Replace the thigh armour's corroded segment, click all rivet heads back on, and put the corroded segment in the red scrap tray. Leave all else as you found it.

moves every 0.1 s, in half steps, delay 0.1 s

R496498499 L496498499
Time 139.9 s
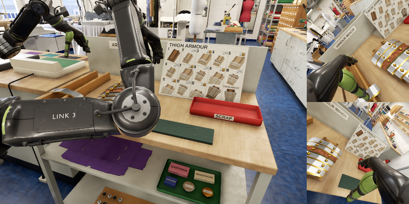C528 R491545404500600500551499586096t515488623i521606624m504606625r487607622l472604602e492549329 L415548459500600500448500415096t515512623i521394624m504394625r487393622l472396602e339541453

B500497502
B501488506
R500498498 B502476512
L507498495 B502465518
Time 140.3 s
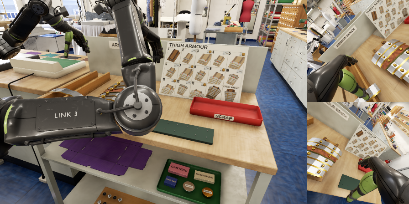C528 R493544405501600500550499587096t515488623i521606624m504606625r487607622l472604602e497549329 L416548458500600500450500414096t515512623i521394624m504394625r487393622l472396602e342541450

B503456523
B504450526
B505446529
B505446529
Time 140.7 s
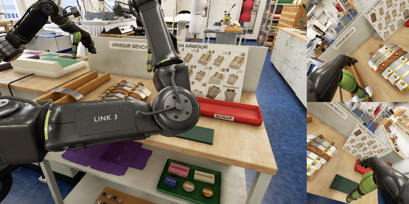C528 R508545405500600500543499590096t515488623i521606624m504606625r487607622l472604602e516549331 L427548452500600500456500410096t515512623i521394624m504394625r487393622l472396602e352541439

B504448528
B504453525
B503459521
B502468516
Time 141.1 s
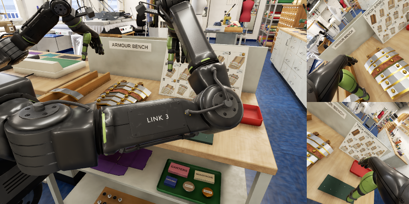C528 R522545407500600501536500593096t515488623i521606624m504606625r487607622l472604602e536549334 L438548448500600500464500407096t515512623i521394624m504394625r487393622l472396602e363541429

B501479511
B501491505
hold
hold
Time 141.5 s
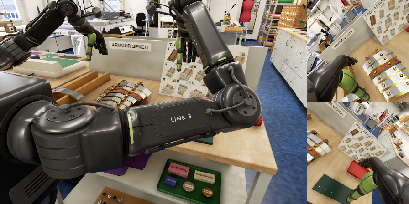C528 R525545408500600500534500594096t515488623i521606624m504606625r487607622l472604602e541549335 L440548447500600500465500406096t515512623i521394624m504394625r487393622l472396602e366541427

hold
hold
hold
hold
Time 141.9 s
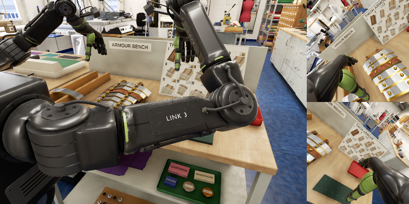C528 R525545408500600500534500594096t515488623i521606624m504606625r487607622l472604602e541549335 L440548447500600500465500406096t515512623i521394624m504394625r487393622l472396602e367541427

hold
hold
hold
hold
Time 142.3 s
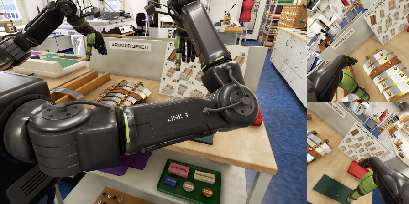C528 R525545408500600500534500594096t515488623i521606624m504606625r487607622l472604602e541549335 L440548447500600500465500406096t515512623i521394624m504394625r487393622l472396602e367541427

Li499500500m500505500r500501500
Li497500500m500529496r500518501l500505503
Li496500500m501553477r501547490l503533506
Li495500500m502551460r502562461l507560489
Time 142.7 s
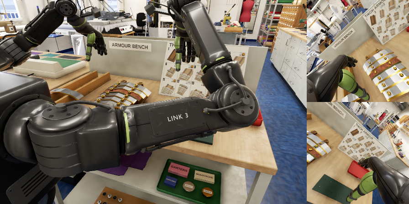C528 R525545408500600500534500594096t515488623i521606624m504606625r487607622l472604602e541549335 L440548447500600500465500406086t515512623i518395624m504427619r488417621l473407608e367541427

Lm502529456r502542450l507556460
Lm501510473r501516459l502527455
Ll501505473
Lm500501497
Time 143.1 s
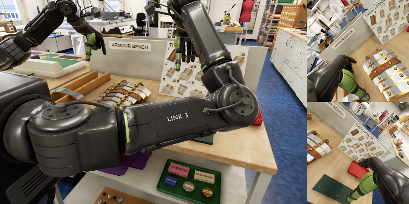C528 R525545408500600500534500594096t515488623i521606624m504606625r487607622l472604602e541549335 L440548447500600500465500406072t515512623i515395624m506456576r489460568l478461564e367541427

Lr501500498l501500498
Ll501500498
Ri499500500m500492500r500498500 Lr500500499
Ri497500500m500470494r500475500l501490505 Ll500500498
Ri495500500m501448474r501445484l504460505
Ri495500500m502450454r502442458l507438483
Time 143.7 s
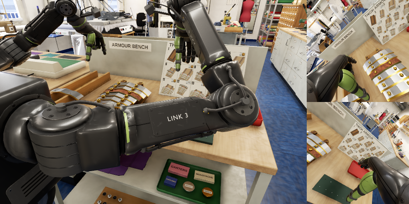C528 R525545408500600500534500594091t515488623i519606624m504584622r487589622l473597606e541549335 L440548447500600500465500406072t515512623i515395624m506457575r490460566l479462561e367541427

Rm502472458r502464448l506450456 Ll500499499
Rr501489463l503478457
Rr501499485l500499478
Rl500500494
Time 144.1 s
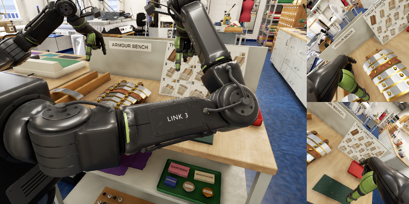C528 R525545408500600500534500594072t515488623i515605624m506544575r490540568l479538565e541549335 L440548447500600500465500406072t515512623i515395624m506457575r490460566l478461560e367541427

Rr500500499l501500498
R491502505500498500500t500510501i500484501l501500496 L488502504t500490501i500516501
R476508518500496500500t500512501i500483498l500501497e499494506 L472508514t500488501i500517498e468498501
R458518534502492500500t500513501i500486495e497488508 L452518529t500487501i500514495e439492499
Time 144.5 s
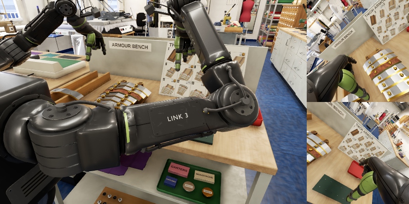C528 R524546409500600500533500594061t515494624i515595625m506544575r490540566l479539561e540549335 L439549448500600500465500406060t515506624i515405625m506457574r490460566l478461560e363541427

R438528549502486500500t500510496i501487483e491490521 L427526543t500490497i501512484e419496495
R428534559502484500500t500511490i501489486 L414534549t500489490i500505493e414514492
R426536563502484500500t500512483i501490490 L412536551t500488484i500503493e420528489
R428540565502484500500t501510486i501490498 L413536553500498500500t501491493i500502499e427532486
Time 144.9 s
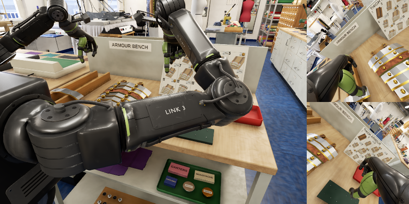C528 R513551418500600501524499597038t515508620i516578610m506544575r490540566l478539560e539548340 L426554456500600500465500406039t515492621i516420613m506457574r490460566l478461560e349542426

R428538563502484500500t501511492i501495500 L415534553t500491502i502512493m500500497r500500498l501500498e431526482
R428538561502484500500t501511497i501495500 L414534551t500501499i500501497m500499500r501500500l501500500
R428538561502484502500t500504499i501494498m500500499r500500499l501500499 L414532551t500499497i500500501r501500500
R428538561504484501500t500498500i500498500r501500500l501500500e480510529 L424528545t500503493i499495500m500500501r500500501l500500501e455530480
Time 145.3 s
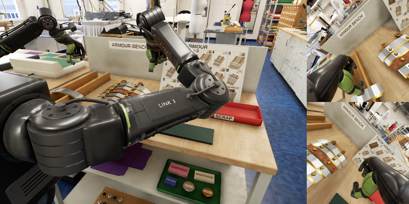C528 R495561435500600502511498599018t517523606i517569608m506544575r490540566l478539560e530552356 L405563470500600500466500406028t516483613i516425608m506456573r490460565l479461559e331549421

R428538563504484499500t500499500r501500500e457516553 L442524534
R430536562502484500500t500502500i500501500r500500501e446528560 L462514520
R428538563502484500500t500508498i501492497m500500498r499500498l500500498 L485502508i500499500
R430540561502484500500t501503500i500501500m500500501r499500500l499500500 L498500500
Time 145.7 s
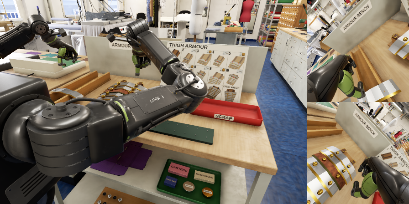C528 R479570449500600503498497600017t517524606i517567607m506544574r490540566l479539560e520556368 L394568477500600500466500406031t516485608i516422608m506456574r490460566l479461560e325552418

R430538561504484501500m500500501l500500501
R432538560504484501500t500499501r500500501l500500501
R432536560504484499500
R439534553502484500500
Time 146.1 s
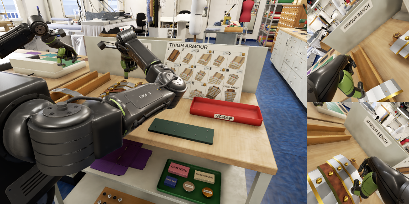C528 R464579463499600504486496599015t517526606i517568608m506544574r490540566l478539560e506557378 L394568477500600500466500406031t516485608i516421608m506456574r490460566l479461560e325552418

R453524541502488500500
R473514524
R491504507502498502500
hold
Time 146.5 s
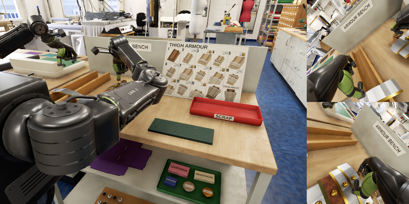C528 R455584472500600504479496598015t517526606i517568608m506544574r490540566l478539560e499558382 L393568477500600500466500406031t516485608i516421608m506456574r490460566l479461560e325552418

R504498497502500500500
hold
hold
hold
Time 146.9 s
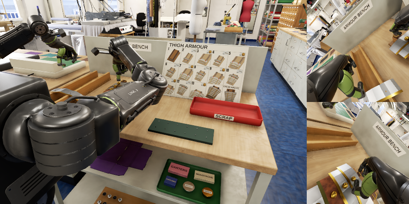C528 R455584472499600505478495597015t517526606i517568608m506544574r490540566l478539560e499558382 L394568477500600500466500406031t516485608i516421608m506456574r490460566l479461560e326552418

R501496496
R503494493 L503496493
L503494493
hold
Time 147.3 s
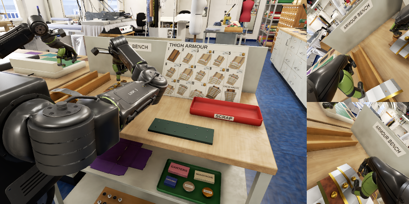C528 R455584472499600505478495597015t517526606i517568608m506544574r490540566l478539560e499558382 L394568476500600500466500406031t516485608i516421608m506456574r490460566l479461560e325552418

hold
hold
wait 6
R504508497
R503520495
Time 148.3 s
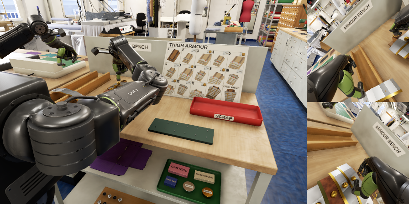C528 R455584472499600505478495597015t517526606i517568608m506544574r490540566l478539560e499558382 L394568476500600500466500406031t516485608i516421608m506456574r490460566l479461560e326552418

R503526495
R501522496500498502500
R501512496
R502504498500500500500
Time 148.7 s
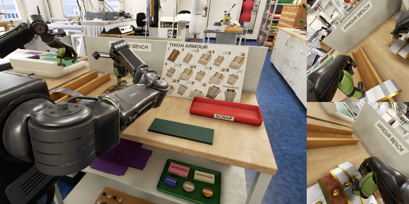C528 R455589471498600505478495597015t517526606i517568608m506544574r490540566l478539560e500561381 L394568476500600500466500406031t516485608i516421608m506456574r490460566l479461560e326552418

R502498498
hold
hold
R502502498
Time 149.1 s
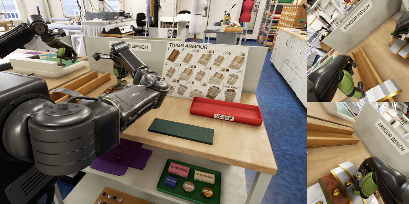C528 R455589471499600505478495597015t517526606i517568608m506544574r490540566l478539560e500561381 L394568476500600500466500406031t516485608i516421608m506456574r490460566l479461560e326552418

R502506498
R502508498
R502506498
R501506496
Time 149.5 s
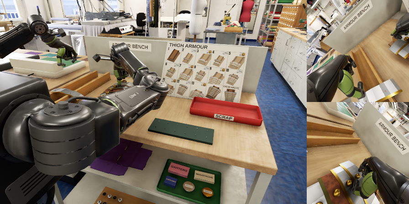C528 R455591471499600505478495597015t517526606i517568608m506544574r490540566l478539560e500562381 L394568476500600500466500406031t516485608i516421608m506456574r490460566l479461560e326552418

R501508496
R502498498
R502496498
Rt501499501
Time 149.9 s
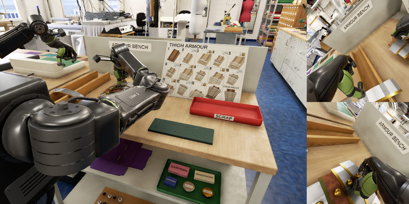C528 R455592471499600505478495597015t517526606i517568608m506544574r490540566l478539560e500562381 L394568476500600500466500406031t516485608i516421608m506456574r490460566l479461560e326552418

hold
hold
Rt500499500
hold
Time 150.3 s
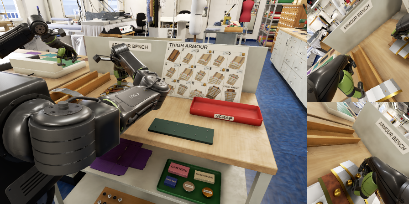C528 R455591471499600505478495597015t517526606i517568608m506544574r490540566l478539560e500562381 L394568476500600500466500406031t516485608i516421608m506456574r490460566l479461560e326552418

R502500498t500505500i500495500
R502504498t500505500
R502506498i500495500
Ri501495500
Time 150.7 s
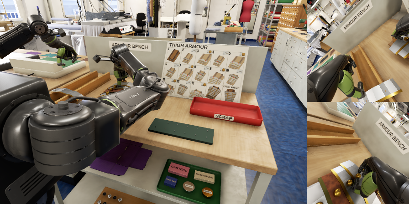C528 R455592471499600505478495597008t518530606i518564608m506544574r490540566l478539560e500562381 L394568476500600500466500406031t516485608i516421608m506456574r490460566l479461560e326552418

Ri501495500
Rt500502500i501495500
Rt500503501i500501500
Rt500504501
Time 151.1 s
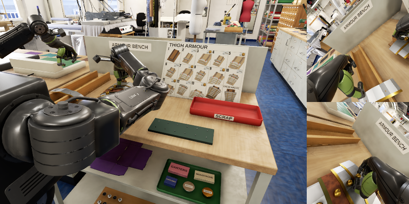C528 R455592472499600505478495597005t518532606i519560608m506544574r490540566l478539560e500562381 L394568476500600500466500406031t516485608i516421608m506456574r490460566l479461560e326552418

Rt501504498i501494497m500500499r500500499l501500499
Rt501511494i502486493m500500497r500500497l501500497
Rt502518490i504480488
Rt502519489m500500497r500500497l501500497
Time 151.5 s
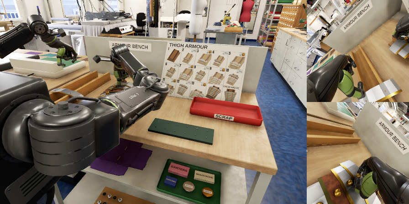C528 R455592471499600505478495597003t518533605i518560607m506544572r490540564l479539557e500562381 L394568476500600500466500406031t516485608i516421608m506456574r490460566l479461560e326552418

Rt502520489i504480488m500500497r500500497
Rm500500497l500500498
R502502498i504480487m500500497r500500497l500500498
R502500498m500500497l500500498
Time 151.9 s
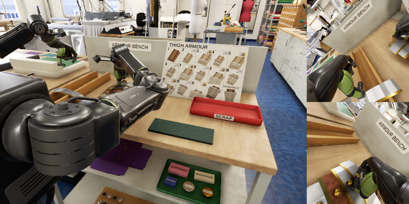C528 R455592471499600505478495597003t518533606i519559608m506544568r490540560l479539555e500562381 L394568476500600500466500406031t516485608i516421608m506456574r490460566l479461560e326552418

R502498498m500500497r500501497l500501498
R502496498
R502494498m500500497r500501498l500501498
R502492498
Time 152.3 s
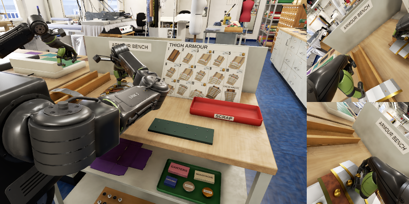C528 R455592472499600505478495597003t518533606i519559608m506544565r490541558l478540552e500562381 L394568476500600500466500406031t516485608i516421608m506456574r490460566l479461560e326552418

R501490496
R501488496t503520487i504480486m500501499r500501499l500501499
R502486498
R502484498
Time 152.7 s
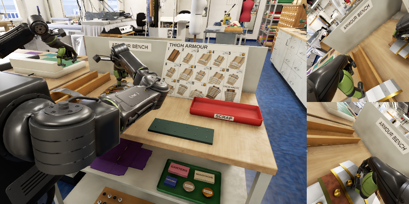C528 R455591472499600505478495597003t518533607i518559609m506545563r490541556l478542551e500562381 L394568477500600500466500406031t516485608i516421608m506456574r490460566l479461560e326552418

R501482496r499502499
R501484496
R501490496
hold
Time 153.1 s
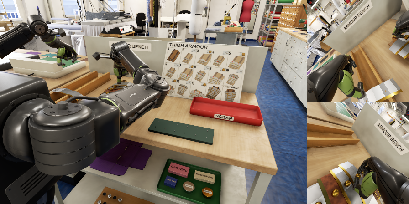C528 R455589471499600506478494597004t519533607i518559609m506545563r490543556l478542551e500561381 L394568476500600500466500406031t516485608i516421608m506456574r490460566l479461560e325552418

hold
hold
hold
hold
hold
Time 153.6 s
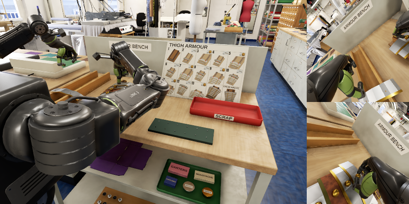C528 R455589471499600505478495597004t519533607i518559609m506545563r490543556l478542551e500561381 L394568476500600500466500406031t516485608i516421608m506456574r490460566l479461560e326552418

R501500496
hold
hold
Rt501520487i505480485
hold
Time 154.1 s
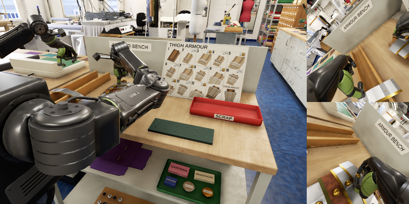C528 R455590471499600505478495597004t519533607i518559609m506545563r490543556l478542551e500561381 L394568476500600500466500406031t516485608i516421608m506456574r490460566l479461560e326552418

R507486493t500517490i504483488
R514470486500502500500t500514491i504485489
R533472465502506500500t499513492i503486490
R554486442502510500500t500511493i503487491
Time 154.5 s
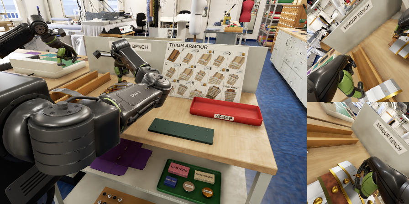C528 R459586468499600506480494598004t518533607i518559609m506545563r490543556l478542551e505560379 L394568477500600500466500406031t516485608i516421608m506456574r490460566l479461560e326552418

R570496427500510500500t500511494
R574496423498510500500t501510494i501488492
R574500425498512500500t501509495i500489493e566516438
R572502425498512500500
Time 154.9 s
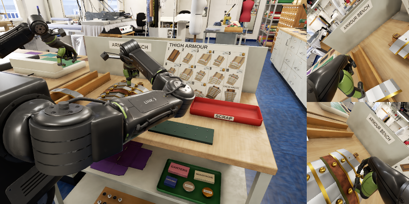C528 R474585452500600506488494599004t517533606i519559609m506545563r490543556l478542551e521562366 L394568476500600500466500406031t516485608i516421608m506456574r490460566l479461560e326552418

R570510425498510500500
R570516425500510500500
R568526428500510500500
R567536430498510500500
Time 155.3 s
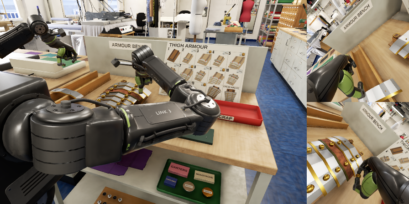C528 R489589436500600506496494600004t517533606i518559608m506545563r490543556l478542551e533565348 L394568476500600500466500406031t516485608i516421608m506456574r490460566l479461560e325552418

R565542434498510500500
R563546434500510500500
R563546434500510500500
R562546437498508500500
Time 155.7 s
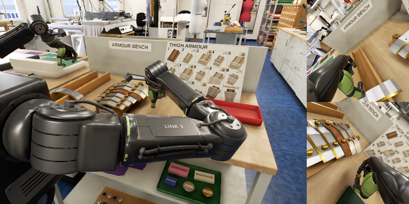C528 R504600422500600506504494600004t517533606i518559608m506545563r490543556l478542551e541567329 L394568476500600500466500406031t516485608i516421608m506456574r490460566l479461560e326552418

R549538447498506500500
R535528461498506500500
R519514477
R507504491
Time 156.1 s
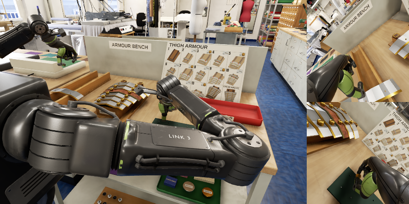C528 R512607413500600505508495600004t517533606i518559608m506545563r490543556l478542551e543566317 L394568476500600500466500406031t516485608i516421608m506456574r490460566l479461560e326552418

R502498498500500498500
hold
hold
R498498498
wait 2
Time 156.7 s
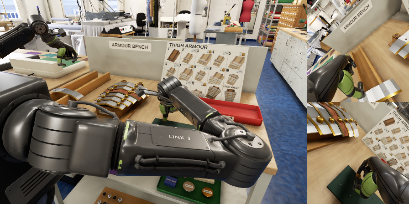C528 R512607413501600505508495600004t517533606i518559608m506545563r490543556l478542551e543566317 L394568476500600500466500406031t516485608i516421608m506456574r490460566l479461560e326552418

hold
hold
hold
R498498502
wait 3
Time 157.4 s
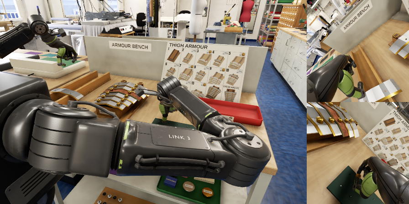C528 R512607414500600505508495600004t517533606i518559608m506545563r490543556l478542551e543566317 L394568476500600500466500406031t516485608i516421608m506456574r490460566l479461560e326552418

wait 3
R498508498
R496518501
R496520501
R498518498
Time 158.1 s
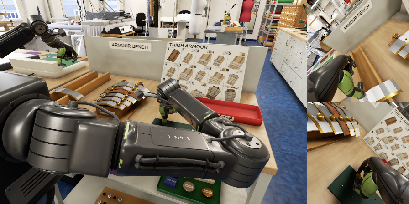C528 R512610414501600505508495600004t517533606i518559608m506545563r490543556l478542551e542567318 L394568476500600500466500406031t516485608i516421608m506456574r490460566l479461560e326552418

R498510498502500500500
hold
Rt501508496
hold
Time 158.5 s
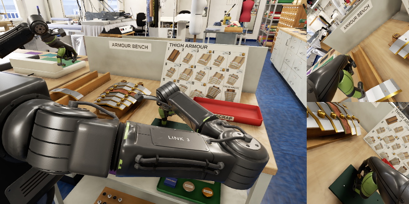C528 R511611414501600506508494599004t517533606i518559608m506545563r490543556l478542551e542568317 L394568476500600500466500406031t516485608i516421608m506456574r490460566l479461560e326552418

Rt501506497i502492495
R500500498t500502499i500497499
R500498498t500499500i500501500
Rt500496501i499503500
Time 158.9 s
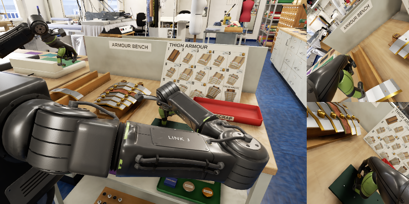C528 R511611414501600506508494599004t517533606i518560608m506545563r490543556l478542551e542568317 L394568476500600500466500406031t516485608i516421608m506456574r490460566l479461560e326552418

R500492498t500494501i500505500
R498474500t500491501i499509499m500499505r500498504l501498504
R493456507500498500500t500495500i499506500m500499506r500499504l500499503
R475450534500494500500t500499499i499503500m500500506r500498507l501498506
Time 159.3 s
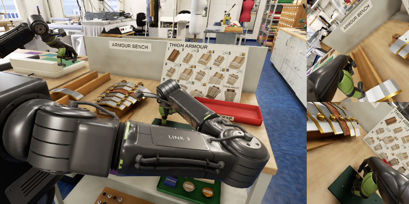C528 R511606415501600506508494600016t517524607i517568608m506544567r490541559l478540554e542567318 L394568476500600500466500406031t516485608i516421608m506456574r490460566l479461560e326552418

R456452563500490502500m500500506l500500503
R446452576500486500500m500500505r500500503l500500503
R447450578500486500500m500499504r500500502l500500502
R446450576500486500500r500500502
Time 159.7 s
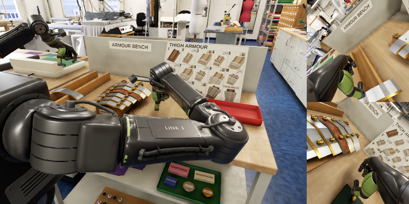C528 R501596430499600505498495600015t517525606i517568608m506544573r490541564l478540558e538567338 L394568477500600500466500406031t516485608i516421608m506456574r490460566l479461560e326552418

R446452574502486500500
R444454577502486500500r500500502l501500501
R445460579502486500500
R445474581502486500500
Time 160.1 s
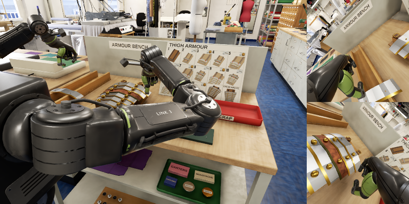C528 R489586448499600505487495599015t517526606i517568608m506543574r490541566l479539559e528563357 L394568476500600500466500406031t516485608i516421608m506456574r490460566l479461560e326552418

R447488578502486500500
R456498563502488500500
R470502543502492502500
R485502520502496502500
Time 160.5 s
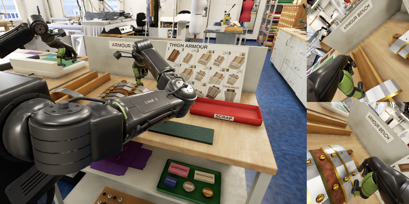C528 R479586462499600505479495598015t517526606i517568608m506543574r490541566l479540559e517561370 L394568477500600500466500406031t516485608i516421608m506456574r490460566l479461560e325552418

R497500505
hold
hold
hold
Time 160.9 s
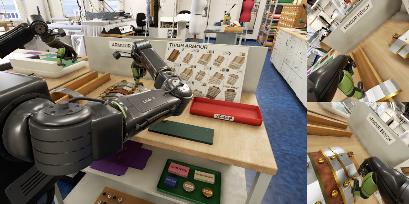C528 R478586463498600506478494597015t517526606i517568608m506543574r490541566l479540559e516561370 L394568476500600500466500406031t516485608i516421608m506456574r490460566l479461560e325552418

hold
hold
R503498495
hold
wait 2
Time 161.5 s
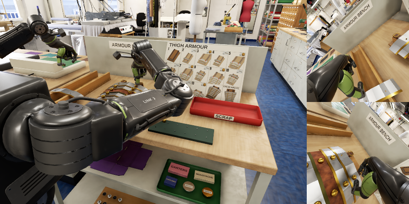C528 R479586463498600506478494597015t517526606i517568608m506543574r490541566l479540559e516561370 L394568476500600500466500406031t516485608i516421608m506456574r490460566l479461560e325552418

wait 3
R500512498
R500526500498500498500
R500530498
R500526498
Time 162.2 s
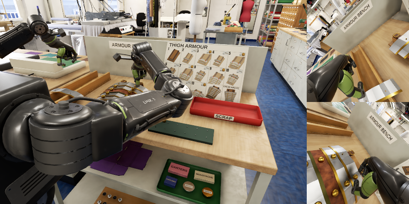C528 R479590464499600505478495597015t517526606i517568608m506543574r490541566l479540559e516563370 L394568476500600500466500406031t516485608i516421608m506456574r490460566l479461560e325552418

R502514498
R501504496
hold
hold
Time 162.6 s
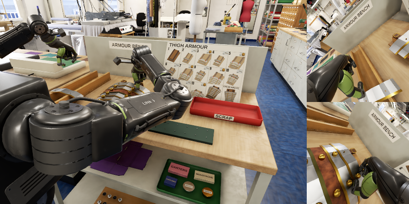C528 R479592463499600505478495597014t517526606i517568608m506543574r490541566l479540559e516564370 L394568476500600500466500406031t516485608i516421608m506456574r490460566l479461560e325552418

Rt500504501i501495500
hold
Ri500495500
Rt500503500i500495500
Ri500495500
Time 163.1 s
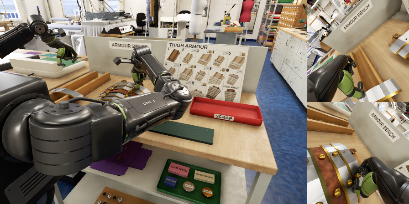C528 R479592463499600505478495597009t517529606i518563608m506543574r490541566l479540559e516564370 L394568476500600500466500406031t516485608i516421608m506456574r490460566l479461560e326552418

Rt500502500i500495500
Rt500503501i500501500
Rt501503499i501496498r500500499
Rt501510495i502489494m500500498r500500497l500500498
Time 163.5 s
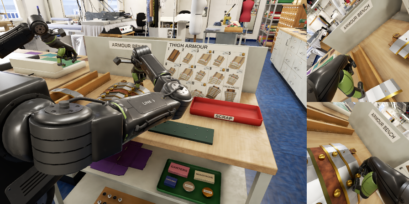C528 R478592463499600505478495597004t517532606i518560608m507543574r490541566l479540559e516564370 L394568476500600500466500406031t516485608i516421608m506456574r490460566l479461560e326552418

Rt503517491i504482489m500500497
Rt502518490i504481488m500500497r500500497l501500497
Rt502520489i504480487m500500497r500500497
Rm500500497l501501498
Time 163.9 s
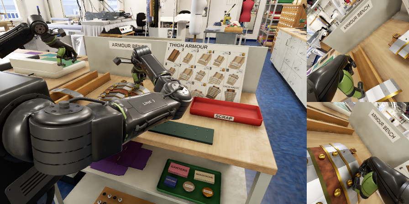C528 R479592463499600505478495597003t517533605i518559607m507543571r490540563l479540557e516564370 L394568476500600500466500406031t516485608i516421608m506456574r490460566l479461560e326552418

Rm500500497r500500497l500500498
Ri504479487m500500497l500500498
Rm500500497r500501497l500500498
hold
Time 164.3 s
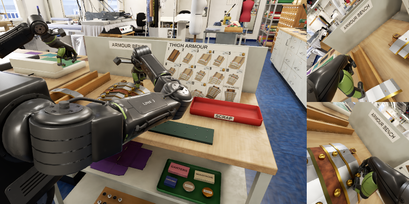C528 R479592463499600505478495597003t517533606i518559608m507543567r490540560l479540554e516564370 L394568476500600500466500406031t516485608i516421608m506456574r490460566l479461560e326552418

R502502498t503519488m500500497r500501497l500501498
R502500498
R502498498
R502496498m500501499r500501499l500501499
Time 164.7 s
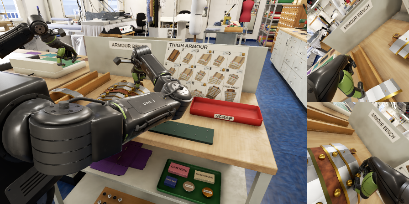C528 R479592463499600505478495597003t517533606i518559608m507543564r490541557l478541552e516563370 L394568476500600500466500406031t516485608i516421608m506456574r490460566l479461560e326552418

R502494498
R502490498
hold
R502488498
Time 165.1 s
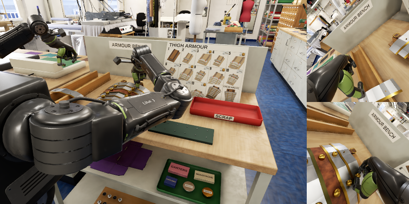C528 R479592464499600504478496597003t518533607i518559609m507544563r490542556l478542551e516563370 L394568477500600500466500406031t516485608i516421608m506456574r490460566l479461560e325552418

R501484496
R499484496
R499482496
hold
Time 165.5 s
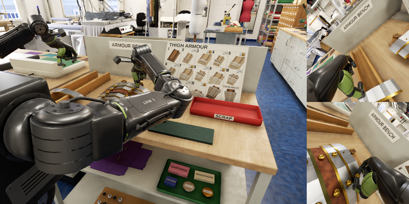C528 R479591464499600504478495597003t518533607i518559609m507544563r490542556l478542551e516562370 L394568477500600500466500406031t516485608i516421608m506456574r490460566l479461560e325552418

R501490496
R502502498
hold
hold
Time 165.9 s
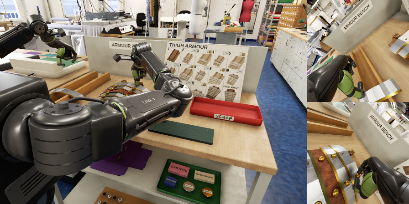C528 R479589463499600505478495597003t518533607i518559609m507544563r490542556l478542551e516562370 L394568476500600500466500406031t516485608i516421608m506456574r490460566l479461560e325552418

hold
Ri505480484m500501500r499501500
hold
R499498496
hold
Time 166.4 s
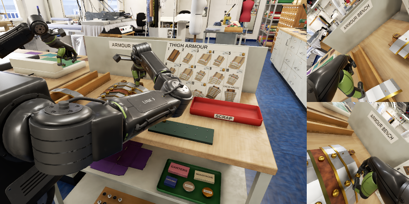C528 R478589463499600505478495597003t518533607i518559609m507545563r489543556l478542551e516562370 L394568476500600500466500406031t516485608i516421608m506456574r490460566l479461560e325552418

hold
hold
R506482487t501517490i504482487 L521502495
R514470472500504500500t501514492i504484489 L544506494
R528476441502508500500t500513493i503485490 L569512490498500500500
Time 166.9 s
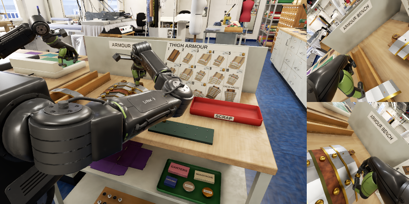C528 R479586461499600505479495598003t518533607i518559609m507545563r489543556l478542551e518561369 L398569476500600500466500406031t516485608i516421608m506456574r490460566l479461560e329552420

R540492415500512500500t500512493i503486490 L589516487
R547506402500512500500t500511494i503487491e560518427 L599518486
R547518402500512500500t501510494e555524419 L597520486
R543528403500514500500i501488492 L595518486500500500500
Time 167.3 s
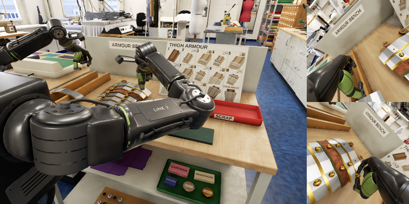C528 R489588441500600506488494599004t516533606i519559609m507545563r489543556l478542551e531564352 L419573474500600499466499406031t516485608i516421608m506456574r490460566l479461560e344554425

R541532405498514500500t502509495 L595518488
R541536407498512500500i501489493 L595520488500500500500
R542538409498512500500 L595520486e586498506
R542540409498512500500 L595518486500500500500e583492500
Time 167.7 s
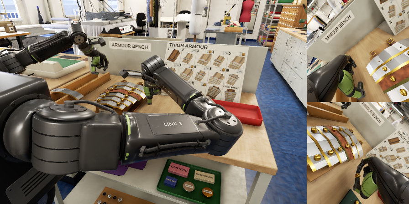C528 R498596421500600506498494600003t517533606i521559609m507545563r489543556l478542551e540566331 L440578471499600498466498406031t516485608i516421608m506456574r490460566l479461560e362554427

R540538409500512500500 L593518489500498500500
R536538412500510500500 L591518489500500500500
R533538423498510500500 L587516488
R519536451 L568510492500500500500
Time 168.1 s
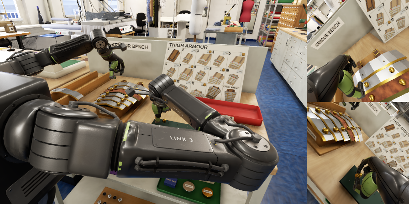C528 R507605402500600505507495600003t517533606i521559609m507545563r489543556l478542551e543563309 L461582468498600497466497406031t516485608i516421608m506456574r490460566l479461560e381553425

R506532483 L546504495
R498526498 L520502497
R496520501 L504498499
R496508499
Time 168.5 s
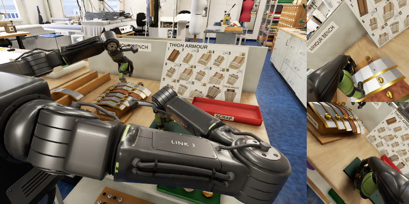C528 R508611401500600505507495600003t517533606i521559609m507545563r489543556l478542551e543564306 L467583468498600497467496406031t516485608i516421608m506456574r490460566l479461560e388552423

Rt503509495 L497496496
hold
hold
hold
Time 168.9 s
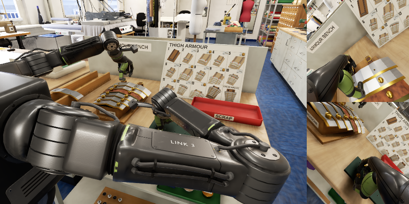C528 R508611400500600505507495600004t517533606i521559608m507545563r489543556l478542551e543564306 L467583468498600497466497406031t516485608i516421608m506456574r490460566l479461560e388552423

hold
L496498501
L494498501
hold
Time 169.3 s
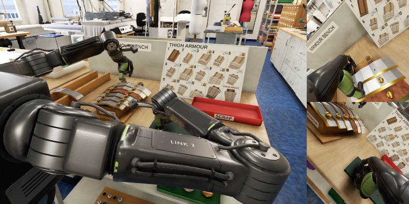C528 R508611400500600505507495600004t518533606i521559608m507545563r489543556l478542551e543564306 L467583468498600497467497406031t516485608i516421608m506456574r490460566l479461560e388553423

hold
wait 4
L499508494
L501518490
Rt504509496 L500522488
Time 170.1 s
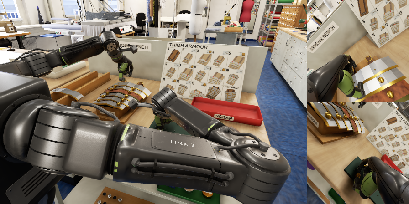C528 R508611400500600505507495600004t518533606i521559608m507545563r489543556l478542551e543564306 L467585467498600497466497406031t516485608i516421608m506456574r490460566l479461560e387554423

L501518490500500498500
L499510492
hold
L498498498
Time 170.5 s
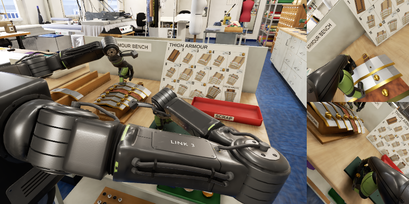C528 R508611400500600505507495600004t520533606i521559608m507545563r489543556l478542551e543564306 L468588466499600497466497406031t516485608i516421608m506456574r490460566l479461560e387556423

hold
hold
L498502498
L498506498
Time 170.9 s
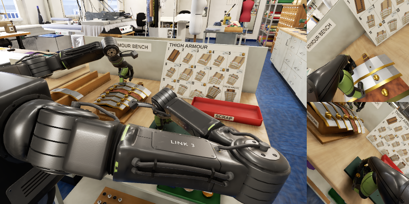C528 R508611400500600505507495600004t520533606i521559608m507545563r489543556l478542551e543564306 L468589466499600497466497406031t516485608i516421608m506456574r490460566l479461560e387556423

L498508498
L498508500
L496508501
R498498498 L498496498
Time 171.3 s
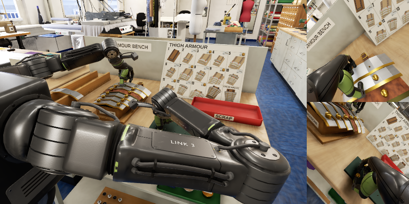C528 R508611400500600505507495600004t520533606i521559608m507545563r489543556l478542551e543564306 L468590466499600497466497406031t516485608i516422608m506456574r490460566l479461560e387557423

hold
L498498498
hold
hold
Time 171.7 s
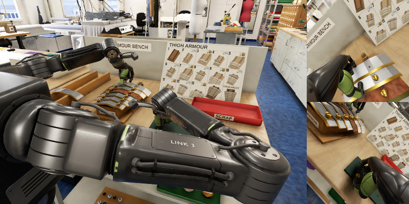C528 R508611400500600505507495600004t520533606i521559608m507545563r489543556l478542551e543564306 L468590466499600497466497406031t516485608i516421608m506456574r490460566l479461560e387557423

hold
Rt500509496 L496496501
L496494503498500500500
L499494506
L499496508
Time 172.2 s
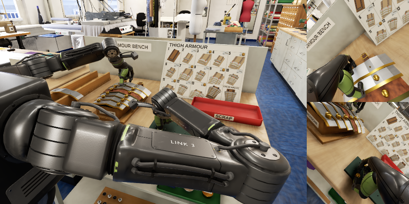C528 R508611400500600505507495600004t520533606i521559608m507545563r489543556l478542551e543564306 L468590467499600496466496406031t516485608i516421608m506456574r490460566l479461560e388557423

L499500504
L498504500
L498508498
L498508498
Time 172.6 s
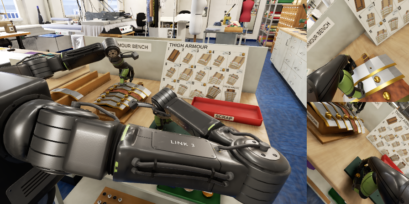C528 R508611400500600505507495600004t520533606i521559608m507545563r489543556l478542551e543564306 L468591467499600496466496406031t516485608i516421608m506456574r490460566l479461560e388557423

hold
hold
R498498500 Lt501495499
hold
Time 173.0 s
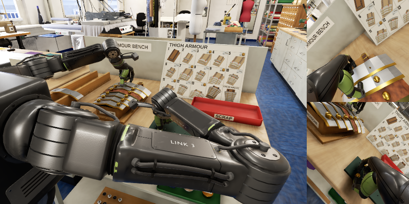C528 R508611400500600505507495600004t520533606i521559608m507545563r489543556l478542551e543564306 L468591467499600496466496406031t516484607i516421608m506456574r490460566l479461560e388557423

hold
Lt500498500
Lt500497499i501505499r500500499l500500499
Lt500493499i501509498m500500497r500500497l500500497
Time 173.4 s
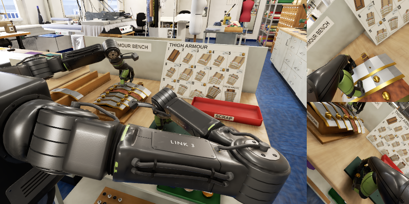C528 R508611400500600505507495600004t520533606i521559608m507545563r489543556l478542551e543564306 L468591467499600496466496406028t516482606i516421608m506456574r490460566l479461559e388557423

Lt501489498i502511497l501500497
Li501510498m500500497r500500497
Lt501488497i501510498m500500497r500500497l501499498
Lm500500497l500500498
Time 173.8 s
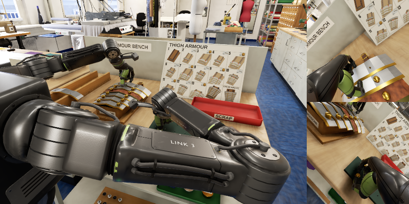C528 R508611400500600505507495600004t520533606i521559608m507545563r489543556l478542551e543564306 L468591467499600496466496406027t516482607i516423607m506456571r490460562l479461557e388557423

Lm500500497r500500497l500500498
Lm500500497l500500498
Lm500500497r500499497l500499498
R496498501t500505498i500494497
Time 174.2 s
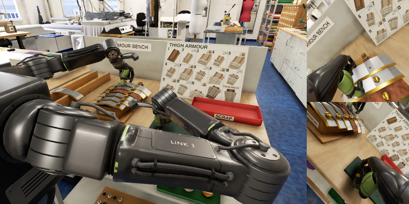C528 R508611400500600505507495600004t520533606i521559608m507545563r489543556l478542551e543564306 L468591467499600496466496406027t516481607i516423607m506456566r490460559l479460553e388557423

R494498503t500501500i500499500 L496498501m500500497r500499498l500499498
Rt500498500i500502500 L496494501
Rt500495501i500504500 L496492501
Rt499492499i499510499m500499503r500499502l500499501 L498488498t501488496m500499499r499499499l500499499
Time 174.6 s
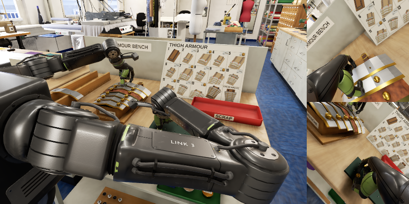C528 R507611401500600505507495600006t520531607i521560609m507545563r489543556l478542551e543564307 L468591467499600496466496406027t516481607i516423608m506456563r491459557l478459552e388557423

R498496498t498491500i498509499m500499507r500500504l501497503 L498484498
Rt497493500i498505499m500498507r500498506l500499504 L496476499
Rt498500500i498500500m500500506r500499503l501499503 L496468501r500498499
R496486501t499503500m500500504r500500502l500501504 L492454501
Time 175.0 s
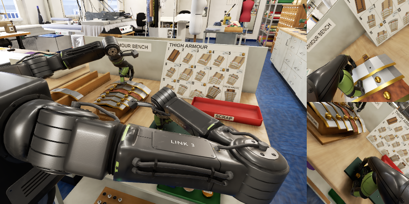C528 R507611401500600505507495600018t517523606i518569608m507543571r490541562l478540555e543564307 L468587468499600496466496406027t516481607i516423608m506455562r490458556l478458551e388555423

R494466503m500500503r500500502 L484442500
R480452517502498500500 L464436503
R456448543500494500500r500500502l500500501 L441444508
R440448563500492500500r500500502 L419460516
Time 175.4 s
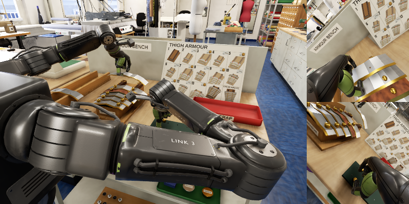C528 R503603405500600505505495600015t517526606i518568608m507543574r490541564l478540558e543565315 L461574469499600497466496406027t516481607i516423608m506455562r490457556l478458551e383550425

R435448572500492500500m500500501 L402482520e420500518
R435448570500490500500l501499501 L396494519t501491497i501508497e409504513
R433450570500490500500r500499501 L393498517t501494498i501505499m500500502r500501501l501501501
R433456570500490500500 L393498515t500495498i500503499m500500503r500501503l501501502
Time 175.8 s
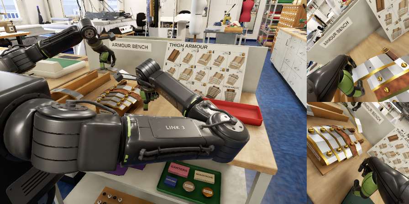C528 R489592421500600505498495600015t517526606i518568608m507543574r490541565l478540559e538567338 L439572474499600497466496406027t517481607i516423608m506455563r490457556l478458551e363551427

R434460572502490500500l501500501 L395496517m500501504r500502504l501501503
R432470572502490500500 L395502517t500496499m500501504l500501503
R430482575500490500500 L395508517r500501502
R428490577500490500500 L398514519
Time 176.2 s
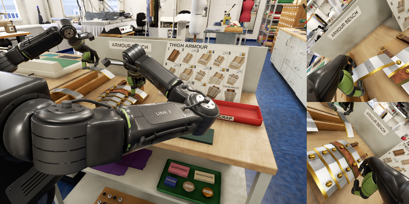C528 R474586438499600504490496599015t517526606i518568608m507543574r490540566l479539560e527564358 L416573478499600497466496406026t516481606i516422608m506456568r490459560l478460554e345555425

R428494579502488500500 L400522518m500500501r500500501l501500501e424512477
R430500577502488500500 L407534515e430514474
R432502574502490502500 L419546512
R441504565502492502500 L439556509
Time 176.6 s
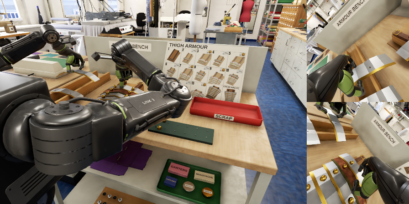C528 R458585456499600504481496598015t517526606i518568608m507543574r490540566l479539560e511562374 L396581482499600496466496406026t516481607i516422608m506456569r490459561l479460555e329558419

R456510549502494500500 L460560504
R476508530504496499500 L480556501
L493542497
R502500498 L497524496
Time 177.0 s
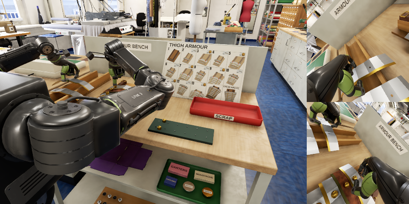C528 R452587463500600505478495597015t517526606i518568608m507543574r490540566l479539560e504561379 L389594483499600496466496406026t516481607i516422608m506456569r490459561l479460555e323564416

hold
L502500498
hold
hold
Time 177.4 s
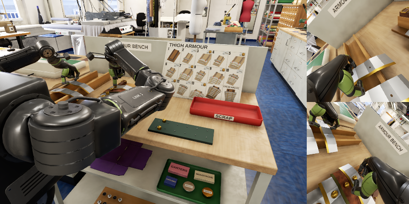C528 R452587463499600505478495597015t517526606i518568608m507543574r490540566l479539560e504561379 L389595483499600496466496406026t516481607i516422608m506456569r490459561l479460555e323564416

hold
R502496498
L503494495
R502496498 L505494495
hold
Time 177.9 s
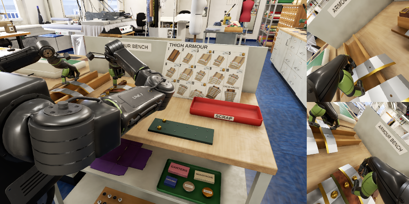C528 R452587463499600505478495597015t517526606i518568608m507543574r490540566l479539560e504561379 L390595483499600496466496406026t516481607i516422608m506456569r490459561l479460555e323564416

hold
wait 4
R503510495500498502500 L505504493
R505524495 L509512491502502498500
R505530495 L507516493
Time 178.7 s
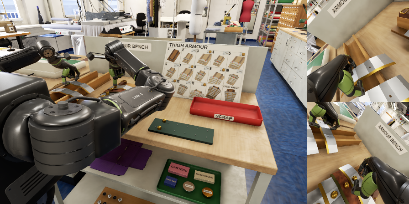C528 R452589463499600505478495597015t517526606i518568608m507543574r490540566l479539560e505563378 L391596482499600496466496406026t516481607i516422608m506456569r490459561l479460555e323565415

R501526496 L503512495
R501514496 L501506496
hold
hold
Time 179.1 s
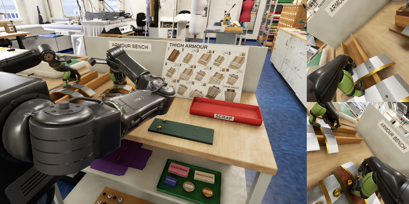C528 R452593463498600506477494597014t517527605i518568608m507543574r490540566l479539560e505565377 L391599482500600497466497406026t516481607i516422608m506456569r490459561l479460555e323566415

hold
Rt500498502
R502504498
L502498500
Rt500498502
hold
Rt500498503
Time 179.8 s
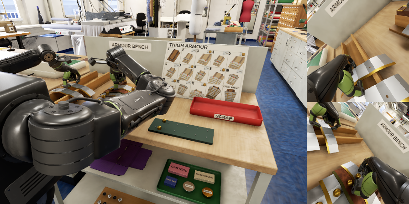C528 R452592463498600505477494597014t517527606i518568608m507543574r490540566l479539560e505565378 L391599482500600497466497406026t517481607i516422608m506456569r490459561l479460555e323566415

hold
Rt501503502i500495500
Rt500504500
Ri500495500
Rt500502500i501495500
Rt500501501i500495500
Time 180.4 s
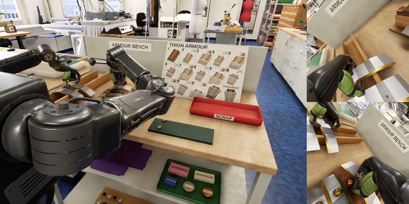C528 R452593463498600505477494597007t517531606i518563608m507543574r490540566l479539560e505565378 L391599482500600497466497406026t517481607i516422608m506456569r490459561l479460555e323566415

Rt500502501i500495500
Rt500503501i500501500
Rt500499500i500499499
Rt501506497i502492496m500500498r500500499l500500499
Rt502514493i503484491m500500497r500500497l500500497
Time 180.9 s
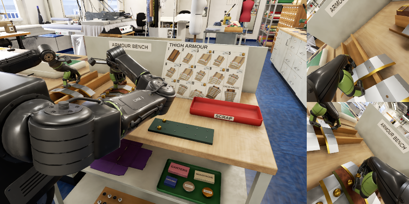C528 R452593463498600505477494597004t517532606i518560608m507543574r490540566l479539560e505565378 L391599482500600497466497406026t517481607i516422608m506456569r490459561l479460555e323566415

Rt502519490i504480488m500500497
Rm500500497r500500497l501500497
Rt502520489i503479487m500500497r500500497
Rm500500497l501501498
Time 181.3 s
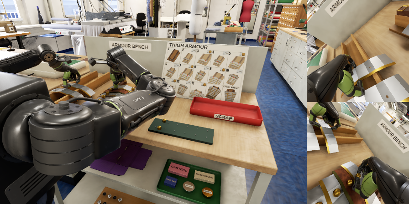C528 R452593463498600506477494597003t517533606i519559608m507543570r490540562l479540556e505565378 L391599482500600497466497406026t517481607i516422608m506456569r490459561l479460555e323566415

Rm500500497r500500497l500500498 L502498498
hold
Rt503520488m500500497r500501497l500500498
hold
Rm500500497r500501498l500501498
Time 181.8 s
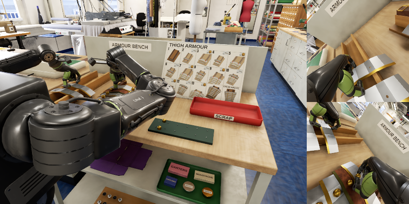C528 R452593463498600506477494597003t517533606i518559608m507543566r490541558l479540553e505565378 L391599482500600497466497406026t516481607i516422608m506456569r490459561l479460555e323566415

hold
R502502498
R502498498m500501499r500501499l500501499
R502496498
R502494498
R504492497i505480485m500501500r500502499
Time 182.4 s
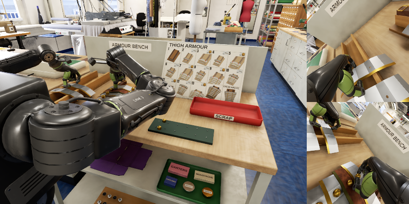C528 R452592463498600505477495597003t517533607i518559609m507544563r490542556l478542551e505564378 L391599482500600497466497406026t517481607i516422608m506456569r490459561l479460555e323566415

R504490497
R502488498
R502486498
R502484498
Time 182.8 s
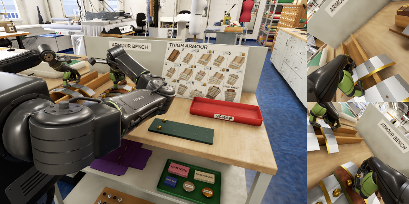C528 R452592463499600505477495597004t518533607i518559609m507545563r490543556l478542551e505564378 L391599482500600497466497406026t517481607i516423608m506456569r490459561l479460555e323566415

R502482498
R502482498
hold
R501500496498500500500
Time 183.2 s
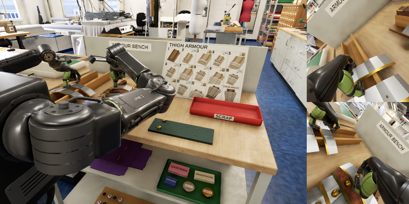C528 R453589463499600506478494597004t518533607i518559609m507545563r490544556l478542551e505563378 L391599482500600497466497406026t517481607i516422608m506456569r490459561l479460555e323566415

hold
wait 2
R500498498
R503494495t501518489i504481487
R511480490500502500500t501516491i504484489
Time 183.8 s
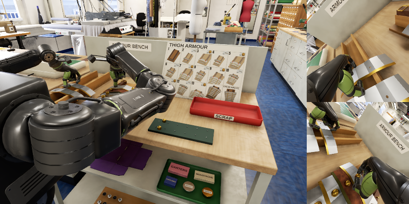C528 R452590463498600505478495597004t518533607i518559609m507545563r490544556l478542551e505563378 L391599482500600497466497406026t517481607i516422608m506456569r490459561l479460555e323566415

R525472480500504500500t501514492i503485490
R551480460500506500500t501512493i503486491e542504472
R575492443500508500500t501511494i503487492
R584498436500510500500i501488492
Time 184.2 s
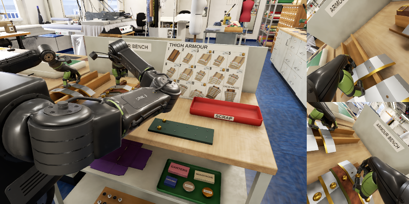C528 R460586457499600505481495598004t518533607i520559609m507545563r490544556l478542551e514563372 L391599482500600497465497406026t517481607i516422608m506456569r490459561l479460555e323566415

R584500436500510500500t501510494
R582502436500510500500t502510495i499489493
R582506438498510500500
R580512438498510500500t501509495
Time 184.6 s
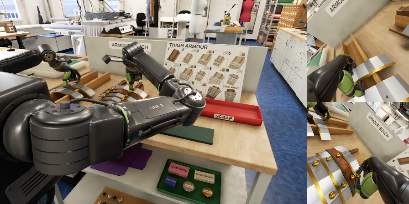C528 R478586443499600506489494599004t518533607i518559608m507545563r490544556l478542551e528564356 L391599482500600497466497406026t517481607i516422608m506456569r490459561l479460555e323566415

R578520438498510500500
R578528440500510500500
R576534441500508500500
R574536441498508498500i502489494
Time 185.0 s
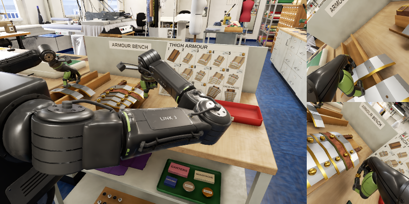C528 R494591432499600506496494600004t518533607i518559608m507545563r490544556l478542551e536566343 L391599482500600497466497406026t517481607i516422608m506456569r490459561l479460555e323566415

R574536441498510498500
R574538441500510500500
R573538443500508500500
R567538448500508500500
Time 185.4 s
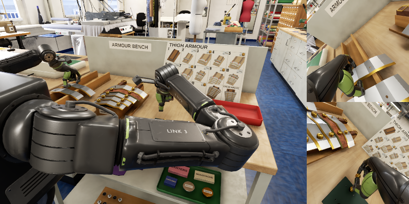C528 R512601418500600505503495600004t518533606i518559609m507545563r490544556l478542551e543565319 L391599482500600497466497406026t517481607i516422608m506456569r490459561l479460555e323566415

R555538458500508500500
R529536476
R507530491
R500522498
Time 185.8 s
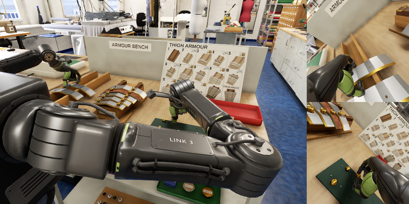C528 R522609410500600505507495600004t518533606i518559609m507545563r490544556l478542551e543565310 L391599482500600497466497406026t517481607i516422608m506456569r490459561l479460555e323566415

R498514500
hold
R498504498
hold
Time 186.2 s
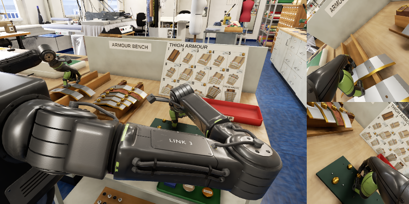C528 R522611411500600506508494600004t518533606i518559609m507545563r490544556l478542551e543565310 L391599482500600497466497406026t517481607i516422608m506456569r490459561l479460555e323566415

hold
Rt500506497i501493496
Rt500501499i500498499
R498502498t500498500i500501500
R498498498t500495502i499503500
R498482500t500493500i499508500m500500501r500499501l500500501
R493464505500498500500t499491501i499510499m500499505r500498504l500498504
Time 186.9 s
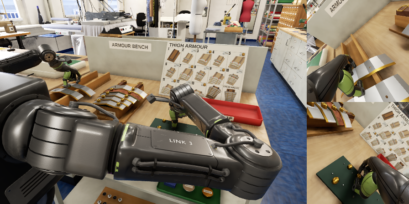C528 R521611411500600505508495600008t518530607i518561608m507545563r490543556l478542551e543565311 L391599482500600497466497406026t517481607i516422608m506456569r490459561l479460555e323566415

R473454524500494500500t499496499i499506499m500500506r500499503l500499503
R452456543500492500500t499500500i500502500m500500506r500498506l501498505
R437460557500490500500i500499500m500500505r500499504l501500503
R434460562500488500500t500501500m500499505r500500504l500500503
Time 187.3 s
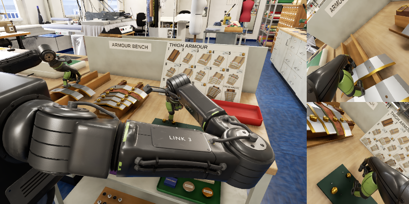C528 R514602418499600505503495600017t517525607i517569608m507545570r490541561l478540556e542567323 L391599482500600497466497406026t517481607i516422608m506456569r490459561l479460555e323566415

R434460560500488500500r500500502l500500502
R434460560500488500500r500500502
R436460560500488500500l501500501
R436462560502488500500r500500502l501500501
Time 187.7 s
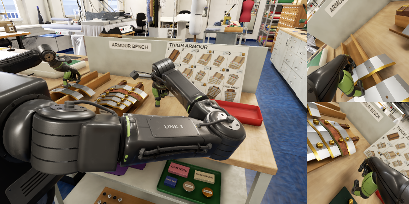C528 R500594432499600504493496600015t517526606i517568607m507544574r490541564l478540558e536567342 L391599482500600497466497406026t517481607i516422608m506456569r490459561l479460555e323566415

R434464560502488500500
R434468560502488500500r500499501
R434478562502488500500
R436490558500488500500
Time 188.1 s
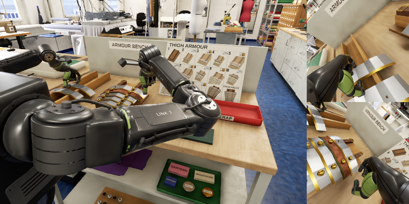C528 R486587445499600505484495599015t517526606i517568607m507544574r490540566l479540559e527564358 L391599482500600497466497406026t517481607i516422608m506456569r490459561l479460555e323566415

R448500546500490500500
R466504531502494502500
R484504514
R496500501502498500500
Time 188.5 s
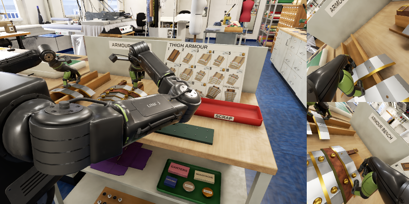C528 R476587455498600505478495597015t517526606i517568607m507544574r490540566l479540559e520563366 L391599482500600497466497406026t517481607i516422608m506456569r490459561l479460555e323566415

hold
hold
R502498498
hold
hold
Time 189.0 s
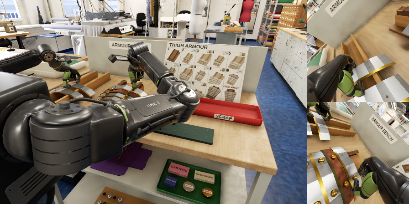C528 R476587455499600505477495597015t517526606i517568607m507544574r490540566l479540559e520563366 L391599482500600497466497406026t517481607i516422608m506456569r490459561l479460555e323566415

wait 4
R502510498500502500500
R502522498
R500528498
R500524498
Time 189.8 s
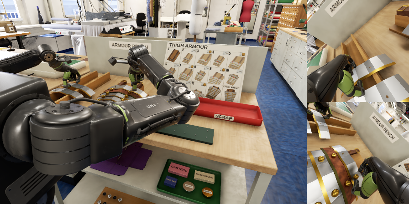C528 R476592455499600505478495597015t517526606i517568607m507544574r490540566l479540559e520565366 L391599482500600497466497406026t517481607i516422608m506456569r490459561l479460555e323566415

R501512496
R501504496
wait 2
Rt501504501i501495501
hold
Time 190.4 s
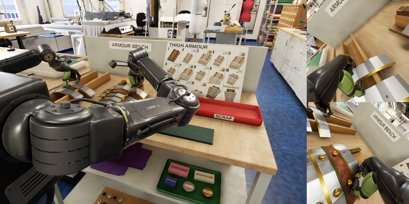C528 R476593455499600505478495597014t517527606i517567608m507544574r490540566l479540559e520566365 L391599482500600497466497406026t517481607i516422608m506456569r490459561l479460555e323566415

Ri501495500
Rt500502500i500495500
Rt500502500i500495500
Rt500502500i500495500
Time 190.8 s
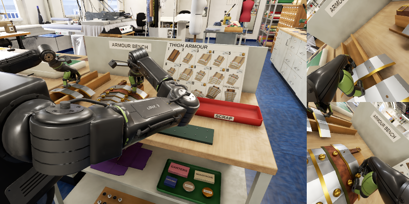C528 R475593455499600505478495597006t517531606i518560608m507544574r490540566l479540559e520566365 L391599482500600497466497406026t517481607i516422608m506456569r490459561l479460555e323566415

Rt500503501i500501500
Rt500499500i500499499
Rt501507497i502492496m500500499r500500498l500500499
Rt502514493i503484491m500500497r500500497l500500497
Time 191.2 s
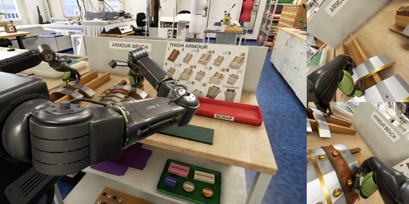C528 R475593455499600505478495597004t517532605i518559607m507544574r490540566l479540559e520566365 L391599482500600497466497406026t517481607i516422608m506456569r490459561l479460555e323566415

Rt503519490i504481488
Rm500500497r500500497l501500498
Rt502520489i503480487m500500497r500500497l501501498
Rm500500497l500501498
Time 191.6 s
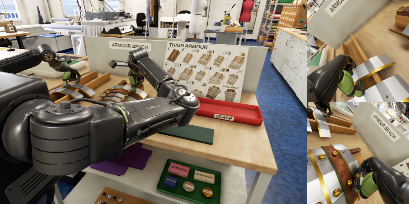C528 R476593455499600505478495597003t518533606i518559608m507544570r491540562l479540556e520566365 L391599482500600497466497406026t517481607i516422608m506456569r490459561l479460555e323566415

Rm500500497r500500497l500500498
Rm500500497l500500498
R502502498m500500497r499500497l500500498
R502500498
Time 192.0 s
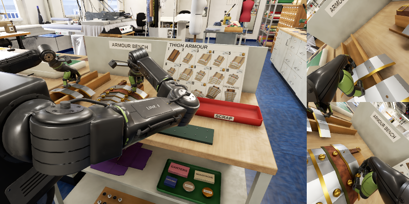C528 R476593455498600505478495597003t518533606i518559608m507544566r490540559l479540553e520566365 L391599482500600497466497406026t517481607i516422608m506456569r490459561l479460555e323566415

R502498498m500500497r500501498l500501498
R502496498
R502494498
R502492498m500501499r499502499
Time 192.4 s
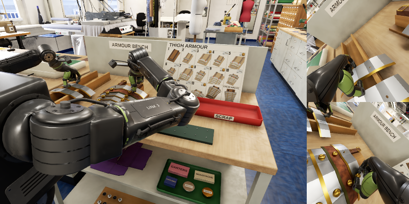C528 R476593455499600505478495597003t518533606i518559608m507544563r491541557l479541551e520566365 L391599482500600497466497406026t517481607i516422608m506456569r490459561l479460555e323566415

R502490498
R502488498
R502486498
R502484498
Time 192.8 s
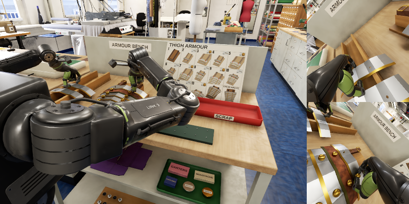C528 R476592455499600505478495597003t518533607i518559609m507545562r490542556l478541551e520566365 L391599482500600497466497406026t517481607i516422608m506456569r490459561l479460555e323566415

R502482498t502520487i505480485r500501500
R502482498
hold
hold
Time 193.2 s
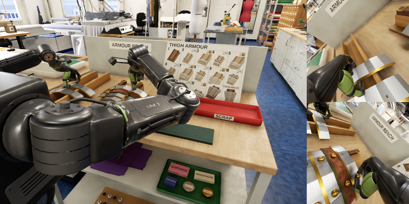C528 R476589455499600505478494597003t518533607i518559609m507545562r490543556l478541551e520564366 L391599482500600497466497406026t517481607i516422608m506456569r490459561l479460555e323566415

hold
hold
hold
R499500496
hold
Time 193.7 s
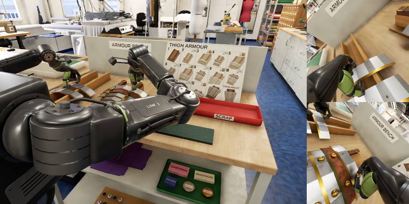C528 R476590455499600505478495597003t518533607i518559609m507545562r490543556l478541551e520565366 L391599482500600497466497406026t517481607i516422608m506456569r490459561l479460555e323566415

hold
hold
R508482489500502500500t501517489i504482487 Lt500498499i500502500
R518470473500504500500t501515491i504484489 L502496498t501500500i500501500
R537478446500508500500t501513492i503485490 Lt499502501i499498502
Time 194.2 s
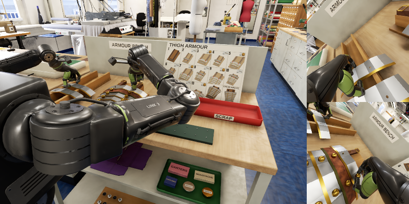C528 R477588454499600505479495598003t518533607i518559609m507545562r490543556l478541551e522563364 L391599482500600497466497406027t517481607i516423608m506456569r490459561l479460555e323566415

R554496424500510500500t501512493i503486491e551510436 L502492498
R562512412500512500500t501511494i503487492e555518419 L503476495t500502500
R564522410500512500500t501510494e552516412 L511462494t500501500
R562528412500512500500i499488492 L542464486t500502501i500500499m500500502r500500502l500500502
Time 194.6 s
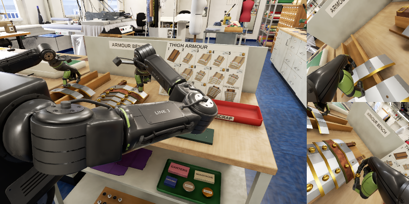C528 R486588440499600506486494599003t517533606i522558609m507545562r490543556l478541551e531565352 L391597482500600497466497406029t516483607i515421610m506456569r490459561l479460555e323565415

R561534415498512500500t502509495i495490493 L573474475t499501501m500500504r500501503l500501502e546490526
R561536417498512500500t503507496i496491494 L589480471500500502500m500500504r500501503l500501503
R561536417498512500500 L593480471m500500503r500500502l500500502
R559534415500512500500t501508496 L593480471t500501500r500500502l500500502
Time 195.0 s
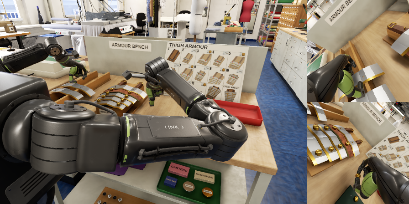C528 R501596419500600506496494600003t518533606i518559609m507545562r490543556l478541551e542566324 L408591477499600497466497406031t516484608i516421609m506457573r490460564l479461558e336563422

R557534415500512500500 L591478471m500500501
R555534419498512500500 L591480471
R548534428498510500500 L591482471
R530536453500506498500t501509495i502489493 L591484471e581482513
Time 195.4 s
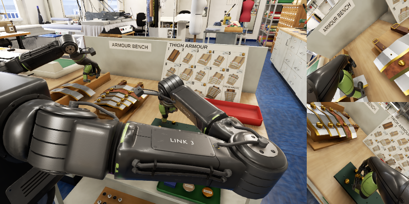C528 R512603403500600505505495600004t518533606i518559609m507545562r490543556l478541551e544562306 L426587471499600497466497406031t516485608i516421609m506457574r490460566l479461559e348562425

R511534480 L591486471500498500500
R499526496 L589490471
R498518500i502489494 L591494471500500500500
R498510500 L591496471
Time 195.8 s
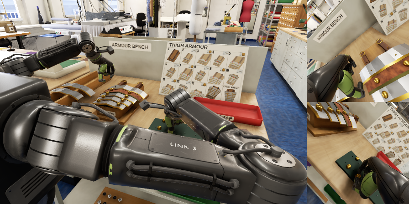C528 R517611397500600505507495600004t518533606i518559608m507545562r490543556l478541551e543560299 L449584464499600496467496406031t516485608i516421609m506457574r490460566l479461559e371558426

L583498472
R498504498498500500500 L560508479
L533518489
L511514494
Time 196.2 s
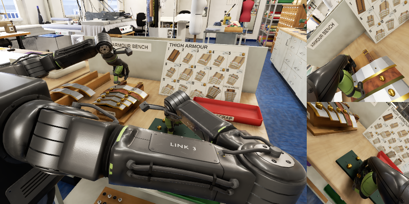C528 R517612397500600505507495600004t519533606i518559608m507545562r490543556l478541551e543560299 L465585459498600496466496406031t516485608i516421609m506457574r490460566l479461559e384558424

L502504498
hold
hold
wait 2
L496498499
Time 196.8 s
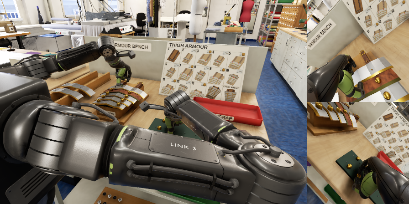C528 R517612397500600505507495600004t519533606i518559608m507545562r490543556l478541551e543560299 L466587459499600496466496406031t516485608i516421609m506457574r490460566l479461559e384558424

L494498501
L494498501
hold
hold
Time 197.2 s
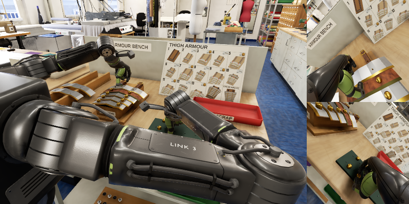C528 R517612397500600505507495600004t519533606i518559608m507545562r490543556l478541551e543560299 L465587459499600496466496406031t516485608i516421609m506457574r490460566l479461559e384559424

Rt499509496
hold
hold
L498510498e498500500
L498520498e498506500
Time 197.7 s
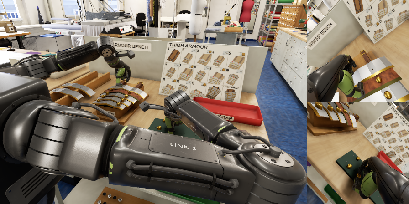C528 R517611397500600505508495600004t518533606i518559608m507545562r490543556l478541551e543560299 L465587459499600497466496406031t516485608i516421609m506457574r490460566l479461559e383559424

L498522500500498500500e502508500
L498520500
L498510498
hold
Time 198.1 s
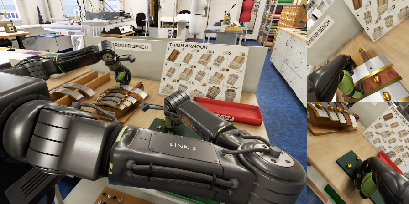C528 R517611397500600505508495600004t518533606i518559608m507545562r490543556l478541551e543560299 L465592459499600497467496406031t515485608i516421609m506457574r490460566l479461559e383560424

L498502500
hold
Lt501496499i501505499
Lt501495499
Li500500499
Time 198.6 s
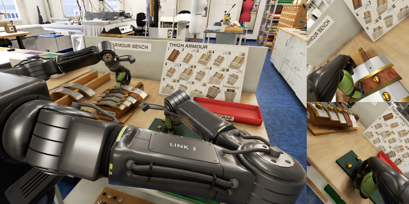C528 R517611397500600505508495600004t518533606i518559608m507545562r490543556l478541551e543560299 L465592459499600496467496406028t516483607i516423608m506457574r490460566l479461559e383560424

Li500502499
Lt501494499i501507498m500500498r500500499l500500499
Lt501490498i502511497m500500497r500500497l501500497
Lt501489497i502511497m500500497
Lt501488497m500500497r500500497l501499497
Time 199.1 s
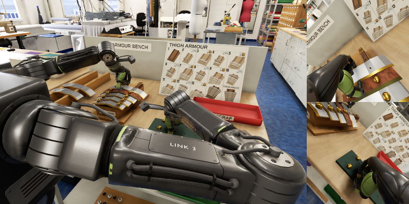C528 R517611397500600505508495600004t518533606i518559608m507545562r490543556l478541551e543560299 L465592459499600497467496406027t516482607i517424607m506456571r490460563l479461557e383560424

Lm500500497r500500497
Lm500500497l500500498
Lm500500497r500500497l500500498
Rt500507497i502492496
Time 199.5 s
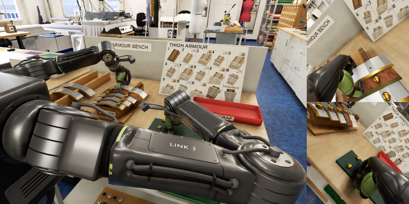C528 R517611397500600505508495600004t518533606i518559608m507545562r490543556l478541551e543560299 L465592459499600496467496406027t516482607i517424607m506456567r490460560l479460554e383560424

Rt500502499i501497499 L498498498m500500497r500499497l500499498
R498502498t500499500i500501500 L498496498
Rt500496501i499503500 L498494500
R498500498500500500500t500494501i499505500 L498490500t501492497i501508498m500499498r499499499l500499499
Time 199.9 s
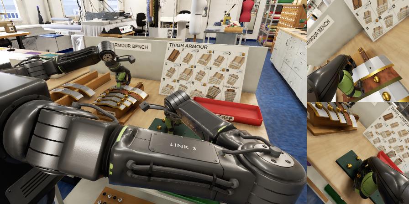C528 R517612397500600505508495600005t518532606i518560608m507545562r490543556l478541551e543560299 L465592459499600496467496406027t516482607i517424607m506456565r490459557l479459552e383560424

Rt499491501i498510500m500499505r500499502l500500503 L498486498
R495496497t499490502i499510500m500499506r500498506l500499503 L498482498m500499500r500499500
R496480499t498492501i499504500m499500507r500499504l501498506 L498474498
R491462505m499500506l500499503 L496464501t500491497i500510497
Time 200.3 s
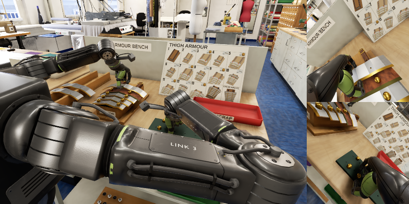C528 R517610397500600505508495600020t517522607i517570608m507544568r490541561l478540555e543560299 L465588459499600497467496406027t517481607i517423608m506455564r490458557l478458552e383558424

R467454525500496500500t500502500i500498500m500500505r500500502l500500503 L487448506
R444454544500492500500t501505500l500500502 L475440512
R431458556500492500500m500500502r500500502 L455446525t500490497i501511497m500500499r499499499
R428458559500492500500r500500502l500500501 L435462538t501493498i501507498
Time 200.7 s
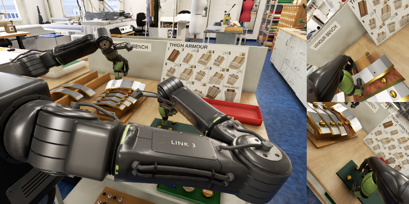C528 R507601406500600505503495600016t517525607i517568608m506544573r490541563l478540558e543564312 L460577462499600497467496406014t516473605i518433605m506455564r490458557l478458552e381553425

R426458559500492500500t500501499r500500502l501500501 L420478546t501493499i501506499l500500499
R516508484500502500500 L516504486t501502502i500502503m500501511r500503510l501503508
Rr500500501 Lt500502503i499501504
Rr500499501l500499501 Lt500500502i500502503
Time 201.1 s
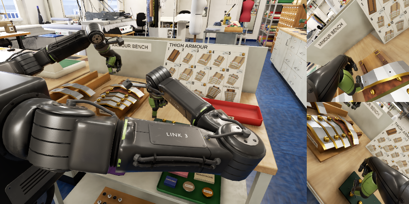C528 R505600407500600505503495600015t517526606i517568608m506544574r490541565l479540559e543565314 L459577463499600496467496406009t518471606i518437607m506457572r490460564l479461558e380553425

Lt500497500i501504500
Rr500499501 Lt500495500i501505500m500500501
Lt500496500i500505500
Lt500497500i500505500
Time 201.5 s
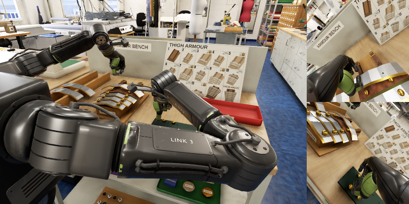C528 R505600407499600505502495600015t517526606i517568608m506544574r490540566l479539560e543566315 L458576463499600496467496406002t517466607i519442608m506456574r490460566l479461560e380553425

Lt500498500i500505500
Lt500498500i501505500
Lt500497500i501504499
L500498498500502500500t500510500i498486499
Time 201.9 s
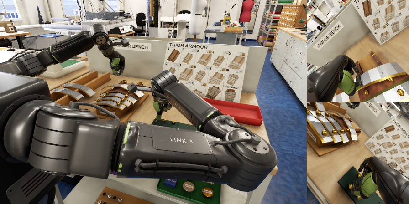C528 R505600407499600505502495600015t517526606i517568608m506544574r490540566l479539560e543565315 L459576463499600497467496406000t517463607i519448608m506456574r490460566l479461560e380553425

L505498493498508500500t498521502i497477501
R498498498 L512504486494512501500i497479501
L518518481492516501500t499512501i498486501
L516530482494516501500i499494500
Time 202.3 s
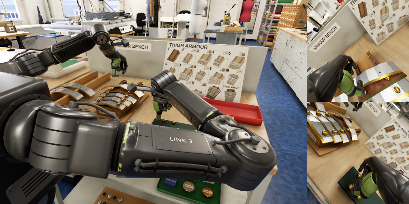C528 R505600407499600505502495600015t517526606i517568608m506544574r490540566l479539560e543565314 L462578460497600493459492409029t516484608i516424609m506456574r490460566l479461560e382554425

L507534489496510499500t500502500
L499528496
hold
L498502498
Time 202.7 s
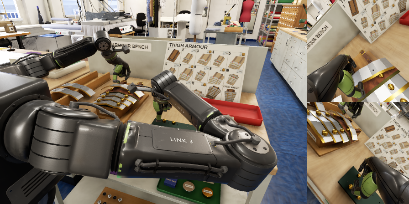C528 R505600407499600505502495600015t517526606i517568608m506544574r490540566l479539560e543565314 L463584459497600491455491411032t516485608i516421609m506456574r490460566l479461560e381558425

L498498498
hold
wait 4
L497510496502500500500
L495522495502500502500e494506501
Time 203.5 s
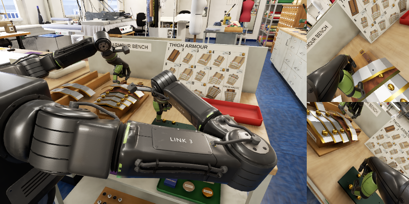C528 R505600407499600505502495600015t517526606i517568608m506544574r490540566l479539560e543565314 L463584459497600491455491411032t516485608i516421609m506456574r490460566l479461560e381558424

L495524495
L497516496502500500500
L497510496
hold
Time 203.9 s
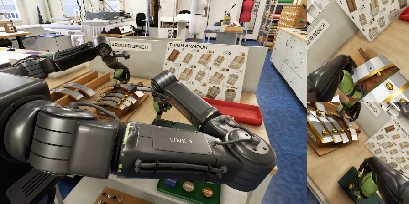C528 R505600407499600505502495600015t517526606i517568608m506544574r490540566l479539560e543566314 L463589458497600493455492411032t516485608i516421609m506456574r490460566l479461560e380560425

hold
hold
Lt501495498i501505499
hold
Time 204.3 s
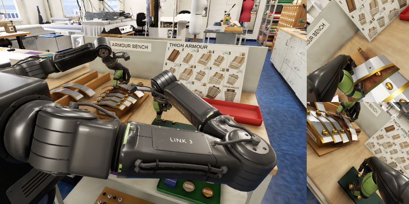C528 R505600407499600505502495600015t517526606i517568608m506544574r490540566l479539560e543566314 L463590458497600493455492411030t516484608i516422609m506456574r490460566l479461560e380560425

Li500499500
Lt499500501i500501500m500500499r500500499
Lt499498501i500504499m500500497r500499498l500499498
Lr500500497l500500497
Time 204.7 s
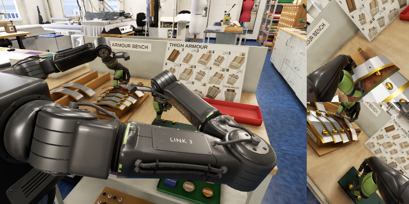C528 R505600407499600505502495600015t517526606i517568608m506544574r490540566l479539560e543566314 L463589458497600493455492411028t516483608i516423609m506456573r490460565l479461559e380560425

Lt501495498i501506497m500500497r500500497
Lt501494498i501507497m500500497r500500497l501500498
Lt501492497i501508497m500500497r500500497l501499498
Lt500492498i501509498m500500497l501499498
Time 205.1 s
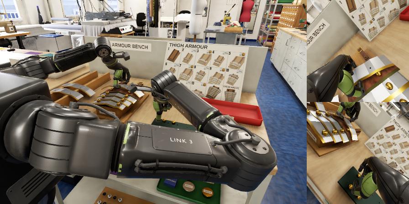C528 R505600407499600505502495600015t517526606i517568608m506544574r490540566l479539560e543566314 L463589458497600493455492411027t517482607i516423607m506456569r490460562l479461556e380560425

Lm500500497r500499497l500499498
L498492500t500491498i501510497m500500497l500499498
L498482500
L498470500t500490497i502512496m500499498r500499498l500499498
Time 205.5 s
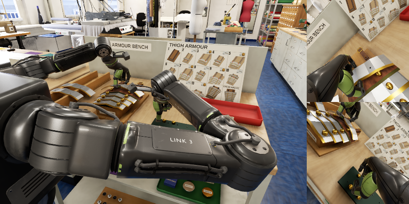C528 R505600407499600505502495600015t517526606i517568608m506544574r490540566l479539560e543566314 L463588458496600493455492411027t517482607i516423608m506456566r490459559l479459553e380559425

L498462500502500498500
L498456498506500497500
L495452497508500497500t500490497m500500498r500499498l500500499
L495452497510500497500
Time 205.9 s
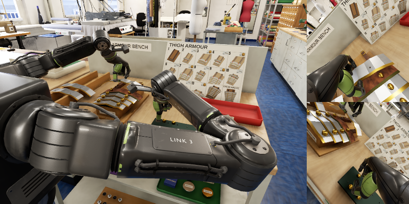C528 R505600407499600505502495600015t517526606i517568608m506544574r490540566l479539560e543566314 L463579459498600496455496411027t517482607i516423608m506455564r490458557l478459552e380555425

L497460496508500497500
L497472496506500497500
hold
L496496499
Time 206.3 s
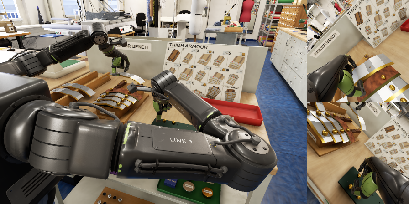C528 R505600407499600505502495600015t517526606i517568608m506544574r490540566l479539560e543566314 L463574458500600500455500411027t517482607i516423608m506455563r490458556l478459551e380553425

hold
hold
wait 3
L485498506
R496496501 L470498516
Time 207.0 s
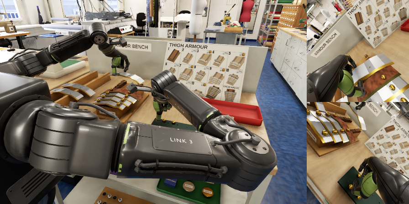C528 R505600407499600505502495600015t517526606i517568608m506544574r490540566l479539560e543566314 L462574458500600500455500411027t517482607i516423608m506455563r490458556l478459551e379553425

R481490511 L453498527500498500500
R467482525500496500500 L437498537502496502500
R447472542500494500500 L424498545502496502500e442500506
R433464554500492500500 L416498550e438500505
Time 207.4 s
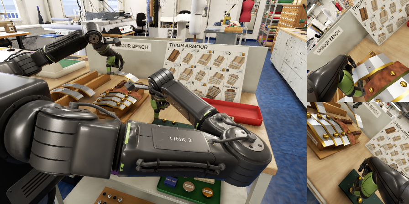C528 R501598411499600505500495600015t517526606i517568608m506544574r490540566l479539560e542568324 L451574466499600501457501410027t517482607i516423608m506455563r490458556l478459551e369554427

R428462559500492498500 L413498553500496500500e442502502
R426462561502492498500 L413500553500496502500e441502498
R424468559502490500500 L414500551502496502500
R424476559500490500500 L414502551502496502500t498490497r500499500
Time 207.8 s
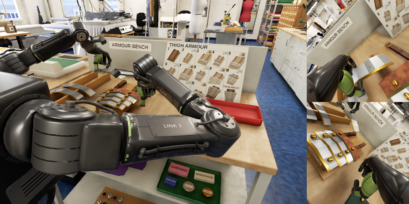C528 R485590424500600505494495600015t517526606i517568608m506544574r490540566l479539560e534568345 L433574478498600502459501409027t517482607i516423608m506455563r490458556l478459551e356555427

R424482561500490500500 L415506553502496502500
R422488564502490500500 L415508553502496502500
R422492564502492500500 L414514551502496502500
R422498562502492500500 L418520548
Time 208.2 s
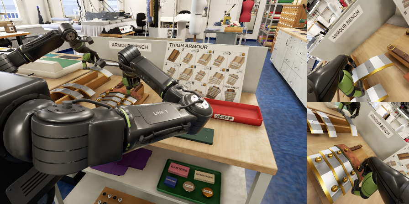C528 R468587439500600504486496599015t517526606i517568608m506544574r490540566l479539560e522566363 L414577490497600503462502408027t516482607i516423608m506455563r490457556l478459551e346556425

R424500561502490500500 L427532543502496500500
R428502559500490500500 L440544535502496502500
R444504544502492500500 L459554524
R462506530502496502500 L476554514e487518494
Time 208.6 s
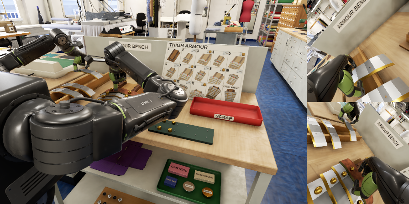C528 R452588452500600504479496598015t517526606i517568608m506544574r490540566l479539560e509564375 L399585499496600504464502407027t516482607i516423608m506455563r490457556l478459551e340561423

R484502514 L490544503
L500530498
L502514498
hold
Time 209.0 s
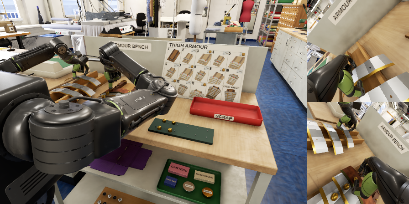C528 R448588455499600504478496598015t517526606i517568608m506544574r490540566l479539560e506564377 L397595501496600504464502407027t516482607i516423608m506455563r490457556l478459551e338564422

L499498496
hold
hold
hold
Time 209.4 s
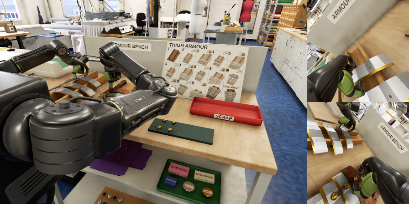C528 R448588455499600505479495598015t517526606i517568608m506544574r490540566l479539560e506564377 L397595501496600504464502407027t516482607i516423608m506455563r490457556l478459551e338564422

L504494497
R504496497 L505494495
hold
hold
hold
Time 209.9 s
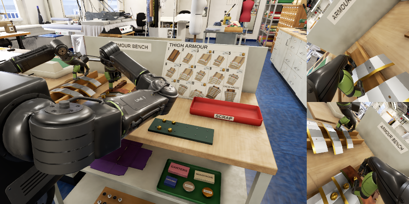C528 R449588455499600505478495598015t517526606i517568608m506544574r490540566l479539560e506564377 L397595501496600504464502407027t516482607i516423608m506455563r490457556l478459551e338564422

hold
L502496498
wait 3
R503510493500498500500 L501504496498498500500
R507522489 L503512495498496500500
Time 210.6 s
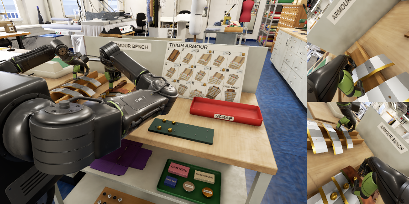C528 R449589455499600505478495597015t517526606i517568608m506544574r490540566l479539560e507565376 L397595501496600503465502406027t516482607i516423608m506455563r490457556l478459551e338564422

R507526491 L503516495498496500500
R503524495 L501512496
R501514496 L499506496
hold
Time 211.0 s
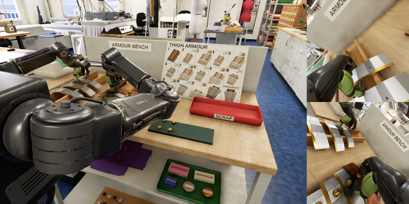C528 R450593454499600505478495597014t517527605i517568608m506544574r490540566l479539560e508567375 L398599500496600502466501406027t516482607i516423608m506455563r490457556l478459551e339565422

L502498498
R502504498t500499502
hold
Rt500498502
Rt501498502
L502498500
hold
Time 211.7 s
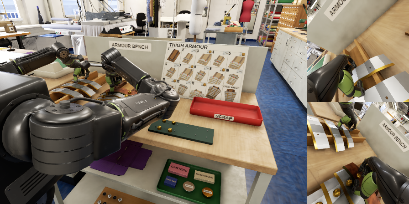C528 R449593454499600505478495597014t517527606i517568608m506544574r490540566l479539560e508567375 L398599500496600502466501406027t516482607i516423608m506455563r490457556l478459551e339565422

Rt501498502
hold
Rt500497502
Rt501504501i501495500
hold
Rt500504500i500495500
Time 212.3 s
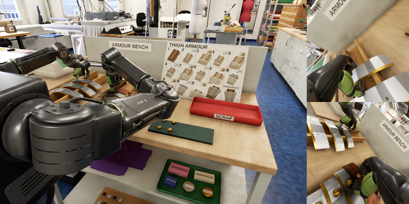C528 R449593454499600505478495597010t518529606i518565608m506544574r490540566l479539560e508567375 L398599500496600502466501406027t516482607i516423608m506455563r490457556l478459551e339565422

R502506498502500502500i500495500
R502504498i501495500
R502504498500500500500t500501501i501495500
Rt500503501i500499500
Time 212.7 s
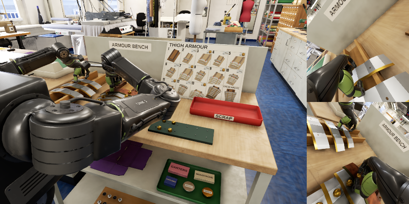C528 R449593455499600505478494597005t518531606i519560608m506544574r490540566l479539560e508567375 L398599500496600502466501406027t516482607i516423608m506455563r490457556l478459551e339565422

Rt500499501
Rt501507497i501492496m500500499r500501499l500501499
Rt502514493i503485491m500500497r500500497l501500497
Rt502520490i504481488l501500497
Rm500500497r500500497l501501497
Rt502520489i504480487m500500497r500500497l501501497
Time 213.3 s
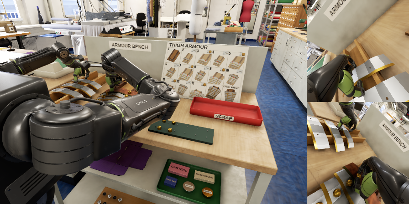C528 R449594454499600505477494597003t518533606i518559608m506544571r490540563l479539557e508567375 L398599500496600502466501406027t516482607i516423608m506455563r490457556l478459551e339565422

Rm500500497r500500497
Rm500500497r500500497l500500498
hold
R501502496t502520488m500500497r500501497l500500498 Lt501490497
R502500498
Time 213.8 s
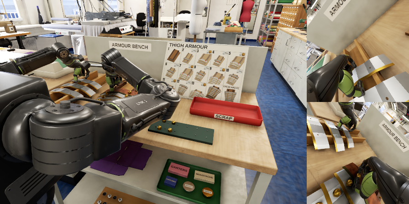C528 R449593454499600505478494597003t518533606i519559608m506544567r490540559l479540554e508567375 L398599500496600502466501406027t516482607i516423608m506455563r490457556l478459551e339565422

R502498498m500500497l500501498
R502496498
R502494498m500501498r499501499l500501499
R502492498
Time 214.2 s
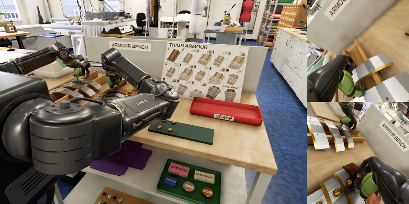C528 R449593454499600505478495597003t518533606i519559608m506544563r490541557l478541551e508567375 L398599501496600502466501406027t517482607i516423608m506455563r490457556l478459551e339565422

R502490498
R502488498r500502499l500501500
R502486498
R502484498e496502503
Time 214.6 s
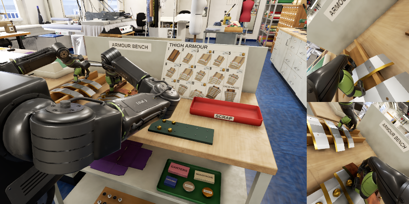C528 R449593454499600505478495597003t518533607i519559609m506545563r490543556l478542551e508567375 L398599501496600502466501406027t517482607i516423608m506455563r490457556l478459551e339565422

R502482498
R501484496
hold
L502498498
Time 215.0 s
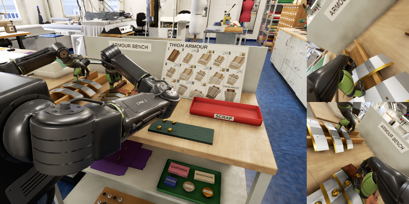C528 R450590454499600506478494597003t518533607i519559609m506545563r490543556l478542551e508567375 L398599500496600502466501406027t517482607i516423608m506455563r490457556l478459551e339565422

R502500498
Lt498489497
hold
R505490495t502517489i503482487
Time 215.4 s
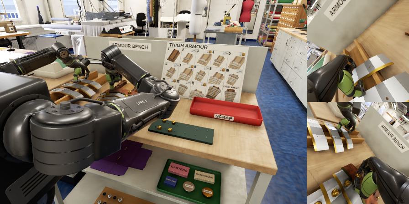C528 R450591454499600505478495597003t518533607i519559609m506545563r490543556l478542551e508567375 L398599500496600502466501406027t517482607i516423608m506455563r490457556l478459551e339565422

R516476488500502500500t502515491i503484489
R539472476500504500500t501513492i502486490
R569484460500506500500t501512493i502487492
R589496447500508500500t501511493
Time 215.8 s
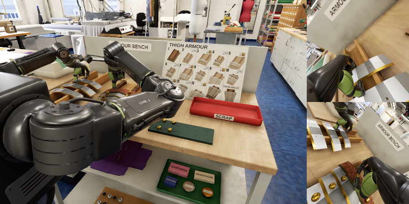C528 R455587451499600505479495598003t518533606i520559609m506545563r490543556l478542551e511565373 L398599500496600502466501406027t516482607i516423608m506455563r490457556l478459551e339565422

R595498444500510500500t501511494i500488493
R595500444500510500500t501510494i502489493
R593506444498510500500
R593510446498510500500t501510495e550512424
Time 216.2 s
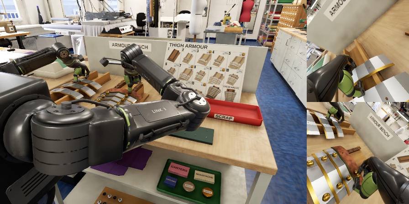C528 R479588438499600506488494599003t518533606i518559608m506545563r490543556l478542551e529566355 L398599500496600502466501406027t516482607i516423608m506455563r490457556l478459551e339565422

R591516447500510500500i502489494
R589524447500510498500
R589528447500508498500t500509495
R589532447498508500500
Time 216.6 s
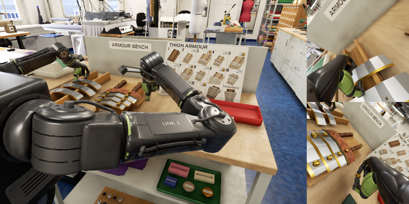C528 R499593426500600506495494600004t518533606i518559608m506545563r490543556l478542551e538568336 L398599500496600502466501406027t516482607i516423608m506455563r490457556l478459551e339565422

R587534447498510500500
R588532449500510500500t501509495
R587532447500510500500
R584532450500508498500
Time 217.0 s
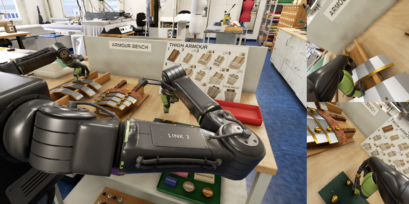C528 R518600415500600505503495600004t518533606i518559609m506545563r490543556l478542551e543566316 L398599500496600502466501406027t516482607i516423608m506455563r490457556l478459551e339565422

R580534452500508498500
R561534463500506500500
R531532479500504500500
R507528493
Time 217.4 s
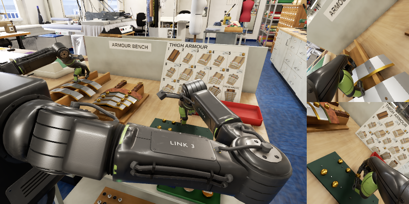C528 R531607407500600505507495600004t518533606i518559609m506545563r490543556l478542551e543563306 L398599500496600502466501406027t516482607i516423608m506455563r490457556l478459551e339565422

R498524498
R498514500
hold
R498504498
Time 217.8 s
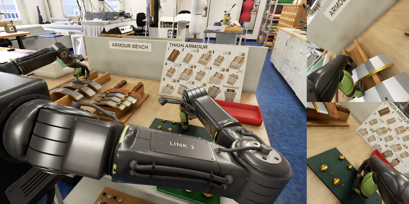C528 R531611408501600506507494600003t518533606i518559608m506545563r490543556l478542551e543564305 L398599500496600502466501406027t516482607i516423608m506455563r490457556l478459551e339565422

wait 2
R498502498t500505498i501494497
Rt500501500i500499500 Lt501489497
R498500498t500498500i500502500
R498496498t500495501i499504500
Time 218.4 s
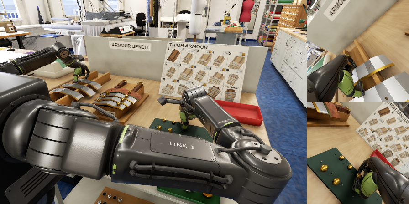C528 R531611408501600506507494600004t518533606i518559608m506545563r490543556l478542551e543564305 L398599500496600502466501406027t516482607i516423608m506455563r490457556l478459551e339565422

R496480501t500492500i499510500m500499503r500499502l500499501
R489460506500498500500t499491500i499509499m500499507r500500504l501498505
R463454521500494500500t499497500i499504500m500498507r500499504l500499503
R433460540500490500500m500500506r500497504l501498503
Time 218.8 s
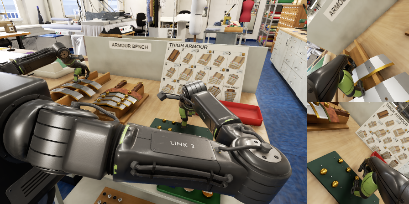C528 R528605410500600505505495600017t517524606i517569608m506543569r490543560l478540555e543564308 L398599500496600502466501406027t517482607i516423608m506455563r490457556l478459551e339565422

R421462552500490500500t500502500i500499500m500500505r500497504l501498503
R417462554500488500500r500499505
R417464552500488500500
R419464552500488500500r500500502l500500501
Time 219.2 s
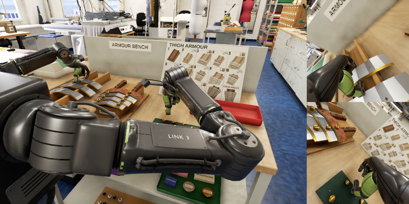C528 R510598421500600505496495600015t517525606i517568608m506543574r490540565l479538558e541568326 L398599500496600502466501406027t517482607i516423608m506455563r490457556l478459551e339565422

R419464552502488500500r500500501l500500501
R417464552502488500500
R417466552500488500500l500501501
R417468552500488500500
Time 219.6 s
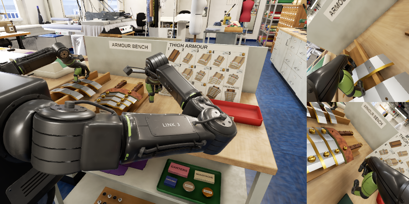C528 R492590433500600505487495599015t517526606i517568608m506543574r490540566l479538559e534568345 L398599500496600502466501406027t517482607i516423608m506455563r490457556l478459551e339565422

R417476552500488502500
R420488550500488502500
R435498540502490500500
R455504527502494500500
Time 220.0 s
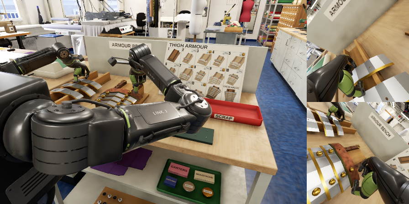C528 R476587444499600505479495598015t517526606i517568608m506543574r490540566l478539559e525567360 L398599500496600502466501406028t517482607i516423608m506455563r490457556l478459551e339565422

R478502513
hold
hold
hold
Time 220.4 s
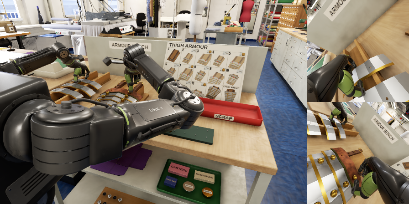C528 R473588446499600505478495597015t517526606i517568608m506543574r490540566l478539559e523567362 L398599500496600502466501406027t517482607i516423608m506455563r490457556l478459551e339565422

hold
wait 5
R499510496
R499522496
R499528496
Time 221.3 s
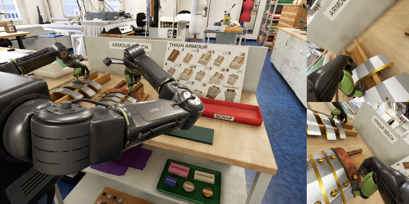C528 R473590446499600505478495597015t517526606i517568608m506543574r490540566l478539559e523568362 L398599500496600502466501406028t517482607i516423608m506455563r490457556l478459551e339565422

R500524498
R500514498
hold
hold
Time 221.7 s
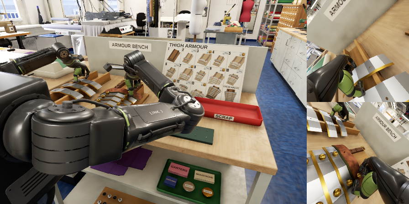C528 R472593446499600505478495597015t517526606i517568608m506543574r490540566l478539559e523570361 L398599500496600502466501406027t517482607i516423608m506455563r490457556l478459551e339565422

hold
Rt500505500i500495500
hold
Ri500495500
Ri500495500
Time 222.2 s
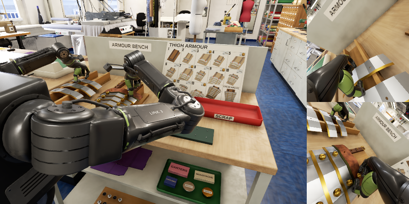C528 R472594446499600505478495597008t517530605i518564607m506543574r490540566l478539559e523570361 L398599500496600502466501406028t517482607i516423608m506455563r490457556l478459551e339565422

hold
Rt500502501i500495500
Rt501503501i500501500
Ri500501500
Rt501502499i501496498
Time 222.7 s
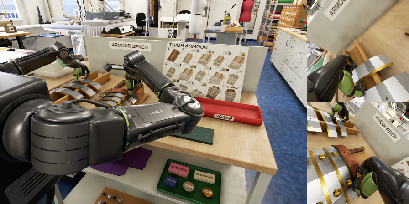C528 R472594446499600505478495597004t517532606i518560608m506543574r490540566l478539559e523570361 L398599500496600502466501406027t517482607i516423608m506455563r490457556l478459551e339565422

Rt501509495i502487494m500500498r500500498l501500498
Rt502516491i504481489m500500497r500500497
Rt502518490i504481488m500500497r500500497l501501497
Rt502520490i504480488m500500497r500500497
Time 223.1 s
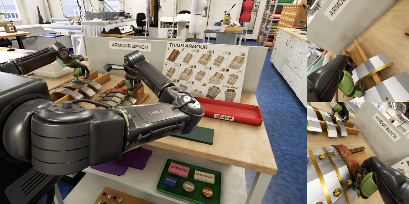C528 R472594446499600505478495597003t517533605i518560607m506543571r490540564l479539557e523570361 L398599500496600502466501406028t517482607i516423608m506455563r490457556l478459551e339565422

Rm500500497r500500497l500500498
Rt502519489i504480487m500500497r500500497l500500498
Rm500500497r500500497l500500498
hold
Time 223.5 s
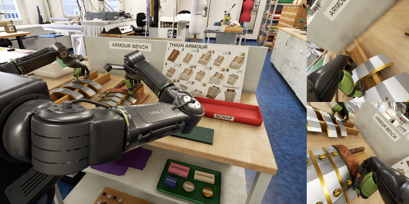C528 R472594446499600505478494597003t517533606i518559608m506543567r490540560l479540554e523570361 L398599500496600502466501406027t517482607i516423608m506455563r490457556l478459551e339565422

R499502496m500500497r500501497l500501498
R500498498
R500496498
R500494498m500501498r500501499l500501499
R500492498
R499490496
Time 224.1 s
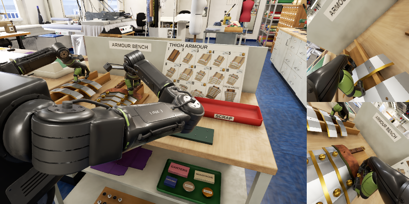C528 R472593446499600505478495597003t517533606i518559608m506544563r490541557l478541552e523569361 L398599500496600502466501406028t517482607i516423608m506455563r490457556l478459551e339565422

R499488496t503520488m500501500r499501499
R500486498
R500484498 L499498496
R499484496
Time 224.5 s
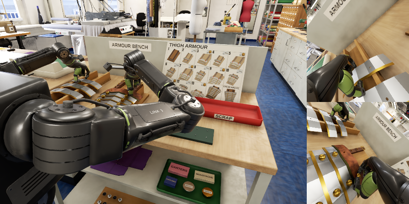C528 R472593446499600505478495597003t518534607i518559609m506545563r490542556l478542551e523569362 L398599501496600502466501406028t517482607i516423608m506455563r490457556l478459551e339565422

R499484496
R499488496
R502496498
hold
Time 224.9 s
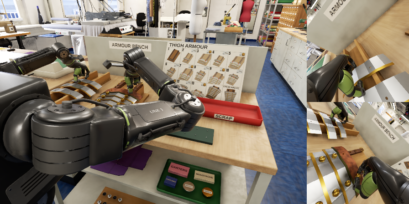C528 R472590446499600505478494597003t518534606i518559609m506545563r490542556l478542551e523568362 L398599500496600502466501406028t517482607i516423608m506455563r490457556l478459551e339565422

hold
hold
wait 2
R500500498
Lt499489496i502512497
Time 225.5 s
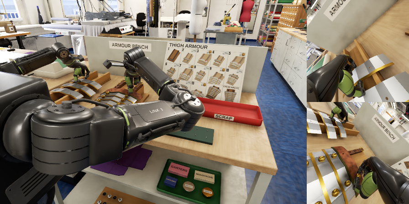C528 R473590446499600505478495597003t518534606i518559609m506545563r490542556l478542551e523568362 L398599500496600502466501406028t517482607i516423608m506455563r490457556l478459551e339565422

hold
R500498498
hold
Rt502519488r500501500 Lt499491497i501510497
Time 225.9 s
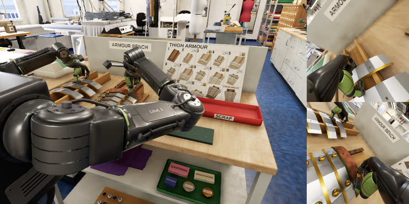C528 R472591446499600505478495597003t518534606i518559609m506545563r490542556l478542551e523568362 L398599500496600502466501406027t517481607i516423608m506455563r490457556l478459551e339565422

R505486493t502516490i504483488 Lt500496499i501504499
R514472484500502500500t501514492i503485490 L500498498t500501500i500499500
R535474465500506500500t501512493i503486491 L500496498t500502501i500497502
R559492443500510500500t501511494i503487492 L500494498t499502501
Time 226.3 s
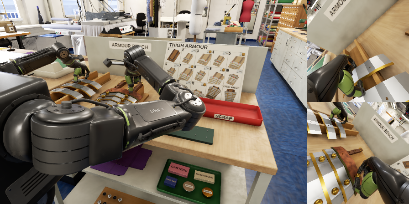C528 R474587444499600505479495598004t518533606i518559609m506545563r490543556l478542551e526566359 L398599500496600502466501406028t517482607i516423608m506455563r490457556l478459551e339565422

R571506431500510500500i502488492 L503480495i500498501
R572516427500510500500t501510495 L511462490i500500499m500500501
R571522429500512500500i499489493 L535462473t500501500m500501505r500500503l501502503
R569526432500512500500 L560472453498500500500m500500506r500502506l501502505
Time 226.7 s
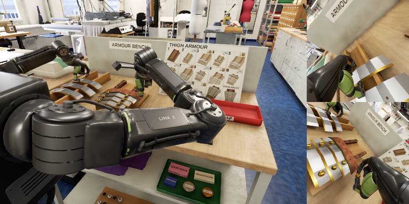C528 R489590430499600506487494599004t517533606i519559608m506545563r490543556l478542551e537567340 L399594499496600502466501406031t516484608i516420609m506455563r490457556l478459551e340563423

R569528432500510500500t501509495 L576480441498500498500m500500506r500501504e525490508
R571528431498510498500 L580480438i500501500m500500506r500503504e532492510
R569526432498510498500 L578480438498500498500m500501505r500502504l500500502
R569528432500510500500 L580482436
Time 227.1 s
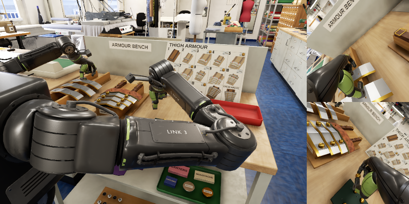C528 R505596415500600505495495600004t517533606i518559608m506545563r490543556l478542551e543566319 L416590486497600501466500406031t516485608i516421609m506456572r490460562l479461556e347562425

R567528434500512500500i502490494 L578482438l500500502
R565528434498512500500 L578482438498500500500m500500501r500499501l500500502
R562530439498510500500 L578484438496500499500r500499501
R557532443500508500500 L580486438e563486505
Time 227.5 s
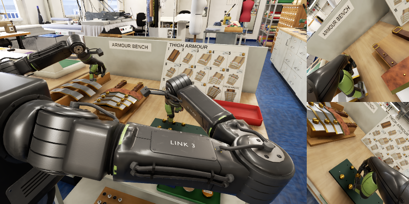C528 R518602402500600505503495600004t517533606i518559608m506545563r490543556l478542551e544561303 L431587475497600500467499406030t516485608i516421609m506457574r490460565l479461558e355562426

R535530463 L578490438
R512528486500502498500 L576492439498500498500
R498524498 L576496439
R496518501 L574500441
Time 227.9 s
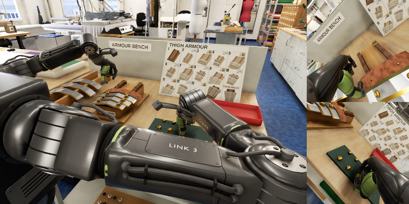C528 R527610394501600505507495600004t517533606i518559608m506545563r490543556l478542551e542556293 L451585459498600498467497406030t516485608i516421609m506457574r490459566l478461559e373560426

L558508453
R498504498 L534516471500500498500
L512516486
L501506496
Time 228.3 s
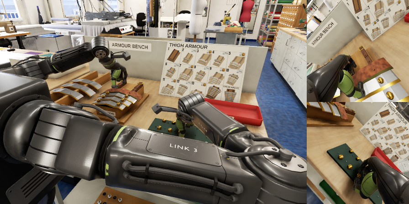C528 R527612394501600506507494600004t517533606i518559608m506545563r490543556l478542551e543556294 L462587450499600497467497406030t516485608i516421609m506457574r490459566l478461559e381562424

hold
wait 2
L498498500
L496498501
L494498501
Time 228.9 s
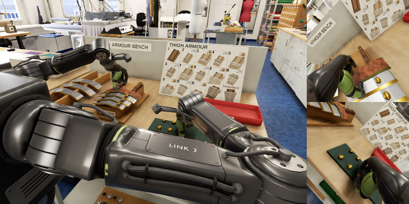C528 R527612394501600506507494600004t517533606i518559608m506545563r490543556l478542551e543556294 L463588450499600497467497406030t516485608i516421609m506457574r490459566l478461559e381562424

hold
hold
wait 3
R498502498t500504498i501494497 L498508500498500500500
R498500498t500501500i500499500 L498520500
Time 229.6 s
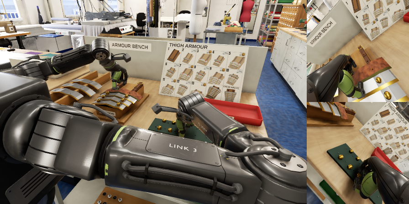C528 R527612394501600506507494600004t517533606i518559608m506545563r490543556l478542551e543556294 L462588450499600497467497406030t516485608i516421609m506457574r490459566l478461559e380562424

Rt500497500i500502500 L498524498
R496496499t500495502i499504500 L498520498
R496480499t500492500i499509500m500499503r500499502l500499501 L498510498
R493466505t500492500m500499507r500500504l501498505
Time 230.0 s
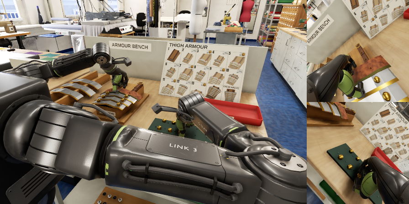C528 R526611394501600505507495600009t517530607i518563608m506545563r490543556l478542551e543556293 L462592451499600497467496406030t516485608i516421609m506457574r490459566l478461559e380564424

R474470532t500497500i500504500m500498507r500499504l500499503 Lt500501500
R454484559m500500506r500497504l501498503
R447494570m500500504r500498504l501498503
R447496570t500501500m500500503r500499505
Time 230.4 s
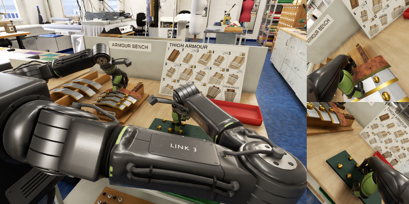C528 R520606403501600505507495600016t517525607i517568608m506544571r490540561l478539556e543564306 L462592451499600497467496406031t516485607i516421609m506457574r490459566l478461559e380564424

R455496555m500500502r500501503
R469496537r500500502l500500501
R484496518 Lt499500501
Rr500500501l500501501
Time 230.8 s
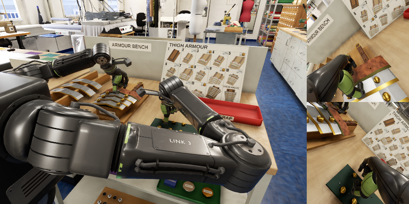C528 R512606414501600505507495600015t517526607i517568608m506544574r490540565l479538558e542569318 L462592451499600496467496406031t516485607i516421609m506457574r490459566l478461559e380564424

hold
Rl500501501
hold
Lt500501501
R496498501
hold
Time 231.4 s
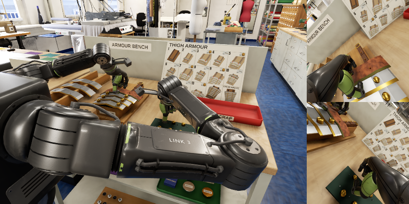C528 R512606414501600505507495600015t517526607i517568608m506544574r490540566l478539559e542569318 L462592450499600496467496406030t516485608i516421609m506457574r490459566l478461559e380564424

R496496501
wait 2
R498498498
Lt500496499i500504499
hold
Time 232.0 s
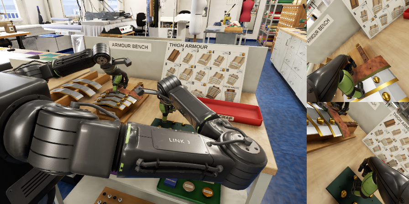C528 R512606414501600505507495600015t517526607i517568608m506544574r490540566l478539559e542569318 L462592450499600496467496406030t516484607i516422608m506457574r490459566l478461559e380564424

Li500499500
Li500502499
Lt501494499i501507498m500500498r500500498l501500499
Lt501490498i502511497m500500497r500500497l501500497
Lt501488498i502511497m500500497
Lt501488497m500500497r500500497l501500497
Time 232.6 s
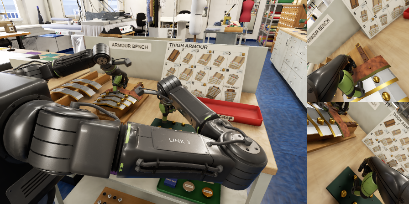C528 R512606414501600505507495600015t517526607i517568608m506544574r490540566l478539559e542569318 L462593450499600497467496406027t516483607i516424607m506457572r490460564l479461557e380565424

Lm500500497r500500497
Lm500500497l500500498
Lm500500497r499500497l500500498
L498500500
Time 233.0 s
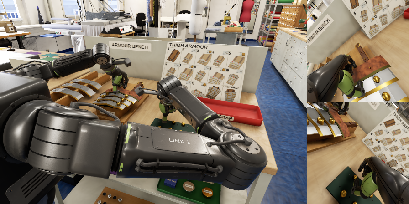C528 R512606414501600505507495600015t517526607i517568608m506544574r490540566l478539559e542569318 L462593450499600497467496406027t516482607i517424607m506457568r491460560l479461554e380565424

L498498500m500500497r500499497l500499498
L498494500
L498492498m500500497r500499498
L498488498m500499498r499499499l500499499
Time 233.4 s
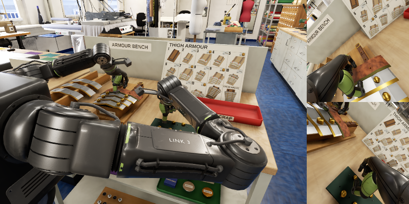C528 R512606414501600505507495600015t517526607i517568608m506544574r490540566l478539559e542569318 L462592451498600496467496406027t516482607i517424607m506457565r490459557l479460552e380564424

L498484498
L498478498
L496470499m500499499r500499499l500499499e505476503
L490458497
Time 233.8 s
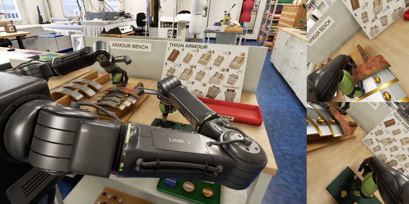C528 R512606414501600505507495600015t517526607i517568608m506544574r490540566l478539559e542569318 L462589450499600496467496406027t516482607i517424608m506456563r490458557l478459551e380561424

L475444497
L453446497
L427460496
L406478495
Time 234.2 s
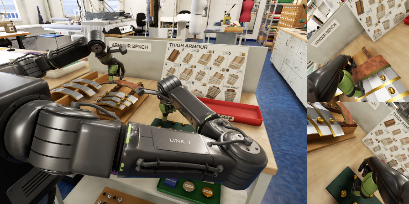C528 R512606414501600505507495600015t517526607i517568608m506544574r490540566l478539559e542569318 L455579450499600497467497406028t516482607i517424608m506455562r490458556l478458551e373558426

L396492493
L394498493
L394498493e402510492
L394498493e403502486
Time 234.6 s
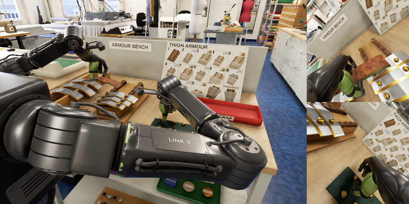C528 R512606414501600505507495600015t517526607i517568608m506544574r490540566l478539559e542569318 L433577449499600497467497406028t516482607i517424608m506455562r490458556l478458551e352560426

L394500493
L394502493
L394504493
L394506493
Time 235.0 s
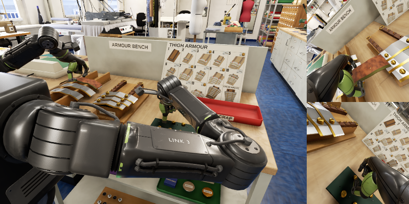C528 R512606414501600505507495600015t517526607i517568608m506544574r490540566l478539559e542569318 L410578448499600497467497406028t516482607i517424608m506455562r490458556l478458551e330562420

L396508493
L402518494
L410530495
L428542494
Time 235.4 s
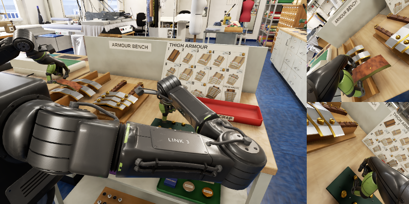C528 R512606414501600505507495600015t517526607i517568608m506544574r490540566l478539559e542569318 L388581447499600497467497406028t516482607i517424608m506455562r490458556l478458551e309562406

L453554495
L475552497
L488542498
L495526497
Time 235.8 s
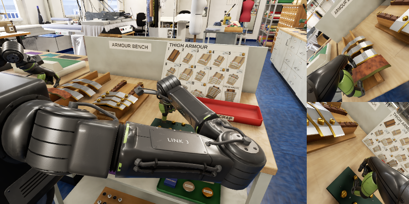C528 R512606414501600505507495600015t517526607i517568608m506544574r490540566l478539559e542569318 L379592447499600497466497406027t516482607i517424608m506455562r490458556l478458551e301562398

L500510498
hold
hold
hold
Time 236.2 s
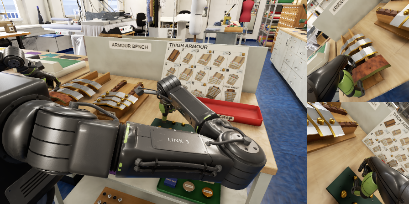C528 R512606414501600505507495600015t517526607i517568608m506544574r490540566l478539559e542569318 L379595447499600497467496406027t516482607i517424608m506455562r490458556l478458551e301563397

hold
hold
L501496496
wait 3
L499504496500500502500
L501512494501500504500
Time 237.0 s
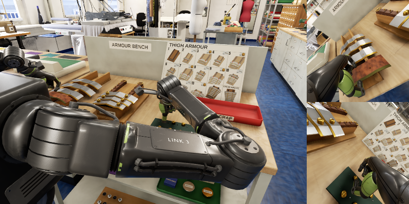C528 R512606414501600505507495600015t517526607i517568608m506544574r490540566l478539559e542569318 L379596447498600497467496406027t516482607i517424608m506455562r490458556l478458551e301563397

L501514494
L499512496
hold
hold
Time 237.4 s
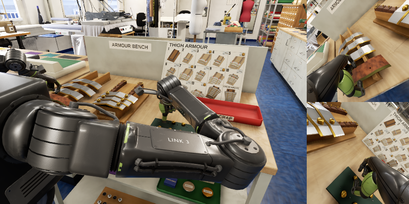C528 R512606414501600505507495600015t517526607i517568608m506544574r490540566l478539559e542569318 L379598446497600497467496406027t516482607i517424608m506455562r490458556l478458551e301564397

hold
Lt500494498i500505499
Lt499500500i500501500
L500496498t500502500i500498500
L500492500t500503501i500497501
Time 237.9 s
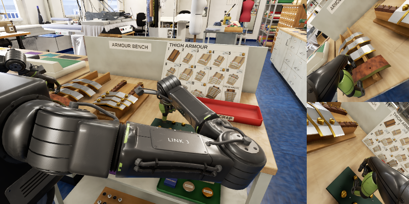C528 R512606414501600505507495600015t517526607i517568608m506544574r490540566l478539559e542569318 L379598446497600497467496406028t516483607i517423608m506455562r490458556l478458551e301564397

L503476506
L506464515m500501504r500500503l500502503
L515474548504500497500m500502507r500501504l500501503e524504527
L525492577507500495500m500501508r500502507l501502506e533510534
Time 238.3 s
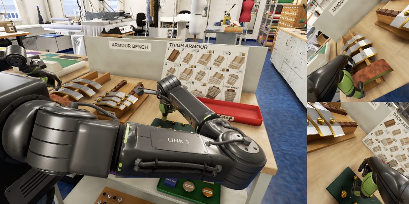C528 R512606414501600505507495600015t517526607i517568608m506544574r490540566l478539559e542569318 L381593451498600498467497406031t516485608i516421609m506456566r490458558l478459553e305564401

L525502575507500495500m500500506l501500504
L518502554t500500499m500500505r500500504l500500503
L510498527r500500502l500500502
Li499500500r500500502
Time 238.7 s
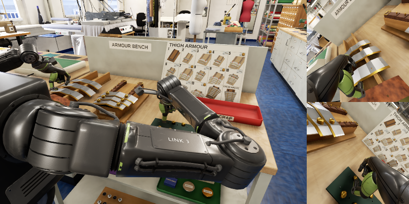C528 R512606414501600505507495600015t517526607i517568608m506544574r490540566l478539559e542569318 L385594464500600501466501406031t516485607i516421609m506457574r490459564l478460558e311566406

hold
Lr500500501l501500501
hold
Ll500501501
L498500500l500501501
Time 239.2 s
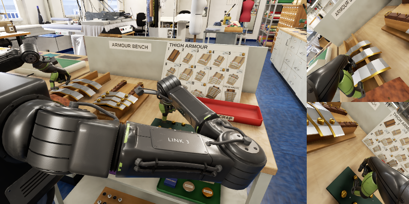C528 R512606414501600505507495600015t517526607i517568608m506544574r490540566l478539559e542569318 L385594464500600501467501406031t516485607i516421609m506457574r490460566l479460559e311566406

hold
hold
L500498498502500500500
hold
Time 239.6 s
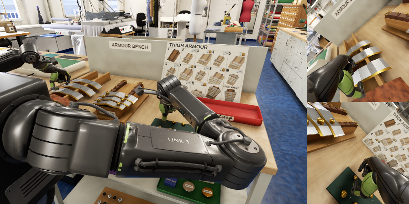C528 R512606414501600505507495600015t517526607i517568608m506544574r490540566l478539559e542569318 L385594464500600502467502406031t516485607i516421609m506457574r490460566l479461560e311566406

hold
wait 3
L498508500
L498520502
L498524502500500498500
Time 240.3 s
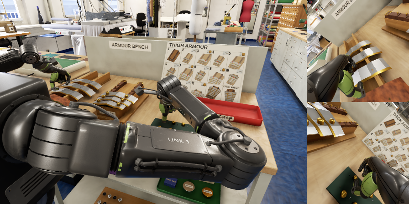C528 R512606414501600505507495600015t517526607i517568608m506544574r490540566l478539559e542569318 L385595465500600502467502406031t516485607i516421609m506457574r490460566l479461560e310567406

L498522498
hold
L500502498
hold
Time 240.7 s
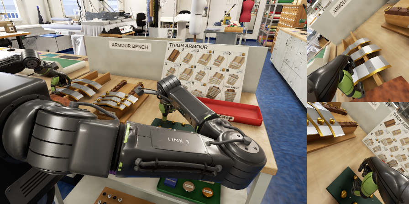C528 R512606414501600505507495600015t517526607i517568608m506544574r490540566l478539559e542569318 L385599465501600502467502406031t516485607i516421609m506457574r490460566l479461560e310568405

hold
Lt500496499i501505499
Lt500495499
Li500500499
Li500502500l500500499
L500498498m500500498r500500498l500499498
Lt500497500i500505499m500500497r500500497l501500497
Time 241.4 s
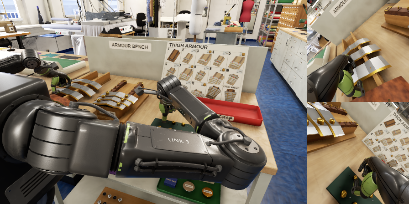C528 R512606414501600505507495600015t517526607i517568608m506544574r490540566l478539559e542569318 L385599465501600502467502406027t516482607i516422608m506457574r490460566l478461559e310568405

Lt500497499m500500497l501500498
Li501504498m500500497r500500498l500500498
Lt501495499i501505498
Lr500499498l500499499
L500496498
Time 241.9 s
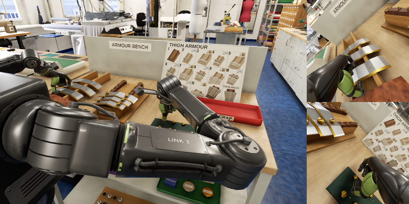C528 R512606414501600505507495600015t517526607i517568608m506544574r490540566l478539559e542569318 L385599465501600502467502406027t516482607i516423608m506457569r490459562l478460556e310568405

L500492498t501493499i501507499m500499498r500499498l501499498
L500478498
L504464497t500492498i501508498m500500497r500499498l500500498
L523456495
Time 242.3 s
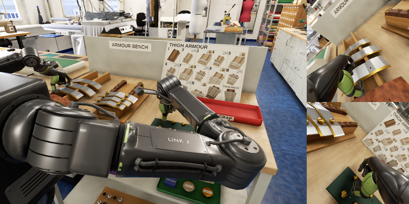C528 R512606414501600505507495600015t517526607i517568608m506544574r490540566l478539559e542569318 L385595465501600502467502406027t517482607i516423608m506456567r490458560l479459554e311567406

L545454492t500491498i501510497m500500498r500499498l500500499
L569452488
L587454484t500490497i502511496m500499498r500500498l500499499
L594460481
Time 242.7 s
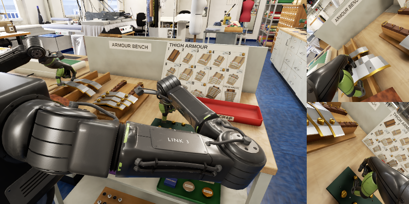C528 R512606414501600505507495600015t517526607i517568608m506544574r490540566l478539559e542569318 L399586462501600501467502406027t517482607i516423608m506456565r490458558l478459553e323566415

L594464481e589488546
L596472482e589484540
L598478482t499489497i501512496m500500499r499499499l500500499e592484533
L598486480
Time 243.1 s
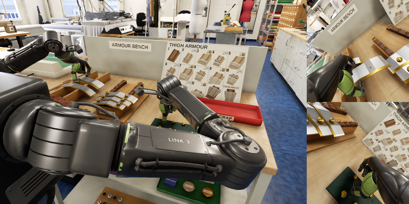C528 R512606414501600505507495600015t517526607i517568608m506544574r490540566l478539559e542569318 L421580458501600501467501406027t517482607i516423608m506455564r490458557l478459552e342564424

L598492480
L598498480
L598498480
L598496482
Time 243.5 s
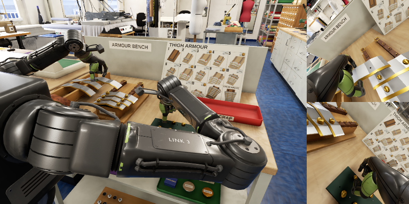C528 R512606414501600505507495600015t517526607i517568608m506544574r490540566l478539559e542569318 L443579454501600501467501406027t517482607i516423608m506455563r490457556l478459551e363562426

L592500483
L576516483e570492492
L559530488
L531532494
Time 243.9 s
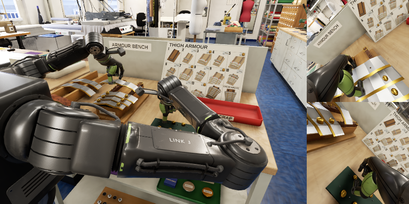C528 R512606414501600505507495600015t517526607i517568608m506544574r490540566l478539559e542569318 L461583451500600501467501406027t517482607i516423608m506455563r490457556l478459551e379561425

L510528497
L498516498
hold
L498498498
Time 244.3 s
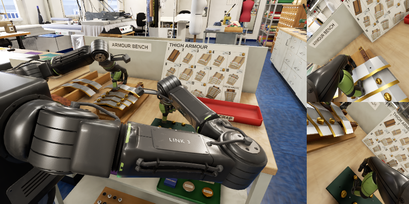C528 R512606414501600505507495600015t517526607i517568608m506544574r490540566l478539559e542569318 L462587451501600501467502406027t517482607i516423608m506455563r490457556l478459551e380563424

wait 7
L496496499
hold
L496496499
hold
hold
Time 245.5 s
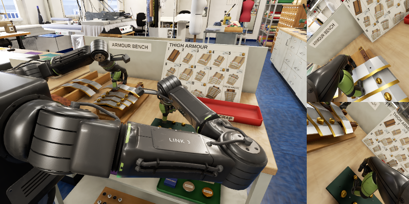C528 R512606414501600505507495600015t517526607i517568608m506544574r490540566l478539559e542569318 L462587451501600501467502406027t517482607i516423608m506455563r490457556l478459551e380563424

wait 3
R498510498500502502500 L498502498498500498500
R500522498 L496504499498502498500
R500526498 L496508499498502498500
R498522498 L498508498498502498500
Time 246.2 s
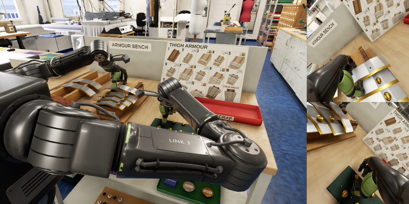C528 R512610414500600505508495600015t517526607i517568608m506544574r490540566l478539559e542570317 L462588451502600500466501406027t517482607i516423608m506455563r490457556l478459551e379564424

R496512499
R498504498
hold
hold
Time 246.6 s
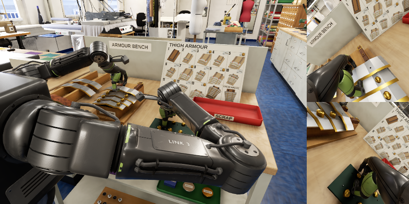C528 R512611414500600505508495600015t517526606i517568608m506544574r490540566l478539559e542571317 L462589450502600499465500406027t517482607i516423608m506455563r490457556l478459551e379565424

L498498498
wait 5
Rt500499502
hold
hold
L498498500
L498500500500502500500
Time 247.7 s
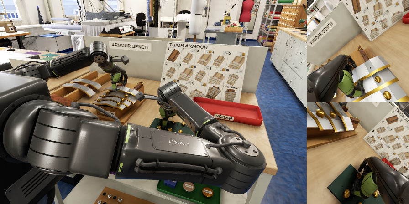C528 R512611414500600505508495600015t517526606i517568608m506544574r490540566l478539559e542571317 L462589450502600499465500406027t517482607i516423608m506455563r490457556l478459551e379565424

hold
L498502498
L498504498
L498506498
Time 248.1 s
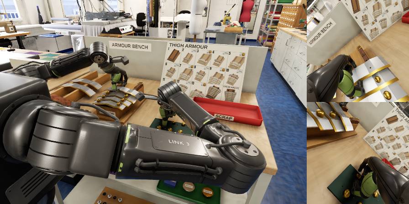C528 R512611414500600505508495600015t517526606i517568608m506544574r490540566l478539559e542571317 L462590450502600499465500406027t517482607i516423608m506455563r490457556l478459551e378566424

L498506500
L498506500
L498504500
L498502498
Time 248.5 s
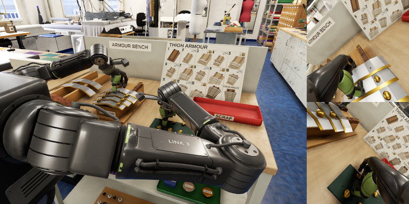C528 R512611414500600505508495600015t517526606i517568608m506544574r490540566l478539559e542571317 L462592451502600499465500407027t517482607i516423608m506455563r490457556l478459551e378566424

L498502498
hold
R498498500 L498498498
hold
hold
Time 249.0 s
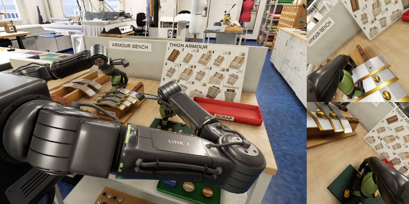C528 R512611414500600505508495600016t517525607i517568608m506544574r490540566l478539559e542571318 L462592451502600499465500406027t517482607i516423608m506455563r490457556l478459551e378567424

hold
Rt501501500
hold
R497500496t500506500i500495500
Rt500505500
R495498495i500495500
Ri501495500
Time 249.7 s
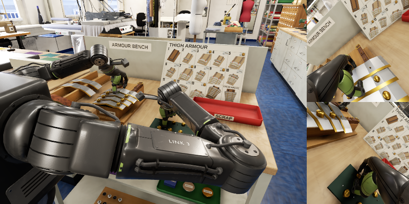C528 R512611414500600505508495600009t517530607i518564608m506544574r490540566l478539559e542571317 L462592450502600499465500407027t517482607i516423608m506455563r490457556l478459551e378567424

R498498498t501501500i501495500
Rt501502500i501495500
Rt500503500i500495500
Rt500501499i500498499 Lt498489496
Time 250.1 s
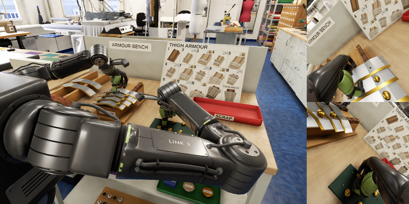C528 R512611414500600505508495600005t518531607i519559609m506544574r490540566l478539559e542571317 L462592450502600499465500407027t517482607i516423608m506455563r490457556l478459551e378567424

Rt500504497i501495496m500500498r500500498l501500498
Rt501508495i502492494m500500497r500500497
Rt501509496i502491495m500500497r500500497l501500497
Rt501510496i502489495m500500497r500500497
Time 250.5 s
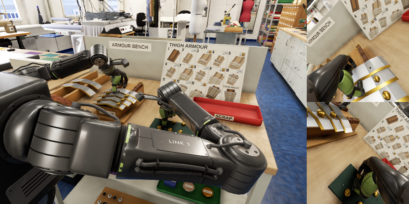C528 R512611414500600505508495600004t518532606i519559608m506544572r490540564l479539558e542571317 L462592450502600499465500406027t516481607i516423608m506455563r490457556l478459551e378567424

Rm500500497r500500497l501500498
Rm500500497r500500497l500500498 Lt499492498i501508498
Rm500500497r500500497l500500498 Lt500498499i501503499
L496496501t500501500i500499502
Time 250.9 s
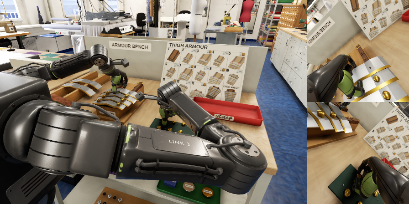C528 R512611414500600505508495600003t518532607i519558608m506544568r490540561l479539555e542571317 L462592450502600499465500406027t516481607i516423608m506455563r490457556l478459551e378567424

Rt501510495m500500497r500501497l500501498
L498490500
L496474501t499500500
R498494498m500501498r500501499l500501499 L489460506t500502501i500501499m500500501
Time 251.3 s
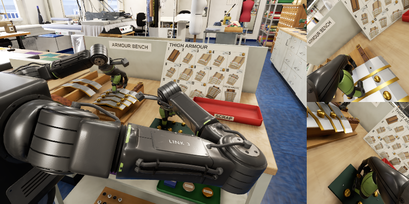C528 R512611414500600505508495600003t518533607i519558608m506544565r490541558l479540553e542571317 L462591451502600499465500406029t516482607i516421610m506455563r490457556l478459551e378565424

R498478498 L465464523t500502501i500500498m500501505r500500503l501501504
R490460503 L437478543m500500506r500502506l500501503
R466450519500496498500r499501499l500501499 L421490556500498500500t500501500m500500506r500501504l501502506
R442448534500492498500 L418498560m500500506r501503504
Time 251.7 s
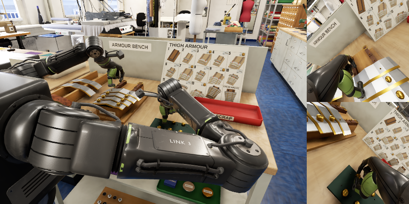C528 R511606414500600505507495600004t518533607i519559609m506545563r490542557l478541552e541570321 L453585458502600499465500406030t516484608i516422608m506456568r490458560l478460554e369564426

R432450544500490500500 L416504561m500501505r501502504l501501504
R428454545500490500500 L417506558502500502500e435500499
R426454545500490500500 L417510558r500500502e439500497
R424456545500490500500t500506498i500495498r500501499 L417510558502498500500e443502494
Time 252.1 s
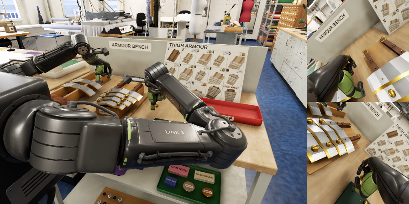C528 R496595424500600505500495600000t519539604i520551604m506545563r490542556l478542551e537570339 L435586471501600500465501406030t516485608i516422608m506457574r491461565l479461559e355564426

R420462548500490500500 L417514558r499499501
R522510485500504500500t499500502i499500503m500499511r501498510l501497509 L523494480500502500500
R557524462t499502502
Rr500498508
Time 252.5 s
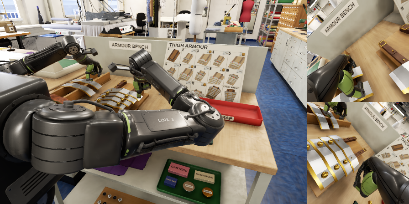C528 R488592429501600504497496600000t518540605i519551606m507544565r490542558l478541553e535570344 L427588478502600500466500406030t516485608i516422608m506457574r490460566l479461559e352565425

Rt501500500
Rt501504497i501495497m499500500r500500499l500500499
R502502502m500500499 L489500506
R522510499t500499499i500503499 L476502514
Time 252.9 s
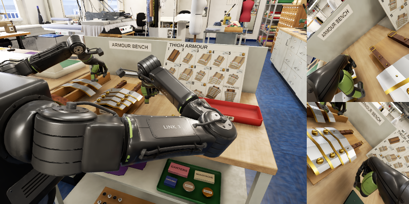C528 R493593426500600505499495600000t518540606i519551607m506543573r490540565l479539559e536570340 L431587474501600500465501406030t516485608i516422608m506457574r490460566l479461559e354565425

R548522497500504500500t499490500i498513500m500500501r500500501l500500501 L459506526
R571534500502506500500t500487501i498516501 L439512543502498500500
R583542502502508500500t499488501 L423516555
R587544502500508500500t500494501i499506500 L418516560500498500500
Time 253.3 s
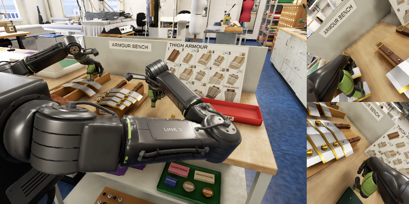C528 R505600427500600505502495600009t517530606i518565608m506543574r490540566l478539560e539571332 L421589482501600501466501406030t516485608i516422608m506457574r490460566l479461559e346566424

R581540501500508498500t500498500 L418516560500498500500
R565532501 L417516558e469496492
R540520500502504500500 L426514551502498500500e475496493
L441510541e485498496
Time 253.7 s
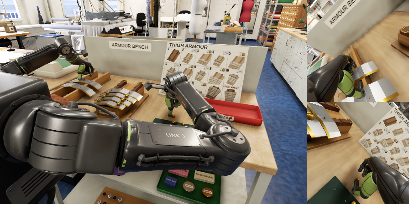C528 R521608428501600505506495600014t517526606i517568608m506543574r490540566l478539560e540572327 L404593496501600501467501406030t516485608i516422608m506457574r490460566l479461559e339566422

R504500497 L461506526
L483500510
hold
hold
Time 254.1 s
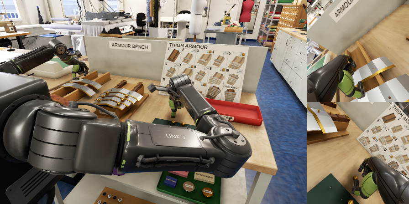C528 R522609427501600506507494600014t517526606i517568608m506543574r490540566l478539560e540572327 L397595501501600501467501406030t516485608i516422608m506457574r490460566l479461559e338566422

hold
hold
hold
L502498498
hold
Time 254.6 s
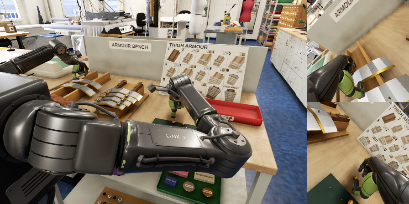C528 R522609427501600506507494600014t517526606i517568608m506543574r490540566l478539560e540572327 L397595501501600501467501406030t516485608i516422608m506457574r490460566l479461559e338566422

hold
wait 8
R502508498 L499506496500498500500
R503520495498500500500 L501516494502496502500
R503526495 L501520496
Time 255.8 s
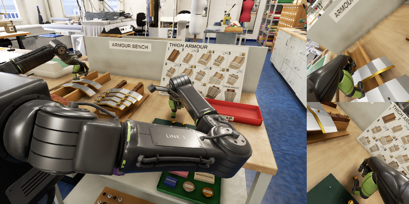C528 R522610427501600505507495600014t517526606i517568608m506543574r490540566l478539560e540573327 L397596500501600501468502405030t516485608i516422608m506457574r490460566l479461559e338567422

R500524498 L500516498500500500500
R500514498 L500510498
hold
R499504496t500498501
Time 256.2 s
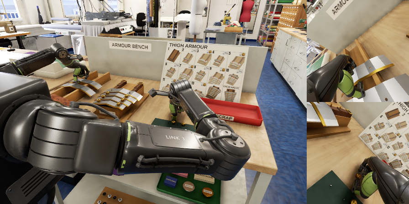C528 R523614427500600505507495600013t517528606i517568607m506543574r490540566l478539560e539574326 L398599500500600502469502405031t516485608i516421608m506457574r490460566l479461559e338568422

Rt501497501
Rt501503501i501495500 Lt500497499
R497498496 Lt500496499
R497494494
Rt500502500i500495500 Lt500498499i500502500
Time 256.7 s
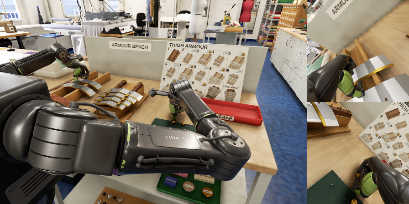C528 R522614427500600504507496600009t517530606i518564608m506543574r490540566l478539560e539573326 L398599500500600502469502405028t516482607i516421608m506457574r490460566l479461559e338568422

Rt500502500 Lt501496499i501505499m500500499r500500499l500500499
R498496500t500502500i500495500 Lm500500497r500500497l500499498
Rt500503500i500498500
Rt500501499i500498499 Lt500496499m500500497r500499497l501499498
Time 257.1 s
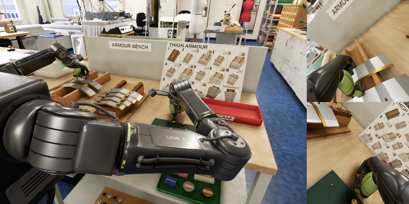C528 R522613427500600505507495600004t517532607i518560608m506543574r490540566l478539560e539573326 L398599500500600502469502405027t516482607i516422608m506457571r490460563l478460558e338568422

Rt501504497i501495497m500500498r500500498l501500498 Li500504499
Rt501508496i502491495m500500497r500500497 Ll500500499
Rt501508496m500500497l501500497
Rt501510496i502490495m500500497r500500497 Lt501495499i501505498m500500499r500500499l500500499
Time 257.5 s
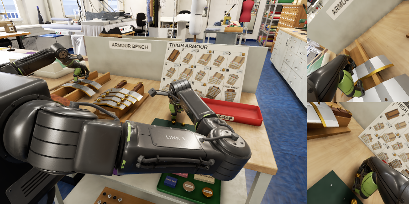C528 R522613427500600505507495600003t518533606i519559607m506543571r490540563l479539558e539573326 L398599500500600502469502405027t516482607i516422608m506457570r490459562l478460556e338568422

Rm500500497r500500497l501500497 Lt500494499i501506498m500500498r500500498l501500498
Rt501508497i501491496m500500497r500500497
Rt500505498i500494497m500500497r500500497l500500498 Lt500493499i501507498m500499498r500499498
R498488498t500504498i500495498m500500497r500500497l500500498 Lt500492499i501508498m500499498l500499499
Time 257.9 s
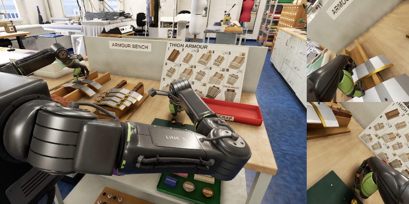C528 R522613427500600505507495600003t518533606i518559608m506543567r491540560l479539554e539573326 L398599500500600502469502405027t516481607i516422607m506456568r490459560l479460554e338568422

R498468498m500500497l500500498
R480452505500496500500m500500497r499501498l500501498 Lt500491498i501509497m500500498r500499498l500499498
R450448517500494500500m500501498
R427448527500492500500i501494497l500501499 Lt501489498i502511497m500500498r500499498
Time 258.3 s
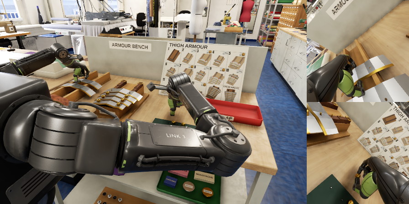C528 R518605429500600505505495600003t517533606i518559608m506544564r490541557l479540552e539571330 L398599500500600502469502405027t516481607i516422607m506456565r490458558l478459552e338568422

R417450530500490500500m500501499r500502499l500501499
R413450531500490500500
R413450531500490500500t500505498l500501499
R411454531500490500500r500501499
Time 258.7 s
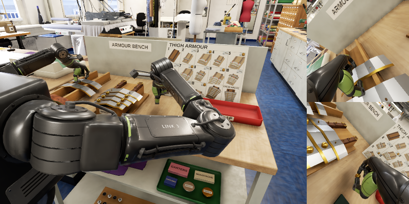C528 R499594436500600505497495600004t517533606i518559608m506545563r490542556l478541551e534570344 L398599500500600502469502405027t517481607i517422608m506456564r490457557l478459552e338568422

R411460531500490502500i501493496 Lt500489497m500499499r500500499l500500499
R408468531500490502500
R406476532500490500500t501506497
R406484532500488500500
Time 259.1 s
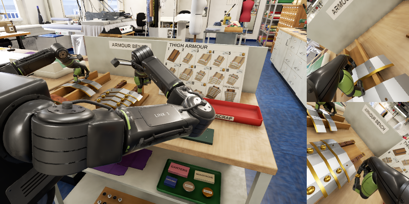C528 R479588443500600504490496599004t517533606i518559608m506545563r490543556l478542551e526567359 L398599500500600502469502405028t517481607i517422608m506455563r490457556l478459551e338568422

R406490534502488500500e444498561
R406498534502488500500e439504557
R406502532500490502500i502492496
R419502526500492502500
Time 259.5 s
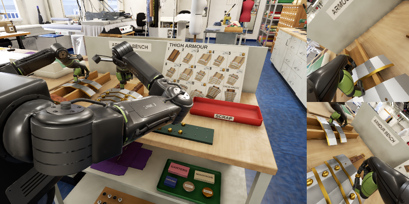C528 R458587451499600504481496598004t518533606i518559608m506545563r490543556l478542551e513566372 L398599500500600502469502405028t517481607i517422608m506455563r490457556l478459551e338568422

R438502519502492500500
R463504511t501507497
hold
hold
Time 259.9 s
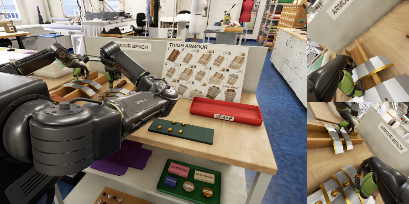C528 R449588454499600505478495597004t518533606i519559608m506545563r490543556l478542551e507566376 L398599500501600502469502405028t517481607i517422608m506455563r490457556l478459551e338568422

hold
R502498498
hold
hold
R502498498
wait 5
R502506498
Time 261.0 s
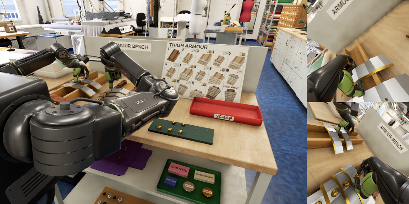C528 R449588454499600505478495597004t518533606i519559608m506545563r490543556l478542551e507566376 L398599500501600502469502405028t517481607i517422608m506455563r490457556l478459551e338568422

R504514497
R504518497
R502514498
R499506496
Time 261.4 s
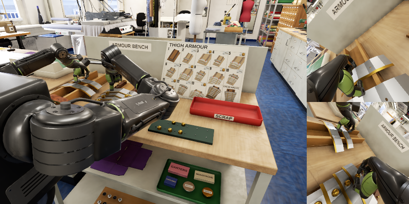C528 R450591454499600505478495597004t518533606i519559608m506545563r490543556l478542551e507568375 L398599500501600502469502405028t517481607i517422608m506455563r490457556l478459551e338568422

R499502496
Rt501508496i501491494
Rt501509496i501490494
Rt502511494i502487492
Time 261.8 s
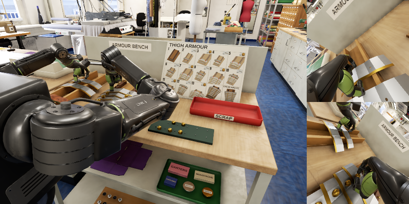C528 R450592454499600505478495597004t518533606i518559608m506545563r490543556l478542551e507568375 L398599500501600502469502405028t517481607i517422608m506455563r490457556l478459551e338568422

R501504496t503518490i504482488m500500501r500500501l500500501
R501508496t503520488i504480486
R499512496t503521488
R499516496i505479486m500500499r499500499l501500500
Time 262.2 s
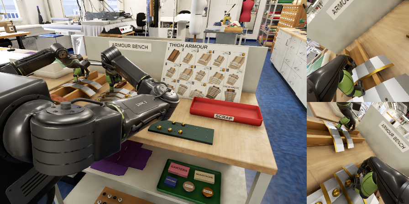C528 R450592454499600505478495597003t518533606i518559608m506545563r490543556l478542551e507568375 L398599500501600502469502405028t517481607i517422608m506455563r490457556l478459551e338568422

R499518496
R499520496
R501516496
hold
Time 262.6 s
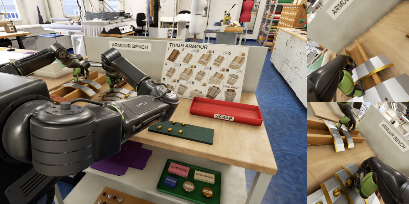C528 R449593454499600506478494597003t518534606i518560608m506545562r489543556l478542551e508569375 L398599500501600502469502405028t517481607i517422608m506455563r490457556l478459551e338568422

hold
R501512496t501511495i502488494
R501508496t500501500i500499500
R502506498t500498500i500502500
R502498498t500495502i499504500
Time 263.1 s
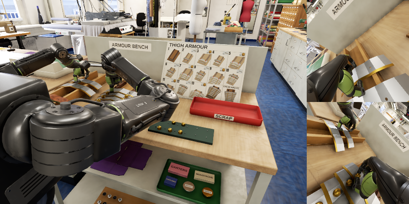C528 R449593454499600505478495597004t518533606i518560608m506545562r489543556l478542551e507569375 L398599500501600502469502405028t517481607i517422608m506455563r490457556l478459551e338568422

R502478498t499493500i499509500m500499503r500499502l500499501
R507460493t499491501i499509500m500499507r501497503l500498504
R528462472500504500500t499496500i499504500m500498507r500498506l500499503e522492487
R553474450500508500500m500500506r500499504l501499505e546506465
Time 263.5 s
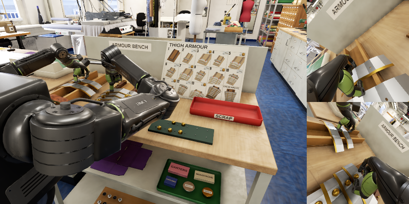C528 R451589453499600505478495597016t517525606i517569608m506543567r490540558l478540554e510566374 L398599500501600502469502405028t517481607i517422608m506455563r490457556l478459551e338568422

R572488435500510500500t500502500i500499500m500500505r500500503
R577496430500510500500t500501500i500499500r500500502l501499504
R579498428500512500500r500500502l500500502
R577500428498512500500r500500502l500500502
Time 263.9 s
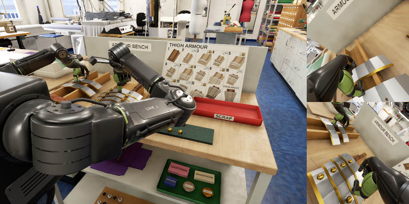C528 R466587439500600506486494599015t517526606i517568608m506543573r490540563l479539558e524568361 L398599500500600502469502405028t517481607i517422608m506455563r490457556l478459551e338568422

R577508428498510500500m500500501r500500502
R577516428498510500500r500500502
R575524431500510500500
R571532433500510500500
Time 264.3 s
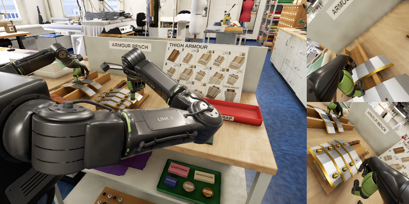C528 R482589424500600505494495600015t517526606i517568608m506543574r490540565l478539560e536569342 L398599500501600502469502405028t517481607i517422608m506455563r490457556l478459551e338568422

R570540436498510500500
R568542436498510500500
R566544436500510498500
R562542441500510498500
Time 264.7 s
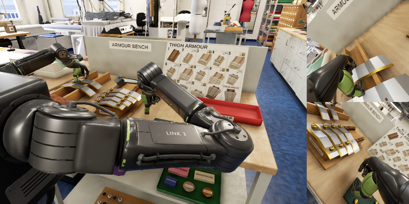C528 R498599410500600505502495600015t517526606i517568608m506543574r490540566l478539560e542568319 L398599500500600502469502405028t516481607i516422608m506455563r490457556l478459551e338568422

R550534452500508500500
R534522467500504500500
R518510481
hold
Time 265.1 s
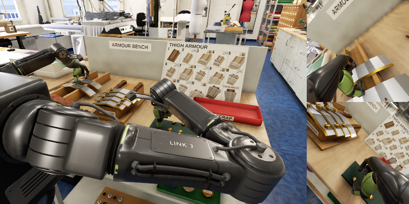C528 R507605401500600505506495600015t517526606i517568608m506543574r490540566l478539560e543565308 L398599500500600502469502405028t516481607i516422608m506455563r490457556l478459551e338568422

hold
R498498500500502500500
hold
hold
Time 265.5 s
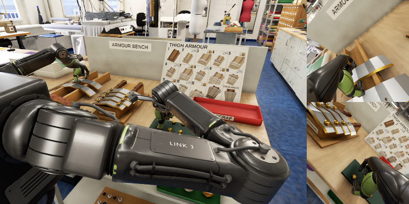C528 R508606401500600505507495600015t517526606i517568608m506543574r490540566l478539560e543564307 L398599500500600502469502405028t516481607i516422608m506455563r490457556l478459551e338568422

hold
hold
hold
R498498500
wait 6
R496512499
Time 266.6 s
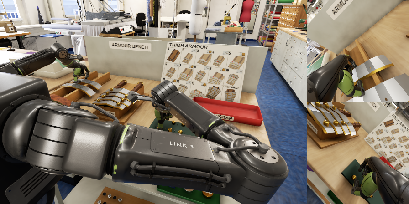C528 R507606401500600505507495600015t517526606i517568608m506543574r490540566l478539560e543565307 L398599500500600502469502405028t516481607i516422608m506455563r490457556l478459551e338568422

R493524497
R493528497
R497526496
R500516498
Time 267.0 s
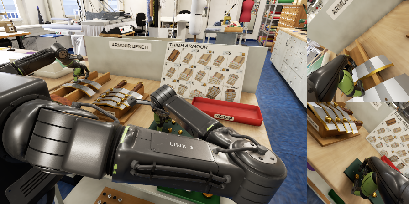C528 R506611401500600505507495600015t517526606i517568608m506543574r490540566l478539560e543566307 L398599500500600502469502405028t516481607i516422608m506455563r490457556l478459551e338568422

hold
hold
R500500500t501504501i501495500
R498496500
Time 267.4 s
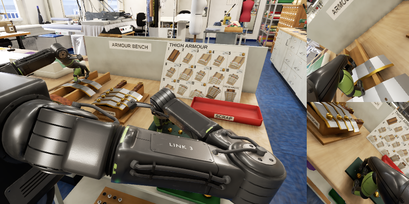C528 R506612401500600505507495600014t517526606i517567608m506543574r490540566l478539560e543566307 L398599500500600502469502405028t516481607i517422608m506455563r490457556l478459551e339568422

Ri501495500
Rt500503500i500495500
R500498498i500495500
Rt500502500i500495500
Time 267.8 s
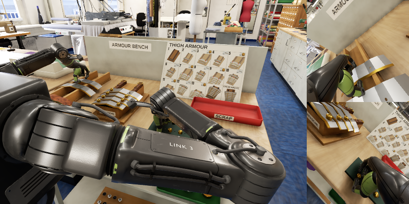C528 R506611401500600505507495600005t517531606i518560608m506543574r490540566l478539560e543566307 L398599500500600502469502405028t516481607i517422608m506455563r490457556l478459551e339568422

Rt500503500i501495500
Rt500501499i500498499
Rt501505497i501495496m500500498r500501498l501500498
Rt501508495i502492494m500500497r500500497
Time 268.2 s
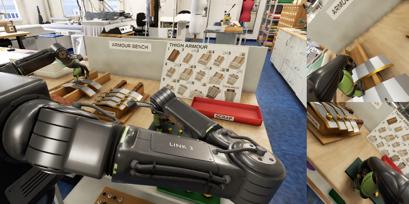C528 R506611401500600505507495600004t518532606i518559608m506543574r490540565l479539559e543566307 L398599500500600502469502405028t516481607i517422608m506455563r490457556l478459551e338568422

Rt501509496m500500497r500500497l501500497
Ri501490496m500500497r500500497
R498494500t500504499i501494498m500500497r500500497l501500497
R498478500t500503498m500500497r500500497
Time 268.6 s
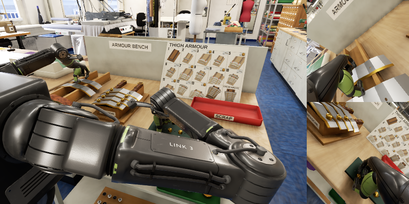C528 R506611401500600505507495600003t518533607i518559608m506543570r490540561l479539556e543566307 L398599500500600502469502405028t516481607i517422608m506455563r490457556l478459551e338568422

R495458505500498500500i501494497m500500497r500500497l500500498 Lt501490498i501511496
R476452528500494500500m500500497r500501497l500500498
R457452555500490500500
R447452570500488500500m500500497l500501498
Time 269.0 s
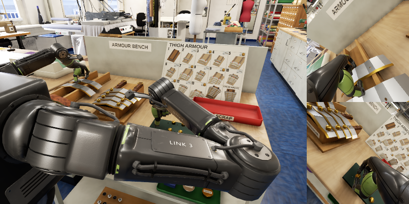C528 R502602407500600505503495600003t518533607i518559608m506543566r490541558l479539553e542568316 L398599500500600502469502405028t516481607i516422607m506455563r490457556l478459551e339568422

R444454573500486500500
R442456573500486500500m500501498r499501499
R442456573500486500500
R442458573500484500500m500502499r500501499l500501499
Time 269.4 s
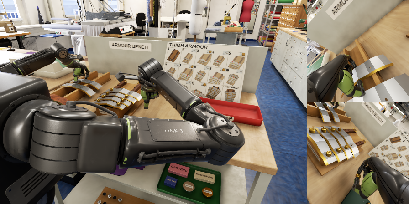C528 R490592424499600504492496600004t518533607i518559608m506544563r490541557l479540552e537570339 L398599500500600502468502405028t517481607i516423607m506455563r490457556l478459551e339568422

R442464575502484500500
R440476577502486500500
R442490575502486500500t499505497i501493496r500501499
R454500559502488500500t500506497i502492496
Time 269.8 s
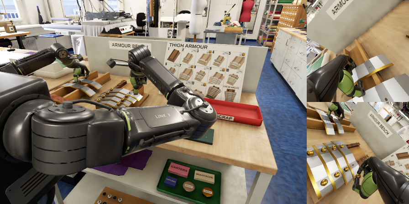C528 R477587441499600504481496598004t518533607i518559608m506545563r490542556l478541551e526568358 L398599500500600502468502405028t517481607i516423607m506455563r490457556l478459551e338568422

R467504539502492500500t500507496i502491495
R484504518t500508496i502490495
Rt500507496i501491495
Rt500503498i501494497l500501500
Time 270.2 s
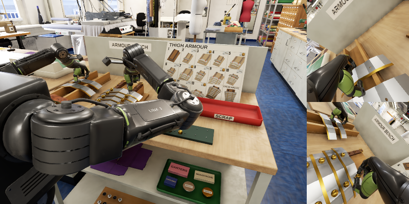C528 R472588446499600504477496597004t518533607i518559608m506545563r490543556l478541551e522567363 L398599500500600502468502405028t517481607i516422607m506455563r490457556l478459551e338568422

hold
hold
hold
hold
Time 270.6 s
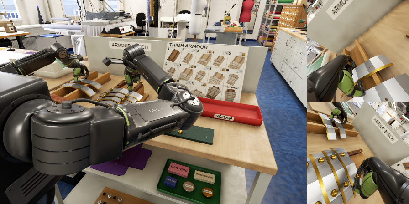C528 R473588446499600505477495597004t518533607i519559609m506545563r490543556l478542551e522567363 L398599500500600501469502405028t517481607i516422607m506455563r490457556l478459551e338568422

R502498498
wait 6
R500506498
R498516498
R498518498
R500514498
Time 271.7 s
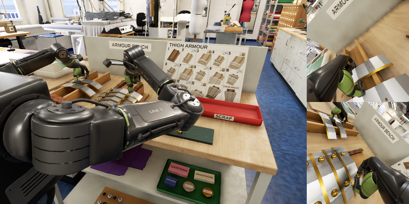C528 R472591446499600505477495597004t518533607i519559609m506545563r490543556l478542551e522569362 L398599500500600502469502405028t517481607i516422607m506455563r490457556l478459551e338568422

hold
R499502496
Rt500504498i501493496
Rt500505497i501492495
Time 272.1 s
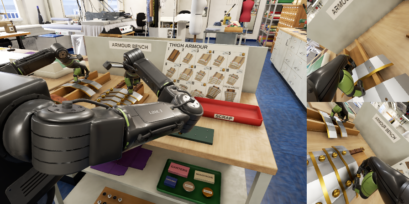C528 R472592446499600505477495597004t518533606i519559608m506545563r490543556l478542551e522569362 L398599500500600502469502405028t517481607i516422607m506455563r490457556l478459551e338568422

Rt501508496i502489494
R500504498t502514492i503484490m500499501r500500501l501499501
R500508498t502520488i504479485 Lt499489498
R500512498
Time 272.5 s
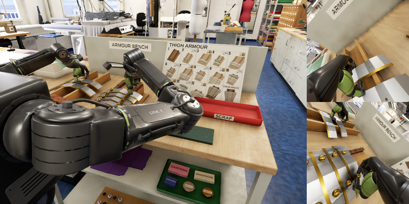C528 R472592446499600505477495597004t518533606i519559608m506545563r490543556l478542551e522570362 L398599500500600502469502405028t517481607i516422607m506455563r490457556l478459551e338568422

R500516498t502521488m500500499r499500499l500500499
R500518498
R502520498
R502518498
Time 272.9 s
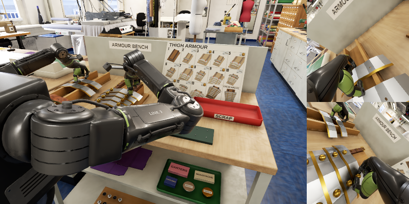C528 R472593446499600506477494597004t518533606i518559608m506545563r490542556l478541551e522570362 L398599500500600502469502405028t517481607i516422607m506455563r490457556l478459551e339568422

hold
hold
R500512498t501511495i502488494 L500496498
R500508498t500500501i500499500 L500492498
R502506498t500498500i500502500 L500478500
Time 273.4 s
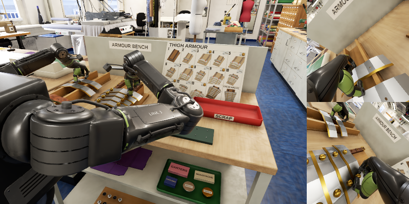C528 R472593446499600505477494597004t518533606i518559608m506545563r490542556l478541551e522570362 L398599500500600501469501405028t516481607i516422607m506455563r490457556l478459551e338568422

R502500498t500495501i500504500 L504462497
R501480496t499492500i499510500m500499503r500499502l500499501 L522452485
R509460491500502500500t499491501i499510500m500499506r500498506l501498505 L542446472
R535460473500506500500t499497500i499505500m500500507r500500505l501498505 L563442461
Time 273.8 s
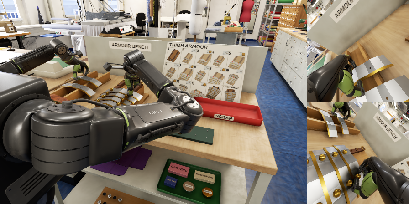C528 R472591446499600505477495597013t517526606i518566608m506544564r490542557l478541552e523568362 L401592499501600502469502405028t516481607i516423607m506455563r490457556l478459551e340564423

R564476452500510500500m500500506r500500503l501498504e538500454 L576444453
R582500440502514502500t500502500i500499500m500500505r500500502l500500504 L583452446
R586520435500516500500m500500504r500500502 L585460445500502500500e550480513
R584532438500514500500r500500502 L587472445e554484510
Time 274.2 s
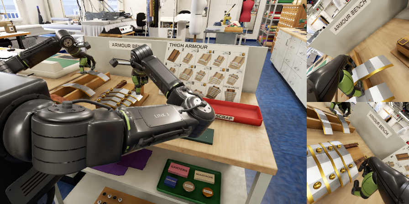C528 R486589436499600505486495599016t517525607i517569608m506543572r490541562l478539558e533569348 L417581488501600502468502405028t516481607i516423607m506455563r490457556l478459551e350560426

R580536440500514500500r500500502l501500501 L587480447500502500500e560484510
R580540438498514500500r500500502l501500501 L587490445
R580540438498514500500 L587494445
R578538440500514500500r500499501 L587496445500502500500
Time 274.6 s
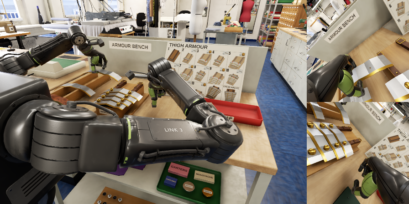C528 R505597423500600505497495600015t517526607i517569608m506544574r490541565l479539559e540570327 L436578476500600502467502405028t516481607i516423607m506455563r490457556l478459551e363558427

R575538443500514498500r500499501 L587498445
R560530453500512498500 L587500443
R542520468500508500500 L583504448
R520510483 L565522458500502500500
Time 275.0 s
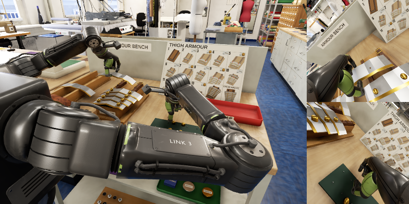C528 R520605412500600505506495600015t517526607i517569608m506544574r490540566l479539560e543567312 L456578464500600502467502406028t516481607i516423607m506455563r490457556l478459551e379558425

L544538469e537512491
L522540483e515516494
L507532493e508514497
L499518496
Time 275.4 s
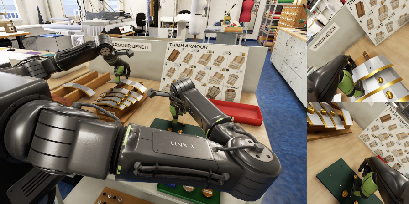C528 R521606411500600505507495600015t517526607i517569608m506544574r490540566l479539560e543567311 L465586459500600502466502406028t516481607i516423607m506455563r490457556l478459551e383561424

L498504498
hold
hold
hold
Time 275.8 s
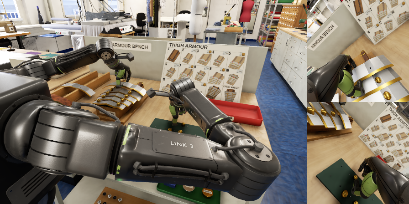C528 R521606410500600505507495600015t517526607i517569608m506544574r490540566l479539560e543567311 L465587459500600502466502406028t516481607i516423607m506455563r490457556l478459551e383562424

hold
R496496501 L496496499
R494496501
hold
L496498501
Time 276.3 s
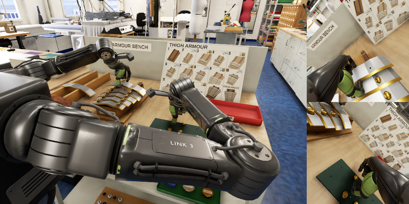C528 R521606411500600505507495600015t517526607i517569608m506544574r490540566l479539560e543567311 L465587459500600502466502406028t516481607i516423607m506455563r490457556l478459551e383562424

R498498498
hold
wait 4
R500510498
R504522497 L498498498496498499500
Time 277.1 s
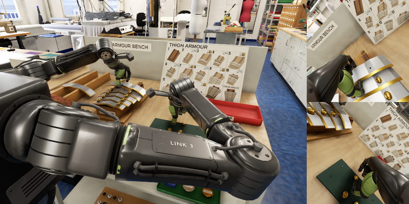C528 R521607411500600505507495600015t517526607i517569608m506544574r490540566l479539560e543567311 L465587459500600502466502406028t516481607i516423607m506455563r490457556l478459551e383562424

R502526498 L498500498
R500524498 L498502498496500501500
R498514498 L498502498496500501500
R498506498 L498502498
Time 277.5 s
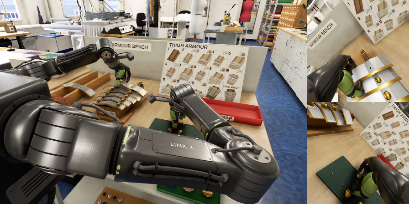C528 R522611410500600505507495600015t517526606i517569608m506544574r490540566l479539560e543568310 L465588459500600498467498406028t516481607i516423607m506455563r490457556l478459551e383562424

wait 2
Rt501500501
hold
Ri500499500
L498498498
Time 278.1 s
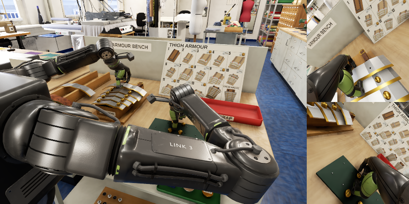C528 R522611410500600505507495600015t517526606i517568608m506544574r490540566l479539560e543568311 L465589459500600498467498406028t516481607i516423607m506455563r490457556l478459551e383562423

Rt501499502 Lt501489496i502511497
hold
L498498500
hold
hold
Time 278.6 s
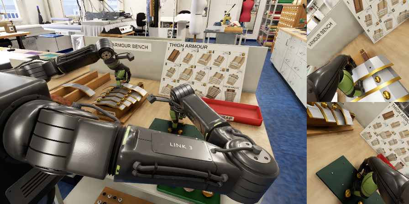C528 R522611411500600505507495600015t517526606i517568608m506544574r490540566l479539560e543568311 L465589459500600498467498406027t517481607i516422608m506455563r490457556l478459551e383562423

hold
hold
Rt501499502
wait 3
L498500498504502497500
L498502498
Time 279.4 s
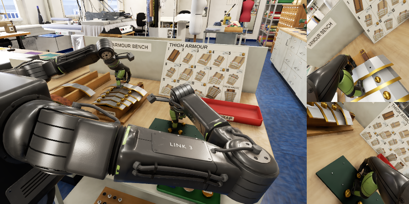C528 R522611411500600505507495600015t517526606i517568608m506544574r490540566l479539560e543568311 L465589459500600498466499406027t517481607i516422608m506455563r490457556l478459551e383563424

L496504499502502500500
Rt501499502 L498504500
L498506500
L498506498
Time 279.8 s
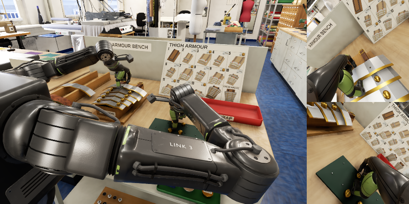C528 R522611411500600505507495600015t517526606i517568608m506544574r490540566l479539560e543568311 L465590459501600500465500406027t517481607i516422608m506455563r490457556l478459551e382564423

L498506498
L498504500
L498502500
hold
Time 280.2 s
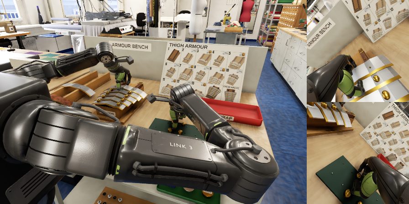C528 R522611411500600505507495600015t517526606i517568608m506544574r490540566l479539560e543568311 L465592459501600500465500406027t517481607i516422608m506455563r490457556l478459551e382564423

Rt500500502 L498500498
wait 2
R496502499t501505500i501495500
R496498499
R496496499i501495500
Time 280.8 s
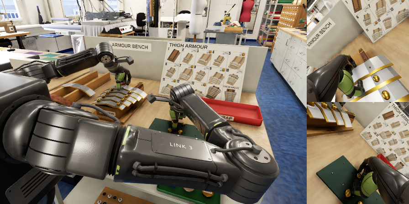C528 R522611410500600505507495600009t517529607i518564608m506544574r490540566l479539560e543568311 L465592459501600500465500406027t517481607i516422608m506455563r490457556l478459551e382564423

Rt500502500i500495500
Rt500501500i500495500
Rt500502500i500495500
Rt500500499i500499500
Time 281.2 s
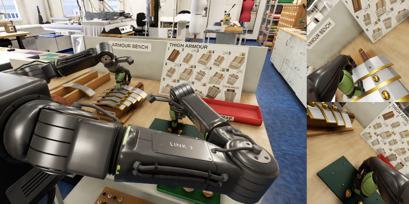C528 R521611410500600505507495600005t518531607i518559608m507544574r490540566l479539560e543568311 L465592459501600500465500406027t517481607i516422608m506455563r490457556l478459551e382564423

Rt500503498i500497498m500500499r500500499l500500499
Rt500506497i501494496m500500497r500500497l500500497
Rt501508496i502492495l501500497
Rm500500497r500500497
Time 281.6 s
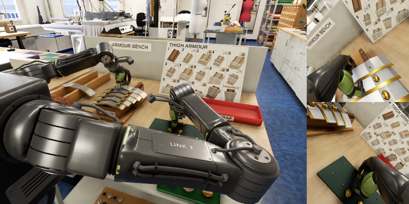C528 R521611410500600505507495600004t518532606i518559608m507544571r490540563l479539557e543568310 L465592459501600500465500406027t517481607i516422608m506455563r490457556l478459551e382564423

Rt500505498i501493497m500500497r500500497l501501498
Rt500504498i501494497m500500497l501500498 Lt499492498i501509498
Rm500500497r500500497l500500498 Lt499497499i500503499
R498498500i501494497m500500497l500500498 Lt500501500i500499501
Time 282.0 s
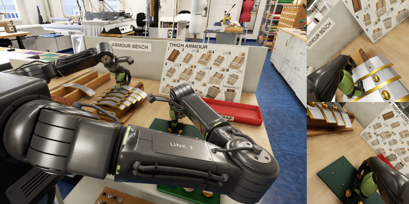C528 R521611410500600505507495600004t518533606i519559608m507544568r490540560l479539555e543568310 L465592459501600500465500406028t517481607i516422608m506455563r490457556l478459551e382564423

Rm500500497r500501497l500500498 L496498501t500502500i500498502
R496494501 L496492501
R496478499m500501497l500501498 L496476499
R492460503 L492462499t500502501i500501499m500501503r500501502l500501501
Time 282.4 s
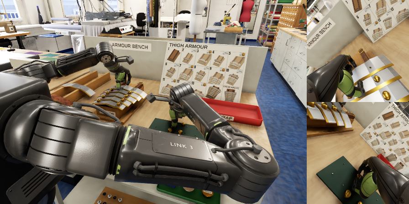C528 R521609411500600505507495600004t518533606i518559608m507544564r490541557l479540552e543568311 L465590459501600500465500406030t517483607i516420610m506455563r490457556l478459551e382563424

R470454518500498500500r500501499 L467462507t499502501m500502507r500503503l501503503
R445454538500494500500 L436472519m500502507r500502506l501502505
R428458551500492498500 L413484527m500500506r500501504
R425460555500490498500r499501499l500501499 L405496528500498500500m500500504r500500503e422502509
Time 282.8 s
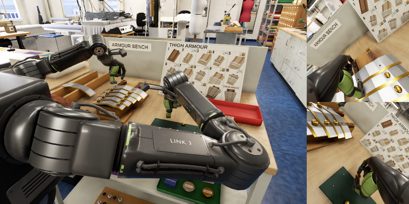C528 R512600418500600505504495600004t518533606i518559608m507545563r490542557l478541551e541569323 L453584463501600500465500406031t516485608i516421609m506457571r490460562l479461556e372562426

R425460555500490500500 L405502528m500500503r500500502l500500502
R427460553500492500500 L407506525r500500502
R424462551500492500500 L405510526m500500501r500500502l500500502
R423462553502490500500 L405512528r500500502
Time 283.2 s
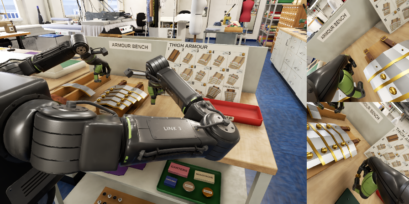C528 R496592430500600505497495600004t518533606i518559608m507545563r489542556l478542551e535570342 L433586469501600501466501406031t516485608i516421609m506457574r490460564l478461558e354565426

R423468555502490502500 L405516528r500500502l500500502
R423474555500490502500 L407518527502498500500
R421482556500490500500 L407518527e426502478
R421488556502490500500 L407518527
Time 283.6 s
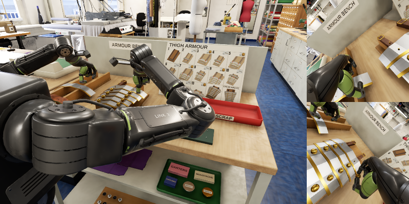C528 R479586443499600504489496599004t518533606i518559608m507545563r489542556l478542551e525568359 L412590476501600501467502406031t516485608i516421609m506457574r490460566l478461560e337567421

R421494558502490500500i501493497r500501500 L407518525
R421496558502490500500t500505497i501492496 L415516524
R421500556502492500500t500506497 L432512520
R427502553502492500500t500507497i502490495 L453506513
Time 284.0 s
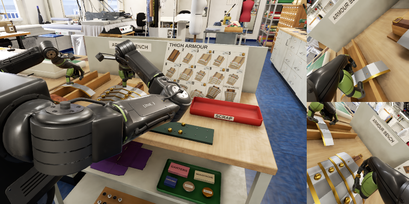C528 R461586456499600505482495598004t518533607i518559608m507545563r490543556l478542551e512565373 L394594482501600501467502406031t516485608i516421609m506457574r490460566l478461560e324567416

R443504540502492502500t500508496i502489494 L476502503
R461504526t500509495
R483502510502498500500
Rt500506496i502492495
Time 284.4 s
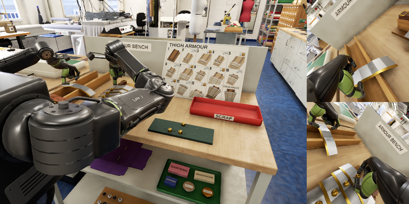C528 R452587463499600505478495597004t518533607i518559608m507545563r490543556l478542551e503564379 L391595483501600501467502406031t516485608i516421609m506457574r490460566l478461560e323567415

R502498498t500503498i501494497
R502498498500500502500
hold
hold
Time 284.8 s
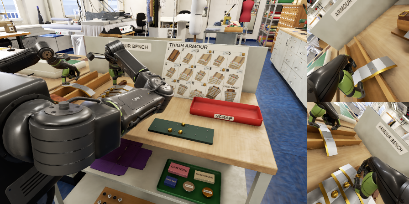C528 R452587463499600505477495597004t518533607i518559608m507545563r490543556l478542551e503564379 L391595483501600501467502406031t516485608i516421609m506457574r490460566l478461560e323567415

hold
hold
R503496495 L504498497
R505496495 L506498497
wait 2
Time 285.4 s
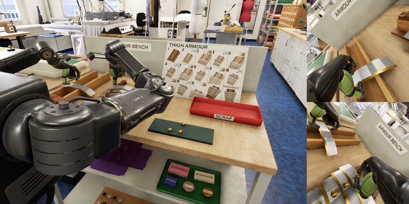C528 R452587463499600505478495597004t518533607i518559608m507545563r490543556l478542551e504564378 L391595483501600501467502406031t516485608i516421609m506457574r490460566l478461560e323567415

hold
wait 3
R500508498 L501506496
R500518498 L501516496
R500520498 L499520496500498502500
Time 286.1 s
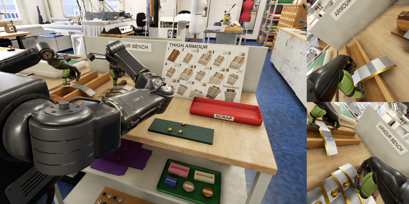C528 R452589463499600505477495597004t518533607i518559608m507545563r490543556l478542551e504565378 L391597482501600501467502406031t516485608i516421609m506457574r490460566l478461560e323568414

R500514498 L500518498
L502510498
R502502498t500504498i502493496
R502502498t500506497i502492495
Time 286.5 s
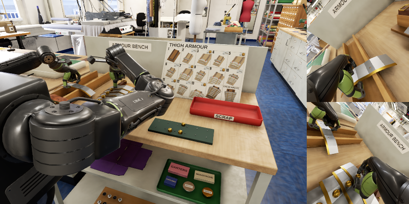C528 R452591463499600505478494597004t518532607i518559608m507545563r490543556l478542551e504566378 L391599482500600502468501405031t516485608i516421608m506457574r490460566l478461560e323569414

Rt500507497i502491495 Li499500500
Rt501510495i502488493l500500501
R502506498t502516491i503483489m500500501r500500501
R499510496t502520488i503480485
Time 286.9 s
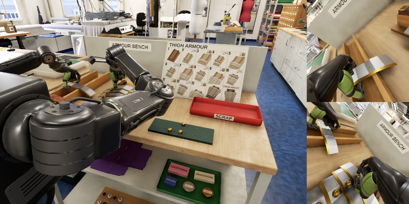C528 R452591463499600506478494597004t518533607i520559608m507545563r490543556l478542551e504566378 L391599482500600501468501405031t516485608i516421608m506457574r490460566l478461560e323569414

R499514496l501500500
R502518498i504479485m500500499r500500499 Li500501499
R502520498
R502520498
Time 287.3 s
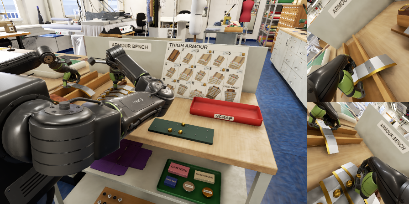C528 R452592463498600506477494597004t517533606i519559608m507545563r490543556l478542551e504567378 L391599482500600501468501405031t516485608i516421608m506457574r490460566l478461560e323569414

R502518498
hold
R502518498 Li500500501
hold
Lt500497499i500505500
Lt501496499i501505499
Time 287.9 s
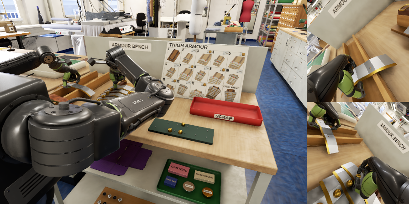C528 R452592463499600506477494597004t517533606i519559608m507545563r490543556l478542551e504567378 L391599482500600501468501405031t516485608i516421608m506457574r490460566l478461560e323569414

Li500499500
Lt500499501i500500499
Lt499498500i500502499m500500498r500500498l501500498
Lt500497499i501506498m500500497r500500497
Lt500496499i501505499m500500497l501500497
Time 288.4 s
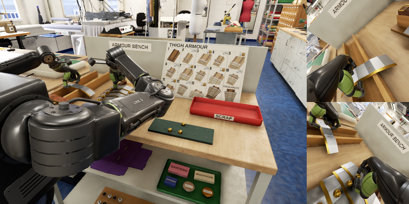C528 R452592463499600506477494597004t517533606i519559608m507545563r490543556l478542551e504567378 L391599482500600502468501405027t516482607i516423607m506457572r490460564l479461558e323569414

Lm500500497r500499498l500499498
Lt500495499i501506499r500499498
Rt503516492i503483490 Lt500494499m500500498l500499498
R502514498t501506498i501494497 Lt500493498i501507498m500500498r499499498
R502510498t500499500i500501500
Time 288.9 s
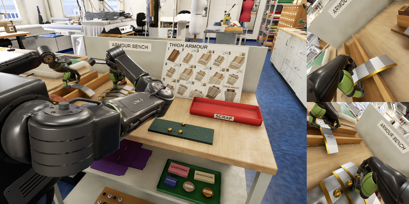C528 R452592463499600506477494597004t517533606i519559608m507545563r490543556l478542551e504567378 L391599482500600502468502405027t516482607i516423607m506456568r490459561l479460555e323569414

R502508498t500496501i500503500 Lt500492498i501508498m500499498r500499498l500500498
R502500498t500494501i500505500
R502480498t500491502i499510500m500499505r500499502l500499501 Lt500491498i501510498m500499498r500499498l500499498
R507462491t500490502m500499506r500498506l501498505
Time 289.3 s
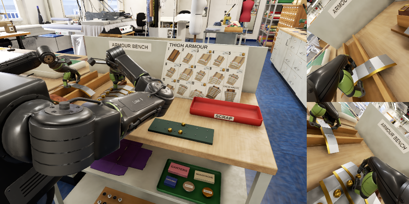C528 R452592463499600505477495597012t517527607i519565608m507544564r490543557l478541551e504566378 L391599482500600501468501405028t517482607i516423607m506455566r490458559l478459553e323569414

R528460470500504500500t500497500i499504500m500500506r500499504l500499504 Lt500490497i501511497m500500498r500499498l500499499
R553474446500508500500t500502499i499500500m500500506l500499503
R569486432500510500500m500500505r500500502l500500502 L501500496500500500500
R574494425500510500500 Lt500490497i502512497m500500498r499500498l500500499
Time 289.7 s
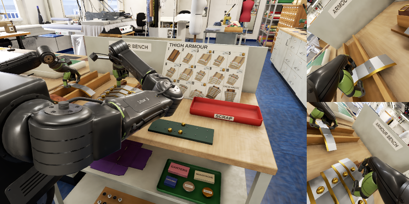C528 R462586453499600505482494598016t517525607i517568608m507544572r490541561l478540556e514564371 L391599482500600502468502405027t517482607i516423608m506455564r490457557l478459552e323569414

R576498423500508500500m500500502r500500502l501500502
R576500423498510500500r500500502
R574504425498510500500r500500502l500500502
R574512425498510500500r500500502l500500502e553514420
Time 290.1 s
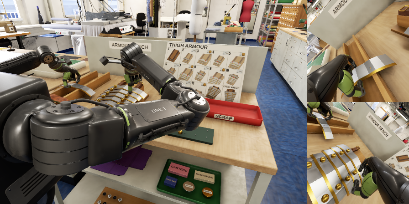C528 R478586437499600506490494599015t517526606i517568608m507544574r490541564l479539558e529566355 L391599482501600502468502405027t517482607i516423608m506455563r489457556l478459551e323569414

R574520425498510500500
R572526425500508500500r500499501
R570532427500508498500
R569536430498510498500
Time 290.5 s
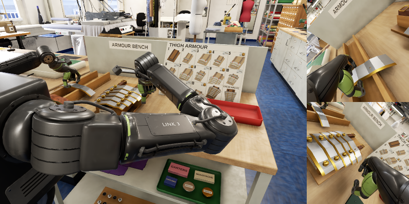C528 R494592421500600506497494600015t517526606i517568608m507544574r490540566l478539560e539568334 L391599482501600502468502405027t517482607i516423608m506455563r489457556l478459551e323569414

R567536432498510500500
R567536430500508500500
R567538430500508500500
R565536434500508500500
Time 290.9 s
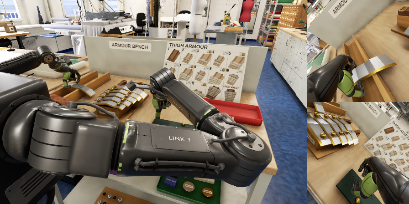C528 R508601406500600506504494600015t517526606i517568608m507544574r490540566l478539560e543565311 L391599482500600502468502405027t517482607i516423608m506455563r489457556l478459551e323569414

R551528448500506500500
R535518463498504500500
R517510479
R505502493
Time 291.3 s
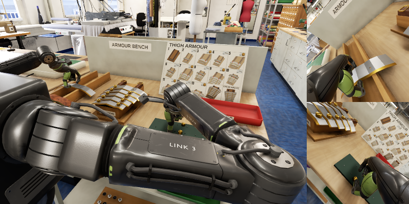C528 R517606397500600505507495600015t517526606i517568608m507544574r490540566l478539560e543559299 L392599482500600502468502405027t517482607i516423608m506455563r489457556l478459551e323569414

hold
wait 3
R496498501
hold
R498498500
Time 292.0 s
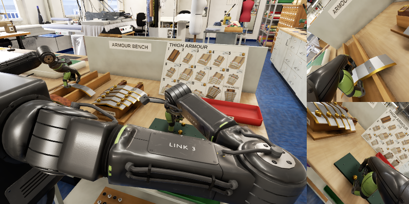C528 R516606397500600505507495600015t517526606i517568608m507544574r490540566l478539560e543560299 L392599482500600502468502405027t517482607i516423608m506455563r489457556l478459551e323569414

hold
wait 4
R500512498
R502524498502502500500
R502528498
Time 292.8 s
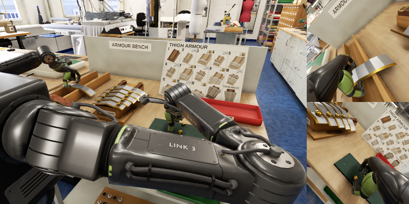C528 R517608397500600505507495600015t517526606i517568608m507544574r490540566l478539560e543560299 L392599482500600502468502405027t517482607i516423608m506455563r489457556l478459551e323569414

R500524498500500498500
R498514500
R498504500500500500500 Lt499490497
hold
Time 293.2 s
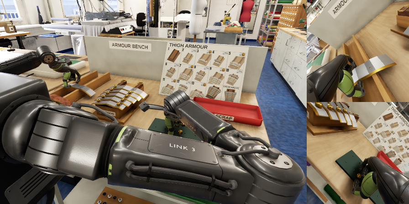C528 R517612397501600505508494600015t517526606i517568608m507544574r490540566l478539560e543561299 L392599482500600502468502405027t517482607i516423608m506455563r489457556l478459551e323569414

R500504498
Rt501504501i501495500
R498500498
R498496498i501495500
R498496500t500503500i500495500
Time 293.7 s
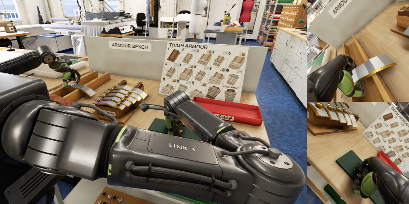C528 R517611397501600505508495600009t517529606i518563608m507544574r490540566l478539560e543561299 L392599482500600502468502405027t517482607i516423608m506455563r489457556l478459551e323569414

Rt500502500i500495500
Rt500502500i500495500 L498500500
Rt500503500i500495500
Rt500501499i500498499
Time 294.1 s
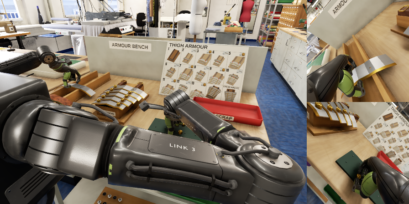C528 R517611397501600505508495600005t517531607i518559608m507544574r490540566l478539560e543561299 L392599482500600502468502405027t517482607i516423608m506455563r489457556l478459551e323569414

Rt501504498i501496497m500500498r500500498l501500498
Rt502508496i502492495m500500497r500500497
Rt501509496i502492495m500500497r500500497l501500497
Rt501510495i502489494m500500497r500500497
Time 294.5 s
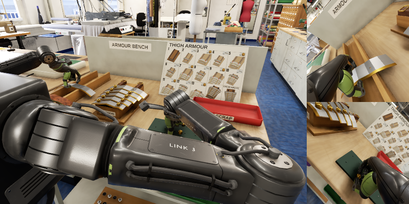C528 R517611397501600505508495600004t518532606i519559608m507544571r490540563l479540557e543561299 L392599482500600502468502405027t517482607i516423608m506455563r489457556l478459551e323569414

Rt500507497i501492496m500500497r500500497l501500498
R498494500t499504498i500494498m500500497r500500497l500500498
R498478500m500500497r500500497l500500498
R493458507m500500497l500500498
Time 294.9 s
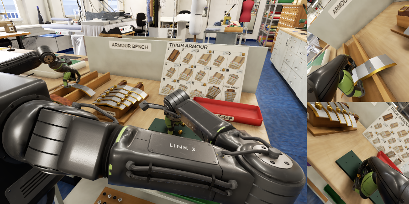C528 R517610398500600505508495600004t518533607i518559609m507544568r490540560l479540554e543560299 L392599482500600502468502405027t517482607i516423608m506455563r489457556l478459551e323569414

R476454532500496500500i501494497m500500497r500501498l500501498
R456458559500490500500
R444462575500488500500m500501498r500501498l500501498
R441462579500488500500
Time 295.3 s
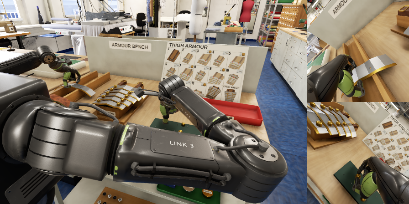C528 R509600409500600505502495600004t517533607i518559609m507544564r490541558l478541552e543566314 L392599482500600502468502405027t516482607i516423608m506455563r489457556l478459551e323569414

R441462581500488500500
R441462579500488500500m500500499r499502499l500501499
R441464579502488500500
R441464579502488500500
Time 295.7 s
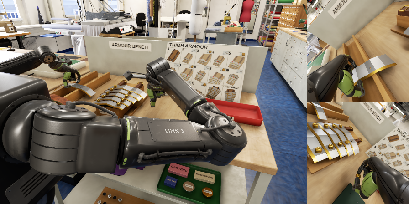C528 R496593427500600505492495600004t517533607i518559609m507545563r490542556l478542551e537569338 L392599482500600502468502405027t516482607i516423608m506455563r489457556l478459551e323569414

R441466579500488500500i501493496
R441470579500488500500i501494497
R441480581502488500500
R443490579502488500500t501505497i502492496
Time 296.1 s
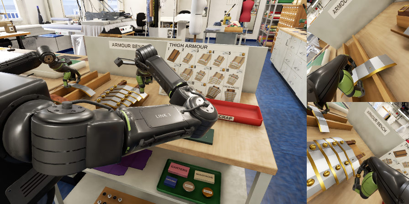C528 R483587445499600504483496598004t517533607i518559609m507545563r490543556l478542551e527566358 L392599482500600502468502405027t516482607i516423608m506455563r489457556l478459551e323569414

R452500563502492500500t501506497i502491495
R467506541502494500500t501507496
R485504520t500509496i501490494
Rt500507496i501491495
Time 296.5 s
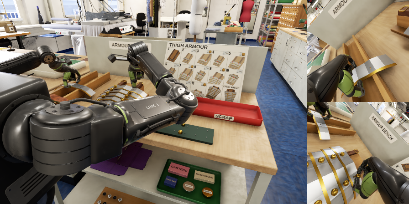C528 R475587455499600504478496597004t518533607i518559608m507545563r490543556l478542551e519565367 L391599482501600502467502405027t516482607i516423608m506455563r489457556l478459551e323569414

Rt500504498i501494497
hold
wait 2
R501498496
hold
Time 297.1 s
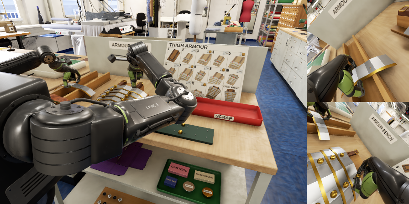C528 R475587455499600505478495597004t518533607i518559609m507545563r490543556l478542551e519565367 L391599482501600502468502405027t516482607i516423608m506455563r489457556l478459551e323569414

hold
hold
R502498498
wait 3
R500506498
R497516496
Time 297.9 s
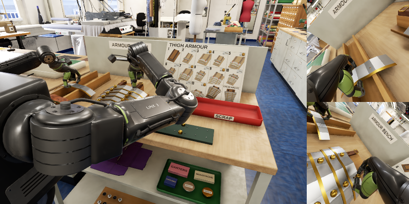C528 R476587455499600505478495597004t518533607i518559609m507545563r490543556l478542551e519566367 L391599482501600502467502405027t516482607i516423608m506455563r489457556l478459551e323569414

R497518496
R500514498
hold
R502502498
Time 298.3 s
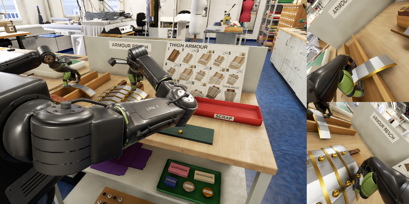C528 R475591455499600505478495597004t518533607i518559609m507545563r490543556l478542551e519567366 L391599482501600502467502405027t516482607i516423608m506455563r489457556l478459551e323569414

Ri502493496
Rt500506497i502492495
R502502498t500508496i502489494
R500506498t501514492i503484490m500500501r500500501l501500501
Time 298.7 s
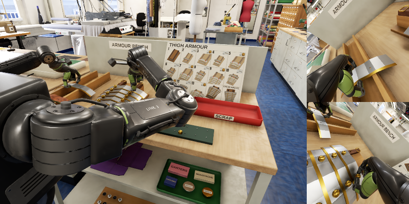C528 R475591455499600505478495597004t518533607i519559608m507545563r490543556l478542551e519567366 L391599482501600502467502405027t516482607i516423608m506455563r489457556l478459551e323569414

R500510498t502520488i504479485
R502514498
R502516498m500500499r500500499
R502520498l500500499
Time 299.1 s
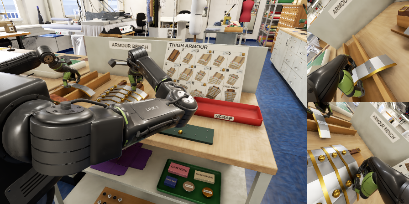C528 R475592455499600506478494597004t518533606i519559608m507545564r490543557l478542552e519568366 L391599482501600502468502405027t516482607i516423608m506455563r489457556l478459551e323569414

R502522498
R502518498
hold
hold
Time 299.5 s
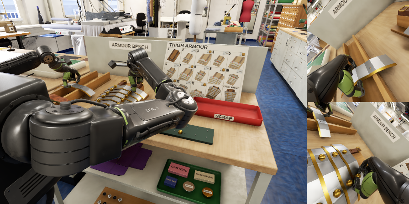C528 R475593455499600506478494597003t518533606i519559608m507545563r490542556l478542551e519568366 L391599482501600502468502405027t516481607i516423608m506455563r489457556l478459551e323569414

R500512498t501517491i503482489 L500498500
R500508498t500507497i501492496 L500492500
R500506498t500499500i500501500 L500478500
R500500498t500497500i500503500 L506462497
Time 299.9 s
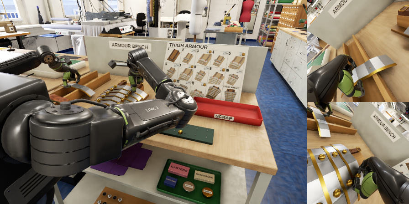C528 R475593455499600505478495597004t518533606i519559608m507545563r490542556l478542551e519568366 L391598482500600501468501405027t516482607i516423608m506455563r489457556l478459551e323569415

R502480498t500495500i500505500 L525448492
R509460493t499492501i498510500m500499504r500500503l500499503 L549438489
R534460469502506500500t499495500i498507500m500498507r500499504 L570434484
R561478445500510500500m500498507r500497504l501498506 L584436480e565474533
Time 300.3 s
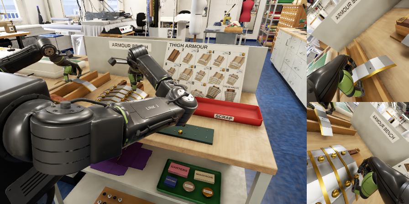C528 R476589455500600505478495597012t518527606i518565608m507544564r490542557l478542551e520566366 L396589482501600501468501405027t516481607i516423608m506455563r489457556l478459551e327566418

R577500432500512502500m499500506r500499505l500499503 L594444479e573470532
R581514430500512502500t500501500m499501505l500500503 L598452478
R579526430500512500500r500500504l500500502 L600466480
R577530430500512500500r500500502 L602480479
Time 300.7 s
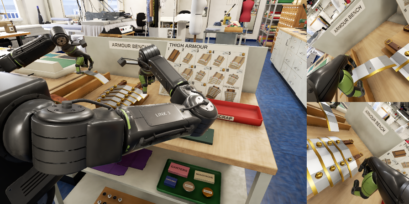C528 R493589440499600506488494599015t517525606i517569608m506543573r490541563l478540557e534567347 L419576477500600501468501405027t516481607i516423608m506455563r489457556l478459551e348559425

R577534432500512500500r500500502l501500501 L602490479
R577534432498512500500l501500501 L602494477
R577534430498512500500i500499500 L604496477
R575532433500512500500l500499501 L604498479502500500500e594480495
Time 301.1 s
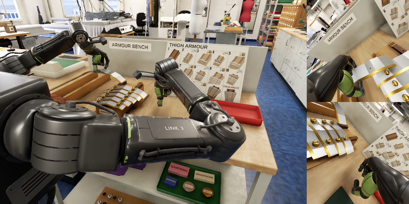C528 R511597425500600505497495600015t517526606i517569608m506543574r490541565l479540559e541568326 L442575472500600501468501405027t516481607i516423608m506455563r489457556l478459551e368556427

R575534433500510500500 L600502480
R572532435500510498500 L594508481
R557524449500510498500 L572528484
R537516464500506500500 L547544489
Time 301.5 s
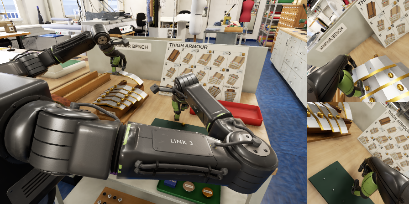C528 R527605411500600506506494600015t517526606i517568608m506543574r490541566l478539559e543564308 L464577468500600501468501405027t516481607i516423608m506455563r489457556l478459551e386554423

R518506481 L521546495
L506536497
L498518498
L498504498
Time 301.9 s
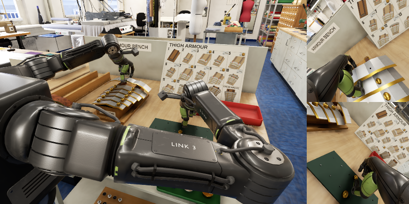C528 R531607408500600506507494600015t517526606i517568608m506543574r490541566l478539559e543563305 L469586467500600501468501405027t516481607i516423608m506455563r489457556l478459551e388559422

R498498498
hold
hold
hold
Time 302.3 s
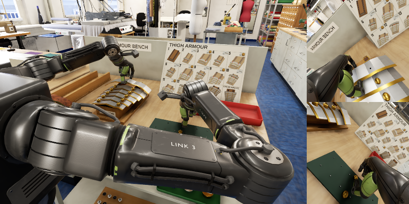C528 R531607408500600506507494600015t517526606i517568608m506543574r490541566l478539559e543563305 L469586467500600502468502405027t516481607i516423608m506455563r489457556l478459551e389559422

R496498499 L494496499
R494498501 L492498499
L494498499
hold
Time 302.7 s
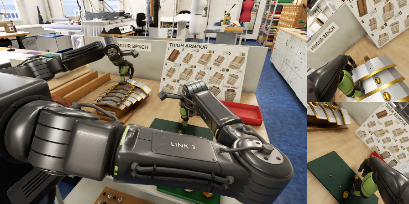C528 R531607408500600506507494600015t517526606i517568608m506543574r490541566l478539559e543563306 L468586467500600502468502405027t516481607i516423608m506455563r489457556l478459551e388559423

R498496498
hold
hold
hold
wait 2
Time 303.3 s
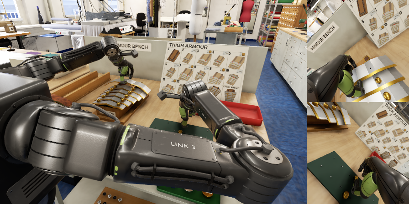C528 R531607408500600506507494600015t517526606i517568608m506543574r490541566l478539559e543563306 L468586467500600502468502405027t516481607i516423608m506455563r489457556l478459551e388559423

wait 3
R502508498 L498498500500500498500
R504520497 L498500500497502496500
R502526498 L496502501497502496500
R500522498 L496500499499500496500
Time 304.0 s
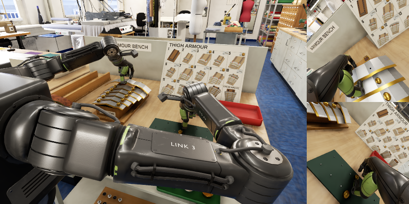C528 R531610408500600506507494600015t517526606i517568608m506543574r490541566l478539559e543564305 L468587467502600500467501406027t516481607i516423608m506455563r489457556l478459551e387560423

R498512498 L498502498499500496500
L498504500
hold
Rt500499502
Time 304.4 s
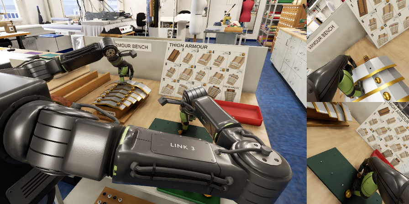C528 R531612408500600506507494600014t517527605i517568608m506543574r490541566l478539559e543564305 L468588467503600500467501406027t516481607i516423608m506455563r489457556l478459551e387561423

hold
L498498498
hold
Rt500498502
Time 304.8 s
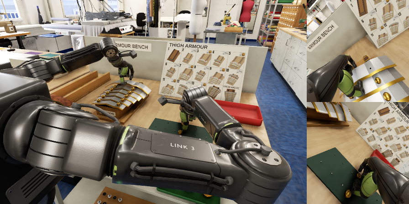C528 R531611408500600506507494600014t517526606i517568608m506543574r490541566l478539559e543564305 L468588467503600500467501406027t516481607i516423608m506455563r489457556l478459551e387561423

hold
hold
hold
Rt501498503 L498498498500500498500
L498500498
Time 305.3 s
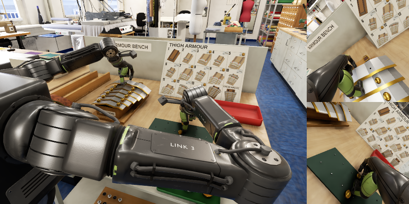C528 R531611408500600506507494600015t517526606i517568608m506543574r490541566l478539559e543564306 L468588467504600500467501406027t516481607i516423608m506455563r489457556l478459551e387561423

L498504498
L498504498
L498506498
L498506500
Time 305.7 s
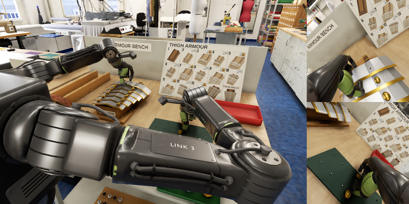C528 R532611408500600506507494600015t517526607i517568608m506543574r490541566l478539559e543564306 L468589467504600500467501406027t516481607i516423608m506455563r489457556l478459551e386562423

Rt500498502 L498504500
L500504498
L500504498
hold
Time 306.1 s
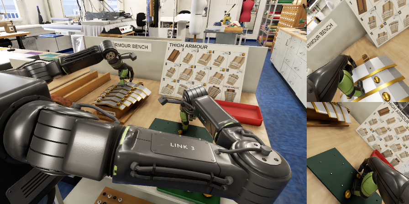C528 R531611408500600506508494600015t517526607i517568608m506543574r490541566l478539559e543564306 L468591467504600500467501406027t516481607i516423608m506455563r489457556l478459551e386563423

R498498500 L498498498
hold
Rt500498501
R497500496
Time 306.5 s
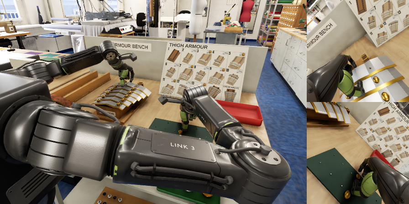C528 R532611408500600505507495600015t518525608i517568608m506543574r490541566l478539559e543564306 L469591467504600500467501406027t516481607i516423608m506455563r489457556l478459551e386563423

Rt500499500
hold
Rt500505499i501495500
R495500497
R495500497i501495500
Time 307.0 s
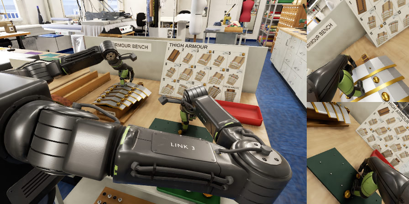C528 R532611408500600505507495600012t517527607i518566608m506543574r490541566l478539559e543564305 L469591467504600500467501406027t516481607i516423608m506455563r489457556l478459551e386563423

Ri500495500
R496498499t500502500i500495500
Rt500502500i500495500
Rt500503500i500495500
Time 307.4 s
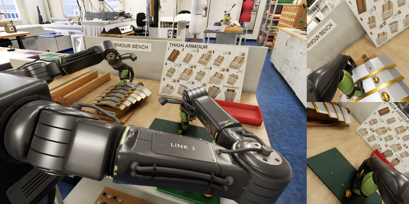C528 R531611407500600506507494600006t517531606i518560608m506543574r490541566l478539559e543564305 L469591467504600500467501406027t516481607i516423608m506455563r489457556l478459551e386563423

Rt500500499i500498499
Rt501504498i501495497m500500498r500500498l501500498
Rt501508496i502492495m500500497r500500497
Rt501509496i502491495m500500497l501501497
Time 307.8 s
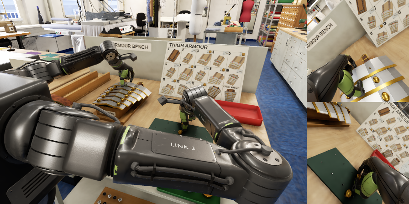C528 R531611407500600506507494600004t518532606i518558608m506543573r490541565l479539558e543564305 L469591467504600500467501406027t516481607i516423608m506455563r489457556l478459551e386563423

Rt501510496i502489495m500500497r500500497
Rm500500497r500500497l501500498
Rm500500497l500500498 Lt500494498i501508498
Rt501510495i502489494m500500497r500500497l500500498 L496496501t500499500i500501500
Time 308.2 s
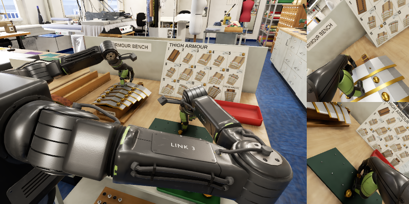C528 R531611407500600506507494600003t518533607i519558609m506544569r490540561l479540555e543564305 L469591467504600500467501406027t516481607i516423608m506455563r489457556l478459551e386563423

Lt500501500i500499502
Rm501500497r500501497l500501498 L498494498
R498492498 L498488498t499501500
R496474499 L496470499t500502501m500500501r500500501l500500501
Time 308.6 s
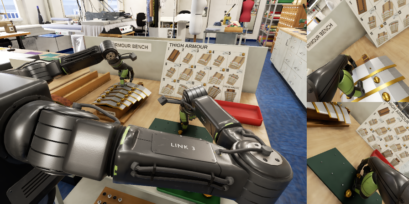C528 R531611407500600506507494600003t518533607i521558609m506544565r490541558l478540553e543564305 L468590467504600500467501406029t516482607i516422610m506455563r489457556l478459551e386562423

R487458510i499489493m500501498r500501498l500501498 L481460495t500502501i500500498m500501505r500502504l501502503
R464454529500496498500 L450466487m500502507r500501503l501502505
R438458547500494500500 L421482481t500501500m500501507r500502506l500501504
R427462557500492500500 L404492479m500500506l500500502
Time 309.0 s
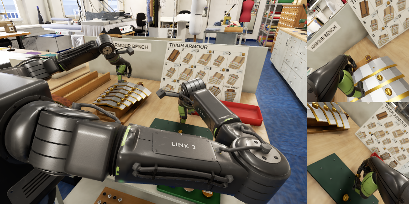C528 R526603412500600506506494600004t518533607i518559609m507545563r490542556l478542551e543566313 L462584466504600500467502406030t516484608i516422608m506457569r490459559l478461555e377562425

R426466559500492500500 L400498476498500502500m500499504r500500504l501500502
R426466559500492500500 L399502474r500500502l501500502e405514501
R428466559500492500500 L399506474m500500501r500500502
R426464559500492500500 L399508474r500500502l500500502
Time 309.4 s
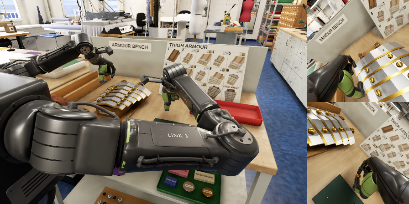C528 R512597423500600505500495600004t518533607i518559609m507545563r490542556l478542551e541568327 L443583462504600501467502406030t516484608i516422608m506456573r490459564l478460557e362565426

R424466559500492500500 L399510474500500502500
R426468561502492500500 L399514474
R426470561502492500500 L399516474498500502500
R424474559502492500500 L399518474
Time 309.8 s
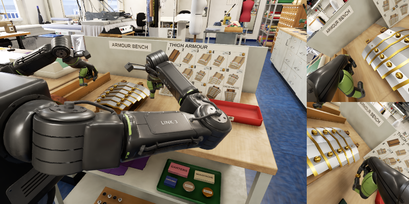C528 R494589439499600505493495600004t518533607i518559609m507545563r490542556l478542551e531567351 L419587456503600501467502406030t516484608i516422608m506457574r490459566l478461559e336569420

R424480559500492500500 L402516476
R424484561500492500500 L403516473500500502500e404490447
R424490561502490500500 L403516473
R424496561502490500500 L404514475
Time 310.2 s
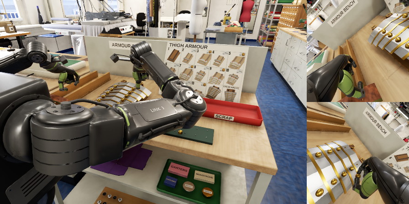C528 R477586453500600505487495599004t518533607i518559609m507545563r490542556l478542551e519564367 L397591451502600502467502406030t516484608i516422608m506457574r490459566l478461559e314567409

R424498561502492500500 L414512478
R426500559502492500500 L435510481500500502500
R435502554502492500500 L460506488
R451506541502494502500 L485500494
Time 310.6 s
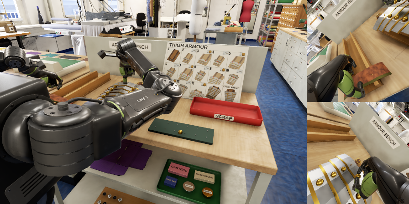C528 R461586466500600505480495598004t518533607i518559609m507545563r490542556l478542551e503561379 L380594447501600502467502406030t516484608i516422608m506457574r490459566l478461559e300562396

R471506526
R489502510
hold
hold
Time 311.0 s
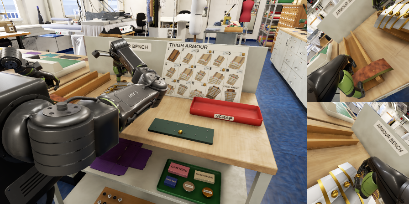C528 R455587472499600505478495597004t518533607i518559609m507545563r490542556l478542551e499560382 L379594447501600502467502406030t516484608i516422608m506457574r490459566l478461559e300562396

L499498496
hold
hold
R504498497 L504498497
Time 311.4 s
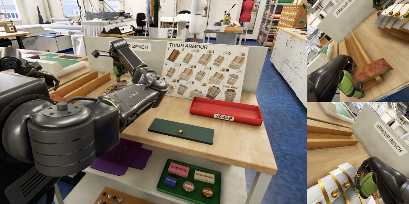C528 R455587471499600506478494597004t518533607i518559609m507545563r490542556l478542551e499561381 L379594447501600502467502406030t516484608i516422608m506457574r490459566l478461559e299562395

R505498495
L504498497
hold
R502498498
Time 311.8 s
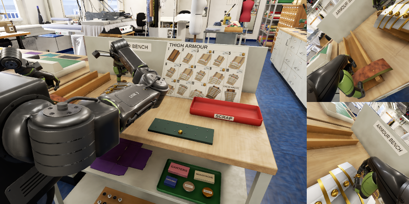C528 R455587471499600506478494597004t518533607i518559609m507545563r490542556l478542551e500561381 L379594447501600502467502406030t516484608i516422608m506457574r490459566l478461559e300562396

hold
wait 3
R500506498 L499508496
R498514498 L499520494500502500500
R500516498 L501522494
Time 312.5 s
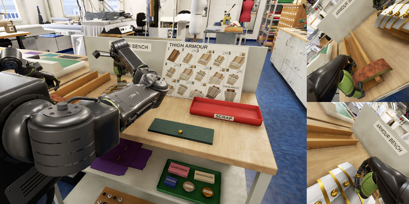C528 R455588471499600506478494597004t518533607i518559609m507545563r490542556l478542551e499562381 L379596446501600502467502406030t516484608i516422608m506457574r490459566l478461559e299562395

R500512498 L501518496
R502506498 L502510498
hold
Li499499500
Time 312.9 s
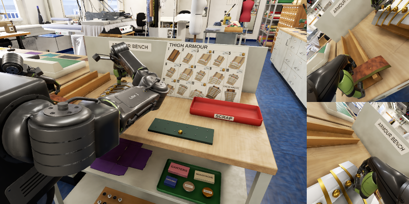C528 R455590472499600506478494597004t518533607i518559609m507545563r490542556l478542551e499562381 L379599446501600501466502406030t516484608i516422608m506457574r490459566l478461559e299563394

hold
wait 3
L502496500
hold
hold
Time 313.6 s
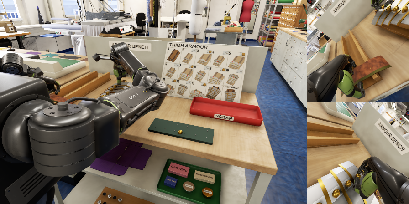C528 R455590472499600506478494597004t518533607i518559609m507545563r490542556l478542551e499562381 L379599446501600501466502406031t516485608i516421608m506457574r490459566l478461559e299563395

hold
R502504498t501515492i504484490r499501500l500500501
R502510498t502520488i505480486
R502514498i505479485e494516501
R502516498l501500500e494516501 L502498498
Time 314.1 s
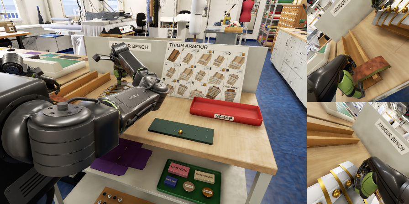C528 R455591472499600506478494597004t518533607i518559609m507545563r490543556l478542551e499564381 L379599446501600502466502406031t516485608i516421608m506457574r490459566l478461559e299563395

R502520498e498504502
R502522498e502500500
hold
hold
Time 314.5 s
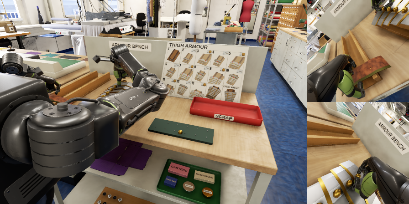C528 R455592472499600507478493597004t518533606i518559608m507545563r489543556l478542551e500563381 L379599446501600502466502406031t516485608i516421608m506457574r490459566l478461559e299563395

hold
Lt501496498i501505499
hold
Lt500497499
hold
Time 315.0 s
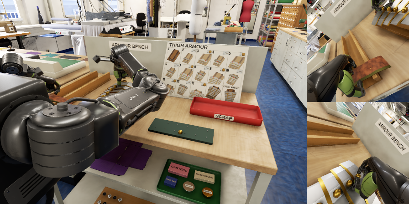C528 R455592472499600507478493597004t518533606i518559608m507545563r489543556l478542551e499563381 L379599446501600502466502406027t517482607i516423608m506457574r490459566l478461559e299563395

Lt500494499i501506498m500500498r500500498l501500499
Lt500490498i501510497m500500497r500500497l501500497
Lt500488497i501511496m500500497
Lm500500497r500500497l501500497
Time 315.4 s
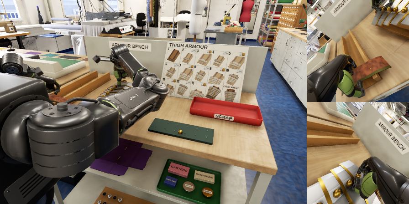C528 R455592472499600507478493597004t518533606i518559608m507545563r489543556l478542551e499563381 L379599446501600501466502406027t516482607i516423608m506457571r490460563l479460557e299563395

Lm500500497r500500497
Lm500500497l501499498
Lm500500497r500499497l500500498
hold
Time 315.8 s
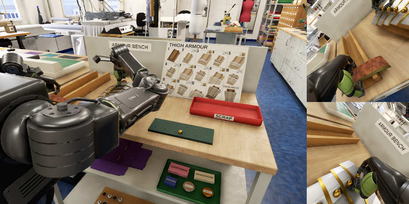C528 R455592472499600507478493597004t518533606i518559608m507545563r489543556l478542551e499563381 L379599446501600501466502406027t516482607i516423608m506457567r490459560l479460554e299563395

Lm500500497r500499497l500500498
L502500502
hold
Lm500499498r500499498l500499499
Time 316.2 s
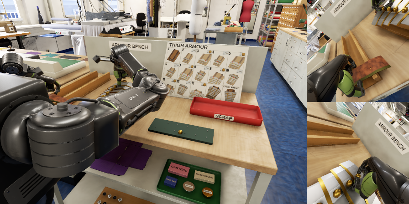C528 R455592472499600507478493597004t518533606i518559608m507545563r489543556l478542551e499563381 L379599446501600501466502406027t516482607i516423608m506456564r490458557l478460552e299563395

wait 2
R502512498t500511495i502488494
R502510498t500499500i500499500
R502506498t500498500i500502500
R502500498t500495502i499504500
R501480496t500492500i499511500m500499503r500499502l500499501
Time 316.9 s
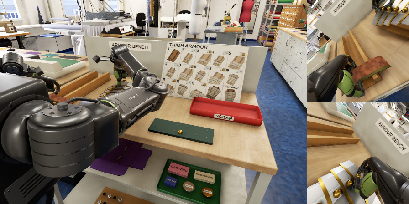C528 R455592472499600506478494597005t518532606i518560608m507545563r489543556l478542551e499563381 L379599446501600501466501406028t517482607i516423608m506456563r490458556l478459551e299563395

R507462491t499491501m500499506r501497503l500500503
R528460470500502500500t499497499i499505499m500500506r500498506l500498505
R553472444500506500500m500500506r500499504l500499503
R568486428500508500500t500502500i500499500m499500505l501498504
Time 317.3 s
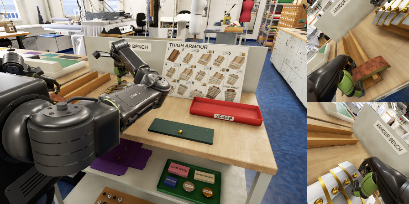C528 R459586467499600505479494598017t517524606i517569608m507544569r490540561l478540555e507561377 L379599447501600501466502406028t517482607i516423608m506456563r490458556l478459551e299563395

R572494421498508500500m499500504r500500502
R571498419498508500500l501499503
R572500421498508500500r500500502e567516432 L500500498
R574504421500508500500r500500502
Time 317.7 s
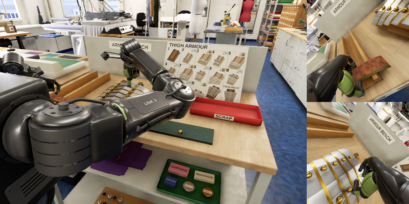C528 R474585451500600506486494599015t517525607i517569608m506544573r490540564l479539559e523563363 L379599446501600501466502406027t516482607i516423608m506456563r490458556l478459551e299563395

R574508421500510500500r500500502
R572514421498510500500m500500501
R570522423498508500500
R570526425498508500500
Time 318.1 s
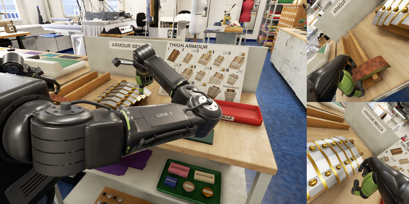C528 R490588434500600506493494600015t517526607i517569608m506544574r490540566l479539559e535566344 L379599446501600501466502406027t516482607i516423608m506456563r490458556l478459551e299563395

R568530426498508500500
R568532424498508500500
R568532424500508500500
R568530426500508500500
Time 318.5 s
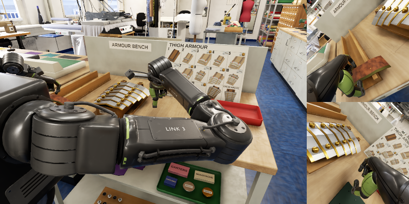C528 R505595417500600505499495600015t517526607i517569608m506544574r490540566l479539559e542565322 L379599446501600501466502406027t516482607i516423608m506456563r490458556l478459551e299563395

R566532426498506498500
R566532426498506498500
R563530430500508500500
R550522442500508500500
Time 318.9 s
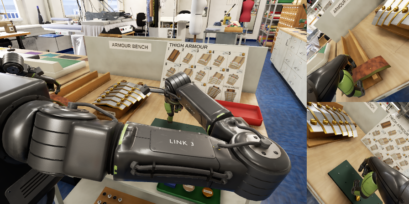C528 R520602401501600505504495600015t517526607i517569608m506544574r490540566l479539559e543559300 L379599446501600501466502406027t516482607i516422608m506456563r490458556l478459551e299563395

R535516459
R519508479
hold
hold
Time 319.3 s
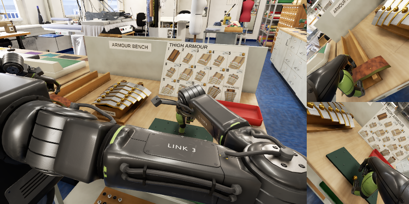C528 R526605394501600505507495600015t517526607i517569608m506544574r490540566l479539559e543555293 L379599446501600501466502406027t516482607i516422608m506456563r490458556l478459551e299563395

hold
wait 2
R498498502
hold
R498500500
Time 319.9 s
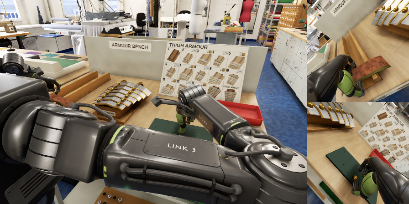C528 R526605394501600505507495600015t517526607i517569608m506544574r490540566l479539559e543555294 L379599446501600501466502406027t516482607i516423608m506456563r490458556l478459551e299563395

hold
hold
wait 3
R500512500
R502526500500502500500
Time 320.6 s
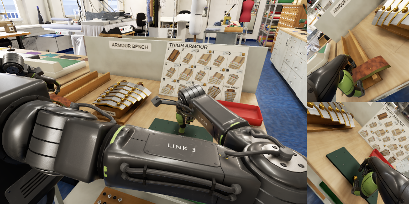C528 R526606394501600505507495600015t517526607i517569608m506544574r490540566l479539559e543556294 L379599446501600501466502406027t516482607i516423608m506456563r490458556l478459551e299563395

R502530500
R502526498
R500514498
hold
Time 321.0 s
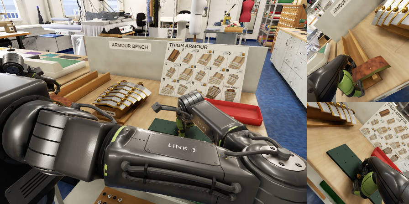C528 R527612394501600505508495600015t517526606i517569608m506544574r490540566l479539559e543556294 L379599446501600501466502406027t516482607i516423608m506456563r490458556l478459551e299563395

R500504500
hold
Rt500505501i500495500
R500500498
R498496498i501495500
R498496500i501495500
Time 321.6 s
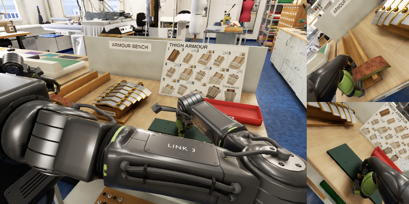C528 R526611394501600505508495600010t517529607i517565608m506543574r490540566l479539559e543556294 L379599446501600501466502406027t516482607i516422608m506456563r490458556l478459551e299563395

Ri501495500
R500496500t500501500i500495500
Rt500503500i500495500
Rt500504500i500495500
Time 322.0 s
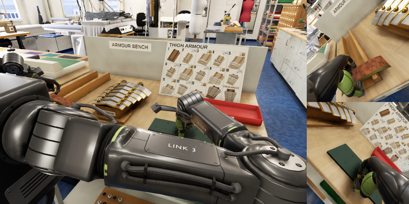C528 R526611394501600505508495600005t517531607i518559608m506543574r490540566l479539559e543556294 L379599446501600501466502406027t516482607i516423608m506456563r490458556l478459551e299563395

Rt501501498i501497498
Rt501505496i501494495m500500497r500501498l500501498
Rt501509494i502491493r500500497l501500497
Rm500500497r500500497l501500497
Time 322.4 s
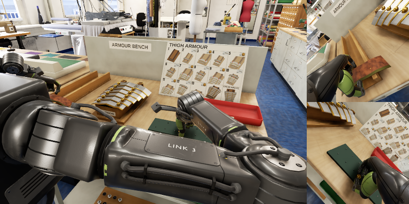C528 R526611394501600505508495600004t518532606i518558608m506544574r490540565l479539559e543556294 L379599446501600501466502406027t516482607i516423608m506456563r490458556l478459551e299563395

Rt500506497i501493496m500500497r500500497l501501497
Rt500503499i501496498l500500498
Rt500501499i500498499m500500501r500500501l500500501
Rt500499500i500501500
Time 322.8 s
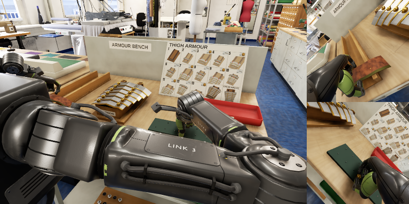C528 R526611394501600505508495600004t518532607i518559608m506544569r490540561l479539555e543556294 L379599446501600501466502406027t516482607i516423608m506456563r490458556l478459551e299563395

Rt500496500i500503500
Rt500494501i500505500
Rt500494501i499507500m500500502r500500502l500500501
Rt500498500i499505500l500500502
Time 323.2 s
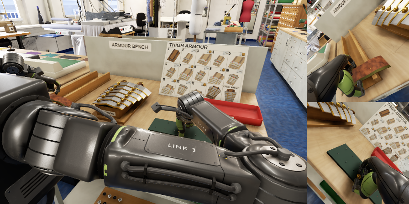C528 R526611394501600505508495600011t518528607i518563608m506544571r490540563l479539557e543556294 L379599446501600501466502406027t516482607i516423608m506456563r490458556l478459551e299563395

Rm500500502r500500502
Rl500500502
R500498500t499501499m500500501r500500501
R502498500
hold
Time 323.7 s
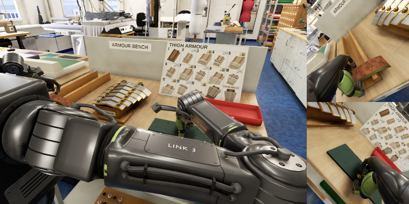C528 R527611394501600505508495600013t517527606i517567608m506543574r490540566l478539560e543556294 L379599446501600501466502406027t516482607i516423608m506456563r490458556l478459551e299563395

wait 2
Rt501505500i501495499
hold
Rt500504500i500495500
Ri500495500
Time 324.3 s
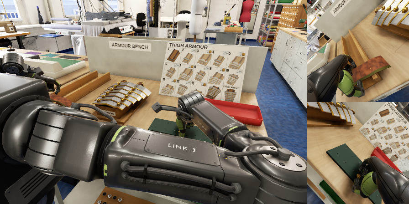C528 R527611394501600505508495600008t518531606i518564608m506543574r490540566l478539560e543556294 L379599446501600501466502406027t516482607i516423608m506456563r490458556l478459551e299563395

Rt500501500i500495500
Rt500502500i501495500
Rt500500499i500499499
Rt501503498i501496497m500500498r500501498l501500498
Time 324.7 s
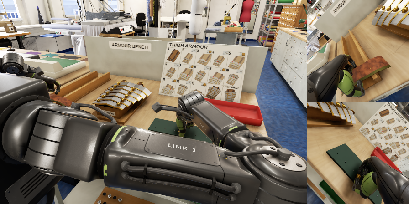C528 R527611394501600505508495600004t517532606i518559608m506543574r490540566l478539560e543556294 L379599446501600501466502406027t516482607i516423608m506456563r490458556l478459551e299563395

Rt501506497i501493496m500500497r500500497
Rt501508496i501493496m500500497r500500497l501500497
Rt500507497i501492497m500500497r500500497
R500500500t500504498i501495498m500500497r500500497l501500497
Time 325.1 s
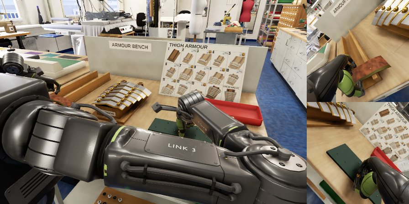C528 R527611394501600505508495600003t518533606i518559608m506543571r490540563l479539557e543556294 L379599446501600501466502406027t516482607i516423608m506456563r490458556l478459551e299563395

Rm500500497r500500497
Ri501494497m500500497r500500497l500500498
Rm500500497r500501497l500500498
R500488500t500505498i501493497m500500497l500500498
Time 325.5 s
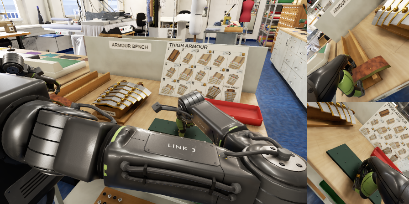C528 R527611394501600505508495600003t518533606i518559608m506544567r490540560l479539554e543556294 L379599446501600501466502406027t516482607i516423608m506456563r490458556l478459551e299563395

R498468502t500506497i501492496m500500497l500501498
R485456520502498502500t500504498i501495497m500501498r499501498
R463458550500494502500t500504498i501495498
R448464574500490500500m500501499r499501499l500501499
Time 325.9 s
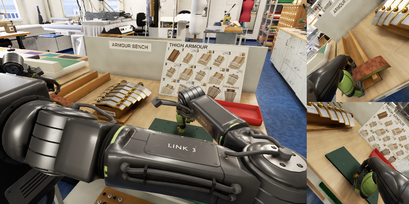C528 R525605396500600506507495600003t518533606i518558608m506544564r490541557l479540552e543556295 L379599446501600501466502406027t516482607i516422608m506456563r490458556l478459551e299563395

R441466585500490500500r500502499
R441468585500490500500
R439468583500490500500
R439468583500490500500e479512606
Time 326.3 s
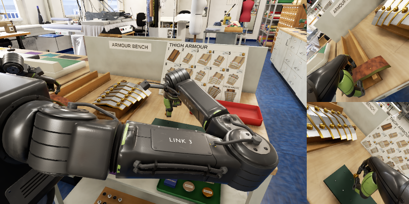C528 R512597416499600505499495600003t518533606i518558608m506545563r490543556l478541551e542567323 L379599446501600501466502406027t516482607i516423608m506456563r490458556l478459551e299563395

R441468583502490500500e472500603
R441468583502490500500
R441468581502490500500t500505498i501494497l500501500
R439470581502488500500t500506497i501493496
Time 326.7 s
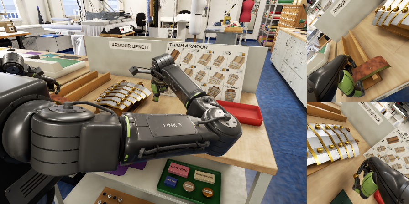C528 R499591434499600505491495599003t518533606i518558608m506545563r490543556l478541551e535566345 L379599446501600501466502406027t516482607i516423608m506456563r490458556l478459551e299563395

R439472583502488500500t500507497i501492496
R441478583500490500500t501508496i502491495
R441486583500490500500t501509495
R446496572502490500500t501511494i502490494
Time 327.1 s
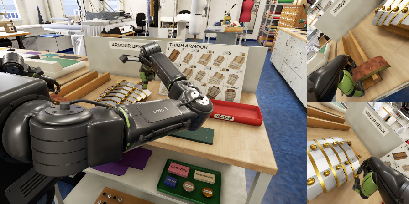C528 R486585453499600504482496598003t518533607i518558608m506545563r490543556l478542551e522562365 L379599446501600501466502406027t516482607i516423608m506456563r490458556l478459551e299563395

R459504554
R478504531502496500500
R493502511
R500500500502500502500t501509496i502491495
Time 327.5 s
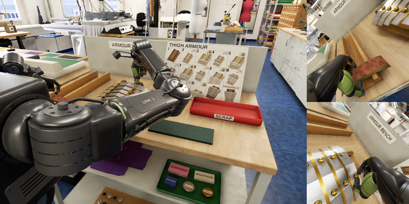C528 R478586464499600504478496597003t517533607i518558608m506545563r490543556l478542551e515561372 L379599447501600501466502406027t517482607i516423608m506456563r490458556l478459551e299563395

Rt500506497i501494497
Rt500504497i501495497
hold
hold
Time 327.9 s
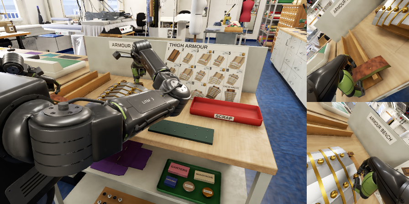C528 R478586464499600505478495597003t517533607i518558608m506545563r490543556l478542551e515562371 L379599447501600501466502406027t517482607i516422608m506456563r490458556l478459551e299563395

R503498495
hold
hold
R502498498
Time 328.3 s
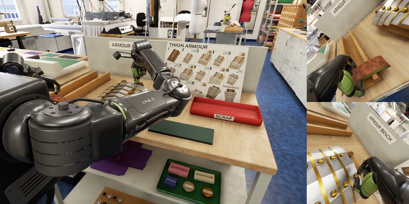C528 R479586464498600505478495597003t517533606i518559608m506545563r490543556l478542551e515562371 L379599447501600501466502406027t517482607i516422608m506456563r490458556l478459551e299563395

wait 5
R504502497
R508508499
R508512499
R504512497
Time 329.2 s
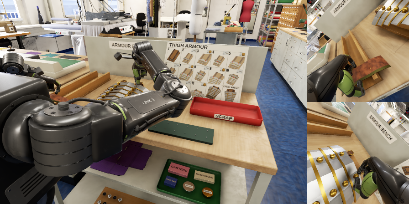C528 R480588464498600505478495597003t517533606i518559608m506545563r490543556l478542551e515563371 L379599447501600501466502406027t517482607i516422608m506456563r490458556l478459551e299563395

hold
hold
Rt501505498i502493496
Rt501506498i502492496
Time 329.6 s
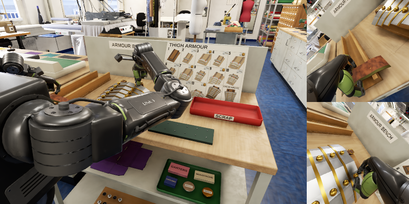C528 R480589464498600505478495597003t517534606i518559608m506545563r490543556l478542551e516563370 L379599447501600501466502406027t517481607i516422608m506456563r490458556l478459551e299563395

R500498498t501508497i502490495
R501480494t501509496
R506464487500502500500t501511495i501489494
R526472458502508500500
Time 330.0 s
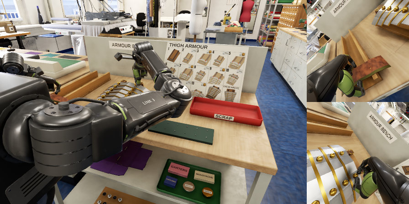C528 R480585463499600505478495598003t517533607i519558608m506545563r490543556l478542551e516561370 L379599447501600501466502406027t517482607i516422608m506456563r490458556l478459551e299563395

R548494426500512500500t501507496i501492496
R558514413500514500500i501493496
R558528413500516500500i502492496e557528421
R555538415500516500500t501509495i502491495
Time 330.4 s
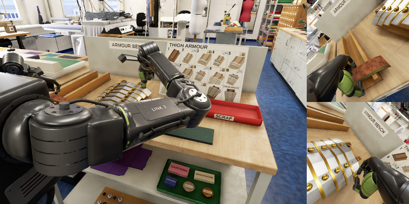C528 R491588446499600506489494599003t518533607i518558608m506545563r490543556l478542551e529565355 L379599447501600502466502406027t517481607i516422608m506456563r490458556l478459551e299563395

R553542418498514500500t501510495
R553546418498512500500t502511494i502489494
R553548418500514500500
R551546420500514500500t501508496i501492495
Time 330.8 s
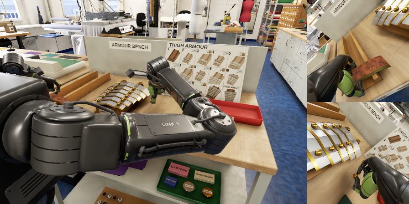C528 R503598428500600506500494600003t518533607i520558609m506545563r490543556l478542551e538569335 L379599447501600501466502406027t517481607i516422608m506456563r490458556l478459551e299563395

R550542424498512500500t501505498i500494497
R540534438498510500500
R528524456500508500500t501505497
R513512478i500495497
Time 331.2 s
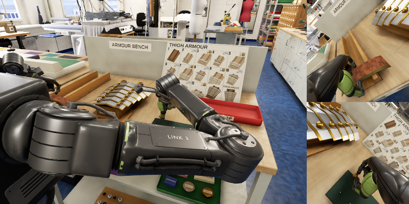C528 R511606415500600506508494600003t518533607i519558609m506545563r490543556l478542551e542568319 L379599446501600501466502406027t516481607i516422608m506456563r490458556l478459551e299563395

hold
hold
hold
R500498498
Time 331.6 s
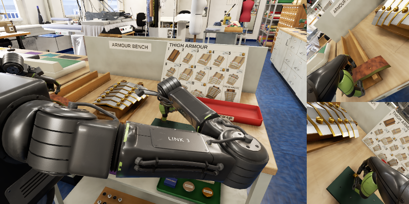C528 R512607414500600505508495600003t518533607i518558609m506545563r490543556l478542551e542568318 L379599446501600501466502406027t516481607i516422608m506456563r490458556l478459551e299563395

hold
hold
hold
hold
hold
hold
R498500500
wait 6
R506504499
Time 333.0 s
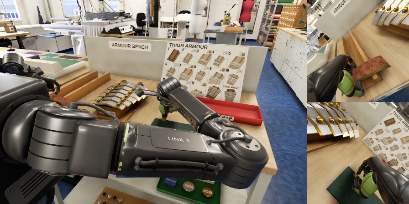C528 R512607414500600505508495600003t518533607i518558609m506545563r490543556l478542551e542568318 L379599446501600501466502406027t516481607i516422608m506456563r490458556l478459551e299563395

R512512498
R510518497
R504518497
R502512498
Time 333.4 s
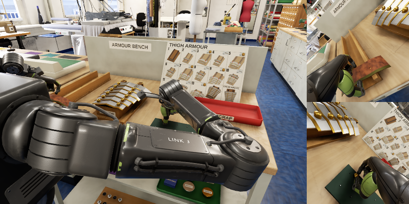C528 R513610414500600506508494600003t518533606i518558608m506545563r490543556l478542551e542568317 L379599446501600501466502406027t516481607i516422608m506456563r490458556l478459551e299563395

R500510498t499506498i501493497
Ri502492496
Rt500507497i502491496
Rt500506498i501493497
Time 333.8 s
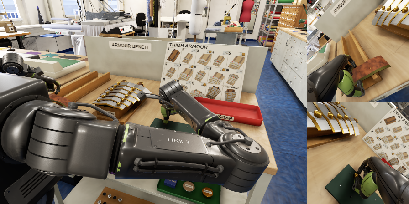C528 R513610414500600506508494599003t518533606i519558608m506545563r490543556l478542551e542569317 L379599446501600501466502406027t516481607i516422608m506456563r490458556l478459551e299563395

Rt500502499i500498499
R500508498t500499500i499501500
R500506498t500496500i499503500
R500502500t500494501i499505501
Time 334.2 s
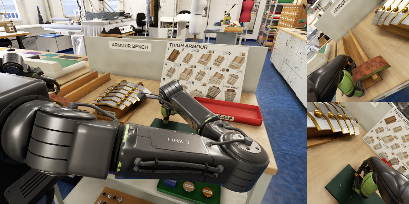C528 R513611414500600506508494600005t518532606i518560608m506545563r490543556l478542551e542569317 L379599446501600501466502406027t516481607i516422608m506456563r490458556l478459551e299563395

R500488500t500491501i499510500m500499505r500498504l501498502 Lt499489496i502512497m500499500r500499499l500499499
R500474500t499496500i499507500m500499506l500499503
R493472497m500500506r500498507l501498505
R487478496m500500506r500500504l500499503
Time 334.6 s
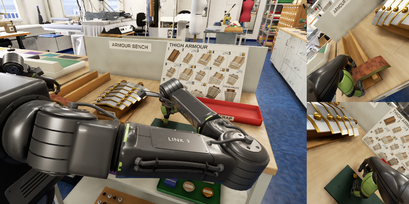C528 R513607414500600506508494600015t517525606i517568608m506544569r490541560l478540554e542568317 L379599446501600502466502406028t516481607i516422608m506455563r490457555l478458550e299563395

Rm500500505r500500504l501498503
R496496501r500500502l501499503
Rm500500502r500500502
Rr500500502
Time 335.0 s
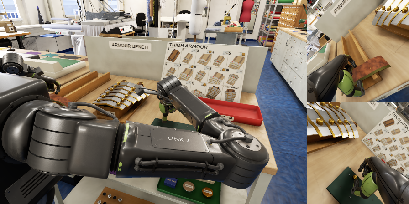C528 R512606414500600505508495600015t517526606i517568608m506544574r490541565l479539558e542568318 L379599446501600502466502406028t516481607i516422608m506455563r490457555l478458550e299563395

R500498498l500500501
Rr500499501
R500498498500500498500
hold
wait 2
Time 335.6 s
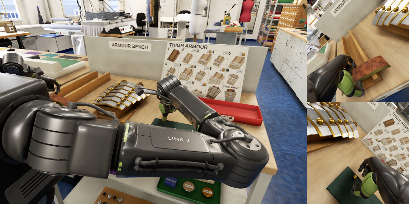C528 R512606414501600505508495600015t517526606i517568608m506544574r490540566l479539559e542568318 L379599446501600502466502406028t516481607i516422608m506455563r490457555l478458550e299563395

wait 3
R498510500
R498524502500498502500
R500528502
R500524498500500500500
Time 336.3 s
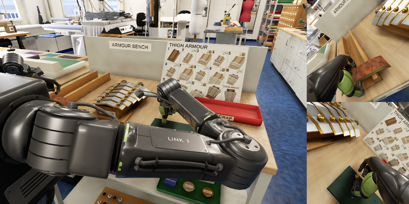C528 R512610414500600505507495600015t517526606i517568608m506544574r490540566l479539559e542569318 L379599446501600502466502406028t516481607i516422608m506455563r490457555l478458550e299563395

R498514498
hold
hold
R500500500t502504501i501495500
R500496498t501504501
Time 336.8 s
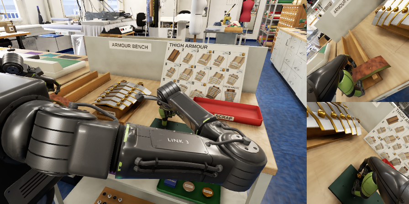C528 R512611414500600505507495600014t516526605i517568608m506544574r490540566l479539559e542570318 L379599446501600502466502406027t516481607i516422608m506455563r490457555l478458550e299563395

R498496498i500500499
Rt500502500i500500499
Rt500502500
hold
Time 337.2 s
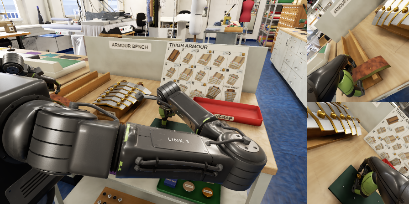C528 R511611414500600505507495600010t517531606i517567608m506544574r490540566l479539559e542569318 L379599446501600502466502406027t516481607i516422608m506455563r490457555l478458550e299563395

Rt500499499i500497499
Rt501503498i501493498m500500497r500501498l500501498
Rt500502500i500495500m500499500r499500500l500501500
Rt500502501i500496501m500500501r500500501l500500501
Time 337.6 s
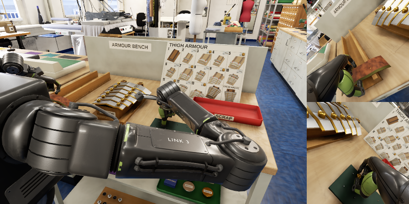C528 R511611414500600505507495600005t518533605i518562607m506543573r490541565l479539558e542569318 L379599446501600502466502406027t516481607i516422608m506455563r490457555l478458550e299563395

Rt500501501i501496501r500500501
Rt500498500i501495500
Rt500500499i500498499r500500499
Rt500504497i500497497m500500497r500500497l501500498
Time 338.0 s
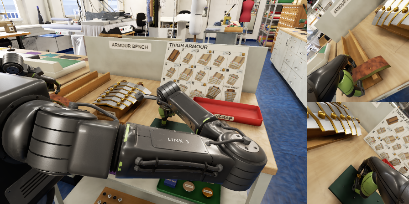C528 R511611414500600505507495600005t517532606i518559608m506544574r490540566l478539560e542569318 L379599446501600502466502406027t516481607i516422608m506455563r490457555l478458550e299563395

Rt501507497i501496497
R500498500i501495497m500500497r500500497l501501497
Ri501494498m500500497r500500497
Rt500504499i500496499m500500497r500500497l501500497
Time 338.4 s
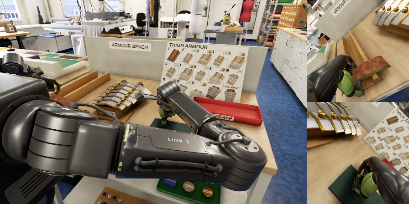C528 R511611414500600505507495600003t518533606i518560607m506544570r490540562l479540556e542569318 L379599446501600502466502406027t516481607i516422608m506455563r490457555l478458550e299563395

Rm500500497r500500497l500500498
Ri501496498m500500497r500500497l500500498
Rm500500497r500501497l500500498
R500496498
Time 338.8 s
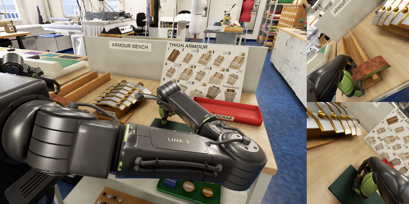C528 R511611414500600505507495600003t518533606i518560608m506544566r490540559l479540554e542569318 L379599446501600502466502406027t516481607i516422608m506455563r490457555l478458550e299563395

R500478500m500500497r500501498l500501498
R495456507500498500500
R476448532500494500500
R458450561500490500500m500501499r499501499l500501499
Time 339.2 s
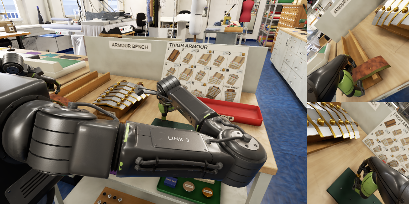C528 R509604417500600505505495600003t518533606i518560608m506544563r490541557l479541552e542568322 L379599446501600502466502406027t516481607i516422608m506455563r490457555l478458550e299563395

R448452576500488500500
R447452578500486500500
R445454579500486500500
R445454579500486500500
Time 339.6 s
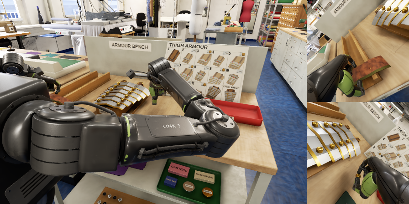C528 R498593435500600505495495600004t518533606i518560608m506545563r490542556l478541551e535568343 L379599446501600502466502406027t516481607i516422608m506455563r490457555l478458550e299563395

R445456581500486500500t501505498i501495498r500501500
R445462581502486500500t501506497i501494497
R443474581502486502500t501507497i501493497
R445488579502486502500t501508496i501492496
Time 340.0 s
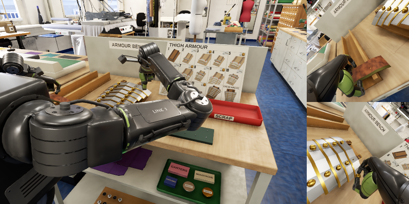C528 R486586453499600504484496599004t518533606i519560608m506545563r490543556l478541551e524563362 L379599446501600502466502406027t516481607i516422608m506455563r490457555l478458550e299563395

R457500565502488500500t501509496i501491496
R470504545502492500500t501511495i501490495
R485504522i502490495
Rt501509496i502491496
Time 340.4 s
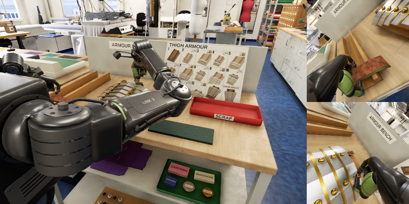C528 R478586464499600504478495597004t518533606i518560608m506545563r490543556l478541551e515562371 L379599447501600502466502406027t516481607i516422608m506455563r490457555l478458550e299563395

Rt500506497i501494497
Rt500505498i500495497
hold
hold
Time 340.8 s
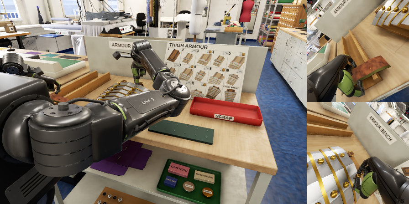C528 R478586464499600505478495597004t518533607i518560608m506545563r490543556l478541551e515562371 L379599447501600502466502406027t516481607i516422608m506455563r490457555l478458550e299563395

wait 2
R501498496
Lt500490497
R502498498
hold
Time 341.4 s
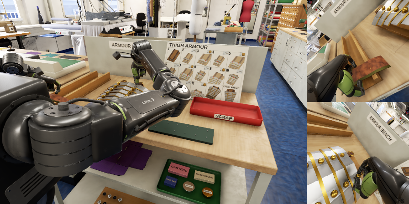C528 R478586464499600505478495597004t518533607i518560608m506545563r490543556l478541551e515562371 L379599447501600502466502406028t516481607i516422608m506455563r490457555l478458550e299563395

hold
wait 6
R499506496
R499514496
R499518496
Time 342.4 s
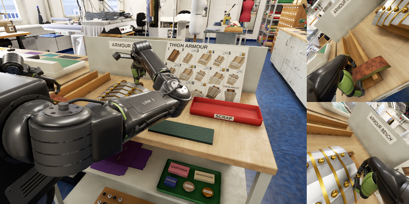C528 R478588463499600505478495597004t518533607i518560608m506545563r490543556l478541551e515563371 L379599447501600502466502406028t516481607i516422608m506455563r490457555l478458550e299563395

R500514498
R502506498
Rt501506497
Rt501505498
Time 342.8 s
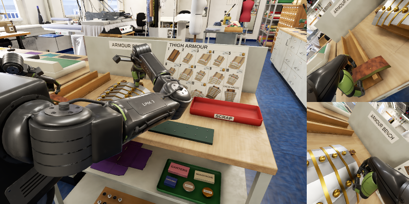C528 R478590463499600505478495597004t518533606i518560608m506545563r490543556l478541551e515564370 L379599447501600502466502406028t516481607i516422608m506455563r490457555l478458550e299563395

Rt501506497
Rt501509496i502492496
R500504498t501514493i502488493m500500501r500500501l500500501
R500510498t502520489i504482489
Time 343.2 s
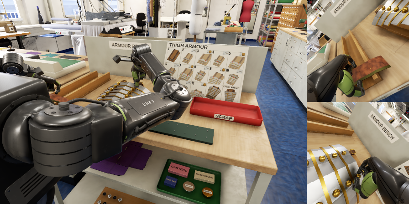C528 R478590463499600505478495597004t518533606i518559608m506545563r490543556l478541551e515564370 L379599447501600502466502406028t516481607i516422608m506455563r490457555l478458550e299563395

R500514498t502522487i504481487r500501500
R502516498m500500499r500500499l501500499
R502518498r500500499
R500522498
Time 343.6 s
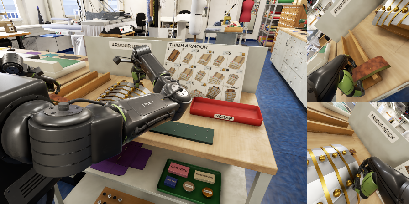C528 R478591463499600506478494597004t518533606i519560608m506545563r490543556l478541551e515565370 L379599446501600502466502406028t516481607i516422608m506455563r490457555l478458550e299563395

hold
hold
hold
R502512498t501511495i501489495 L502498500
R502508498t500501500i500499500 L502494500
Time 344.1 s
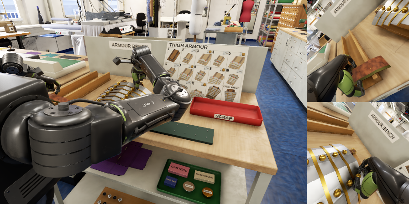C528 R478592463499600506478494597004t517533606i519560608m506545563r490543556l478541551e515565370 L379599446501600502466502406028t516481607i516422608m506455563r490457555l478458550e299563395

R502506500t500498500i500502500 L502480500
R502500500t500495501i500504500 L504466499
R502478498t499492500i499509500m500499503r500499502l500499501 L523456505500496502500
R501456494t500492500i499508500m500499506r500498504l500498505 L544450514500492502500
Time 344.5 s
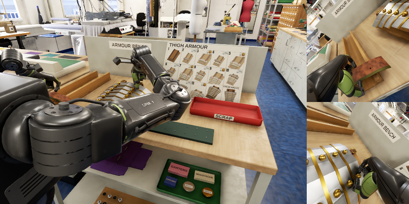C528 R478591464499600505478495597011t517528606i518564608m506544563r490542557l478541551e515564370 L381593447501600501467501406028t516481607i516422608m506455563r490457555l478458550e302563398

R508440483t500497500i499504500m500500506r500499503 L566448521500490500500
R516436467500502500500m500500506r500499506 L580450525500488500500e592506580
R530448441500506500500m500500506l501500502 L587452526502486500500
R543464419498510500500t500501500r500499505 L587454528502486500500
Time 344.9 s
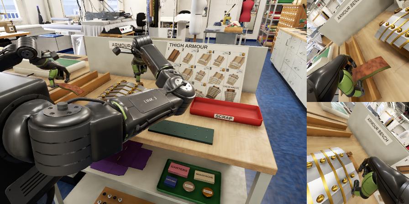C528 R481579457499600505480495598016t517525606i517568608m506544572r490541563l478539556e521559367 L397583453501600501476501403028t516481607i516422608m506455563r490457555l478458550e321565414

R548476408498510500500r500500502l500500502e554506440 L591460527500486500500
R545480405498510500500r500500502l500500502 L591466529500484502500
R545482405496510501500 L591474531502484502500
R547480406496510501500l501500502 L593480531502484500500
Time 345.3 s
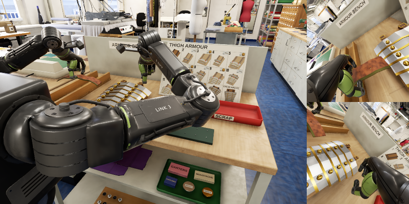C528 R492574437499600504488496599015t517526606i517568608m506544574r490540566l478539558e533559352 L417576460500600501487501401028t516481607i516422608m506455563r490457555l478458550e345562425

R545482407496508501500 L593490531502484500500
R545482407496508501500 L591494531502486500500
R545482405496510499500 L583496529502486498500
R545480405498510498500 L570498524502488498500e576480497
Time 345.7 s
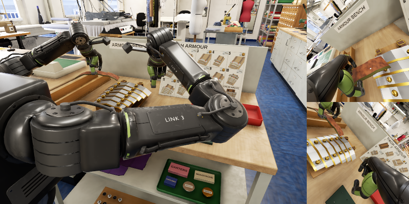C528 R502571416500600502495497600015t517526606i517568608m506544574r490540566l479539560e541557333 L437575466500600500499500400028t516481607i516422608m506455563r490457555l478458550e367558427

R543480407498510500500 L551500519502492498500t501490497e558482496
R543480407496510501500 L530498514502494500500
R541482407496510501500 L513500506
R540482413498508500500 L500498502
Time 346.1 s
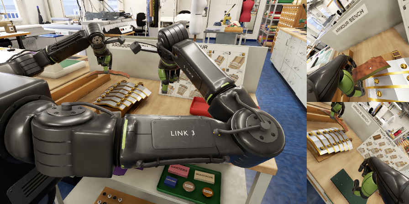C528 R512568396500600501503499600015t517526606i517568608m506544574r490540566l479539560e544554311 L446575469499600501504501400028t517481607i516422608m506455563r490457555l478458550e377555426

R533484431498506500500 L496498501502500498500
R521488451498506498500
R510494474
R501496492498500500500
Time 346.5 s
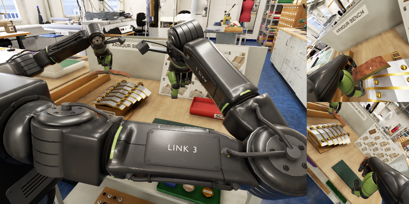C528 R517566384500600501507499600015t517526606i517568608m506544574r490540566l479539560e543551297 L446575470500600502504502400028t517481607i516423608m506455563r490457555l478458550e376555426

hold
hold
R498498498
hold
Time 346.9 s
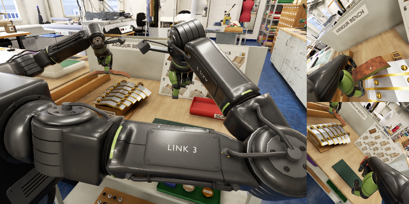C528 R517565385500600500507500600015t517526606i517568608m506544574r490540566l479539560e543551298 L446575470500600502504501400028t517481607i516423608m506455563r490457555l478458550e376555426

L495496497
L493496495
hold
hold
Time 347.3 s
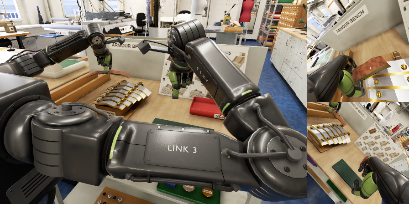C528 R518566384500600500507500600015t517526606i517568608m506544574r490540566l479539560e543551298 L445575469500600502504502400028t517481607i516423608m506455563r490457555l478458550e376555426

hold
B501497496
B503489485
B506477470
B508466456
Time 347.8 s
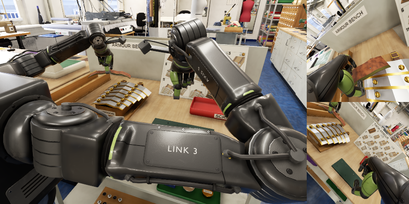C528 R521565381500600500510500599015t517526606i517568608m506544574r490540566l479539560e547551291 L451575468501600501501501400028t517481607i516423608m506455563r490457555l478458550e386555427

B510457445
B511450436
B512446430
B512445428
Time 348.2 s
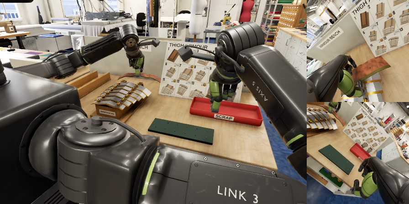C528 R552566357500600500528500596015t517526606i517568608m506544574r490540566l479539560e561551262 L498575455501600501483501401028t517481607i516423608m506455563r490457555l478458550e428555426

B512446430
B511449434
B510455441
B509463451
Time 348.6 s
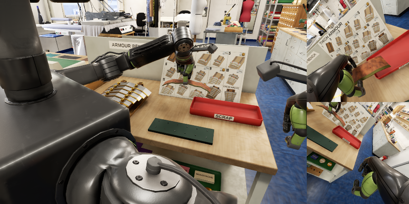C528 R577566327500600500545500589015t517526606i517568608m506544574r490540566l479539560e567551236 L543575433501600501465501406028t517481607i516423608m506455563r490457555l478458550e462555419

B507473464
B504483479
hold
hold
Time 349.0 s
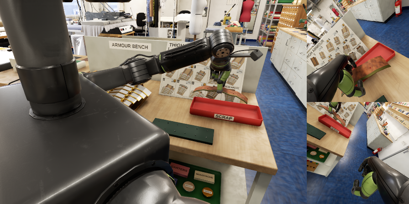C528 R590566305500600500555500584015t517526606i517568608m506544574r490540566l479539560e570551217 L568575414501600501454502411028t517481607i516423608m506455563r490457555l478458550e486555411

hold
hold
hold
hold
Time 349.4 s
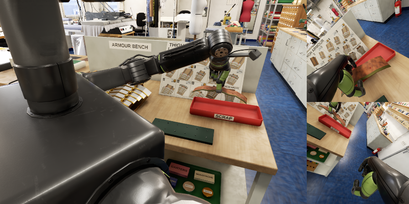C528 R589565306500600500555500584015t517526606i517568608m506544574r490540566l479539560e570551217 L567575415501600501454501411028t517481607i516423608m506455563r490457555l478458550e486555411

hold
hold
hold
hold
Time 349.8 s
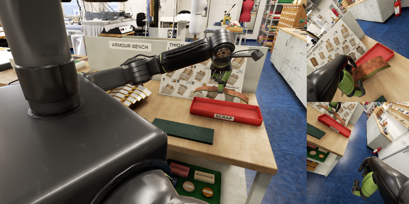C528 R590566306500600500555500584015t517526606i517568608m506544574r490540566l479539560e570551217 L568575415501600501454502411028t517481607i516423608m506455563r490457555l478458550e486555411

L505498509
L515498522
L526500539
L535508550
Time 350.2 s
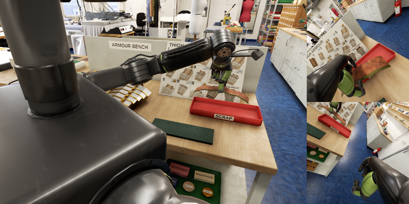C528 R590566306500600500555500584015t517526606i517568608m506544574r490540566l479539560e570551217 L570575418501600501454501411028t517481607i516423608m506455563r490457555l478458550e488554409

L538526555
L538546555502502498500
L528558542
L516558526
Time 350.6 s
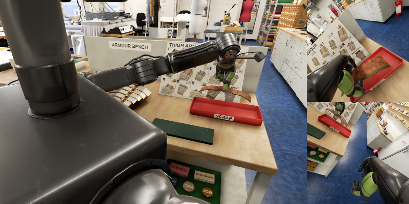C528 R590566306500600500555500584015t517526606i517568608m506544574r490540566l479539560e570551217 L579583430501600501454501411028t517481607i516423608m506455563r490457555l478458550e492555405

L506546513
L501530506
L498514502
hold
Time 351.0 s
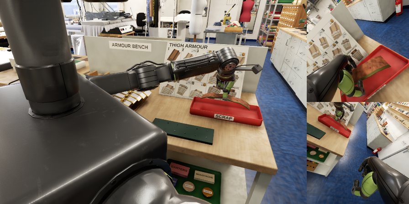C528 R590566306500600500555500584015t517526606i517568608m506544574r490540566l479539560e570551217 L581592432501600501454502411028t517481607i516423608m506455563r490457555l478458550e493559404

hold
hold
L505506503500500498500
L511516507499502496500
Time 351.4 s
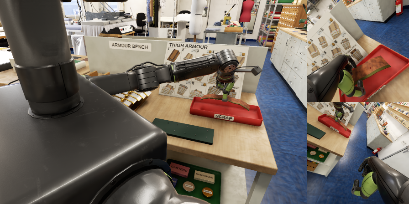C528 R590566306500600500555500584015t517526606i517568608m506544574r490540566l479539560e570551217 L582593433502600501454502411028t517481607i516423608m506455563r490457555l478458550e493559404

L511528507499502496500
L507538505
L502540502500500498500
L498532500
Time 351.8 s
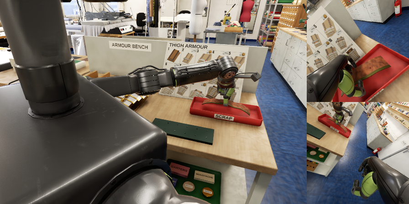C528 R590566306500600500555500584015t517526606i517568608m506544574r490540566l479539560e570551217 L584600434503600501453502412028t517481607i516423608m506455563r490457555l478458550e494562402

L496522499
L496514499
L498510500
L498508500
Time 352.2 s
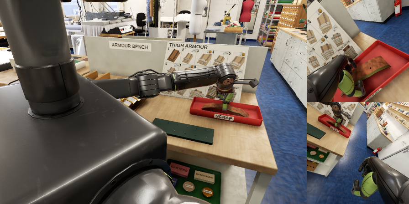C528 R590566306500600500555500584015t517526606i517568608m506544574r490540566l479539560e570551217 L584605434504600501453503412028t517481607i516423608m506455563r490457555l478458550e494565402

Le500496500
L496502499
hold
hold
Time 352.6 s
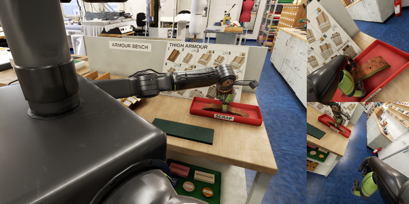C528 R590566306500600500555500584015t517526606i517568608m506544574r490540566l479539560e570551217 L584606434504600501453503412028t517482607i516423608m506455563r490457555l478458550e494565402

L496500501t499495499i501507498
Lt500500501i500501500
L496498501t500502501i500498504
L496494501t499503502i499496506
L496480499
L495460497t500502501
L490444487t499503502i500501498m500501505r500502504l501502504
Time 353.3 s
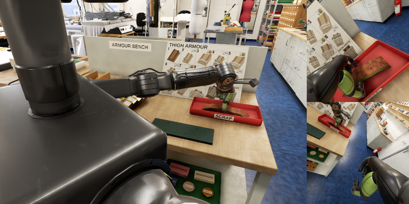C528 R590566306500600500555500584015t517526606i517568608m506544574r490540566l479539560e570551217 L584602434504600501453503412033t516485609i515419614m506455563r490457555l478458550e493563403

L480436475m500502507r500501503l500501503
L470432462m500502507r500502506l501502505
L463430453m500500506l500501503
L460430447m500500504e482478519
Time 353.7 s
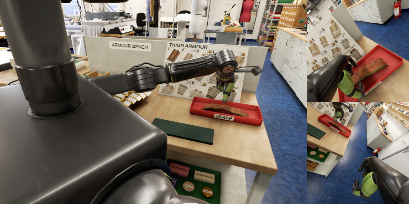C528 R590566306500600500555500584015t517526606i517568608m506544574r490540566l479539560e570551217 L579588426504600501453503412034t516487611i516420612m506457571r490459562l478460556e489560407

L460430445m500500503r500500502l500500502e490474514
L460432445r500500502e490470512
L462436449r500500502l501500502e490456512
L470448460r500500502e495460507
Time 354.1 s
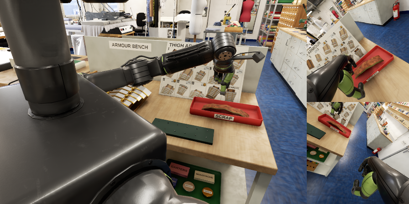C528 R590566306500600500555500584015t517526606i517568608m506544574r490540566l479539560e570551217 L570573414505600501453503412034t516487611i516420612m506457574r490460564l478461558e486553411

L478464473r500500502l500500502
L488482488
L495492497l500500501
hold
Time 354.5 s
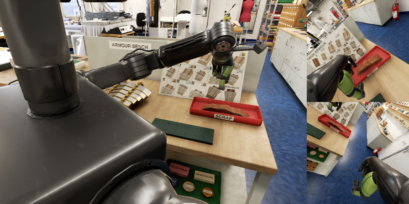C528 R590566306500600500555500584015t517526606i517568608m506544574r490540566l479539560e570551217 L568569410504600501453503412034t516487611i516420612m506457574r490460566l478461560e486550411

hold
hold
hold
hold
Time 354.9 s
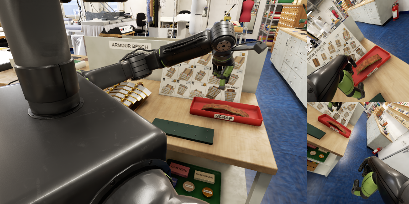C528 R590566306500600500555500584015t517526606i517568608m506544574r490540566l479539560e570551217 L568569410504600501453503412034t516487611i516420612m506457574r490460566l478461560e486550411

hold
hold
hold
hold
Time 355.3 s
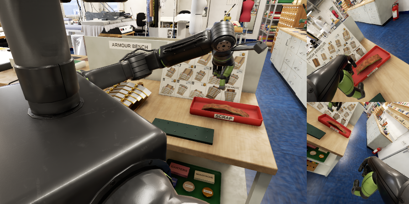C528 R590566306500600500555500584015t517526606i517568608m506544574r490540566l479539560e570551217 L568569410504600501453503412034t516487611i516420612m506457574r490460566l478461560e486550411

done
